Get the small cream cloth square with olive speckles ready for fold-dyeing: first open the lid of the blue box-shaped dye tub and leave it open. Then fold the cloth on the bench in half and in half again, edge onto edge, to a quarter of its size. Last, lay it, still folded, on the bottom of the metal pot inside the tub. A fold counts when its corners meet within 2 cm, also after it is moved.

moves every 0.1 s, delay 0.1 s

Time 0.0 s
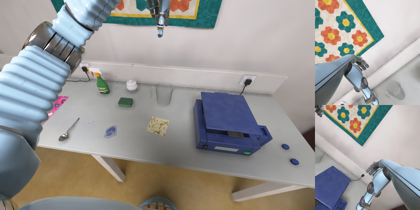C547 R622527314500600500513500599108t516523626i525655627m507655627r489656622l472656603e629534226 L506529376500600500487500401108t516477626i525345627m507345627r489344622l472344603e443527318

hold
R499502500 L500502500e502505501
R499509500e500512504 L500509500e505517501
R500518500e500522505 L500518500e507527502
R500523501e500526505 L500523500e506530502
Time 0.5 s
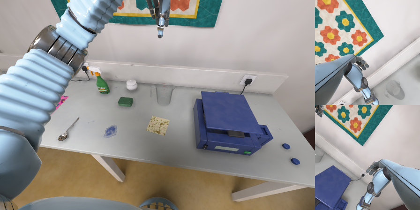C547 R622527314500600500513500599108t516523626i525655627m507655627r489656622l472656603e629535227 L506530376500600500487500401108t516477626i525345627m507345627r489344622l472344603e444529319

R500524500e500527504 L500525500e506532502
R500522499e500525504 L499523500e506530502
R500519499e500522504 L499519500e506527502
R499517499e500520504 L500517499e508525502
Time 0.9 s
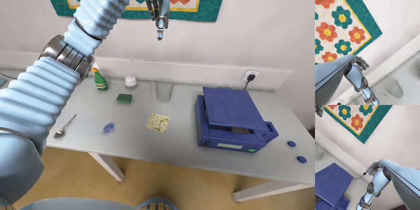C547 R622529313500600500513500599108t516523626i525655627m507655627r489656622l472656603e629537227 L506531376500600500487500401108t516477626i525345627m507345627r489344622l472344603e446533319

R499512499e500515504 L499512499e509521502
Re500507503 Le507512502
hold
hold
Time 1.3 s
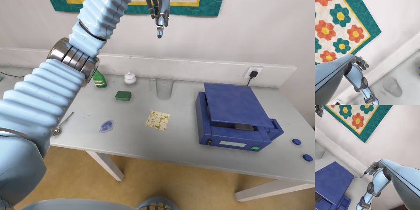C547 R622526312500600500513500599108t516523626i525655627m507655627r489656622l472656603e629537228 L505528375500600500487500401108t516477626i525345627m507345627r489344622l472344603e449535319

hold
L500500500
R500500500t501501500i500501500
Rt523513502i501512495m500507500r500502500
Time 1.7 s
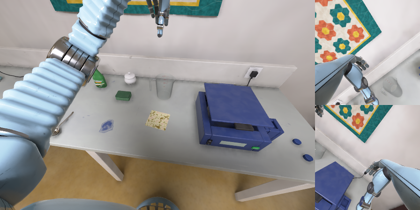C547 R622526312500600500513500599108t516523626i525655627m507655627r489656622l472656603e629537228 L505528375500600500487500401108t516477626i525345627m507345627r489344622l472344603e449535319

Rt553545492i502524488m499527494r499513496l498503498
Rt561575468i503541469m499543484r496527489l494506494
Rt534590443i503536465m498544477r494538477l488513485
Rt493576442m499534473r493533474l486518476
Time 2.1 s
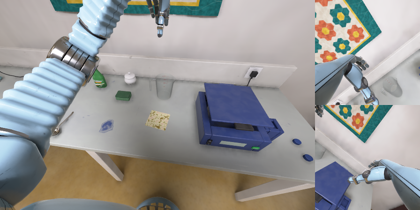C547 R622526312500600500513500599096t578578610i528690607m506691618r486677616l469658601e629537228 L506528375500600500487500401108t516477626i525345627m507345627r489344622l472344603e450535319

Rm499519479r495522477
Ri500503496m500509487r498510487
Rt491506496
Rt493504498r500501498l498503494 Lt501499500i500499500
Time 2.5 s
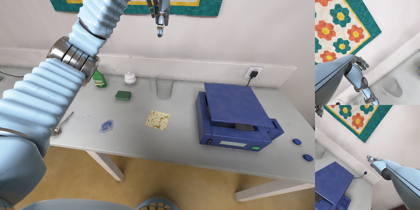C547 R622526312500600500513500599057t562638562i529705587m505717592r480705589l457674581e629537228 L506528375500600500487500401108t516477626i525345627m507345627r489344622l472344603e450535319

Rt495502499 Lt523487502i501488495m500493500r500498500
Lt553455492i502476488m500473494r499487496l498497497
Ri500501498l499502496 Lt561425468i503459469m499457484r496473489l494494494
Ri500499500l500501498 Lt534410443i503464465m498456477r494462477l488486484
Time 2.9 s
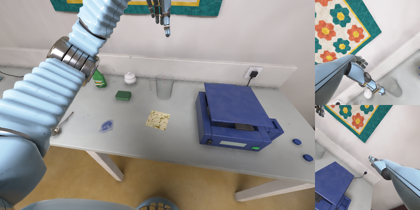C547 R622526312500600500513500599054t557640561i529705587m505718591r481706588l456675578e629537228 L506528375500600500487500401108t555452626i526326619m507327625r488336621l471344603e450535319

Rl500501497 Lt493424442m498466473r493467474l486481475
Ri500499501 Lt478455464m499481479r495478477l488483476
Rl499502496 Li500497496m500491487r498490487l494492487
Rl499502496 Lt490494496
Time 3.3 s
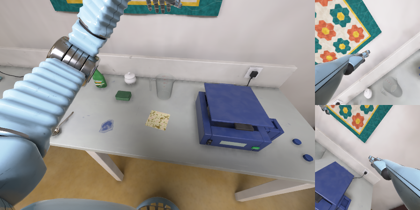C547 R622526312500600500513500599054t557640561i529704587m505718591r481706588l456674580e629537228 L506528375500600500487500401057t566364563i529297588m505284595r481296591l457326580e450535319

R499502499 L498501499t493496498m500499498r500499498l499498496
R497508496501499500500 L492504497500502500500e486502498
R493517491502497500500 L483509494501505500500e469505495
R488529485502494500500 L472516490501507499500l499499497e453510490
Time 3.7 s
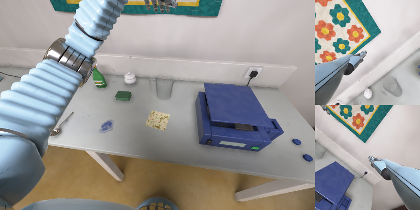C547 R621529311500600501512499599054t557640561i529704587m505718591r481706588l456675578e628540228 L503530374500600500485500401055t558360561i529295587m505282591r481294588l455324577e447536318

R485539481502493500500 L464522487500509499500i500501501l500499497e450518486
R484544480503492500500 L459524485500511499500e449526480
R484545479503492501500 L457525485501511499500l500499498
R483546478503492501500 L456525485501511499500i500500499l499499497
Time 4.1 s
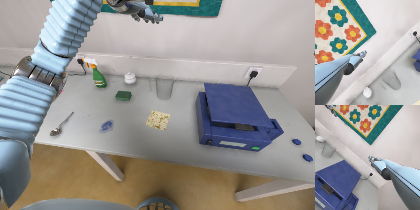C547 R615546304500600506501494600054t557640561i529704587m505718591r481706588l456675578e625561223 L488539369501600502470502405054t558360561i529296588m505282591r481294588l456325578e426543312

R483547477502491500500 L456526484500511499500
R483546478502491500500 L457526484500511500500
R483546478503492501500 L458526485501511500500
R484546478503492501500 L457526485501511499500i500500501l500498496
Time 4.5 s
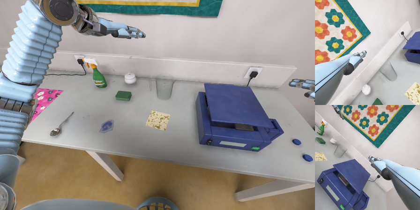C547 R609564295499599511490489599054t557640561i529704587m505718591r481706588l456675578e612583212 L472549363503600503456504410054t558360561i529296587m505282591r481294588l456326580e407555297

R484546478503491501500e452534474 L457526485501511499500e475523458
R483546478503491501500e450529475 L458527485500511500500i501500500e481522460
R484547479502492500500e449523475 L460529484500511500500i500500499e486521462
R485547481503493500500e450517478 L462532482500512500500
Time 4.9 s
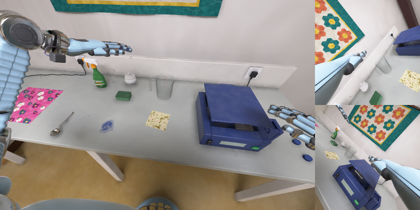C547 R601587285495598517476483596054t557640561i529704587m505718591r481706588l456675578e590599200 L451562355505600505440507421054t558360561i529296588m505282591r481294588l456326580e395566278

R487548483503494501500e451513482 L466535481500512500500l499498496
R490551488504495501500e456508484 L471538480500512500500i500500501
R493551493505496501500e468499478 L476540478500512499500
R496550498505498502500e482491475 L481542476500512499500i500500501
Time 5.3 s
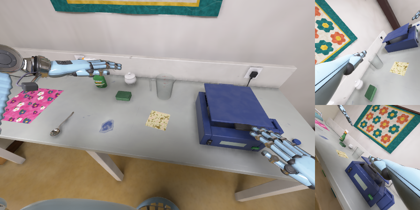C547 R595608279492597523468476592054t557640561i529704587m505718591r481706588l456675578e569605191 L437577346507600507426510433054t558360561i529296587m505282591r481294588l456325579e393575263

R499545500505499502500e493489478 L486544475500512500500i500500499l499498496
R500533501504500501500e499491485 L491546475499512500500i500500499
R500521501502500500500e502494491 L495546475499512500500
R500509501e502497496 L498545475500512500500
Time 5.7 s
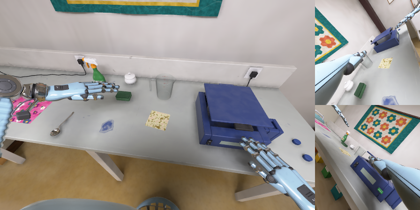C547 R594625279489595529468469590054t557640561i529704587m505718591r481706588l456675578e564602182 L432596335510599506415512448054t558360561i529296587m505282591r481294588l455324577e395584250

Re501499499 L500545474500511499500i500500501
R500500500 L501545474499511499500
L501545475500511500500i500500501
L500542476500510500500i500500499
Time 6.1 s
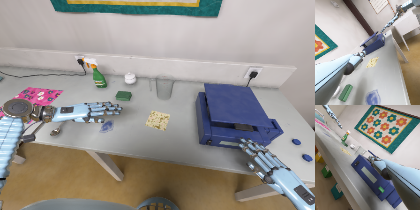C547 R594627279490595529468469589054t557640561i529704587m505718591r481706588l456675578e564601181 L432616324512599505408513463054t557360561i529296587m505282591r481294588l455324577e399590242

L500537479500509499500i500500499
L500527484500507500500
L501517490500504500500
L500507496i500500501
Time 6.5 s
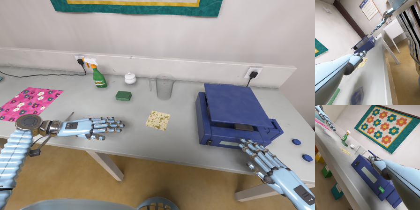C547 R594627279490595529468469589054t557640561i529704587m505718591r481706588l456675578e564601181 L432630316514599504404514475054t557360561i529296587m505282591r481294588l455324577e402593238

L500502499
Li500500501
Li500500499l500499497
R501500502l500501497 Li500500499
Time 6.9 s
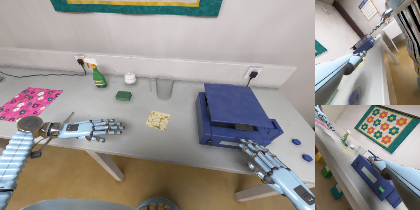C547 R594627279490595529468469589054t557640561i529704587m505718591r481706588l456675578e564601181 L432632315514599504404514475054t557360561i529296587m505282591r481294588l455324577e402594237

R502500510501500500500 Ll500499498
R503501518502500501500
R504503525 Li500500501
R505501527502501501500l499502496
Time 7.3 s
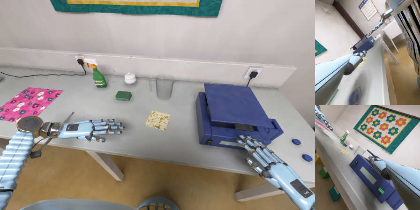C547 R595627285489595530468467589054t557640561i529704587m505718591r481706588l456674579e566602184 L432632315514599504404514475054t557360561i529296587m505282591r481294588l455325578e402594237

R503493522 Li500500501
R502485515
R500476509501502500500l499502496 Li500500499
R497464510502504500500m498502497l500501498 Li500499499
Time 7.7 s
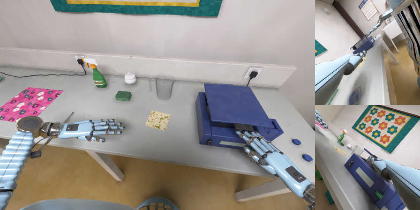C547 R596625293488594531469467589053t557640561i529704587m506715596r480704590l456675578e570604190 L432631315514599504404514475054t557360561i529296587m505282591r481294588l455324577e402594237

R495456513501505500500m498502497r500501498l500501497 Li500500499
R495452518501506500500e512501511
R496451523501507500500m500502497l500501498e516503519 Li500504505
R496452527501508500500m501502497l499502496e521503527 Li500499497
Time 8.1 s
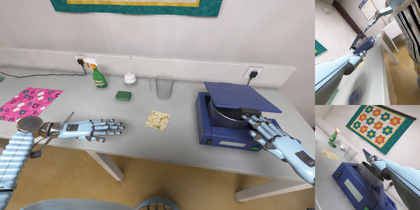C547 R595605300491594532477466591054t557640561i529704587m504717593r480706588l456674580e575604192 L432632315514599504404514475053t557360561i529298591m505282591r481294588l455324577e402594237

R496455531501508500500r500501500e524502535
R497458536502507500500m501502496e525500543
R498461539502507500500e523498550 Ll500499497
R498464542502507500500m500503495e520496555
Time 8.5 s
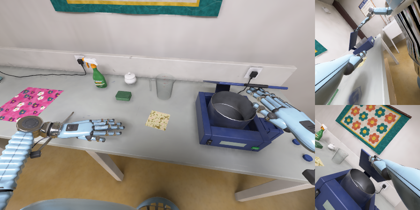C547 R593586314495594533488467593053t557640561i529704587m505717594r480707587l456675578e586604208 L432631315514599504404514475053t557359561i528299593m505282591r481294588l455324577e402594237

R498468545502507500500r500499500e516493558 Ll500499498
R499473548501508499500m500503495e511491558
R500478550501508499500m500502495e505489556
R500482551502507500500m499503494e499488552
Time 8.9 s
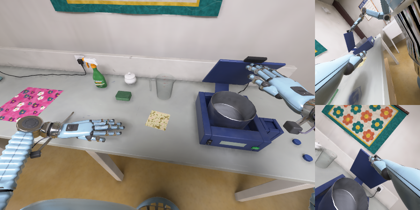C547 R593573335499594533498467594054t557640561i529704587m505718592r480706588l456675578e594600233 L432631315513599504404514475053t557359561i528299593m505282591r481294588l456325578e402594237

R500487552502507500500m499502495e494489548
R500492552501507500500e490489543
R500497547501506499500m499500499e488491536
R500501540501505499500m499501499e488493527
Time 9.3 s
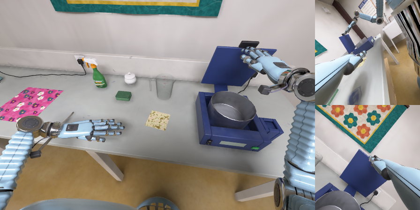C547 R593568357502594533508467594055t557640561i529704587m505719589r480706588l455675578e592595255 L432631315513599504404514475053t557359561i528299593m505282591r481294588l456324577e402594237

R500504532501505500500
R500505528501504500500
R500506527501503500500m500499501
R500506526501503500500m500499502
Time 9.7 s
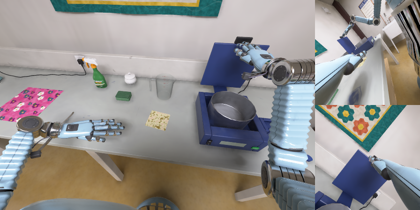C547 R593569370505594534514466593055t557640561i529704587m504720588r480706588l455675578e588591266 L432631315514599504404514475053t557359561i528299593m505282591r481294588l456324577e402594237

R500505523500503499500m501499503
R499504515500503499500m500499502
R498502499m501499502
R497501482m501501498
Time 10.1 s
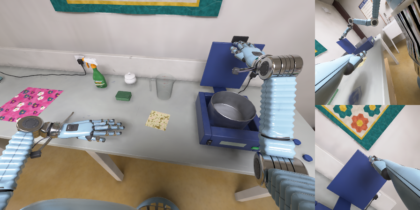C547 R593571379507594534519466592054t557640561i529704587m504718591r480706588l455675578e584589272 L432632315514599504404514475053t557359561i528299593m505282591r481294588l456324577e402594237

R496500466m501500500
R492501456m500499501
R486503452499499501500
R479506453497498501500
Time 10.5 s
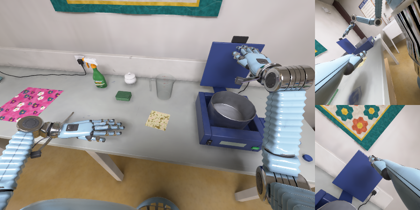C547 R590571364507594535519465592054t557640561i529704587m505718592r480706588l455675578e585595264 L432631315514599504404514475053t557359561i528299593m505282591r481294588l456324577e402594237

R471510458495497500500
R464514466494496500500
R458517476494495501500
R454520484493495501500
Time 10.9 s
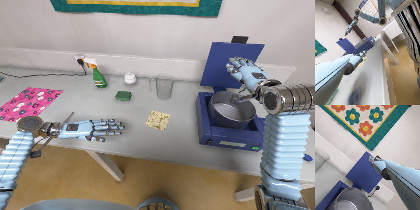C547 R579575349506595531515469594054t557640561i529704587m505718592r480706588l455675578e582601253 L432631315514599504404514475053t557359561i528299593m505282591r481294588l456324577e402594237

R452521491492494501500l500501497
R451521496492494501500
R451521497493494501500
R451521497493494501500
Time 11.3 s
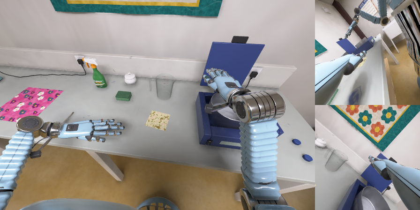C547 R556585343503598520507480598054t557640561i529704587m505718592r480706588l456675579e574605253 L432631315514599504404514475053t557359561i528299593m505282591r481294588l456324577e402594237

R451520498493494501500l499502496e488501508
R452520498494494500500e493498509
R453521498494494500500e497496511
R453521498493495501500l499502496e493496513
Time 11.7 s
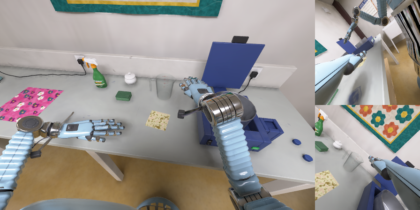C547 R535594342502599511499489599054t557640561i529704587m505718592r480706588l456675578e568605256 L432631315514599504404514475053t557359561i528299593m505282591r481294588l456324577e402594237

R454520498493495501500l500501498e495494515
R459517498495495501500l500501497e494495513
R471512499496496501500l500501497e494497509
R481508499l500501498e498497507
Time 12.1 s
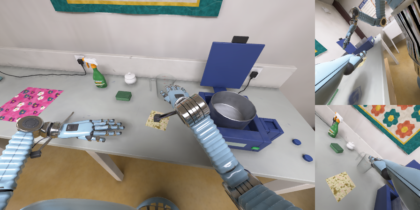C547 R516602340501600502492498600054t557640561i529704587m505718592r480706588l456675579e565603262 L432631315514599504404514475053t557359561i528299593m505282591r481294588l456324577e402594237

R491503499499499501500l499502496
hold
Rl499502496
R501500500l500501498
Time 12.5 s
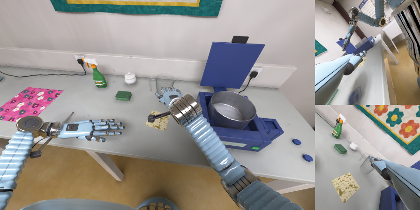C547 R512604340500600500491500600054t557640561i529704587m505718592r480706588l455675578e564602264 L432631315514599504404514475053t557359561i528299593m505282591r481294588l456324577e402594237

Rt501500500i500500501l500501498
Rt515489509i500493511m500496506r500497506
Rt526463532i499482523m501480521r502462536l502486517
Rt511433554i498468531m502463530r506396538l511437536
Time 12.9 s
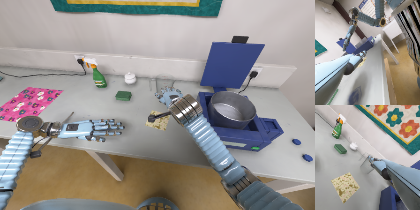C547 R512604340500600500491500600056t565635565i529700594m505715595r480704591l456675578e565602264 L432631315514599504404514475053t557359561i528299593m505282591r481294588l456324577e402594237

Rt470411558i498467525m502451527r509367488l521396510
Rt437418537i498474517m501459515r508401452l520405468
Rt449449514i499482508r504460448l520451454
Rt470473499i499490504m500490501l508489471
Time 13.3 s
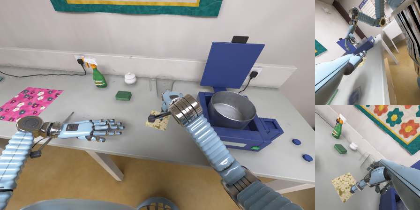C547 R512604340500600500491500600106t535540629i526663625m507661627r490566586l478565582e565602264 L432631315514599504404514475053t557359561i528299593m505282591r481294588l456324577e402594237

Rt489489498l501498490
Rt494494498r500499497
Rr500500498
Rl501500498
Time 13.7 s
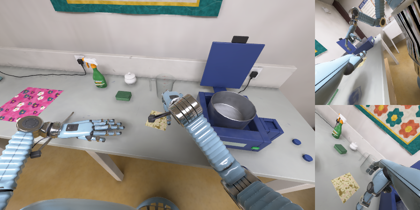C547 R512604340500600500491500600108t516523627i526656627m507656627r491563573l479561564e565602264 L432631315514599504404514475053t557359561i528299593m505282591r481294588l456324577e402594237

hold
R499502501t500508501i500489500m500489500
R497507504t500510502i500488500m500488500
R494515509t500511500i500488500m500488500
R491523515501499500500t500510500i500488500m500488500e504498502
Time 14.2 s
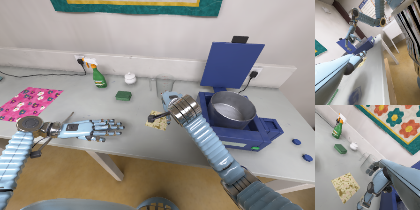C547 R512605341500600500491500600102t516529627i525646627m507647627r491563572l479561563e564602264 L432631315514599504404514475053t557359561i528299593m505282591r481294588l456324577e402594237

R488530519t500511500i500488500m500488500e507495505
R487534522501500501500i500488500m500488500e500497504
R487536522501500501500i500488500m500488500e496498504
R488535519t500505498i500490500m500489500e500496507
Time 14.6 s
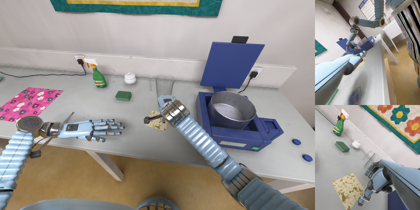C547 R507618349500600501490499600077t516539629i525632627m507632627r491563572l480561563e565601266 L432631315514599504404514475053t557359561i528299593m505282591r481294588l456324577e402594237

R491531514t500506500i500495500m500495500e500497505
R495527508501500501500t500511500i500497500m500497500e498501500
R497522504t500512500
R499518502t500502500i500497500m500497499r500500499
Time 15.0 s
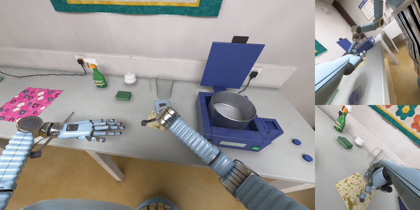C547 R503631355500600501490499600059t516547628i525623627m507623627r491563572l480561563e564600268 L432631315514599504404514475053t557359561i528299593m505282591r481294588l456324577e402594237

R500512501501500500500t500502500i500499500m500499500
R500506500t500503500i500498500m500498500
Rt500510500i500495500m500495500r500500497l501500497
Rt500501500i500500501m501500500r499500500l501500500
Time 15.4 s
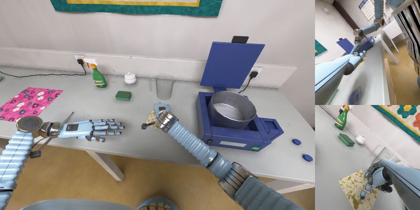C547 R502637356500600502490498599051t516553628i525621627m507621627r491563571l480561563e563601266 L432631315514599504404514475053t557359561i528299593m505282591r481294588l456324577e402594237

Rt500500499i500502500m500502500
Rt500498500
R501502500r500501501
R501503500
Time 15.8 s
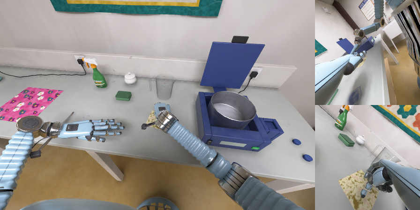C547 R502637356500600502490498599048t516557628i525621627m507621627r490562571l479561563e563601266 L432631315514599504404514475053t557359561i528299593m505282591r481294588l456324577e402594237

R500503499
R500503499
R500504500
R500503500
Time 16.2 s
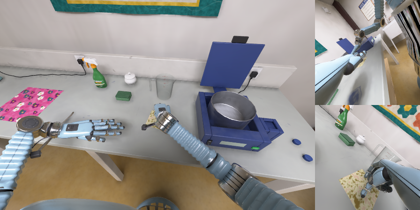C547 R502638356500600502490498599048t516556628i525621627m507621627r491563572l480561563e563601266 L432631315514599504404514475053t557359561i528299593m505282591r481294588l456324577e402594237

R500503500
R502503497500499500500
R505503489500498500500
R509503481500497500500
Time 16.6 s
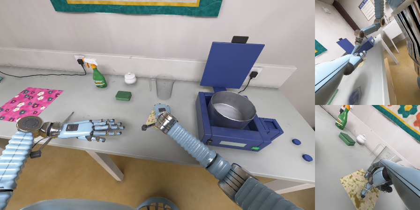C547 R502639356500600502489498599048t516557628i525621627m507621627r491563572l480561563e563602266 L432631315514599504404514475053t557359561i528299593m505282591r481294588l456324577e402594237

R513503472500495500500t500499499
R515504468500494500500
R516504467499494500500
R516504467499494500500
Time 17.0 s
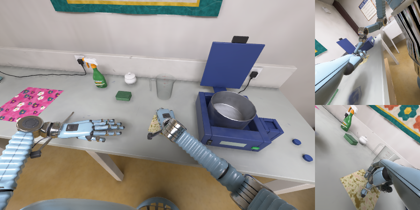C547 R507639346499600503483497599046t516558627i525621627m507621627r491563572l480561563e571604258 L432631315514599504404514475053t557359561i528299593m505282591r481294588l456324577e402594237

R515504466500494500500t500496500
R515505466500493500500
R516505466499493500500t500495500
R516505466499494499500t500495500
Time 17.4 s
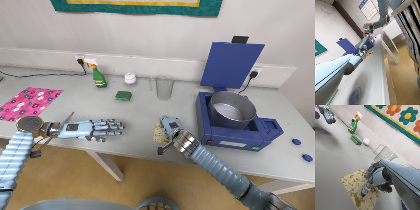C547 R513639332499600503474497596046t516559627i525621627m507621627r491563572l480561563e583604247 L432631315514599504404514475053t557359561i528299593m505282591r481294588l456324577e402594237

R515505466499495499500t500495500
R515505465499496500500
R516505465500497500500t500496500
R515505469500497500500
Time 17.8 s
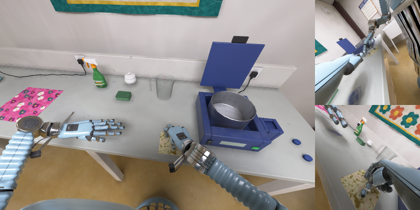C547 R519639318499600502467498594048t516556628i525621627m507621627r491563572l480561563e593601235 L432631315514599504404514475053t557359561i528299593m505282591r481294588l456324577e402594237

R512505475
R508505482
R505505490
hold
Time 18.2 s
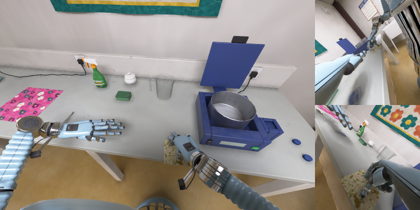C547 R524639308499600502464498593049t516556628i525621627m507621627r491563572l480561563e599597225 L432631315514599504404514475053t557359561i528299593m505282591r481294588l456324577e402594237

hold
R501495499t500495500i500503500m500503500
R502490496501500501500
R502488489508500506500t500497500i500502500
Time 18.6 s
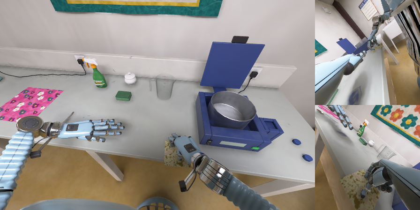C547 R525638307499600501464499593051t516554628i525622627m507622627r491563572l480561563e599597225 L432631315514599504404514475053t557359561i528299593m505282591r481294588l456324577e402594237

R502490480515499511500t500501500
R502494473520499514500t500502500 L500499499
R503499471522499516500
R502504471523498515500
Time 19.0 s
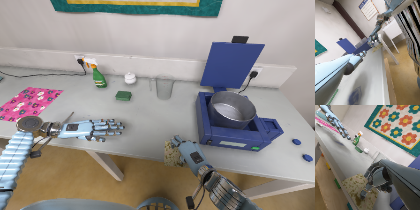C547 R525634301485597520465476591055t516553628i525624627m507624627r491563572l480561563e600594205 L432631315514599504404514475053t557359561i528299593m505282591r481294588l456324577e402594237

R502508473524498513500t500501500
R501513479526499509500
R501517485527500505500t500505500i500495500m500495500
R501517490527501503500t500501500i500499500m500499500
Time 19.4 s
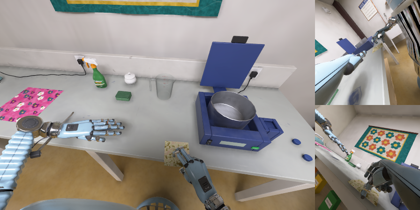C547 R525636292467579551471439574054t516554628i525624627m507624627r491563572l480561563e572595176 L432631315514599504404514475053t557359561i528299593m505282591r481294588l456324577e402594237

R501515493526502504500t500506500i500496500m500496500r500500497l500500498e466520523
R500513497525502504500t500501500i500499500m500499500r500500499l501500500e488522534
R500511500523502503500t500506500i500495500m500495500r500500497l501500498e501521539
R500508502518502502500t500501500i500499500m500499500r500500501l501500501e507517535
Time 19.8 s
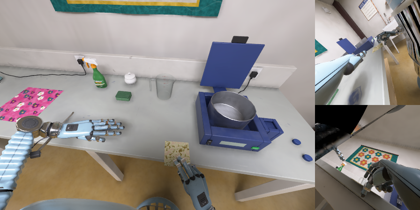C547 R525641289464551578476414545046t516558628i525620627m507621627r491563570l479561562e555603183 L432631315514599504404514475053t557359561i528299593m505282591r481294588l456324577e402594237

R501506502512501501500t500505500i500496500m500496500r500500498l500500498e508511526
Rt500498499i500501500m500501500r499500502l500500501e505505514
R500501500501500500500
hold
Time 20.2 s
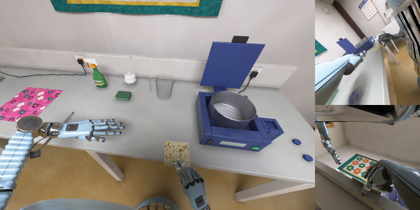C547 R525643290464534587479406528039t516561628i525617627m506617627r491563570l479561561e557609194 L432631315514599504404514475053t557359561i528299593m505282591r481294588l456324577e402594237

Rt500499500
R500500501t500503499i500496500m500496500
R499499502500502500500t500502500i500499500m500499500r500500499
R497498504500504500500t500504499i500496500m500496500r500501500l501500500e498500499
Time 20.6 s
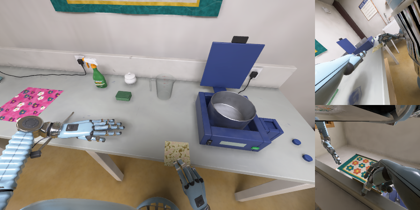C547 R525643290465534587479406528039t516562627i525617627m507617627r490563572l479561563e557609194 L432631315514599504404514475053t557359561i528299593m505282591r481294588l456324577e402594237

R496495504500504500500t500505499i500495500m500495500e500500497
R497494503500503500500e501499496
R499496501i500495500m500495500
Rt500502500i500499500m500499500
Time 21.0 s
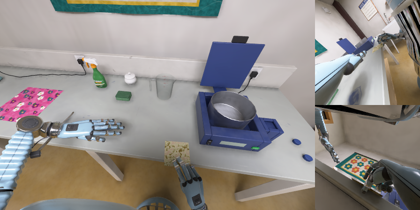C547 R524641291469534589481406529028t517568626i525612627m506612627r490563572l479561563e557608193 L432631315514599504404514475053t557359561i528299593m505282591r481294588l456324577e402594237

Rt500499500
Rt500501500i500499500m500499500r500500499l501500499
Rt499501501i500495500m500495500r500500501l501500500
Rt500504501r500500501
Rt500504500i500495500m500495500r500500501
Rt500504499i500495500m500495500
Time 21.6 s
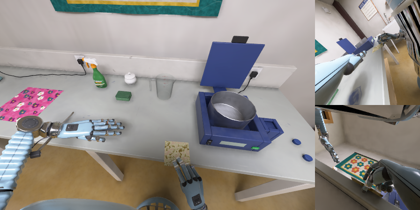C547 R524641291469534589480406529021t516570627i525607627m506608627r491563572l479561563e557608193 L432631315514599504404514475053t557359561i528299593m505282591r481294588l456324577e402594237

Ri500495500m500495500
Ri500495500m500495500
Ri500495500m500495500
Rt500504500i500495500m500495500
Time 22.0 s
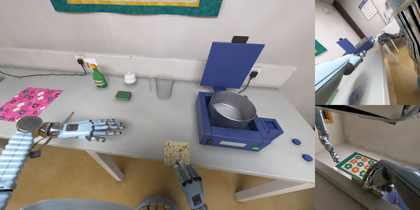C547 R524641291469534589480406529009t516576627i525601627m506602627r491563572l479561563e557608193 L432631315514599504404514475053t557359561i528299593m505282591r481294588l456324577e402594237

Ri500495500m500495500
Ri500495500m500496500
Rt500499500m500496500
Rt500506498i500495500m500496500
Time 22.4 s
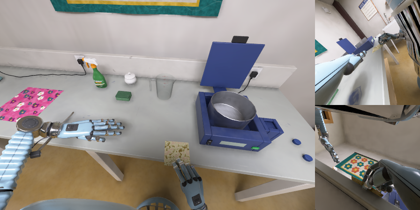C547 R524641291469534589480406529000t516579626i526595627m506596627r491563572l479561563e557608193 L432631315514599504404514475053t557359561i528299593m505282591r481294588l456324577e402594237

Rt500505498i500495500m500496500
Rt500505499m500496500
Rt500501499i499499499m500499499r500500499
Rt500504499i499498499m500498499r500500497l501500498
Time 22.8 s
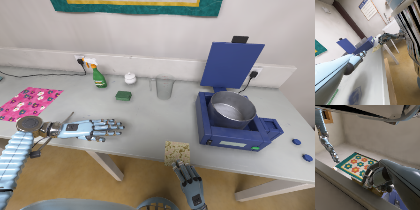C547 R524641291469534589480406529000t516580626i526591628m507593628r491563572l479561563e557608193 L432631315514599504404514475053t557359561i528299593m505282591r481294588l456324577e402594237

Rt501507498i499496498m500497498r500499496l501500496
Rt501509497i499494498m500493498r500500496
Rr500500496l501500496
Ri498495499r500500496l501500497
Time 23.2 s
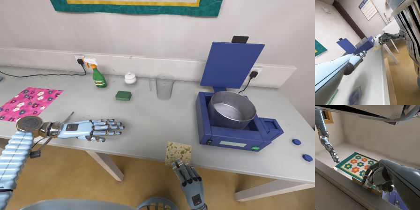C547 R524641291469534589480406529000t516580626i526591627m507593627r491562568l480561559e557608193 L432631315514599504404514475053t557359561i528299593m505282591r481294588l456324577e402594237

Ri498496499r499500496l501500497
R500500500r499500496l500500497
Rr499500496l500500497
R500498501497500500500r500500496l500500497
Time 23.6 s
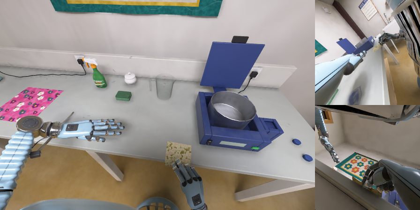C547 R524641291469534589480406529000t516580626i526590627m508592628r491562564l479561556e557608193 L432631315514599504404514475053t557359561i528299593m505282591r481294588l456324577e402594237

R500495502493500501500l500500497e506494488
R501492503488501502500r500501498l500501497e508490479
R501490504484501503500r499502498
R501488505481500503500
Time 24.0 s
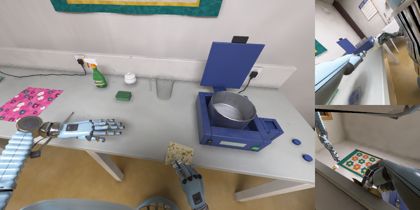C547 R524639292469542585482409538000t516580626i526590627m508592628r491562560l478562552e559606188 L432631315514599504404514475053t557359561i528299593m505282591r481294588l456324577e402594237

R502486507479500503500r499502499
R502486509479500503500r499502499
R502486510479500504500
R502487512479501504500
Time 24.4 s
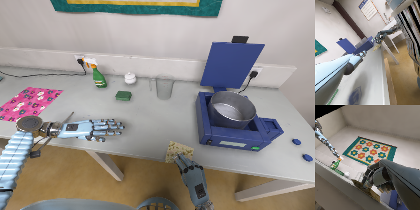C547 R524635295467565569485425564000t516581626i526590627m508592628r490564558l478563551e564599178 L432631315514599504404514475053t557359561i528299593m505282591r481294588l456324577e402594237

R503489513479501503500
R503490514480500503500
R503491515480500504500
R503493516479500503500
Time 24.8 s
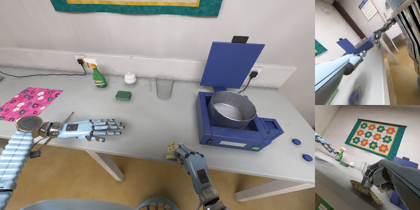C547 R525631299464582545488448585000t516581626i526590628m508592628r490564558l478563551e573597180 L432631315514599504404514475053t557359561i528299593m505282591r481294588l456324577e402594237

R503496517479500503500
R503498517479502503500
R503500516479504503500
R503501515480505503500
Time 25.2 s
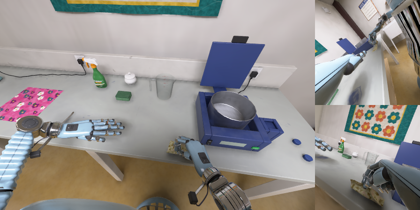C547 R526629305460590518491477597000t516581626i526590628m508592628r490564558l478563551e582601193 L432631315514599504404514475053t557359561i528299593m505282591r481294588l456324577e402594237

R503503515480505503500
R503505515480506503500
R503506514480506502500
R503507513479506501500
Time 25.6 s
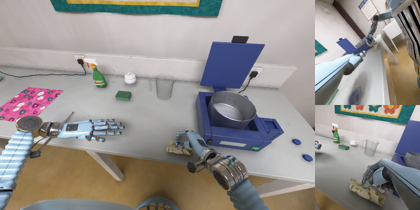C547 R526631311455589494499507600000t516581626i526590628m508592628r490564558l478563551e581607210 L432631315514599504404514475053t557359561i528299593m505282591r481294588l456324577e402594237

R502508512479505501500
R502509511481505501500
R502509509483505500500
R502507507487504500500
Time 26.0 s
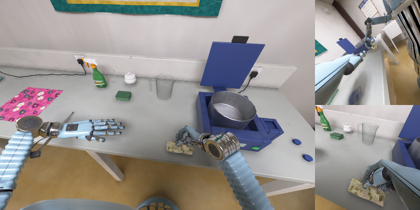C547 R527634315452583471507537593000t516581626i526590628m508592628r490564558l478563551e578609228 L432631315514599504404514475053t557359561i528299593m505282591r481294588l456324577e402594237

R501504505491502500500
R501501502495501500500t500503499i500501499m499500499r500500502l501500502
R501498500t500495501i501511500m500510499r500500505l501499504
R500497500t500490502i501516500m500516499r501499512l502498510
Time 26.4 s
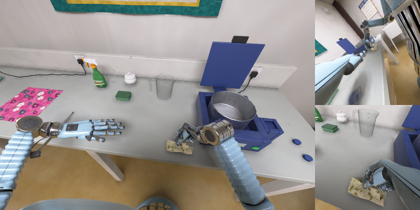C547 R527636317450577461510550586000t516582626i526591628m508592628r490564558l478563551e577608237 L432631315514599504404514475053t557359561i528299593m505282591r481294588l456324577e402594237

R500497500t500487502i499516500m499516500l501499506
R500498501t500491501i499509500m499509500
R501499503t500499500r500500503l501500502
R502499508t500499500l501500502
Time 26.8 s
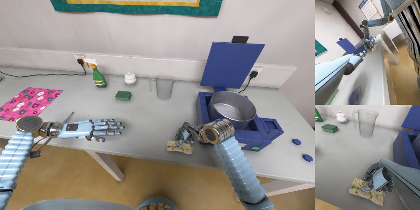C547 R528635317450577461510550586022t516570627i526608628m507609627r491563570l479561559e577608238 L432631315514599504404514475053t557359561i528299593m505282591r481294588l456324577e402594237

R502498512t499496501l501500502
R502494515t500498501l501500502
R502489515t500499500
R502479511t501503499
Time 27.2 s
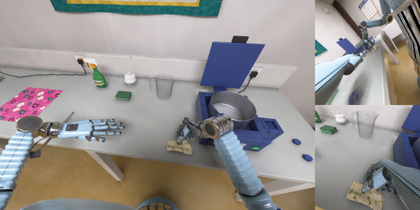C547 R528633322450577461510550586025t516567628i526609628m507609627r491563571l479561562e577607242 L432631315514599504404514475053t557359561i528299593m505282591r481294588l456324577e402594237

R502472507t500502499
R501474504
R500482502
R500491501
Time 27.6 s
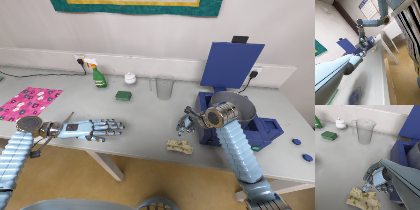C547 R529623325450578461511550586023t516569628i526609628m507609627r491563572l480561562e577605250 L432631315514599504404514475053t557359561i528299593m505282591r481294588l456324577e402594237

R500497500
hold
hold
R501501498502498497500
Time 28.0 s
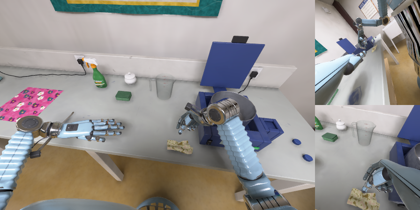C547 R529621326450578461510550586023t516569628i526609628m507609627r491563572l480561562e577604251 L432631315514599504404514475053t557359561i528299593m505282591r481294588l456324577e402594237

R502502497505496494500
R504504495508493491500
R505505493511490487500
R506506492513488485500
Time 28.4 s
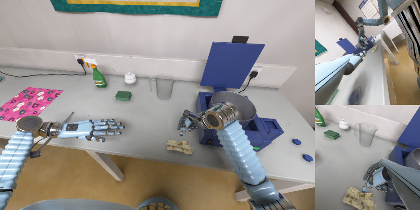C547 R531623324462586465508541591023t516569628i526609628m507609627r491563572l480561562e579604249 L432631315514599504404514475053t557359561i528299593m505282591r481294588l456324577e402594237

R506507491513488484500
R506508491514488484500e518495482
R506508490514488484500
R506508490513488484500
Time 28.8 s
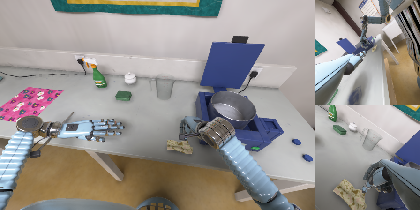C547 R534626321490597480498520598023t516569628i526609628m507609627r491563572l480561562e587603242 L432631315514599504404514475053t557359561i528299593m505282591r481294588l456324577e402594237

R506509490513488484500
R506510490514488484500
R506509490514488484500
R507509491513488485500
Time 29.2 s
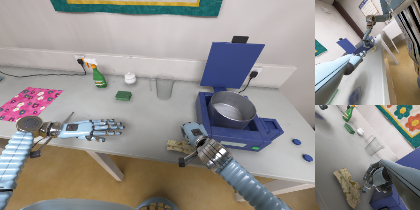C547 R538630318516599502483501599023t516569628i526609628m507609627r491563572l480561562e593601233 L432631315514599504404514475053t557359561i528299593m505282591r481294588l456324577e402594237

R506509492511489486500
R505508493509492489500
R503505495506495493500
R502502497503497497500
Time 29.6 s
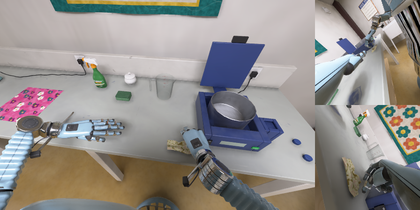C547 R541633316533592520468490594023t516569628i526609628m507609627r491563572l480561562e597598224 L432631315514599504404514475053t557359561i528299593m505282591r481294588l456324577e402594237

hold
hold
R500505501
R500510501
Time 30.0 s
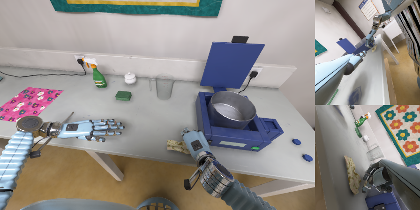C547 R542634316534591523466489594023t516569628i526609628m507609627r491563572l480561562e598598222 L432631315514599504404514475053t557359561i528299593m505282591r481294588l456324577e402594237

R500512500499500500500
R500511500
R500507500
Rt500502500i500495499m500495500
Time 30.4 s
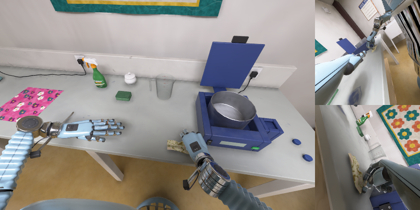C547 R542639316534591522466490594023t516569628i526608627m507609627r491563572l480561562e597599221 L432631315514599504404514475053t557359561i528299593m505282591r481294588l456324577e402594237

R500502499502501501500t500505499i500495500
R500502499503503503500m500495500
R501502499505504504500i500495500m500495500e494503489
R501502499506504504500i500495500m500495500
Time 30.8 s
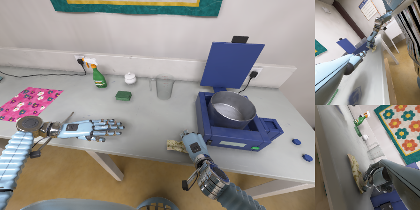C547 R541639316532592524469486594014t515574627i526604627m507604627r491563572l480561562e596599219 L432631315514599504404514475053t557359561i528299593m505282591r481294588l456324577e402594237

R500502499506504504500t501503500i500495500m500495500
R500503500506505505500t501507499i500495500m500495500
R500504500507505505500t502505499i500495500m500495500
R500504499507505505500t502498499i500495500m500495500
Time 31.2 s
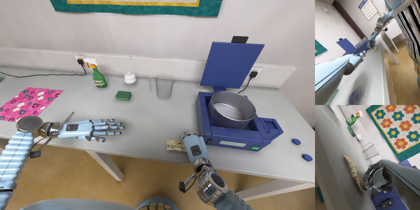C547 R541638316528591531477475594003t514578626i526597627m507597627r491563572l480561562e592601214 L432631315514599504404514475053t557359561i528299593m505282591r481294588l456324577e402594237

R501503499507505505500t502505498i500495500m500495500
R500503500506504504500t501500500i500495500m500495500
Rt501500501i500496500m500496500
R500503500501501501500t501497501
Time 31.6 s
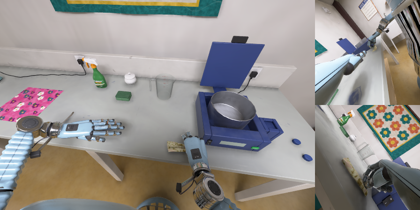C547 R541639316525590537484466593000t515581625i526593627m507593627r491563572l480561562e586603207 L432631315514599504404514475053t557359561i528299593m505282591r481294588l456324577e402594237

Rt501494501
hold
hold
Rt502497501
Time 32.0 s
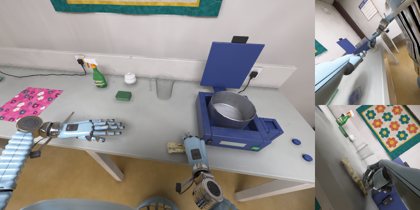C547 R541638316524589538485465592000t515578625i526590627m507590627r491563572l480561562e586604206 L432631315514599504404514475053t557359561i528299593m505282591r481294588l456324577e402594237

hold
Rt501495502
R500502500i499498500l500500499
R500501500t501496501i499497499m500498499r499500498l500500498
R500500499i500501500m500500499
R500499499t501498501i500507500m500506500r500500499l501500500
R501498499t501496501i501515501m501514501r500500501l501500502
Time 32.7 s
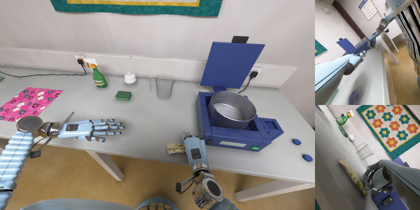C547 R541638316524589538485465592000t515577625i525589627m507590627r490563570l479561561e586604206 L432631315514599504404514475053t557359561i528299593m505282591r481294588l456324577e402594237

R501497500i501514501m500514501
R500496500i500509500
R500494500
R499491501
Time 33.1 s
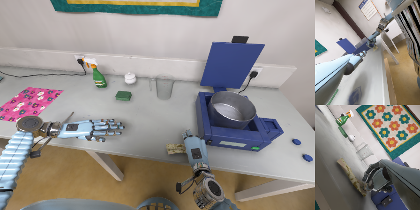C547 R541637316524589538485465593015t516573626i526604628m507604628r491563571l479561562e586603206 L432631315514599504404514475053t557359561i528299593m505282591r481294588l456324577e402594237

R498487503500499500500t500498501i500503500m500503500
R497486504498495500500t500497502i500504500m500504500
R496487504495489501500t500494502
R495491505492484501500t500496501
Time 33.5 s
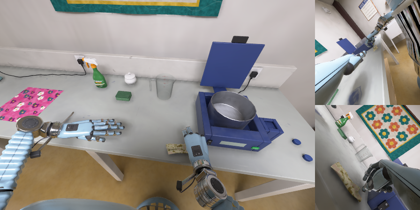C547 R540632317523590537482466592020t516571627i526607628m507607628r491563571l479561562e589603209 L432631315514599504404514475053t557359561i528299593m505282591r481294588l456324577e402594237

R494495505491480501500t500501500e547468538
R493497505490477501500t500500499
R493497504489477502500
R494497504488477502500t500502499
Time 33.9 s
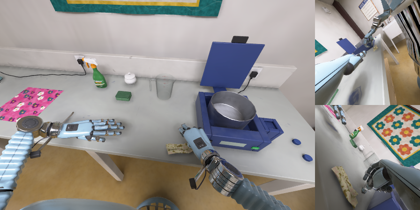C547 R537630319513594531456478587024t516568629i526609628m507609628r491563571l479561562e607590224 L432631315514599504404514475053t557359561i528299593m505282591r481294588l456324577e402594237

R494497505489477502500
R494497506489477502500t500502500
R493497505489477502500
R495496505490481501500
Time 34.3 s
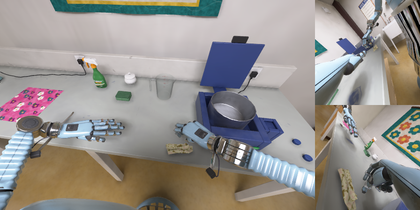C547 R533629320503598517429490570023t516569628i526609628m507609628r491563571l479561562e619568245 L432631315514599504404514475053t557359561i528299593m505282591r481294588l456324577e402594237

R497497505492485501500
R496498503493487501500
R491499501494489502500
R495499503495491501500
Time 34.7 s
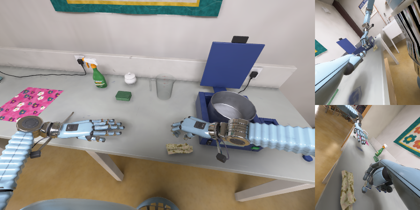C547 R530628320498600505414496550023t516570628i526609628m507609628r491563571l479561562e618546265 L432631315513599504404514475053t557359561i528299593m505282591r481294588l456324577e402594237

R503498505497495499500
R506498504e486475517
hold
R501500499
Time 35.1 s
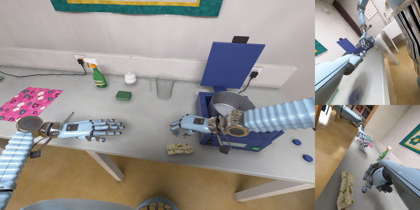C547 R530627321498600501410498543023t516570628i526609628m507609628r491563571l479561562e609528280 L432632315514599504404514475053t557359561i528299593m505282591r481294588l456324577e402594237

hold
R495502496500498500500
R490506491500496500500
R484510485500495500500
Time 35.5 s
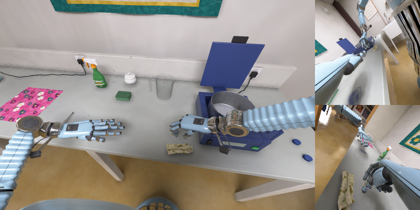C547 R530628321498600500409498542023t516570628i526609628m507609628r491563571l479561562e608529280 L432631315514599504404514475053t557359561i528299593m505282591r481294588l456324577e402594237

R479513481501493500500
R483516484501494500500
R490517491500497500500
R496516496
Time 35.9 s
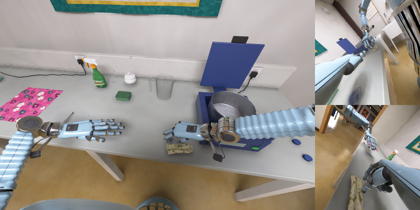C547 R522633314498600501406498534023t516570628i526609628m507609628r491563571l479561562e609539279 L432631315514599504404514475053t557359561i528299593m505282591r481294588l456324577e402594237

R499515499
R497510499500502501500
R498504501500506500500
R502503501500511500500
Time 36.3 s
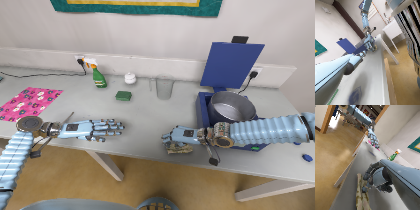C547 R520639313498600501406498535023t516569628i526609628m507609628r491563571l479561562e609547278 L432631315514599504404514475053t557359561i528299593m505282591r481294588l456324577e402594237

R505502503500517500500t501500500
R504503504501521499500
R503503505501524499500
R503503506501525500500t500499500
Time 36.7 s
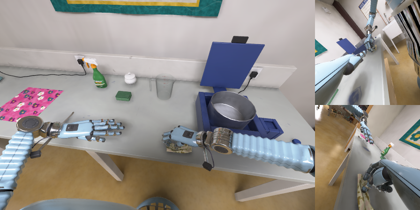C547 R520639315499600501416499554022t516570628i526609627m507609628r491563571l479561562e614568259 L432631315514599504404514475053t557359561i528299593m505282591r481294588l456324577e402594237

R503503506501524500500
R503503506501524500500t500499500
R502502505501524500500
R502502505500524500500t500500499
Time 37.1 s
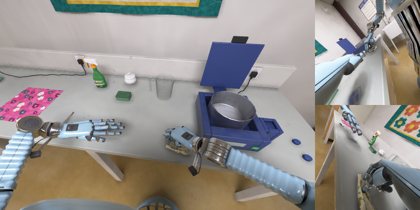C547 R521639317499600501440498580023t516569628i526608627m507609628r491563571l479561562e607587244 L432631315514599504404514475053t557359561i528299593m505282591r481294588l456324577e402594237

R501503505500524500500t500502500
R501502505501523499500t501503500
R502502506501523499500t501503500
R502502506500523500500
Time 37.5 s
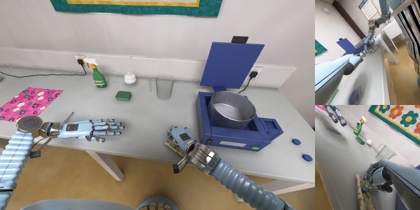C547 R522639319499600502471498596022t516570627i526608627m507609628r491563571l479561562e593600235 L432631315514599504404514475053t557359561i528299593m505282591r481294588l456324577e402594237

R501502506500522500500e464519497
R501502507500518499500i499501500
R501502508500513499500t500501500
R501502506501507499500
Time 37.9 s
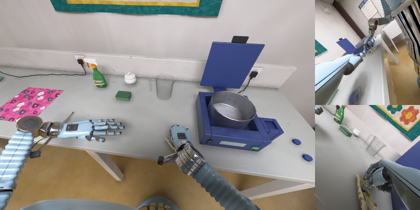C547 R523639322500600501502499600020t517572627i526608627m507609628r491563571l479561562e579608234 L432631315514599504404514475053t557359561i528299593m505282591r481294588l456324577e402594237

Rt500503499i500501500m500500499
R501497500t501506498
R501489500500500500500t501507498i501500500
R501482501500494500500t500501500
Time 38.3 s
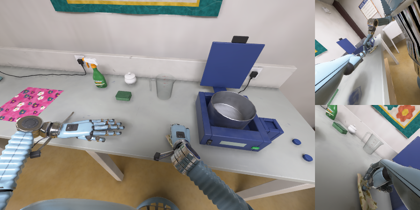C547 R523639323501600502508498600017t517575626i525609627m507609627r491563571l479561562e575609234 L432631315514599504404514475053t557359561i528299593m505282591r481294588l456324577e402594237

R503480502500486500500t499495502m500500501
R507483503500479500500t499493502
R508489504500475500500
R508492504500473501500e551465513
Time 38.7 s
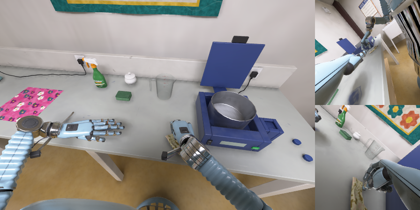C547 R524631324501600502489498599018t517574627i526609627m507609627r491563571l479561562e585605237 L432631315514599504404514475053t557359561i528299593m505282591r481294588l456324577e402594237

R508493503500472501500
R509493503500473501500t500499500
R508494503500475501500
R507495503500480501500t500498500
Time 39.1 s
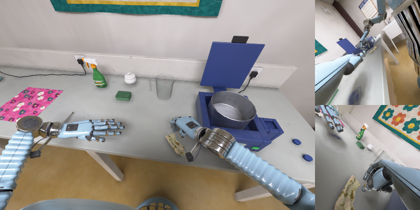C547 R527628325500600502451498587021t517572627i526609627m507609628r491563571l479561563e605589244 L432631315514599504404514475053t557359561i528299593m505282591r481294588l456324577e402594237

R505496503499487500500
R503497502499493500500
R501499500500497501500t500499501
Rt500499501
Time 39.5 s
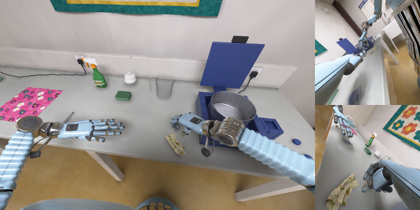C547 R529627326499600501433499574022t516570627i526609627m507609628r491563571l479561563e612577250 L432631315514599504404514475053t557359561i528299593m505282591r481294588l456324577e402594237

R500500500t500501500
Rt500503499
Rt500500499
R500500499t500495499i500505500m500506500
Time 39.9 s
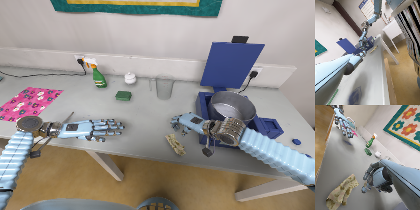C547 R529627327499600502433498574023t516570628i526609627m507609628r491563571l479561563e613576249 L432631315514599504404514475053t557359561i528299593m505282591r481294588l456324577e402594237

R499502497500502500500t500481500i500517500m500518500
R499504496500504500500t500482500i500518500m500518499
R499503497
Rt500494500m500505500
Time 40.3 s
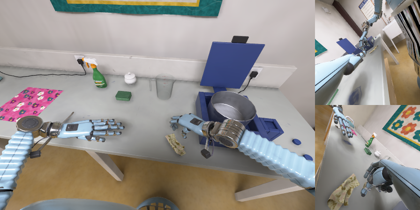C547 R529627326498600502435498576051t516556628i526623628m507623628r491563571l479561563e612578248 L432631315514599504404514475053t557359561i528299593m505282591r481294588l456324577e402594237

R500501500
hold
hold
R500500499
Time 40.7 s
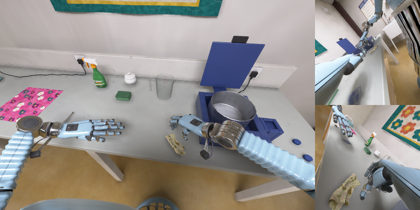C547 R529628326499600502435498576061t516550628i526628627m507628628r491563571l479561563e612579248 L432631315514599504404514475053t557359561i528299593m505282591r481294588l456324577e402594237

R499503497500503500500
R499506495500505500500
R498507494500506500500
R498508494500506500500
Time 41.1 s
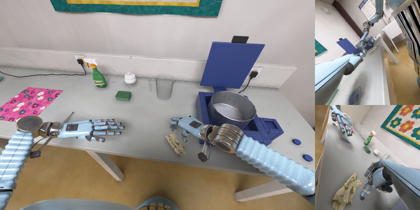C547 R529630324499600502439498579061t516550628i526628627m507628628r491563571l479561563e611582246 L432631315514599504404514475053t557359561i528299593m505282591r481294588l456324577e402594237

R498509496500504500500
R499511497500503500500
R500513498
R501513499
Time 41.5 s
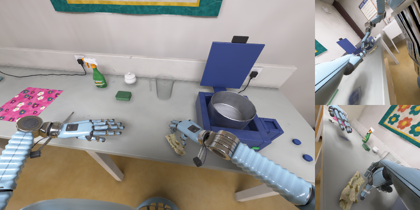C547 R528634322498600501444498583061t516550628i526628627m507628628r491563571l479561563e607587241 L432631315514599504404514475053t557359561i528299593m505282591r481294588l456324577e402594237

R500513500
R500511500
R500506500
Rt500497500i500502500m500502500
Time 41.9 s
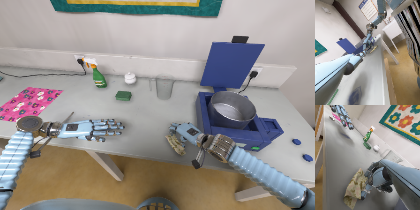C547 R528639322498600502444498583061t516550628i526628627m507628628r491563571l479561563e606589240 L432631315514599504404514475053t557359561i528299593m505282591r481294588l456324577e402594237

hold
Rt500496500
hold
Rt500495500i500503500m500503500
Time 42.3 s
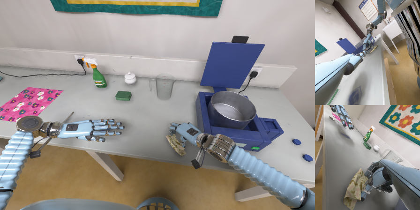C547 R528639323499600501444498583066t516548628i526630627m507630628r491563571l479561563e606589240 L432631315514599504404514475053t557359561i528299593m505282591r481294588l456324577e402594237

hold
Rt500496500
hold
Rt500496499i500503500m500502499
Rm500502500
Rt500494499i500504500m500504500
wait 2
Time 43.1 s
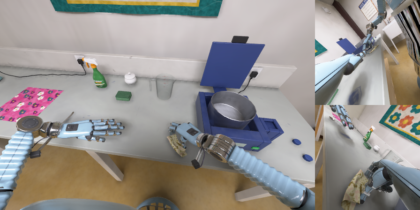C547 R528639323499600501444498583077t516542627i526635627m507635627r491563571l479561563e606589240 L432631315514599504404514475053t557359561i528299593m505282591r481294588l456324577e402594237

Rt501497500
Ri500502500m500502500
Rt501498500
Rt500499500
Rt500500499
Rt500501500
Rt500502500
hold
Rt500502500
hold
R500501500501500501500 L502500500
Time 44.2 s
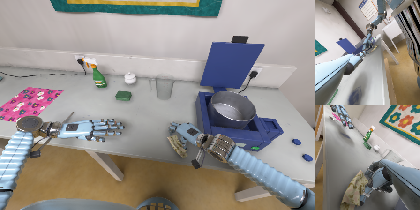C547 R528639322499600501444498583083t516539627i526638627m507639627r491563571l479561563e606589240 L432631315514599504404514475053t557359561i528299593m505282591r481294588l456324577e402594237

R501499499504500503500t500501500 L508500502501501502500
R502497498508500505500 L517501504502502503500
R503496497511500507500 L530502507504503506500
R503495497513500508500 L541502509506504508500
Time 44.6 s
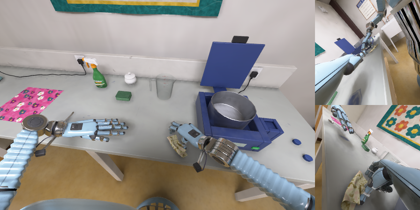C547 R528638322494599509444489582082t516540627i526638627m507639627r491563571l479561563e606589236 L437632317510599505403511477053t557359561i528299593m505282591r481294588l456324577e403594237

R503495496514500509500 L548502511507504509500
R503495495514500510500 L551502511507505509500
R503495495514500510500 L552502511507505509500
R504496495514500509500 L552502512508505509500
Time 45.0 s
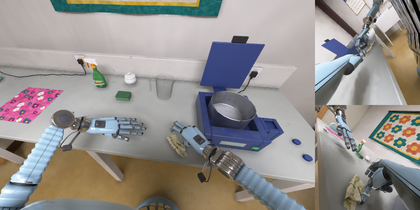C547 R529635321480594528447466578082t516540627i526638627m507639627r491563571l479561563e605592224 L457633322496599514401498485053t557359561i528299593m505282591r481294588l456324577e407598242

R503496495512500508500 L553503512508505509500e523512521
R503497496510500506500t500499500 L551503511508505508500e526512523
L545504510506504506500e524509520
R500500500502501501500 L538505507505503505500
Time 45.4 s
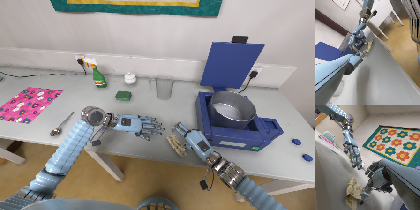C547 R530633320471586542451449571082t516540627i526638627m507639627r491563571l479561563e602594216 L478634328484595526401486491053t557359561i528299593m505282591r481294588l456324577e416602251

L531507504
L526509502501501500500
L520511502501501500500
L516512501
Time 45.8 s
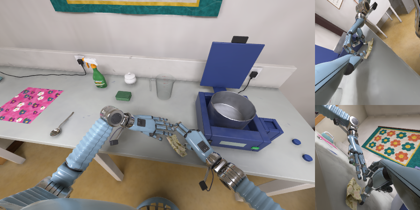C547 R529633320471586543452448571082t516540627i526638627m507639627r491563571l479561563e601595215 L491638330481594529402482492053t557359561i528299593m505283592r481294588l456324577e424605257

L510512500m500500501
L504511499
Rt499499500i499501500 L501507499m501500500
R500501500t499499499 L499504499
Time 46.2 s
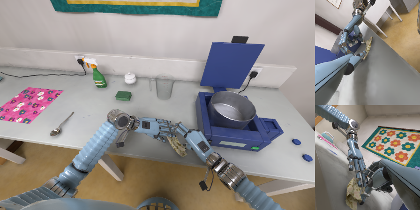C547 R530633320471586543452448571082t516540627i526638627m507639627r491563571l479561563e601595215 L495642330481594530402483492053t557359561i527298591m504282592r481294588l456324577e428606257

R502501498 Li502498495
R503501496 L499502500i503498494
R504500495i501500500 Li503498494
R504500495t500497499 Li503498494
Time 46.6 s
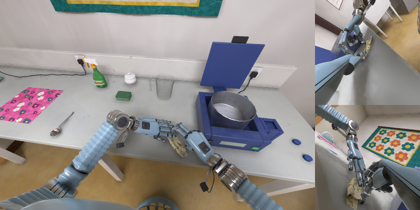C547 R530633319471586543452448571081t516541627i525639627m507639627r491563571l479561563e602594214 L495643330482594530402484493053t557359561i528297590m505283592r481294588l456324577e427606256

R504500495t501496499 Li503498494
R503500495 Li503499493
R503500495
R504500494t500496499 Li501501498
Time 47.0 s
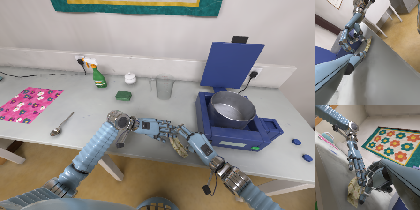C547 R532633317471586543452448571082t516540627i526638627m507639627r491563571l479561563e603593212 L495643330482594529402483493054t557359561i530295586m505283592r481294588l456324577e427606256

R504500494 Li499500499
R503501496 Li498500502
R502501498 Li498500502
hold
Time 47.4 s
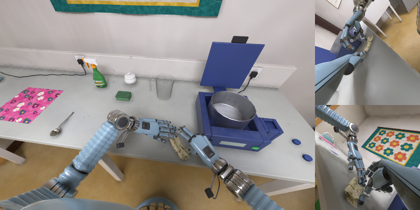C547 R533633315471585543452448571083t516539627i526638627m507639627r491563571l479561563e603592210 L495643330481594530402482493054t557359561i530296585m505283592r481294588l456324577e427606257

Li500502504l499499497
Li500501502
Li500501502l499499498
Rt499497499
hold
Li500500501l500499497
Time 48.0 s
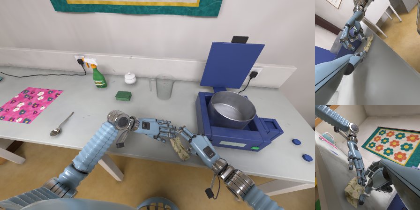C547 R534633315471586543452448571083t516539627i526638627m507639627r491563571l479561563e604592210 L495643330481594530402482493054t557359561i529297588m505283592r481294588l455324577e427606257

hold
Li500499500l500499498
Li500499499l500499498
Ll500499498
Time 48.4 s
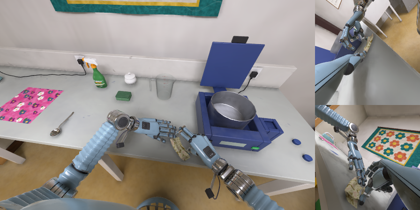C547 R534633315471586543452448571083t516539627i526638627m507639627r491563571l479561563e604592210 L495643330481594530402483493054t557359561i529296588m505283592r481294588l456325578e427606257

Li500500499l500499497
Rt500498500 Li500499498l500499498
R500501500
Li500501501l499498497
Li500501500l499499498
Rt500499499 Li500501500l499499497
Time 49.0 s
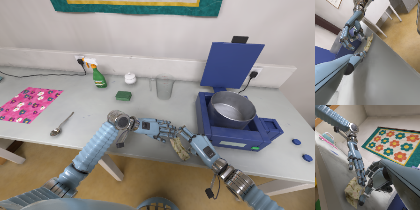C547 R533633315471586543452448571084t516538627i526638627m507639627r491563571l479561563e604592210 L495643330481594530402482493054t557359561i529295586m505283592r481294588l456324577e427606257

Li500500501
Li500500501l500500499
Rt500499500 Ll500501501
hold
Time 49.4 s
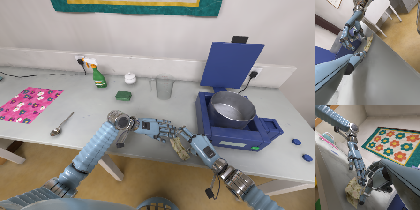C547 R534633315471586543452448571083t516539627i526638627m507639627r491563571l479561563e604591210 L495643330481594530402482493054t557359561i529296587m505283592r481294588l455324575e427606257

L500498500
L500493500
L501489499501500501500
L503489496505501502500
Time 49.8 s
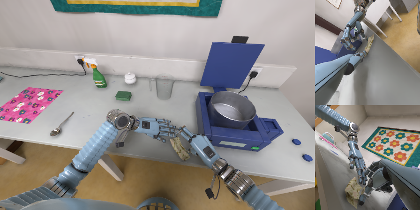C547 R533633315471586543452448571083t516539627i526638627m507639627r491563571l479561563e604591210 L495641330481594530402482492054t557359561i529296587m505283592r481294588l455325576e427606257

L505492494508502504500
Rt500500499 L505493493509502504500e502504490
L505495493509502504500
L504501495506501503500
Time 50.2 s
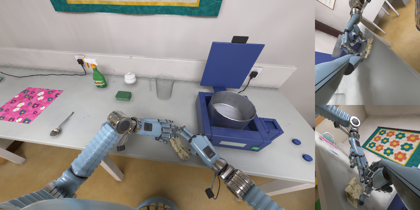C547 R534633315471586543452448571082t516540627i526638627m507639627r491563571l479561563e604591210 L496637328477588541403478493054t557359561i529296587m505283592r481294588l455325576e427607255

L502506497503501502500
L500509499
Rt500497499 L500509500
Rt500496499 L500505500
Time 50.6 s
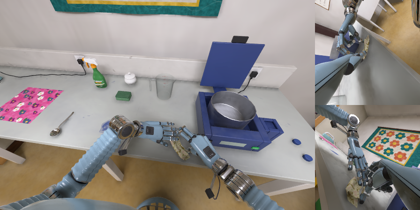C547 R534633315471586543452448571080t516542627i526638627m507639627r491563571l479561563e604591209 L497640327475586545403476493054t557359561i529296587m505283592r481294588l455325576e428608252

R500500499
R500500497t500496499
R500500495t500496499 Li502501502
R500500494
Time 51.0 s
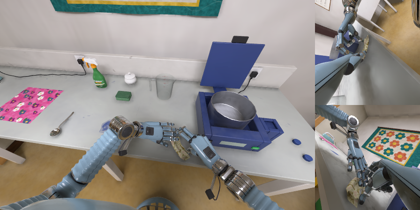C547 R534633314471586543452448571082t516540627i526638627m507639627r491563571l479561563e604591209 L497640327476586545403476493054t557359561i528295586m505283592r481294588l455325576e428608251

R500501494
R500501494
R500501494 Li502502503
R501501494
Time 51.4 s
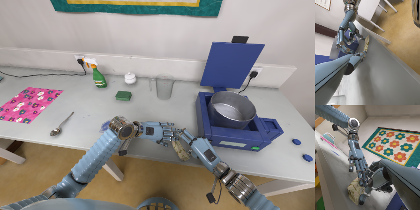C547 R534633311471586543452448571083t516539627i526638627m507639627r491563571l479561563e604591207 L497640327476586545403477493054t557359561i528295586m505283592r481294588l455325576e428608251

R501501495 Li503502503
R500501497
hold
Li502502503
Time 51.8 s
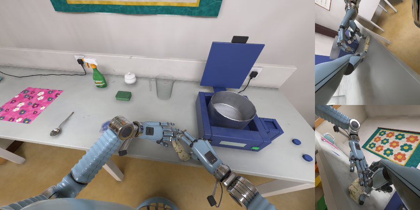C547 R534633310471586543452448571083t516539627i526638627m507639627r491563571l479561563e604590205 L497640327476586545403477493054t557359561i529296586m505283592r481294588l455325576e428608251

hold
R500499500
R501492501 Li502502504
R503486503499499500500t500507500i500492500m500492500
R503483507496498497500t500512501i500488500m500488500
R502485513491497494500t500512501i500488500m500488500 L499500500
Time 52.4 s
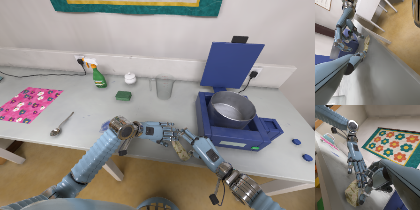C547 R535629311472587541451450571075t516543628i526634627m507635627r491563571l479561563e606589206 L497640327476586545403477493054t557359561i529296587m505283592r481294588l455325576e428608251

R501488520486495490500t500512500i500488500m500488500 L499493500
R500490525482493487500t500511499i500488500m500488500 L498489500499499500500
R501492526481493485500t500510499i500495500m500490500 L495490498497498497500i499500500
R502493523482494486500t500504500i500495500m500495500 L491494494495497494500i498499498
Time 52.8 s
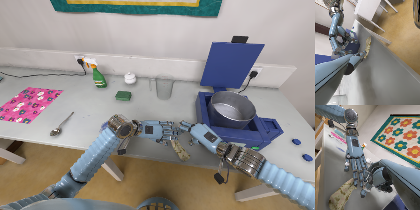C547 R535625319484597519439475575045t516557628i526618627m507619627r491563571l479561563e617577226 L497637327476587544403477492053t557359561i531297590m505283592r481294588l455325576e427607252

R502494516487496489500t500504500m500498500 L486501490492495491500i498498497
R501494510492497493500t500501500r500500499l501500499 L483505488489494489500i499499498
Rt500500499r500501500l501500500 L481507487488493488500
R500499502i500499500m500499500r499500500 L481508487489493488500e494499477
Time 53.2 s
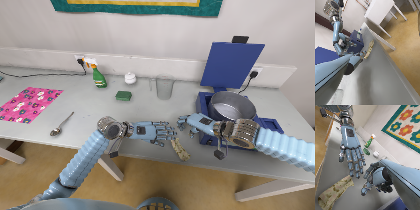C547 R537623324498600502433498574037t516562627i526615627m507615627r491563571l479561562e620562249 L491638322487594530401490487054t557359561i529296587m505283592r481294588l455325576e423607246

R500500500500500500500t500501500r500500501 L481509487489493488500
Rt500501500 L482508488488493488500
L482508489489494489500
L484507490491495491500
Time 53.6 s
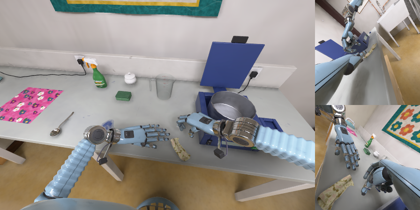C547 R537623324498600501432498574036t517562627i526615627m507615628r491563572l480561562e620561250 L485641316501599515403504478054t557359561i529296587m505283592r481294588l455325576e420606237

L488505492493496493500
L493504495495497496500
L497502498
hold
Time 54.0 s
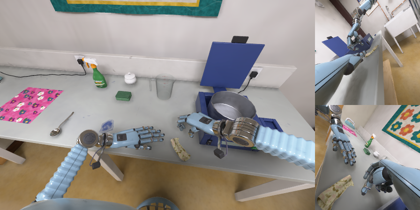C547 R537623324498600501432498574035t517563627i526615627m507615628r491563572l480561563e620561250 L480644312512599504405513471054t557359561i529296587m505283592r481294588l455325576e419605232

L500500499500500500500
hold
L500500500
L502500500
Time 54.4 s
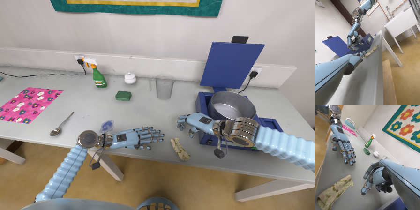C547 R537623324498600501432498574035t517563627i526615627m507615628r491563572l480561563e620561250 L480644312512599504405513471054t557359561i529296587m505283592r481294588l455325576e419605231

L509501498500499499500
L518503494500497498500
L529505490501495497500
L539505488502494496500e528510480
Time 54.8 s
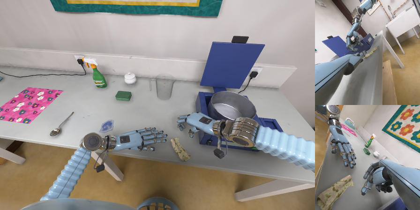C547 R537623324498600501432498574035t517563627i526615627m507615628r491563572l480561563e620561250 L485645310514599505407515468054t557359561i529296587m505283592r481294588l455325576e421606230

L544506487502494496500e534510478
L543507488502494496500
L533508490501495497500
L520510492501497498500e509500491
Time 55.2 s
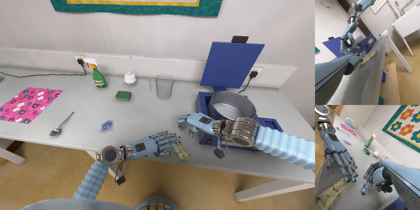C547 R537623324498600501432498574035t517563627i526615627m507615628r491563572l480561563e620561250 L504648306519598508411521460054t557359561i529296587m505283592r481294588l455325576e434610221

L507511495e495498497
L498511496500500499500e490497500
L495510497e492498500
L495508497
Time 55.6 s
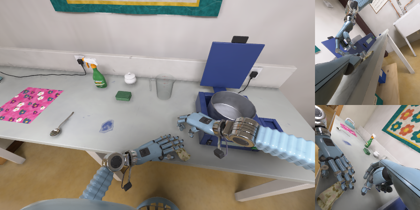C547 R537623324498600501432498574035t517563627i526615627m507615628r491563572l480561563e620561250 L506653304520598509412522458054t557359561i529296587m505283592r481294588l455325576e435610219

L495506498
L496505498
L498503499
hold
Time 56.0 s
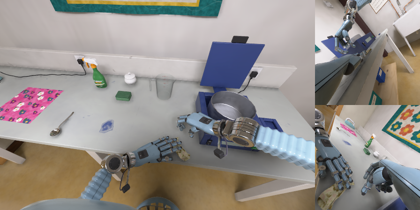C547 R537623324498600501432498574035t517563627i526615627m507615628r491563572l480561563e620561250 L505655303520597509412522458054t557359561i529296587m505282592r481294588l455325576e434609218

hold
Rt500499500i500501500m500502500 Lm499500500
R498500497502502502500t499487501i500513500m500513500
R497500493506504505500t499483501i500517500m500517500
R495500486511507508500
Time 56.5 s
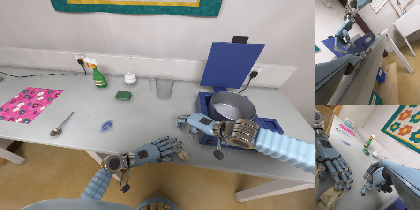C547 R536623323496600504434495575049t516557628i526622628m507622628r491563572l480561563e620562248 L505655303520597509412522458054t557359561i529296587m504282591r481294588l455325576e434609218

R493499481515509511500t500493500
R495503478517511512500
R499508478518512512500
R504515481516510510500 L499500500
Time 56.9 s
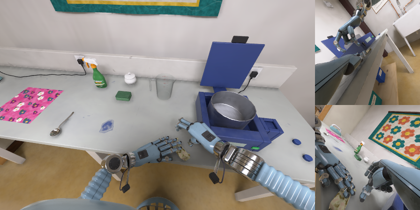C547 R533623317482595527448468579069t516546628i526632628m507632628r491563572l480561563e615579226 L505655303520597509412522458054t557359561i529296587m504282591r481294588l455325576e433609218

R506520484513508507500
R505520490508505504500
R503517495504503502500 L500500500
R501514499
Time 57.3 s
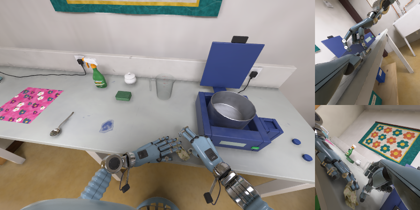C547 R535630312476587544460450577069t516546628i526632627m507632628r491563572l480561563e599593201 L504655303520597509412522458054t557359561i529296587m504282591r481294588l455325576e433609218

R500512500
R499506500
R500503499
R501503498
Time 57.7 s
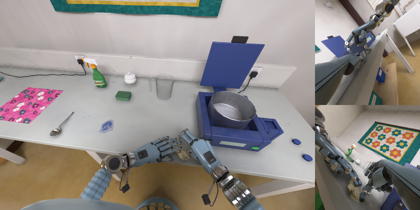C547 R535634312476586544460450577069t515547628i526632627m507632628r491563572l480561563e596595200 L504655303520597509412522458054t557359561i529296587m504282591r481294588l455325576e433609218

R502502497
R502502495t501498500
R502502494t501497499
R503502495
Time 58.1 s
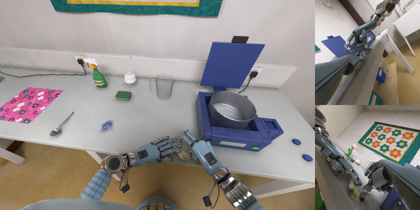C547 R536634310476587544460450577067t516548628i526632627m507632628r491563572l480561563e596594198 L505655303520597509412522458054t557359561i529296587m504282591r481294588l455325576e433609218

R503502495t501497499
Rt500496500
hold
hold
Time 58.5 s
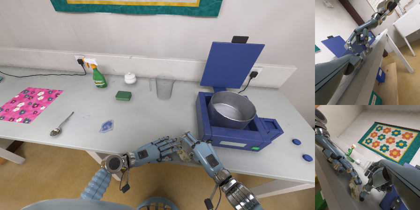C547 R537634309477586544460450577068t517547628i526632627m507632628r491563572l480561563e596593197 L505655303520597509412522458054t557359561i529296587m504282591r481294588l455325576e433609218

Rt500496499
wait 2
R501495499t499497499
R501487500499499499500 L500499500
R499481505497498498500t499499500 L500493500
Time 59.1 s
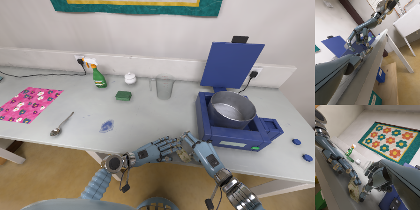C547 R537632308477587544460450577070t516546628i526632627m507632628r491563572l480561563e597593196 L505655303520597509412522458054t557359561i529296587m504282591r481294588l455325576e433609218

R497480510493496496500t500499500 L499487500
R494480516486493492500t500501500 L495483501
R493482521482490489500t500506500i500494500m500494500 L489483503500502501500
R494490523481489487500t500512500i500488500m500488500 L477487507499504502500
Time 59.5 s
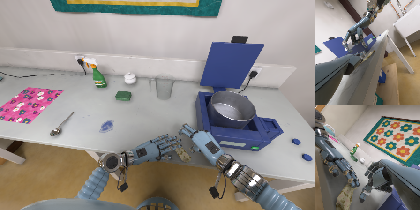C547 R535624313482594529450466580070t516545628i526632627m507632628r491563572l480561563e610585211 L503649303520598509412522458054t557359561i529296587m504282591r481294588l455325576e432609218

R495499522481490487500t500512500i500488500m500488500 L463490510498506503500e473493517
R496502517485492489500t500512499i500488500m500488500 L457491510498507504500
R497501511491494493500t500511499i500495500m500490500 L459492510499507504500
R499500505496497497500t500505499i500495500m500495500 L468494507499505503500
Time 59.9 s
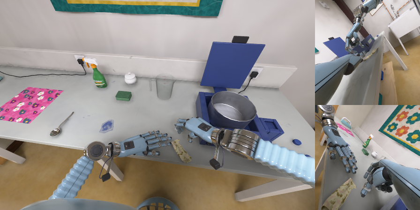C547 R534624320497600504436495577040t516560627i526617627m507617628r491563572l480561563e620568243 L487645306516599506407517466054t557359561i529296587m504282591r481294588l455325576e422606224

Rt500504500i500495500m500496500 L479496505499503502500
R500500499t500501500i499498500m500499500r500500499 L490498502
R500500499500500500500t500503500i499498500m500497500r500500497l500500498
Rt500500499m500499500r500500499l501500500
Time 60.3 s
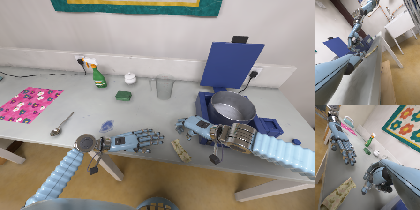C547 R534624321499600502435498576031t516565627i526613628m507612628r491563572l480561562e619565248 L479643308514599504406514470054t557359561i529296587m504282591r481294588l455325576e414602228

Rt500502499i500497499m500498499r499500499l501500499
R499500500t500500499i500499500r499500501l501500501
R497503496500502500500t500503501i500497500m500498500
R495507490500505500500t500501500i500500501
R491512482500509500500t500502501i500498500 L500500500500501500500
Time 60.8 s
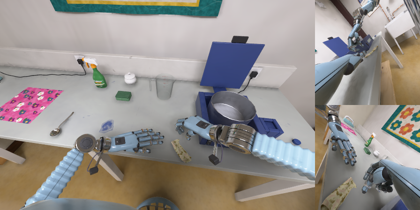C547 R533625320499600501436498577026t516567626i525611627m507610627r490563571l479561562e619566247 L479644308514599504406514470054t557359561i529296587m504282591r481294588l455325576e414602228

R489515478500512500500
R491516481501511501500
R494516486501507500500
R496516492500503500500
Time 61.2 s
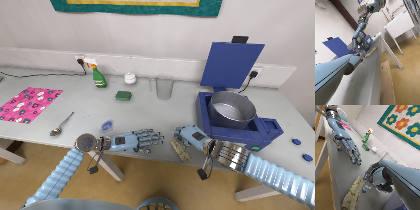C547 R530631312498600502448498585023t516570627i525609627m507609627r490563572l479561562e614580238 L479644308514599504405514471054t557359561i529296587m504282591r481294588l455325576e414602229

R498516496
R500514499500501500500
R500511499
R498506498500503500500
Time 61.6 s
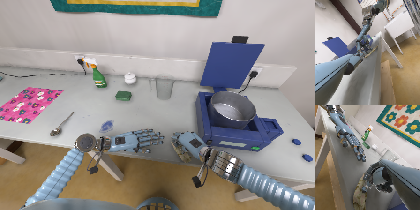C547 R529637310498600502451498587023t516569627i525609627m507609627r490563572l479561562e611585233 L479644308514599504405514471054t557359561i529296587m504282591r481294588l455325576e414602229

R497503497500507500500
R496500495500513500500
R495500493500517500500
R494501492500519500500
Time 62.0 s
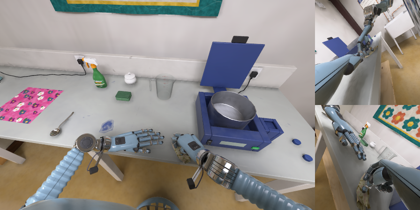C547 R528639309498600502461498592023t516570627i525609627m507609627r490563572l479561562e605591229 L479644308514599504405514471054t557359561i529296587m504282591r481294588l455325576e414602229

R494500491500519499500
R493500491500516499500t500499501
R493501492500511500500
hold
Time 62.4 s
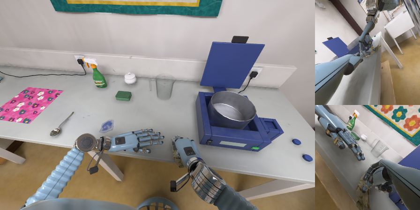C547 R525639305499600502486498599022t516570627i525609627m507609627r490563572l479561562e591603220 L479644308514599504405514471054t557359561i529296587m504282591r481294588l455325576e414602229

R499499498t500494500i500506500m500506500
R500493499t500483500i500515500m500515500e503499504
R500486497502499500500t501482499e506497502
R502486491509496503500t500489499
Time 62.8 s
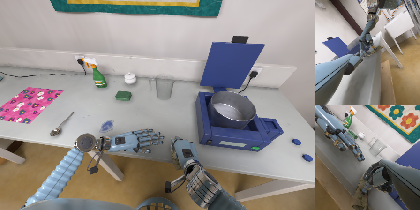C547 R524638304499600502490498600035t516563628i525615627m507615628r490563572l479561562e588604219 L479644308514599504405514471054t557359561i529296587m504282591r481294588l455325576e414602229

R504490484516492507500t500498500
R506495479521489510500
R505499478523488511500t500501500
R502502481520489509500
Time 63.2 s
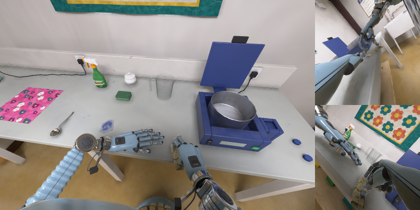C547 R525633299489597522482476595053t516554628i525624627m507624627r490563572l479561562e596596204 L479644308514599504405514471054t557359561i529296587m504282591r481294588l455325576e414602229

R500503485516492507500
R501504488514493506500
R502509487513494505500e399509449
R503513487514497504500e398509472
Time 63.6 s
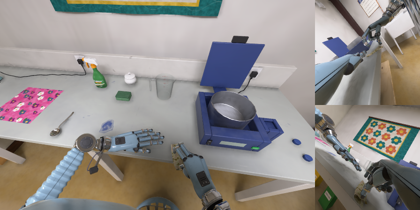C547 R525632294474586544474449582053t516554628i525624627m507624627r490563572l479561562e580594179 L479644308514599504405514471054t557359561i529296587m504282591r481294588l455325576e414602229

R502511490518500504500e425508496
R501512492522501505500t500501500i500499500m500499500e459511513 L502501499
R502513493526501506500t500503500i500498500m500498500r500500498l501500499e484517525 L506502495500501500500
R502514496527501506500t500501500i500499500m500499500r500501500l501500500e500522534 L511503491500503500500
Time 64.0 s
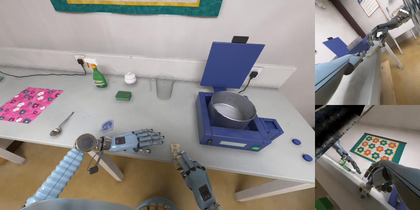C547 R526637290467569564476428565053t516554628i525624627m507624627r490563572l479561562e548598174 L480644308514599504405514471054t557359561i529296587m504282591r481294588l455325576e415602229

R501513499526501505500t500503500i500498500m500498500r500500499l501500499e509524541 L514505488500504501500
R501510502522502504500t499500500i500499500m500499500r500500501l501500501e513521540 L514505487500504501500
R501507502515501503500t500502500i500498500m500498500r500500499l501500500e514515533 L511504489500503500500
R501505502508500501500t500501500i500499500m500499500r500500501l501500501e511509521 L507503493
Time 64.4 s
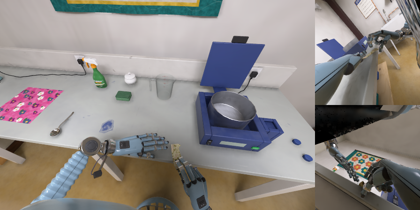C547 R526641289465537586484407534048t516557628i525621627m507622627r491563571l479561562e549607189 L485646303513599504404513475054t557359561i529296587m504282591r481294588l455325576e416603227

R500503502503500500500t500503500i500498500m500498500r500500498l500500499e506504510 L503501497500501500500
Rt500500499i500499500m500499500r500501500l500500501
Rt500502500i500498500m500498500r500500498l501500499
Rt500501500i500499500r500500501l501500501
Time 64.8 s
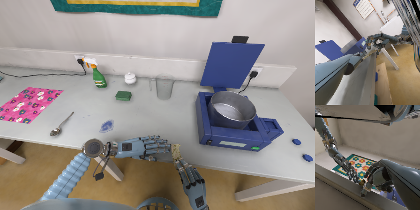C547 R526642290465530589486405526045t516558627i525620627m507620627r491563571l479561562e551609195 L487646302513599504404513477054t557359561i529296587m504282591r481294588l455325576e417603227

R501500501500499500500t500505500i500495500m500495500
R503500502500498500500t500501500i500499500m500499500
R504499502500497499500t500503500i500498500m500498500r500500497l501500497e512500502
R503497502t500503499i500495500m500495500r499500500l501500500e514499500
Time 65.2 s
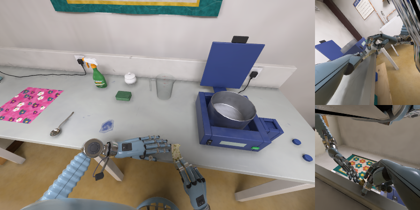C547 R527642290463530588485405526039t516561628i525617627m507617627r491563572l479561563e552609196 L487646302513599503404513477054t557359561i529296587m504282591r481294588l455325576e417603227

R501496501500499500500i500495500e509499499
Rt500503499i500495500m500495500
Rt499500500i501500500m500499500
Rt500502500i500499500m500498500r500500499l501500500
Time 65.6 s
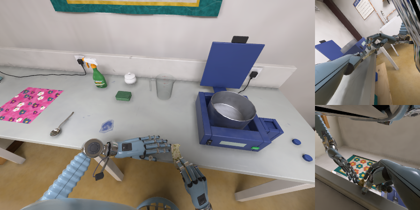C547 R527641291462530587484405526030t516565627i525612627m507611628r490563572l479560562e556609196 L487646302513599503404513477054t557359561i529296587m504282591r481294588l455325576e417603227

Rt500504500i500496500m500495500r500501500
Rt500505501i500495500
Rt500504501i500495500m500495500
Rt500506500i500495500m500494500
Rt500504499i500495500
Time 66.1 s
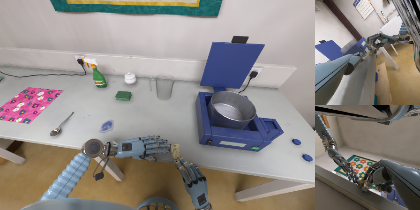C547 R527641291462530587484405526022t516569627i526608627m507607628r490563572l479560562e556609196 L487646302513599503404513477054t557359561i529296587m504282591r481294588l455325576e416603227

Rt500503499i500495500m500494500
Rt500501499i500495500m500494500
Rt500507499i500495500m500494500
Rt500506500i500495500m500494500
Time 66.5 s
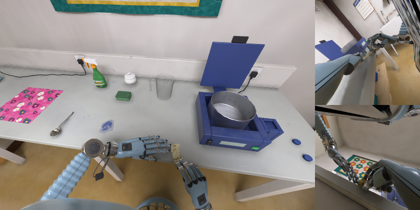C547 R527641291462530587484405526009t516575626i526601627m507599628r490563572l479561562e556609196 L487646302513599503404513477054t557359561i529296587m504282591r481294588l455325576e417603227

Ri500495500m500494500
Rt500498500i500495500m500494500
Rt500505498i500495500
Ri500495500
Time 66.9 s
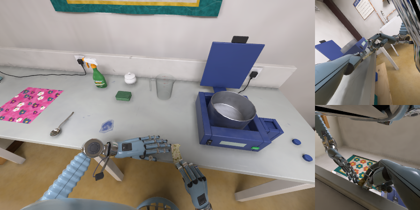C547 R527641291462530587484405526000t516578627i526595627m507593628r490563572l479561562e556609196 L487646302513599503404513477054t557359561i529296587m504282591r481294588l455325576e417603227

Rt500504499i500497500
Ri499499499m499495498r500500499
Rt500506499i499498499m499494498r500500496l501500497
Rt501507498i499497499l501500496
Rm499494498r500500496
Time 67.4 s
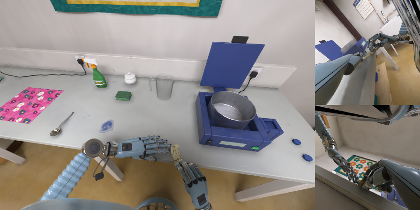C547 R527641291462530587484405526000t516578627i526593627m507592628r491563571l480561562e556609196 L487646302513599503404513477054t557359561i529296587m504282591r481294588l455325576e417603227

Ri499497499r500500496l501500497
Rr500500496l501500497
Rr499500496l501500497
Rr499500496l500500497
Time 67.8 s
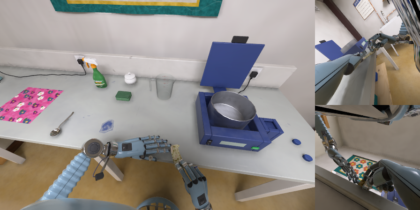C547 R527641291462530587484405526000t516578627i525592627m507592628r491562566l480561557e556609196 L487646302513599503404513477054t557359561i529296587m504282591r481294588l455325576e416603227

Rt501508497r499500496l500500497
Rr500500496l500500497 L504500499500499500500
Rl500501497 L510501497500497499500
Rm499494498r500501498 L517502494500495499500
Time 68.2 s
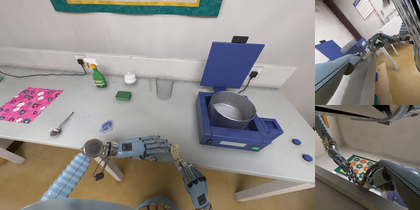C547 R527641291462530587484405526000t516578627i525592627m507592628r491562562l479561554e556609196 L487646302513599503404513477054t557359561i529296587m504282591r481294588l455325576e417604227

Rr499502498l500501498 L523504492500493500500
L521506494500494500500
L513510497500497500500
R500499501498500500500r500502499 L505512499500499500500
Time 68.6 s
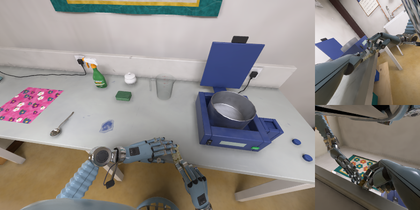C547 R527641291462530587484405526000t516578627i525592627m507592628r490563559l478562551e556609196 L496648299513599504406514468054t557359561i529296587m504282591r481294588l455325576e423606222

R500497502494500499500 L502512500e507502496
R500495502490500498500e509491479 L501509499e506502497
R500492503485500498500 Le502501499
R499490505480500498500 L500501500500500500500m501500501
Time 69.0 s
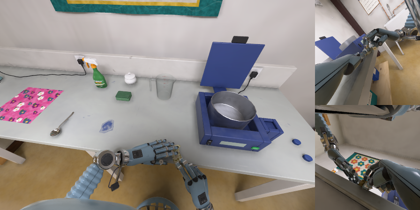C547 R527640291463538585483408534000t516578626i525592627m507592628r490565558l478562551e558607191 L497653299513599504406514467054t557359561i529296587m504282591r481294588l455325576e426607221

R498488507478500497500 L499501500m501501502
R498487508478500497500
R499486509478500497500
R498487511478500497500 Lm501501503
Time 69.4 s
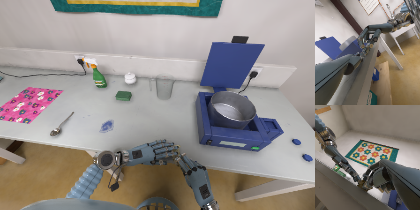C547 R527637294465564568479424561000t516579626i525592627m507591628r490565558l478562551e565600179 L497653299514599505407514467054t557359561i529296587m504281590r481294588l455325576e426607220

R498488512478500496500 Lm501502503
R498490514478500496500
R498491515478500497500
R498493515478500497500 Lm500502503
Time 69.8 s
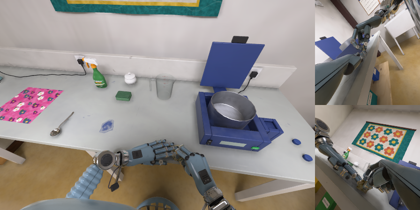C547 R526633298469585542475450583000t516579626i525592627m507591628r490565558l478562551e582595183 L497653299514599505407515467054t557359561i529296587m505282591r481294588l455325576e426607220

R498495515478500496500t500507498
R498497514480501496500 L500497500m500502504
R499499512482502497500 L500492501
R499501511484502498500 L495488503
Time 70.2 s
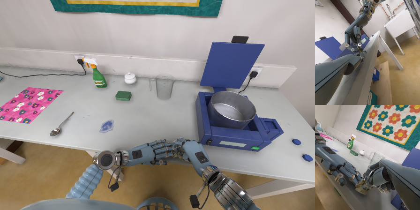C547 R525631303474596513474480594000t516579626i525592627m507592628r490565558l478562551e597595204 L497653299514599505407514467054t557359561i529296587m505282592r481294588l455325576e426607220

R498501510486502498500 L488487505m500499499
R498502511486502497500 L477489503m500499498
R499503511484503497500 L465493498
R498504512482503497500 L459494494m500499499
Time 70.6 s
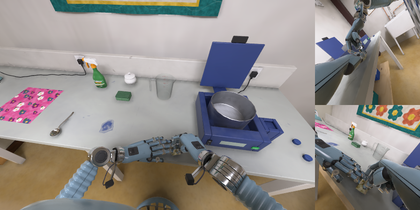C547 R525632306477597492477503597000t516579626i526592628m507592628r490565558l478562551e599597221 L492648300513599505407514467054t557359561i529296588m505283593r481294588l455325576e421605221

R498505513481503496500 L459491491e480484485
R498506513480504495500 L464490490
R499508512480504495500 L471492491m500500499
R499507510483503496500 L480494493m500499498
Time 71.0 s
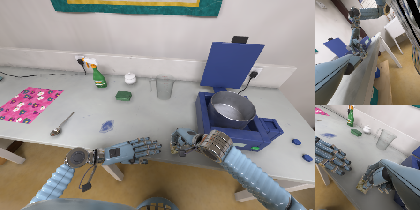C547 R524634311481592466483531593000t516579626i526593628m507592629r490565558l478562551e594599241 L475644296514599505407514467054t557359561i529296587m505282592r481294588l455325576e412598215

R499505507488502497500 L488496495m500500499
R500502504493501498500t500505499i499498499m500496498r499500501l501500501 L494498496m500501501
R500499501t500499500i500505500m500505499r500500502l501500502
R500497500t500494501i500513500m500514499r500500507l501499506
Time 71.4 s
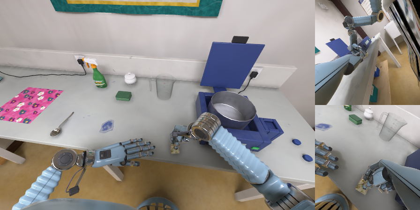C547 R524636313484584449488550586000t517579626i526593628m507592629r490565558l478562551e589598253 L469642294513599505407514467054t557359561i529296587m505282591r481294588l455325576e409595212

R500497500500500500500t499490502i500515500m500516499r500499508l501499506
R500498501t500491501l501499505
R500499502
R499498505t500498500r500500503l501500502
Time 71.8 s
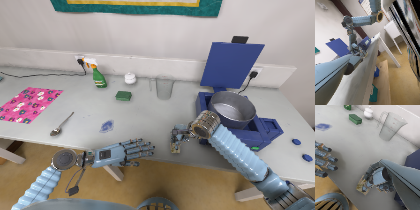C547 R524635313484584448488550586020t516571628i525607628m507607628r490564566l479561558e589597254 L469642294513599504407514467054t557359561i529296587m505283592r481294588l455325576e409595212

R499498510l501500502
R498496514r500500503l501500502
R497492516t500498500r500500503l501500502
R498484514t500500499l501500502
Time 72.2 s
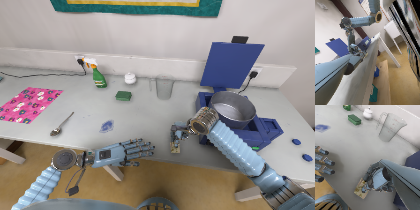C547 R523634317484584448488550585023t516569628i525609628m507609628r491564569l479561560e588597257 L469642294513599504406514467054t557359561i529296587m505283592r481294588l455325576e409595212

R499475509t500501500
R499473504r500499501l501500501
R499478502t500501500
R500486502
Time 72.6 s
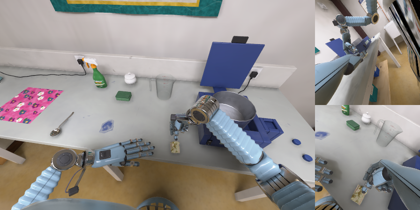C547 R522625321484584448488550586023t516569628i525609628m507609628r491564571l479561562e587594264 L469642294513599504407514467054t557359561i529296587m505283592r481294588l455325576e409595212

hold
hold
hold
R500500498502496501500t500502499i500498500m500498500
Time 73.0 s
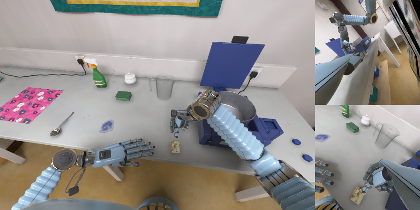C547 R522621322484584448488550586023t516569628i525609628m507609628r491563572l479561562e587592266 L469642294513599504407514467054t557359561i529296587m505283592r481294588l455325576e409595212

R499501497505492501500t500502500i500499499
R500502495508487502500t500504500i500498499m500497499r500500497l501500498
R499503493511481503500t500501499i500499500m500499500r499500500l501500500
R499504492513478503500t500500501m500499499
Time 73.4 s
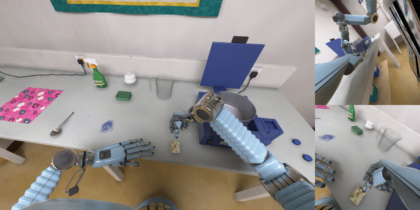C547 R522622321489587453477544587019t516572628i525607627m507607627r491563571l480561562e589593262 L469642294513599504407514467054t557359561i529296587m505283592r481294588l455325576e409595212

R500505491514476503500t500497500m500501500r500500501
R500505490515475504500t500498499
R500505490515476504500t500498499
R500505491514476504500t500500499
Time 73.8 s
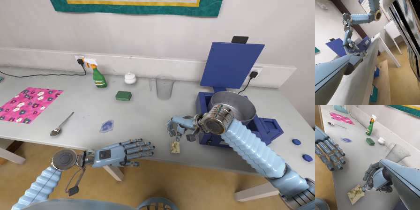C547 R522624318498595470445524580019t516572627i525607627m507607627r491563571l480561562e598592253 L469642294513599504406514467054t557359561i529296587m505283592r481294588l455325576e409595212

R500505491514476504500
R501504492514477504500
R501504492512479503500
R501504494509484502500
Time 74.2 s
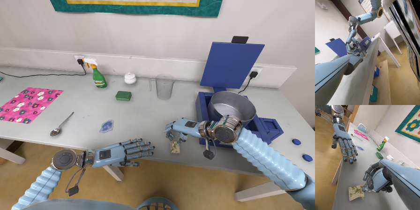C547 R522627315500600491419505558019t516571627i525607627m507607627r491563571l480561562e605588246 L469642294513599504407514467054t557359561i529296587m505283592r481294588l455325576e409595212

R500503497506490502500
R500501498503495501500
R500500499
hold
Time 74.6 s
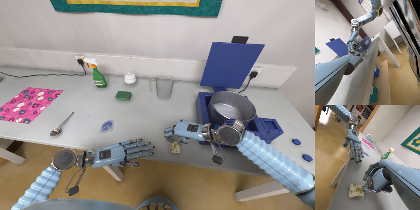C547 R523628314498600501410498543019t516571627i525607627m507607627r491563571l480561562e608586244 L469642294513599504407514467054t557359561i529296587m505283592r481294588l455325576e409595212

hold
Re502497502
Re511484509
Re518470517
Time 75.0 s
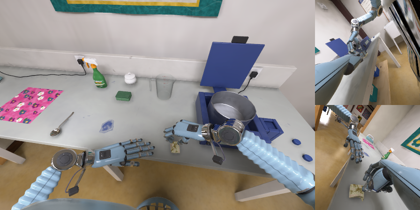C547 R522628314498600501410498543019t516571627i525607627m507607627r491563571l480561562e608585245 L469642294513599504407514467054t557359561i529296587m505283592r481294588l455325576e409595212

Re518464520
Re514464521
Re511465521
Re508465521
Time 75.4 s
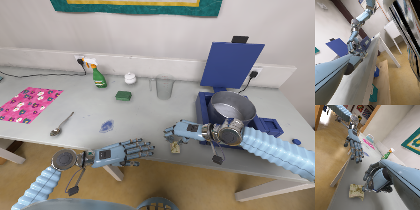C547 R523628314498600501410498543019t516571627i525607627m507607627r491563571l480561562e615571253 L469642294513599504406514467054t557359561i529296587m505283592r481294588l455325576e409595212

Re505467520
Re502469520
Re500471519
Re498473518
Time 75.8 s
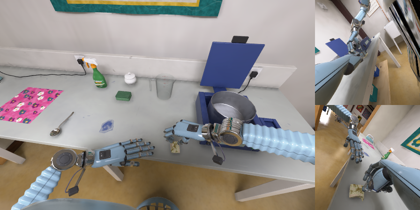C547 R523628314498600501410498543019t516571627i525607627m507607627r491563571l480561562e617557261 L469642294513599504406514467054t557359561i529296587m505283592r481294588l455325576e409595212

Re497476517
Re496478516
Re495481514
Re496484511
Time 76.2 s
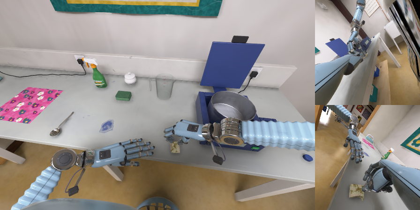C547 R523628314498600501410498543019t516571627i525607627m507607627r491563571l480561562e616546268 L469642294513599504407514467054t557359561i529296587m505283592r481294588l455325576e409595212

Re495488510
R500501499t500503500e496490508
R500505497t500505499i500499500m500499500r500500499l500500499
R500510496t500502500i501500500m500500501r499500500l500500501
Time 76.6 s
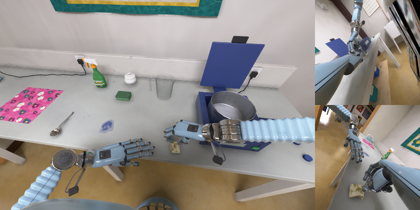C547 R523628314498600501410498543018t516573627i525607627m507607627r491563571l480561562e614541273 L469642294513599504406514467054t557359561i529296587m505283592r481294588l455325576e409595212

R501514496t500503499i500499500m500499500r500500499l501500500
R501516497t500499500r500500501l501500501
R500515499t500502500i499498500m500498500r500500499l501500499
R500514502t500503499i500498499m500498499r500500496l501500497
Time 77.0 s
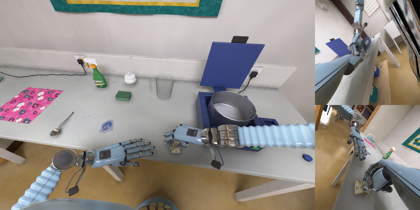C547 R523634312498600501410498543014t516575626i526606627m507606627r491563571l480560563e614546272 L469642294513599504406514467054t557359561i529296587m505283592r481294588l455325576e409595212

R500512503t500505498i500498499m500498499
R500510502500501500500t500498500i500499500m500499500r500500501l500500501
R499506500500504500500
R500502498500508500500i500500501
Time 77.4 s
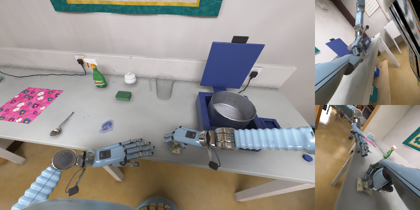C547 R523639313498600501410498544010t516577625i525604627m507604627r491563570l479560561e613550272 L469642294513599504407514467054t557359561i529296587m505283592r481294588l455325576e409595212

R502501494500513500500t500497501l501500501
R502501493500518500500
R503501492500521500500t500498501
R503502492501522500500t500498501
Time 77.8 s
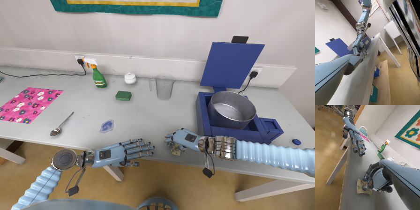C547 R523639311498600501422498562012t516575626i525604628m507604627r491563571l479560563e616562260 L469642294513599504406514467054t557359561i529296587m505283592r481294588l455325576e409595212

R503502493501523500500
R502502492500523500500
R502502492500523500500
R502502492501523500500
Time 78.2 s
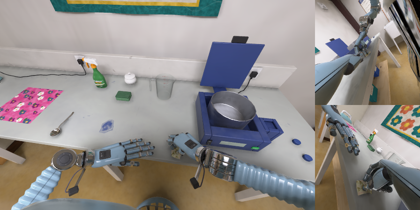C547 R524639308498600501446498584013t516575626i525604628m507604627r491563571l480560563e613579244 L469642294513599504406514467054t557359561i529296587m505283592r481294588l455325576e409595212

R501502491501523499500e477533475
R501502491500523499500
R501502491500523500500t501498501
R501502491500523500500
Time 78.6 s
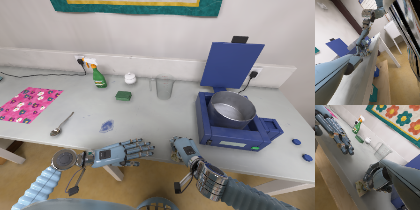C547 R525639305499600502478498597013t516575626i525604628m507604627r491563571l480560563e603593233 L469642294513599504406514467054t557359561i529296587m505283592r481294588l455325576e409595212

R501502490500522499500
R501502489500522499500
R501502489500522500500t500498500e465520487
R501502489500519500500e473514496
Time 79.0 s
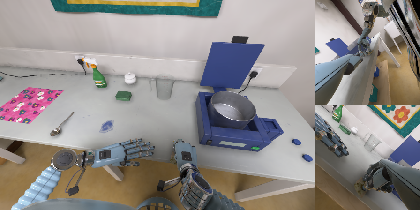C547 R525639301500600502511498599013t517575627i525604628m507604627r491563571l480560563e589604225 L469642294513599504406514467054t557359561i529296587m505283592r481294588l455325576e409595212

R501502488500514499500e483508500
R501501489500510499500t500498500e490504501
hold
R500500498t500501500
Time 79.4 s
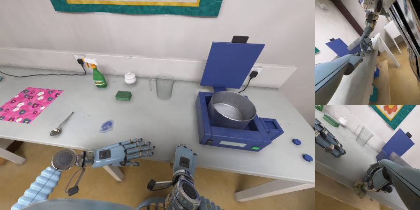C547 R526639297500600503530497595015t517573626i525604627m507604627r491563571l480560563e581608223 L469642294513599504406514467054t557359561i529296587m505283592r481294588l455325576e409595212

hold
hold
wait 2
L504499500501500502500
L507497500503500504500
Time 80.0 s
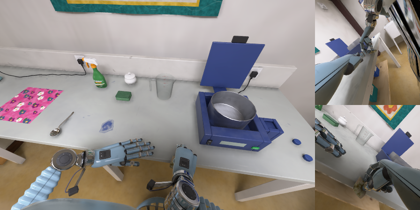C547 R526639297501600502530497595014t517574627i525604627m507604627r491563571l480560563e580608223 L469642294513599504406514467054t557359561i529296587m505283592r481294588l455325576e409595212

Ri501500500 L512495499506500508500
L517494499508500511500
L521493499508501513500
L522492499509501513500
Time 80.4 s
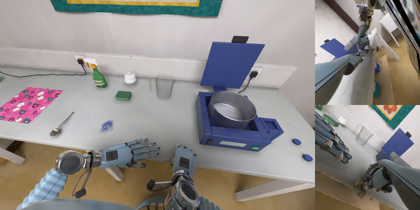C547 R526639297501600502530497595014t517574627i526604627m507604627r491563571l480560563e580608223 L474640294499599513405503468054t557359561i529296587m505283592r481294588l455325576e410596211

L522492499510501513500
L521492499510501514500
Ri499500500 L521493499510501514500e527515499
L520494500510501513500
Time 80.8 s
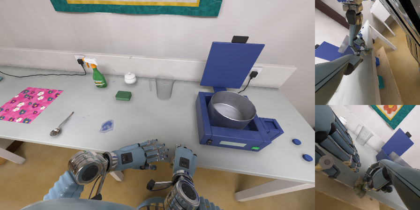C547 R526639297501600502530497595014t517574627i526603627m507604627r491563571l480560563e580608223 L483636294479594527406487469054t557359561i529296587m505283592r481294588l455325576e417600212

L517495500508501511500
L513499500506500508500
L509506500504500505500
L505511500
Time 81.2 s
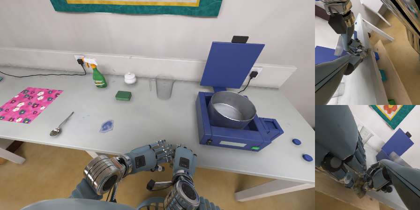C547 R526639297501600502530498595014t517574627i525604627m507604627r491563571l480560563e580608223 L489635295465586537408477467054t557359561i529296587m505283592r481294588l455325576e428605211

L503512500
L502512501
L501507500
L500502500
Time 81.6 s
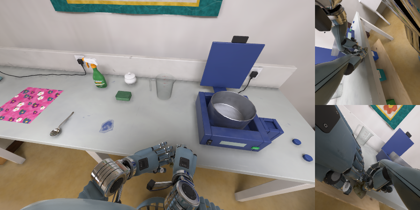C547 R526639297501600502530498595014t517574627i525604627m507604627r491563571l480560563e580608223 L490640295464586537409476467054t557359561i529296587m505283592r481294588l455325576e430606210

hold
hold
R501493500t499497501i500506500m500506500 Li501500501
R502486499500499500500t499488502i500521500m500517500
R502484498504493502500t500482501m500519500e521490502
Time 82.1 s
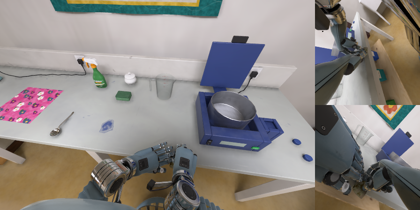C547 R526638297501600502530497595015t516573627i525605627m507605627r491563571l480560563e580608223 L490640295465586537408477467054t557359561i528295586m505283592r481294588l455325576e429605210

R502487496508485504500t500486501e541479500 Li502500500
R502494494510479505500e552469494 Li502500499
R501498494511477506500t500495499e553462490
R500500495512476506500t500500498 Li501500500
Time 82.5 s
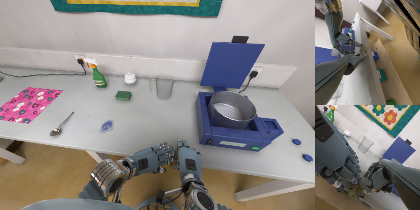C547 R526633296495599512511489599053t516555630i525624627m507624627r491563571l480560563e595600223 L490640295465586537408477467055t557359561i529295586m505283592r481294588l455325576e429605210

R500501495512475507500t500499499 Li501502502
R501502495512475507500 Li500502503
R501501495512476507500 Li500502503
R500502495510478506500e516477494 Li500502504
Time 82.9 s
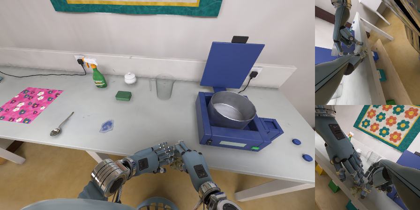C547 R526632294479595525477471593054t516554628i525624627m507624627r491563571l480560563e612583219 L490640295465586537408477467054t557359561i530296586m505283592r481294588l455325576e429605210

R500502496509480505500e509485496
R501502497509483504500e504492495
R502505496509487504500 L500501500
R502506496510489505500e505495518 Li500501502
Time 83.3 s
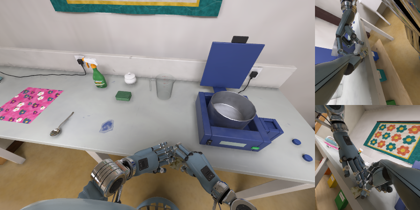C547 R525633293464588530454455577054t516554628i525624627m507624627r491563571l480560563e617576216 L490640295465586537408477467054t557359561i529296587m505283592r481294588l455325576e429605210

R502506496512490506500
R503509496516494509500
R503512493521498512500t500504499i500495500m500495500 Li501501502
R503514492523500512500e477532514
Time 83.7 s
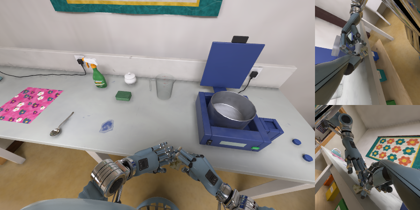C547 R526636291452578540450438560054t516554628i525624627m507624627r491563571l480560563e617576224 L490640295465586537408477467054t557359561i529296587m505283592r481294588l455325576e429605210

R501514495523501512500t500505500m500496500e471535520
R499513499522501512500m500498500e467535524
R498511500520502510500m500500501e464533524
R498507501515502508500m500500501e469524520
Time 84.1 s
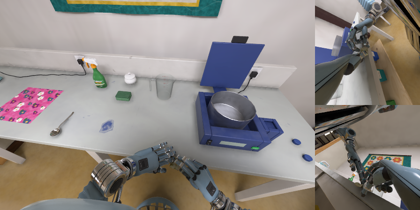C547 R526640290439549562464413534044t516559628i525620627m507619627r491563571l480560563e605591232 L490640295465586537408477467054t557359561i529296587m505283592r481294588l455325576e429605210

R499504501510501505500m500501500e477515515 Li502501502
R499502501505501502500e488507508
hold
R500500501500501500500 Li502501501
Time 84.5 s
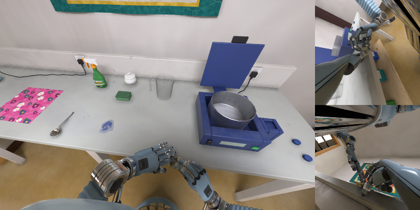C547 R526642290436533570472406519044t516559628i525620627m507620627r491563571l480560563e595598239 L490640295465586538408477467054t557359561i529296587m505283592r481294588l455325576e429605210

Li502501500
R500500501t500504499i500495500m500495500 Li502501501
R498498503t500509499
R497496505t500504499i500495500m500495500
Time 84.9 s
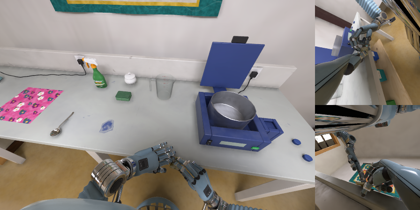C547 R526642290437533570473406519042t516560628i525619627m507619627r491563571l480560563e595598239 L490640295465586537408477467054t557359561i529296586m505283592r481294588l455325576e429605210

Rt500504499i500495500m500495500 Li501501502
R500499501t500504501i500495500m500495500
R500499500501500500500t500505502i500495500m500495500
Rt500505500i500495500m500495500
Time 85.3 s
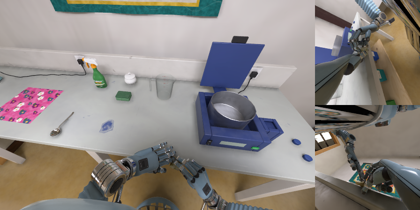C547 R525641292437533570473406519029t516567627i525612627m507612627r491563571l480560563e596598239 L490640295465586537408477467054t557359561i529296587m505283592r481294588l455325576e429605210

Rt500505499i500495500m500495500
Rt500504498i500495500m500495500
Ri500495500m500495500
Ri500495500m500495500
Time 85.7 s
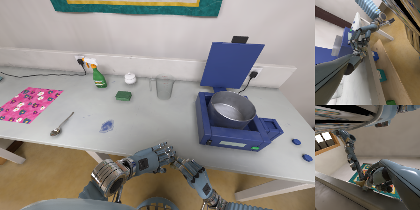C547 R525641292437532571473406519016t516573627i525606627m507606627r491563571l480560563e595598239 L490640295465586537408477467054t557359561i529296587m505283592r481294588l455325576e429605210

Ri500495500m500495500
Rt500497501i500495500m500495500
Rt500494502i500495500m500495500
Ri500495500m500495500
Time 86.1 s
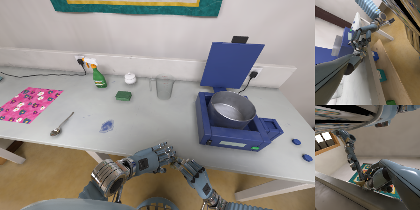C547 R525641292437532571473406519008t516575627i525599627m507600627r491563571l480560563e595598239 L490640295465586537408477467054t557359561i529296587m505283592r481294588l455325576e429605210

Ri500495500m500495500
Ri500495500m500495500
Ri500495500m500495500
Rt500502499i500500499m500499500 Li501501502
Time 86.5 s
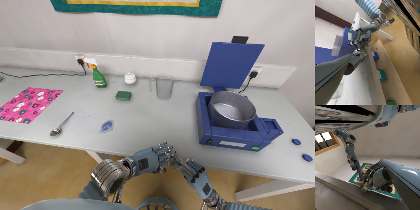C547 R525641292437532571473406519007t516570629i525593627m507593627r491563571l480560563e595598239 L490640295465586537408477467054t557359561i529296587m505283592r481294588l455325576e429605210

Rt500505496i500499499m500498499r500500498l501500498
Rt500508496i499498499m499497499r500499496l501500496
Rt501508496m499497498
Rr499500496l501500496
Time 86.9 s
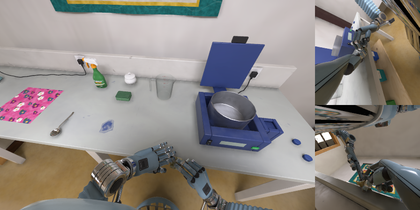C547 R525641292437532571473406519003t516572627i525591627m507591627r491563570l480560562e595598239 L490640295465586537408477467054t557359561i529296587m505283592r481294588l455325576e429605210

Rm500497499r499500496l501500497
Rl501500497
Rr500500496l500500497
Rr500500496l500500497
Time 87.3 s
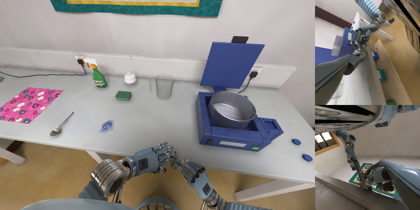C547 R525641292437532571473406518000t516574625i525591627m507591627r491562565l480561556e595598239 L490640295465586537408477467054t557359561i529296587m505283592r481294588l455325576e429605210

Rr500500496l500500497 L499499500
Rl500501497 L499493500
Rr499501498 L496487501499500501500
Rl500501498 L483484503496500496500e486498508
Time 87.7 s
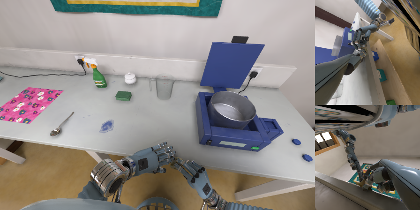C547 R525641292437532571473406518000t516574625i525591627m507591627r491561561l479561553e595598239 L490639295465586537408477467054t557359561i530296588m505283592r481294588l455325576e429605210

R500500501499500500500r499502499 L469485504492499491500i499499499e470490507
R499496503496501499500r500502499 L462490505490499487500e460482505
R499491505492502497500r500502499 L461496506489500484500e459477504
R500484508487503496500r500502499 L464500506488501483500i500499498e465478505
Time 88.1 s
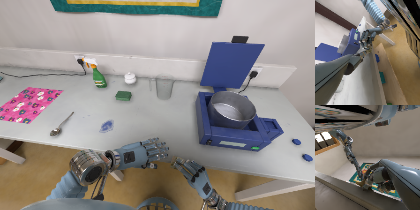C547 R525640292437534570472406521000t516574625i525591627m507591627r490563559l478562551e597597239 L480634296476593529406485469054t557359561i529296587m505283592r481294588l455325576e418601213

R501477513483504495500r499502499 L467502507488501484500
R501473518480505494500 L469504507489501485500
R501470523479506494500 L472504506490501486500
R502468530481507495500 L480502505492501489500
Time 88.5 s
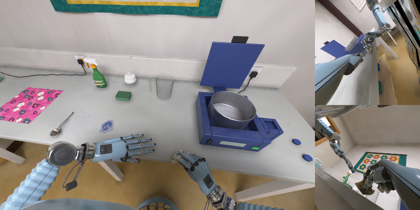C547 R525633298445556563467417545000t516574625i525591627m507591627r490565558l478562551e610585237 L466634298501599512404504472055t557359561i529295586m505283592r481294588l455325576e405593216

R504466536482508495500 L488501504494500493500
R505466540483509496500e514474508 L494501502
R504466540483509496500e510475518 L498500500499500500500
R503466540483509496500e507472529
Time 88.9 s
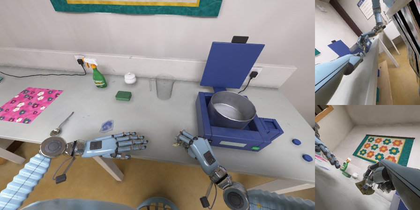C547 R527620312457576550468436570000t516574625i525591627m507591627r490565558l478562551e619572238 L460635299513599504405514472055t557359561i529295585m505283592r481294588l455325576e403592219

R503466541483509495500e503466540
R504467541483510495500e499460547
R505469540483510495500e495455548
R509470539482510494500
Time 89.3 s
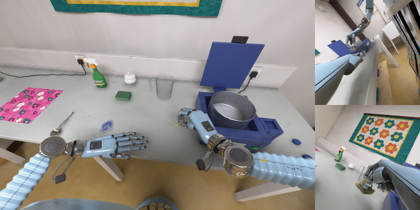C547 R529606329469589533475458588000t516575625i525591627m507590627r490565558l478562551e620557255 L460635299513599504405513473055t557359561i529295585m505283592r481294588l455325576e403592219

R515470537482511494500
R524474531482512495500
R532478525482513495500
R540484515484514495500
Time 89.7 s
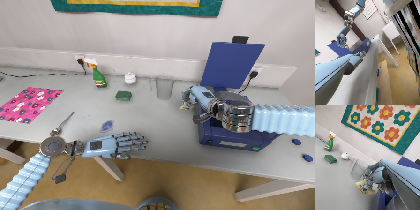C547 R536594344480597513488485598000t516575625i525591627m507590627r490565558l478562551e617536269 L460635299512599504405513473055t557359561i529295585m505283592r481294588l455325576e403592219

R545490507487513496500
R548496500489512496500e506478486
R549499496490512496500e507482484
R549500494491511496500e506487484
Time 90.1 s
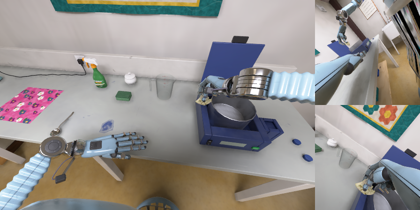C547 R555590348488599495507506600000t516575625i525591627m507590627r490565558l478562551e618523267 L460635299513599504405513473055t557359561i529295585m505283592r481294588l455325576e403592219

R548501494491511497500e505489485
R547501495491510497500
R545500496491510496500
R535500496493508497500
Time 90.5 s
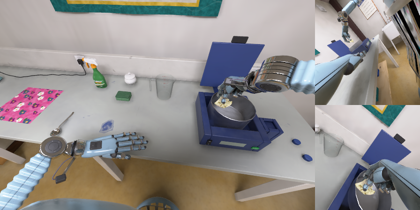C547 R577590345490598483523519595000t516575625i525591627m507590627r490565558l478562551e620518260 L460635299513599504405513473055t557359561i529295585m505283592r481294588l455325576e403592219

R523500497496505498500
R511500499
R503500500499501499500
R500500500
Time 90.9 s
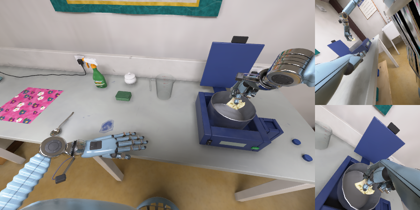C547 R588590344492597477532524592000t516575625i525591627m507590627r490565558l478562551e621517258 L460635299512599504405513473055t557359561i529295585m505283592r481294588l455325576e403592219

hold
hold
hold
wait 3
R500507498499500501500
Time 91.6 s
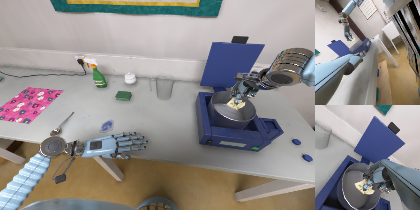C547 R588590344492597477532525591000t516575625i525591627m507590627r490565558l478562551e621517258 L460635299512599504405513473055t557359561i529295585m505283592r481294588l455325576e403592219

R501517497498500501500
R501528498495500502500
R500537499493500503500
R499540499493500503500
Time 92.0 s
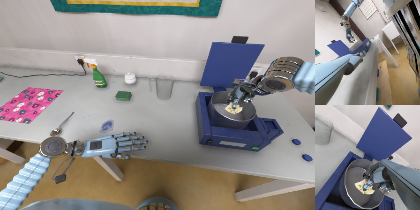C547 R588599343490595471532531590000t516575625i525591627m507590627r490565558l478562551e621520260 L460635299512599504405513473055t557359561i529295585m505283592r481294588l455325576e403592219

R499539499493500502500e495513514
R501532502495500501500
R503524508
R504517512
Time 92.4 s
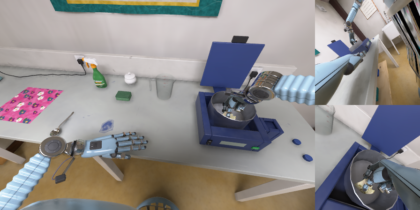C547 R588614343487592463531539587000t516575625i525591627m507590627r490565558l478562551e618526266 L460635299512599504405513473055t557359561i529295585m505283592r481294588l455325576e403592219

R506513514502500500500
R506511515504500499500
R505511514504500499500
R504510512503500499500
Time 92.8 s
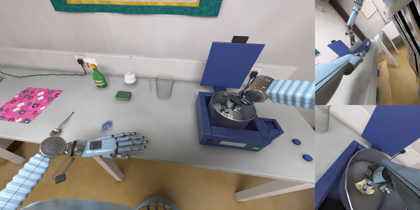C547 R590620349488593465531537588000t516575625i525591627m507590627r490565558l478562551e616531270 L460635299512599504405513473055t557359561i529295585m505283592r481294588l455325576e403592219

R503509510502500499500
R502506506502500499500
hold
hold
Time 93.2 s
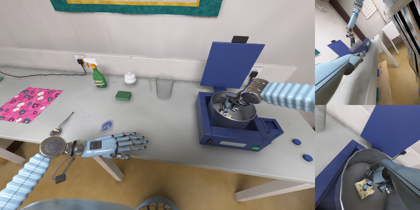C547 R591624353489594468531534589000t516575625i525591627m507590627r490565558l478562551e615534272 L460635299512599504405513473055t557359561i529295585m505283592r481294588l455325576e403592219

hold
R501498500t500504499
R501496500499501500500t500502501i500501500m500502500r500500502l501500502
R500496499i501508501m500509501r500499505l501500504
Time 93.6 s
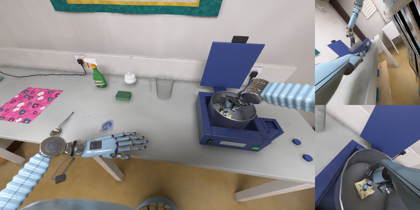C547 R592623353489594468531534589000t516575625i525591627m507591627r490565558l478562551e615534272 L460635299513599504405513473055t557359561i529295585m505283592r481294588l455325576e403592219

R500497500t500498502i501513501m500514501r501497510l502497508
R501498501t500496501i500512500m500512500r500499510l502499509
R501498503
R502495506r500501504
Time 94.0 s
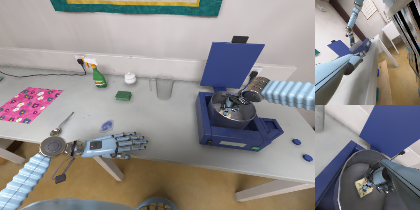C547 R592622353489594467532534588015t516573626i526604628m507604627r491563568l479560560e615533272 L460635299513599504405513473055t557359561i529295585m505283592r481294588l455325576e403592219

R503489509r500500502l501500502
R502476506
R500464500501500500500t499496500i500504500m500504500r500500501e504480494
R497457490504500499500t500492501i500509500m500509500e508476485
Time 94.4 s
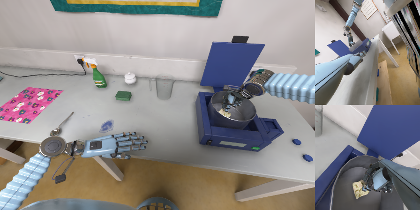C547 R593614356489594468532534588017t516572626i525606627m507605627r491563571l480560563e615531272 L460635299512599504405513473055t557359561i529295585m505283592r481294588l455325576e403592218

R494455482506500498500t500492501e511475477
R492455477506500498500
R491455476505500498500t499494501m500502500
R491457477504500499500t500500499
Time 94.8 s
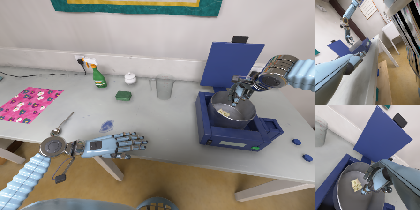C547 R590595349491597476533525591035t516563629i525614627m507614627r491563571l480560563e619520263 L460635299513599504405513473055t557359561i529295585m505283592r481294588l455325576e403592219

R493462480502500499500t501503498
R495471485501500499500t501502498
R496481491
R498491495
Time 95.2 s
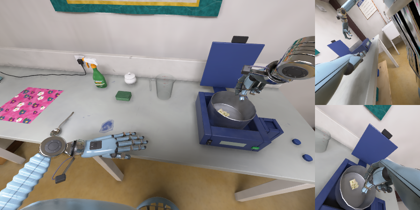C547 R588580341493598481533521592034t516563627i525614627m507614627r491563571l480560563e622514254 L460635299513599504405513473055t557359561i529295585m505283592r481294588l455325576e403592219

hold
hold
hold
R501501502501496500500t500494501i500505500m500505500
R503503504501492500500
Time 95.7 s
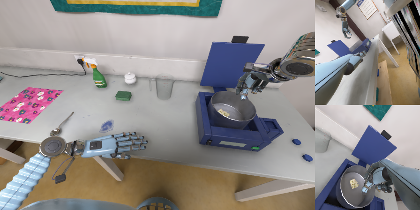C547 R587579340493598480533521592033t517564627i525614627m507614627r491563571l480560563e622513253 L460635299512599504405513473055t557359561i529295585m505283592r481294588l455325576e403592219

R507507506501486500500
R509509508501481501500
R510511509501478501500
R511511510502477500500
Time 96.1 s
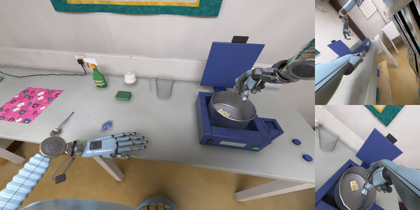C547 R590582343497598480514520597044t516559628i525619627m507619627r491563571l480560563e623514250 L460635299513599504405513473055t557359561i529295585m505283592r481294588l455325576e403592219

R511512510502476500500e501504500
R511512510502476501500e500505504
R511510511502476501500
R511511510502476500500
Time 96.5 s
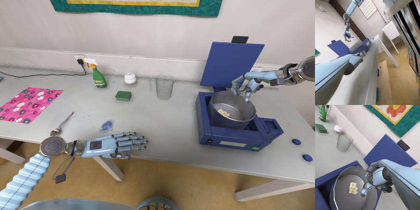C547 R595587348503598482479518596044t516558628i525619627m507619627r491563571l480560563e623516251 L460635299513599504405513473055t557359561i529295585m505283592r481294588l455325576e403592219

R510515510503476500500
R508519510503476501500
R505525510503477501500
R502528509504480502500
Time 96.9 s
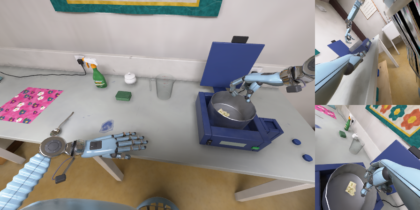C547 R599593353507599487446515583044t516558628i525619627m507619627r491563571l480560563e622526257 L460635299513599504405513473055t557359561i529295585m505283592r481294588l455325576e403592219

R501524506503485502500
R501517504502490501500
R501508502501495500500
hold
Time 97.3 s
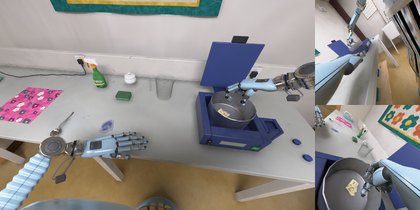C547 R600603356507599492428510568044t516558628i525619627m507619627r491563571l480560563e619537265 L460635299512599504405513473055t557359561i529295585m505283592r481294588l455325576e403592219

R500500500
hold
Rt500494500i500507500m500507500
Rt500482499i500519500m500518500
Rm500517500
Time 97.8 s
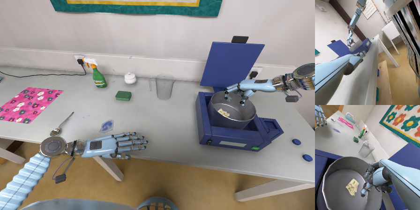C547 R600604356507599493427510567044t516558628i525619627m507619627r491563571l480560563e619538266 L460635299512599504405513473055t557359561i529295585m505283592r481294588l455325576e403592219

hold
hold
hold
R500501499
R499506496501502500500
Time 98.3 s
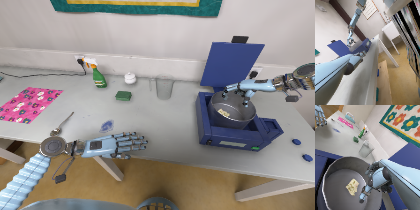C547 R600604356507599493427510567078t517543628i525638627m507637627r491563571l480560563e619538266 L460635299512599504405513473055t557359561i529295585m505283592r481294588l455325576e403592219

R498512494501504500500
R497517491501506500500
R496520491502507501500
R496520493502506501500e504502492
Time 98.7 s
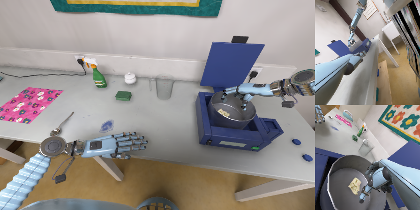C547 R599609354507600493431509571078t517543628i525638627m507637627r491563571l480560563e621539262 L460635299513599504405513473055t557359561i529295585m505283592r481294588l455325576e403592219

R497518496e501504496
R498515498500502500500
R498515499
R499514500
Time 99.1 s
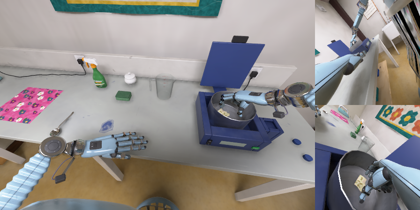C547 R598617352505600494435508576078t517543628i525638627m507637627r491563571l480560563e622541259 L460635299512599504405513473055t557359561i529295585m505283592r481294588l455325576e403592219

R499513500
R498511501
R497507502
R496504503
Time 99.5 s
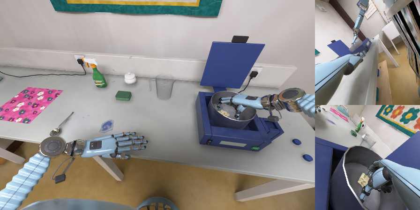C547 R597622352505600494435508576078t517543628i525638627m507637627r491563571l480560563e621545260 L460635299512599504405513473055t557359561i529295585m505283592r481294588l455325576e403592219

R496503504
R496503504
R496503504
R497503503
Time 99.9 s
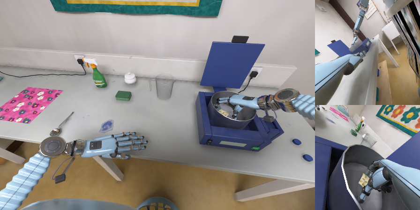C547 R596624353505600494435508576078t517543628i525638627m507637627r491563571l480560563e620546262 L460635299512599504405513473055t557359561i529295585m505283592r481294588l455325576e403592219

R497503502
R498503501
Rm500501501
hold
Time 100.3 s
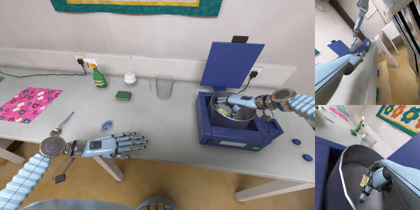C547 R594625355505600495435507576078t517543628i525637627m507637627r491563571l480560563e619547263 L460635299513599504405513473055t557359561i529295585m505283592r481294588l455325576e403592219

Rm500502501
hold
R500498499
R501493499
R501488499
R501485499500499500500t499506500i500494500m500495499
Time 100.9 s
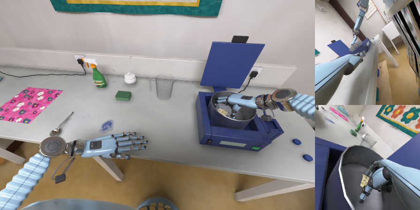C547 R594623355505600495435507576079t517543628i525638627m507639628r491563571l480560563e619546263 L460635299513599504405513473055t557359561i529295585m505283592r481294588l455325576e403592219

R502481501499497500500t499512500i500488500m500489499
R505477504499496499500t500512500i500488500m500488500e499487506
R507473506499494499500t500511499i500488500m500488500e497486509
R507471506498493499500t500505500i500495500m500495500
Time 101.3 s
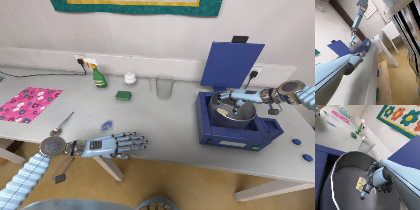C547 R595617355506600494433508574063t516551628i525629627m507631627r491563571l480560563e620542263 L460635299512599504405513473055t557359561i529295585m505283592r481294588l455325576e403592219

R505475505498494499500t500503500i500495500m500495500
R504483503499496499500t500501500i500499500m500499500
R502492501t500504500i500498500m500498500r500500498l500500498
Rt500501500r499500500l500501500
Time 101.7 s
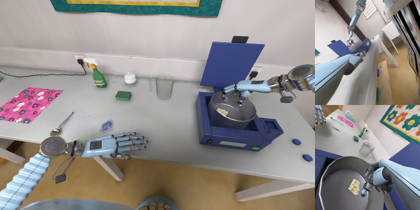C547 R598605357508599493427511567046t516559628i525621627m507622627r491563571l480560563e618538267 L460635299512599504405513473055t557359561i529295585m505283592r481294588l455325576e403592219

Rt500503500i500497500m500497500r500500498l501500498
Rt500498500i500499500r500500501l501500501
R500501500
R500507497
R500514494500500501500
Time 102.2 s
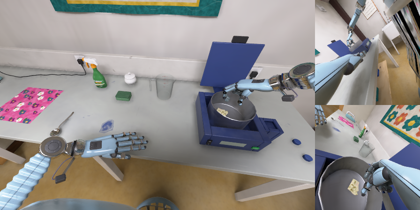C547 R598605357508599493427511567043t516560628i525619627m507619627r491563571l480560563e618538267 L460635299513599504405513473055t557359561i529295585m505283592r481294588l455325576e403592219

R501522490
R501528487501500501500
R501527489
R501522492
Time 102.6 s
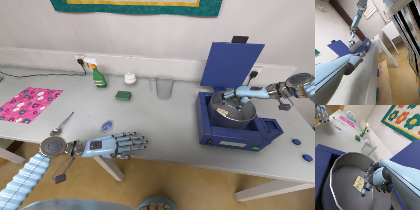C547 R599614354507600493427510567044t516559628i525619627m507619627r491563571l480560563e619542264 L460635299513599504405513473055t557359561i529295585m505283592r481294588l455325576e403592219

R500517496
R500515498500500501500
R500513499e497506503
R500511499
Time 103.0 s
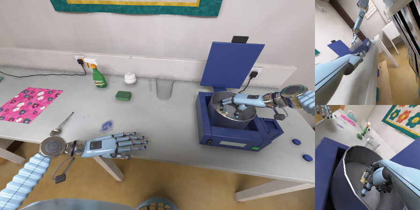C547 R599622351506600494426509567044t516559628i525619627m507619627r491563571l480560563e619547263 L460635299513599504405513473055t557359561i529295585m505283592r481294588l455325576e403592219

R498507496
R496502493
R496502489
R496502489 L500500500
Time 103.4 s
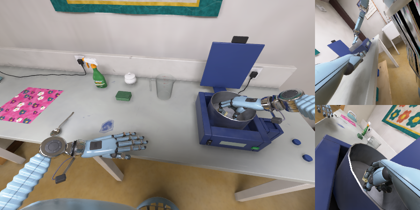C547 R598625350506600494427508567043t516559628i525619627m507619627r491563571l480560563e619548263 L460635299513599504405513473055t557359561i529295585m505283592r481294588l455325576e403592219

R496502489
R496501490
R498495493i501501501m500501501
R499489498t500505500i500494501m500494501
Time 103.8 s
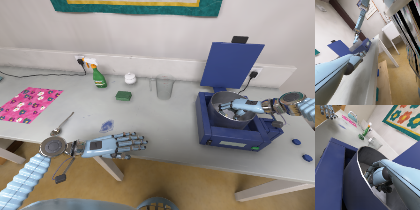C547 R596625346506600494427508567043t516559628i525619627m507619627r491563571l480560563e621547259 L460635299513599504405513473055t557359561i529295585m505283592r481294588l455325576e403592219

R499483503501500500500t500511501i500488500m500488500
R500480508501499501500t500511500i500488500m500488500
R499477515502498503500t500509498i500495499m500495499
R498477521504498504500t500504499e495499514
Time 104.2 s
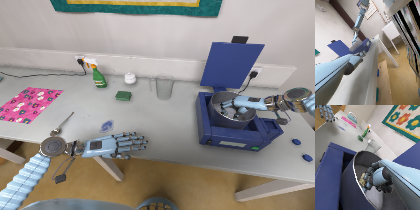C547 R596619347506600495426508567024t516568628i526609628m507609628r491563571l480560563e622544258 L460635299513599504405513473055t557359561i529295585m505283592r481294588l455325576e403592219

R499482520503498504500t500503499i500499500m500499500r500500499l501500499e493499514
R499487514502499503500i500497500m500497500r499500500l501500500
R499493507i500499500m500499500r500500499l500500499
Rt500502500i499497499m500497499r500500496l501500497
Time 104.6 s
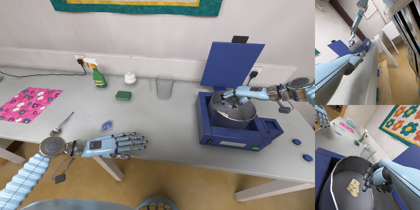C547 R595611355500600499424501565017t516573627i526607627m507607627r491563571l480560563e619543263 L460635299512599504405513473055t557359561i529295585m505283592r481294588l455325576e403592219

R500499500t500502499i500499500m500499500r500500501l501500500
Rt500499499
Rt500497500
hold
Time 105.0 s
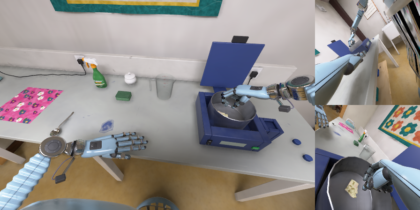C547 R595610355500600499424500565013t517576626i525605627m507605627r491563571l480560562e619543264 L460635299512599504405513473055t557359561i529295585m505283592r481294588l455325576e403592219

R499505499501499500500t500496502i500503500m500502500
R497513499501497500500
R496521498501495501500m500502500
R496526498501494501500
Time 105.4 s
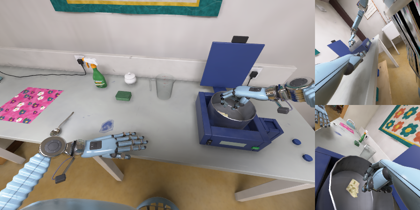C547 R595613355500600500423500564020t516570628i526607627m507607627r491563572l480560563e619545264 L460635299513599504405513473055t557359561i529295585m505283592r481294588l455325576e403592219

R496526498501495500500
R497519499
R499514499500499500500
R500512500
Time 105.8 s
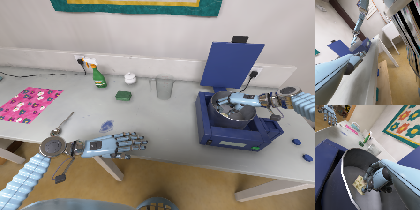C547 R593623354499600501419498558021t516570628i526608627m507607627r491563572l480560563e615553267 L460635299512599504405513473055t557359561i529295585m505283592r481294588l455325576e403592219

R500509500
R500506499
hold
hold
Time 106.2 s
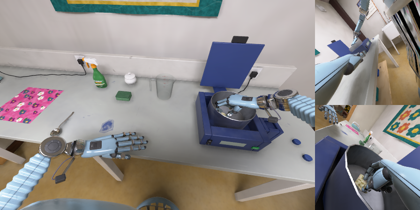C547 R593625355499600502419498558021t516570628i526608627m507607627r491563572l480560563e614555268 L460635299513599504405513473055t557359561i529295585m505283592r481294588l455325576e403592219

R499505500498500497500
R499505500496500495500t499500500
hold
Ri500500501
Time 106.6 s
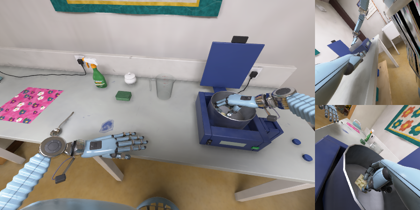C547 R593626355503600499419503558021t516570628i526608627m507607627r491563572l480560563e614553269 L460635299513599504405513473055t557359561i529295585m505283592r481294588l455325576e403592219

hold
R500504499
Rm500501501
Rt501508498i500496501m500495500
R501504499i500496501
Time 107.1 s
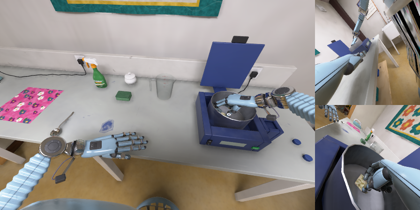C547 R593626355503600498419503558020t515571628i525607626m507607627r491563572l480560563e614553269 L460635299513599504405513473055t557359561i529295585m505283592r481294588l455325576e403592219

Ri500496501m500495500
Rt500503500i500496501m500495501
Rt500499500i500500501m500499500
Rt500502499i500499500m500499499r500500497l500501498
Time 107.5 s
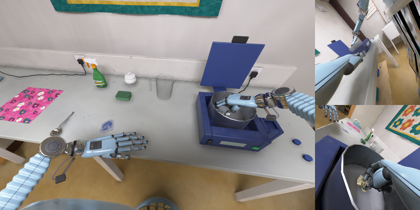C547 R593626355503600498419503558007t516578626i525602627m507601627r491563572l480560563e614553269 L460635299513599504405513473055t557359561i529295585m505283592r481294588l455325576e403592219

Rt500508497i499495499m500495498r500499496l501500496
Rt500509498
Rr500500496l501500496
Rr500500496l501500497
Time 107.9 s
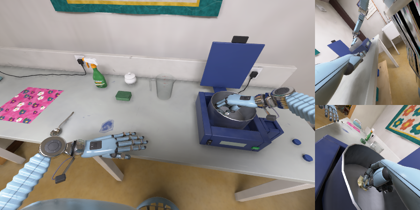C547 R593626355503600498419504558000t516584625i525597625m507597626r491562568l480560560e614553269 L460635299513599504405513473055t557359561i529295585m505283592r481294588l455325576e403592219

Rt500501500i500500501m500499501l501500497
Rt500499501m500500501r499500496l500500497
Rt500498501i501501502m500501501r499500496l500500497
Rt500501500i501498502m500498501r499501497l500501498
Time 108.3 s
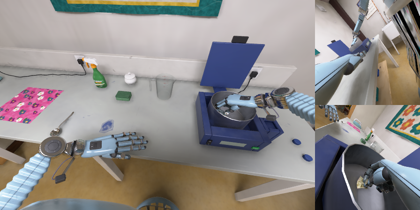C547 R593626355503600498419504558000t516585625i525596626m507596626r491562564l480561556e614553269 L460635299513599504405513473055t557359561i529295585m505283592r481294588l455325576e403592219

Rt500501500i501499501m500498501r499502499l501501500
Rt500501500m500499500r500501502l501500502
Ri500499501m500499500r500501503l501500503
Rr500500504l501499504
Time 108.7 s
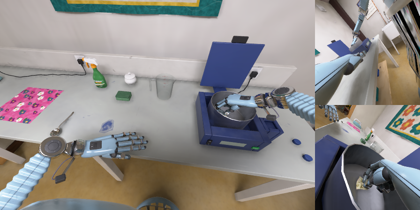C547 R593626355503600498419504558000t516584625i526595626m507595627r490563562l479562555e614553269 L460635299513599504405513473055t557359561i529295585m505283592r481294588l455325576e403592219

Rr500500504
R501501498i500500501l501500503
R501499498r500500502l501500502
R501498499t500499500i500502500m500501500
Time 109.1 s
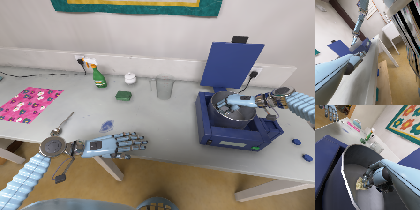C547 R593626355503600498419504558000t516583625i526594627m507595627r491563567l479561559e614553269 L460635299513599504405513473055t557359561i529295585m505283592r481294588l455325576e403592219

R500497500t500494501i500506500m500506500r500500502l501500502
R500496500t500490501i501509500m500510500r500500503
R500495500t500489502i500509500m500509500l500500502
R500492500t500494501i500505500
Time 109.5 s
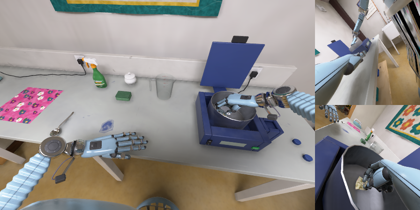C547 R593625355503600498419504558005t516579626i526600627m507600627r491563570l480561561e614552268 L460635299513599504405513473055t557359561i529295585m505283592r481294588l455325576e403592219

R500487500l501500501
R502480501500502501500
R504474503501504502500
R506475504502505502500
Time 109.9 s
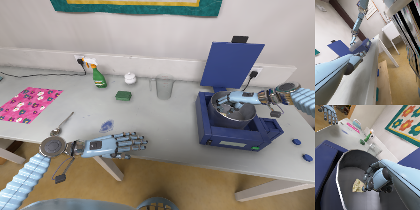C547 R593619355503600498419504559016t516573627i526605627m507605627r491563571l480561562e616549267 L460635299513599504405513473055t557359561i529295585m505283592r481294588l455325576e403592219

R506479504502505502500
R503487503501504502500
hold
R500500500
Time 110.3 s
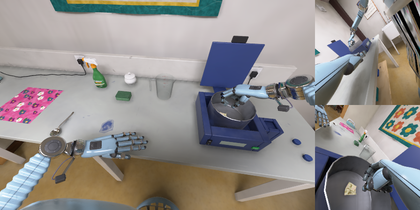C547 R595610357500600500424500565016t516573627i526605627m507605627r491563571l480561563e618545265 L460635299512599504405513473055t557359561i529295585m505283592r481294588l455325576e403592219

hold
Rt500498500i500502500m500502500
R500495499t500493502i500514500m500514500
R499487498t500486501i500518500m500518500e503489497
R499475497t500486501e505481494
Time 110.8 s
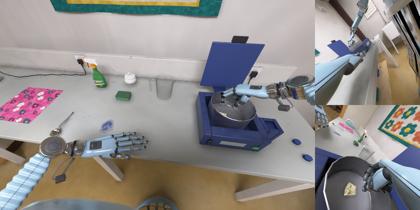C547 R595610357500600500424500565021t516571627i526609627m507609627r491563571l480561563e618545264 L460635299512599504405513473055t557359561i529295585m505283592r481294588l455325576e403592219

R500464495500501499500t500494500i500497500m500498500
R500458489499504499500t500493501i500503500m500503500
R500456482498508498500t500484499i500515500m500515500
R501458478497510497500t500483498i500520500m500519500
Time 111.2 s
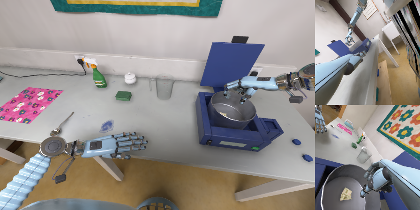C547 R595596354501600500426501567045t516557630i526618627m507619627r491563571l480561563e622535259 L460635299513599504405513473055t557359561i529295585m505283592r481294588l455325576e403592219

R501462477496511497500t500487498
R500471481496509498500
R500480487497506499500
R500489493499503500500
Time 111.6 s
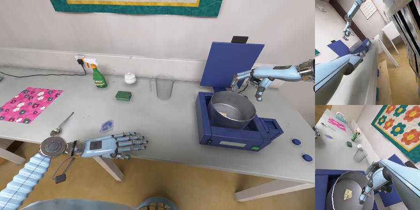C547 R596580345505600495437507577081t516541627i526638628m507637627r491563571l480561563e625522247 L460635299513599504405513473055t557359561i529295585m505283592r481294588l455325576e403592219

R500496497500501500500
hold
hold
hold
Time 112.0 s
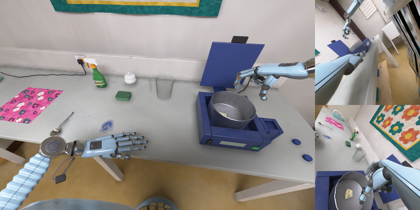C547 R596577343506600494440508579081t516540627i526638628m507638627r491563571l480561563e626520244 L460635299512599504405513473055t557359561i529295585m505283592r481294588l455325576e403592219

hold
hold
hold
hold
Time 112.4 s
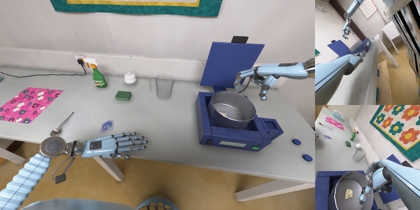C547 R596577343506600494439508579081t516540627i526638628m507638627r491563571l480561563e626520245 L460635299512599504405513473055t557359561i529295585m505283592r481294588l455325576e403592219

hold
hold
hold
hold
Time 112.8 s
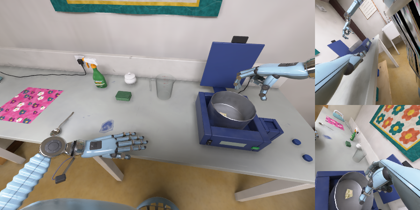C547 R596577343506600494439508579081t516540627i526638628m507638627r491563571l480561563e626520245 L460635299512599504405513473055t557359561i529295585m505283592r481294588l455325576e403592219

done
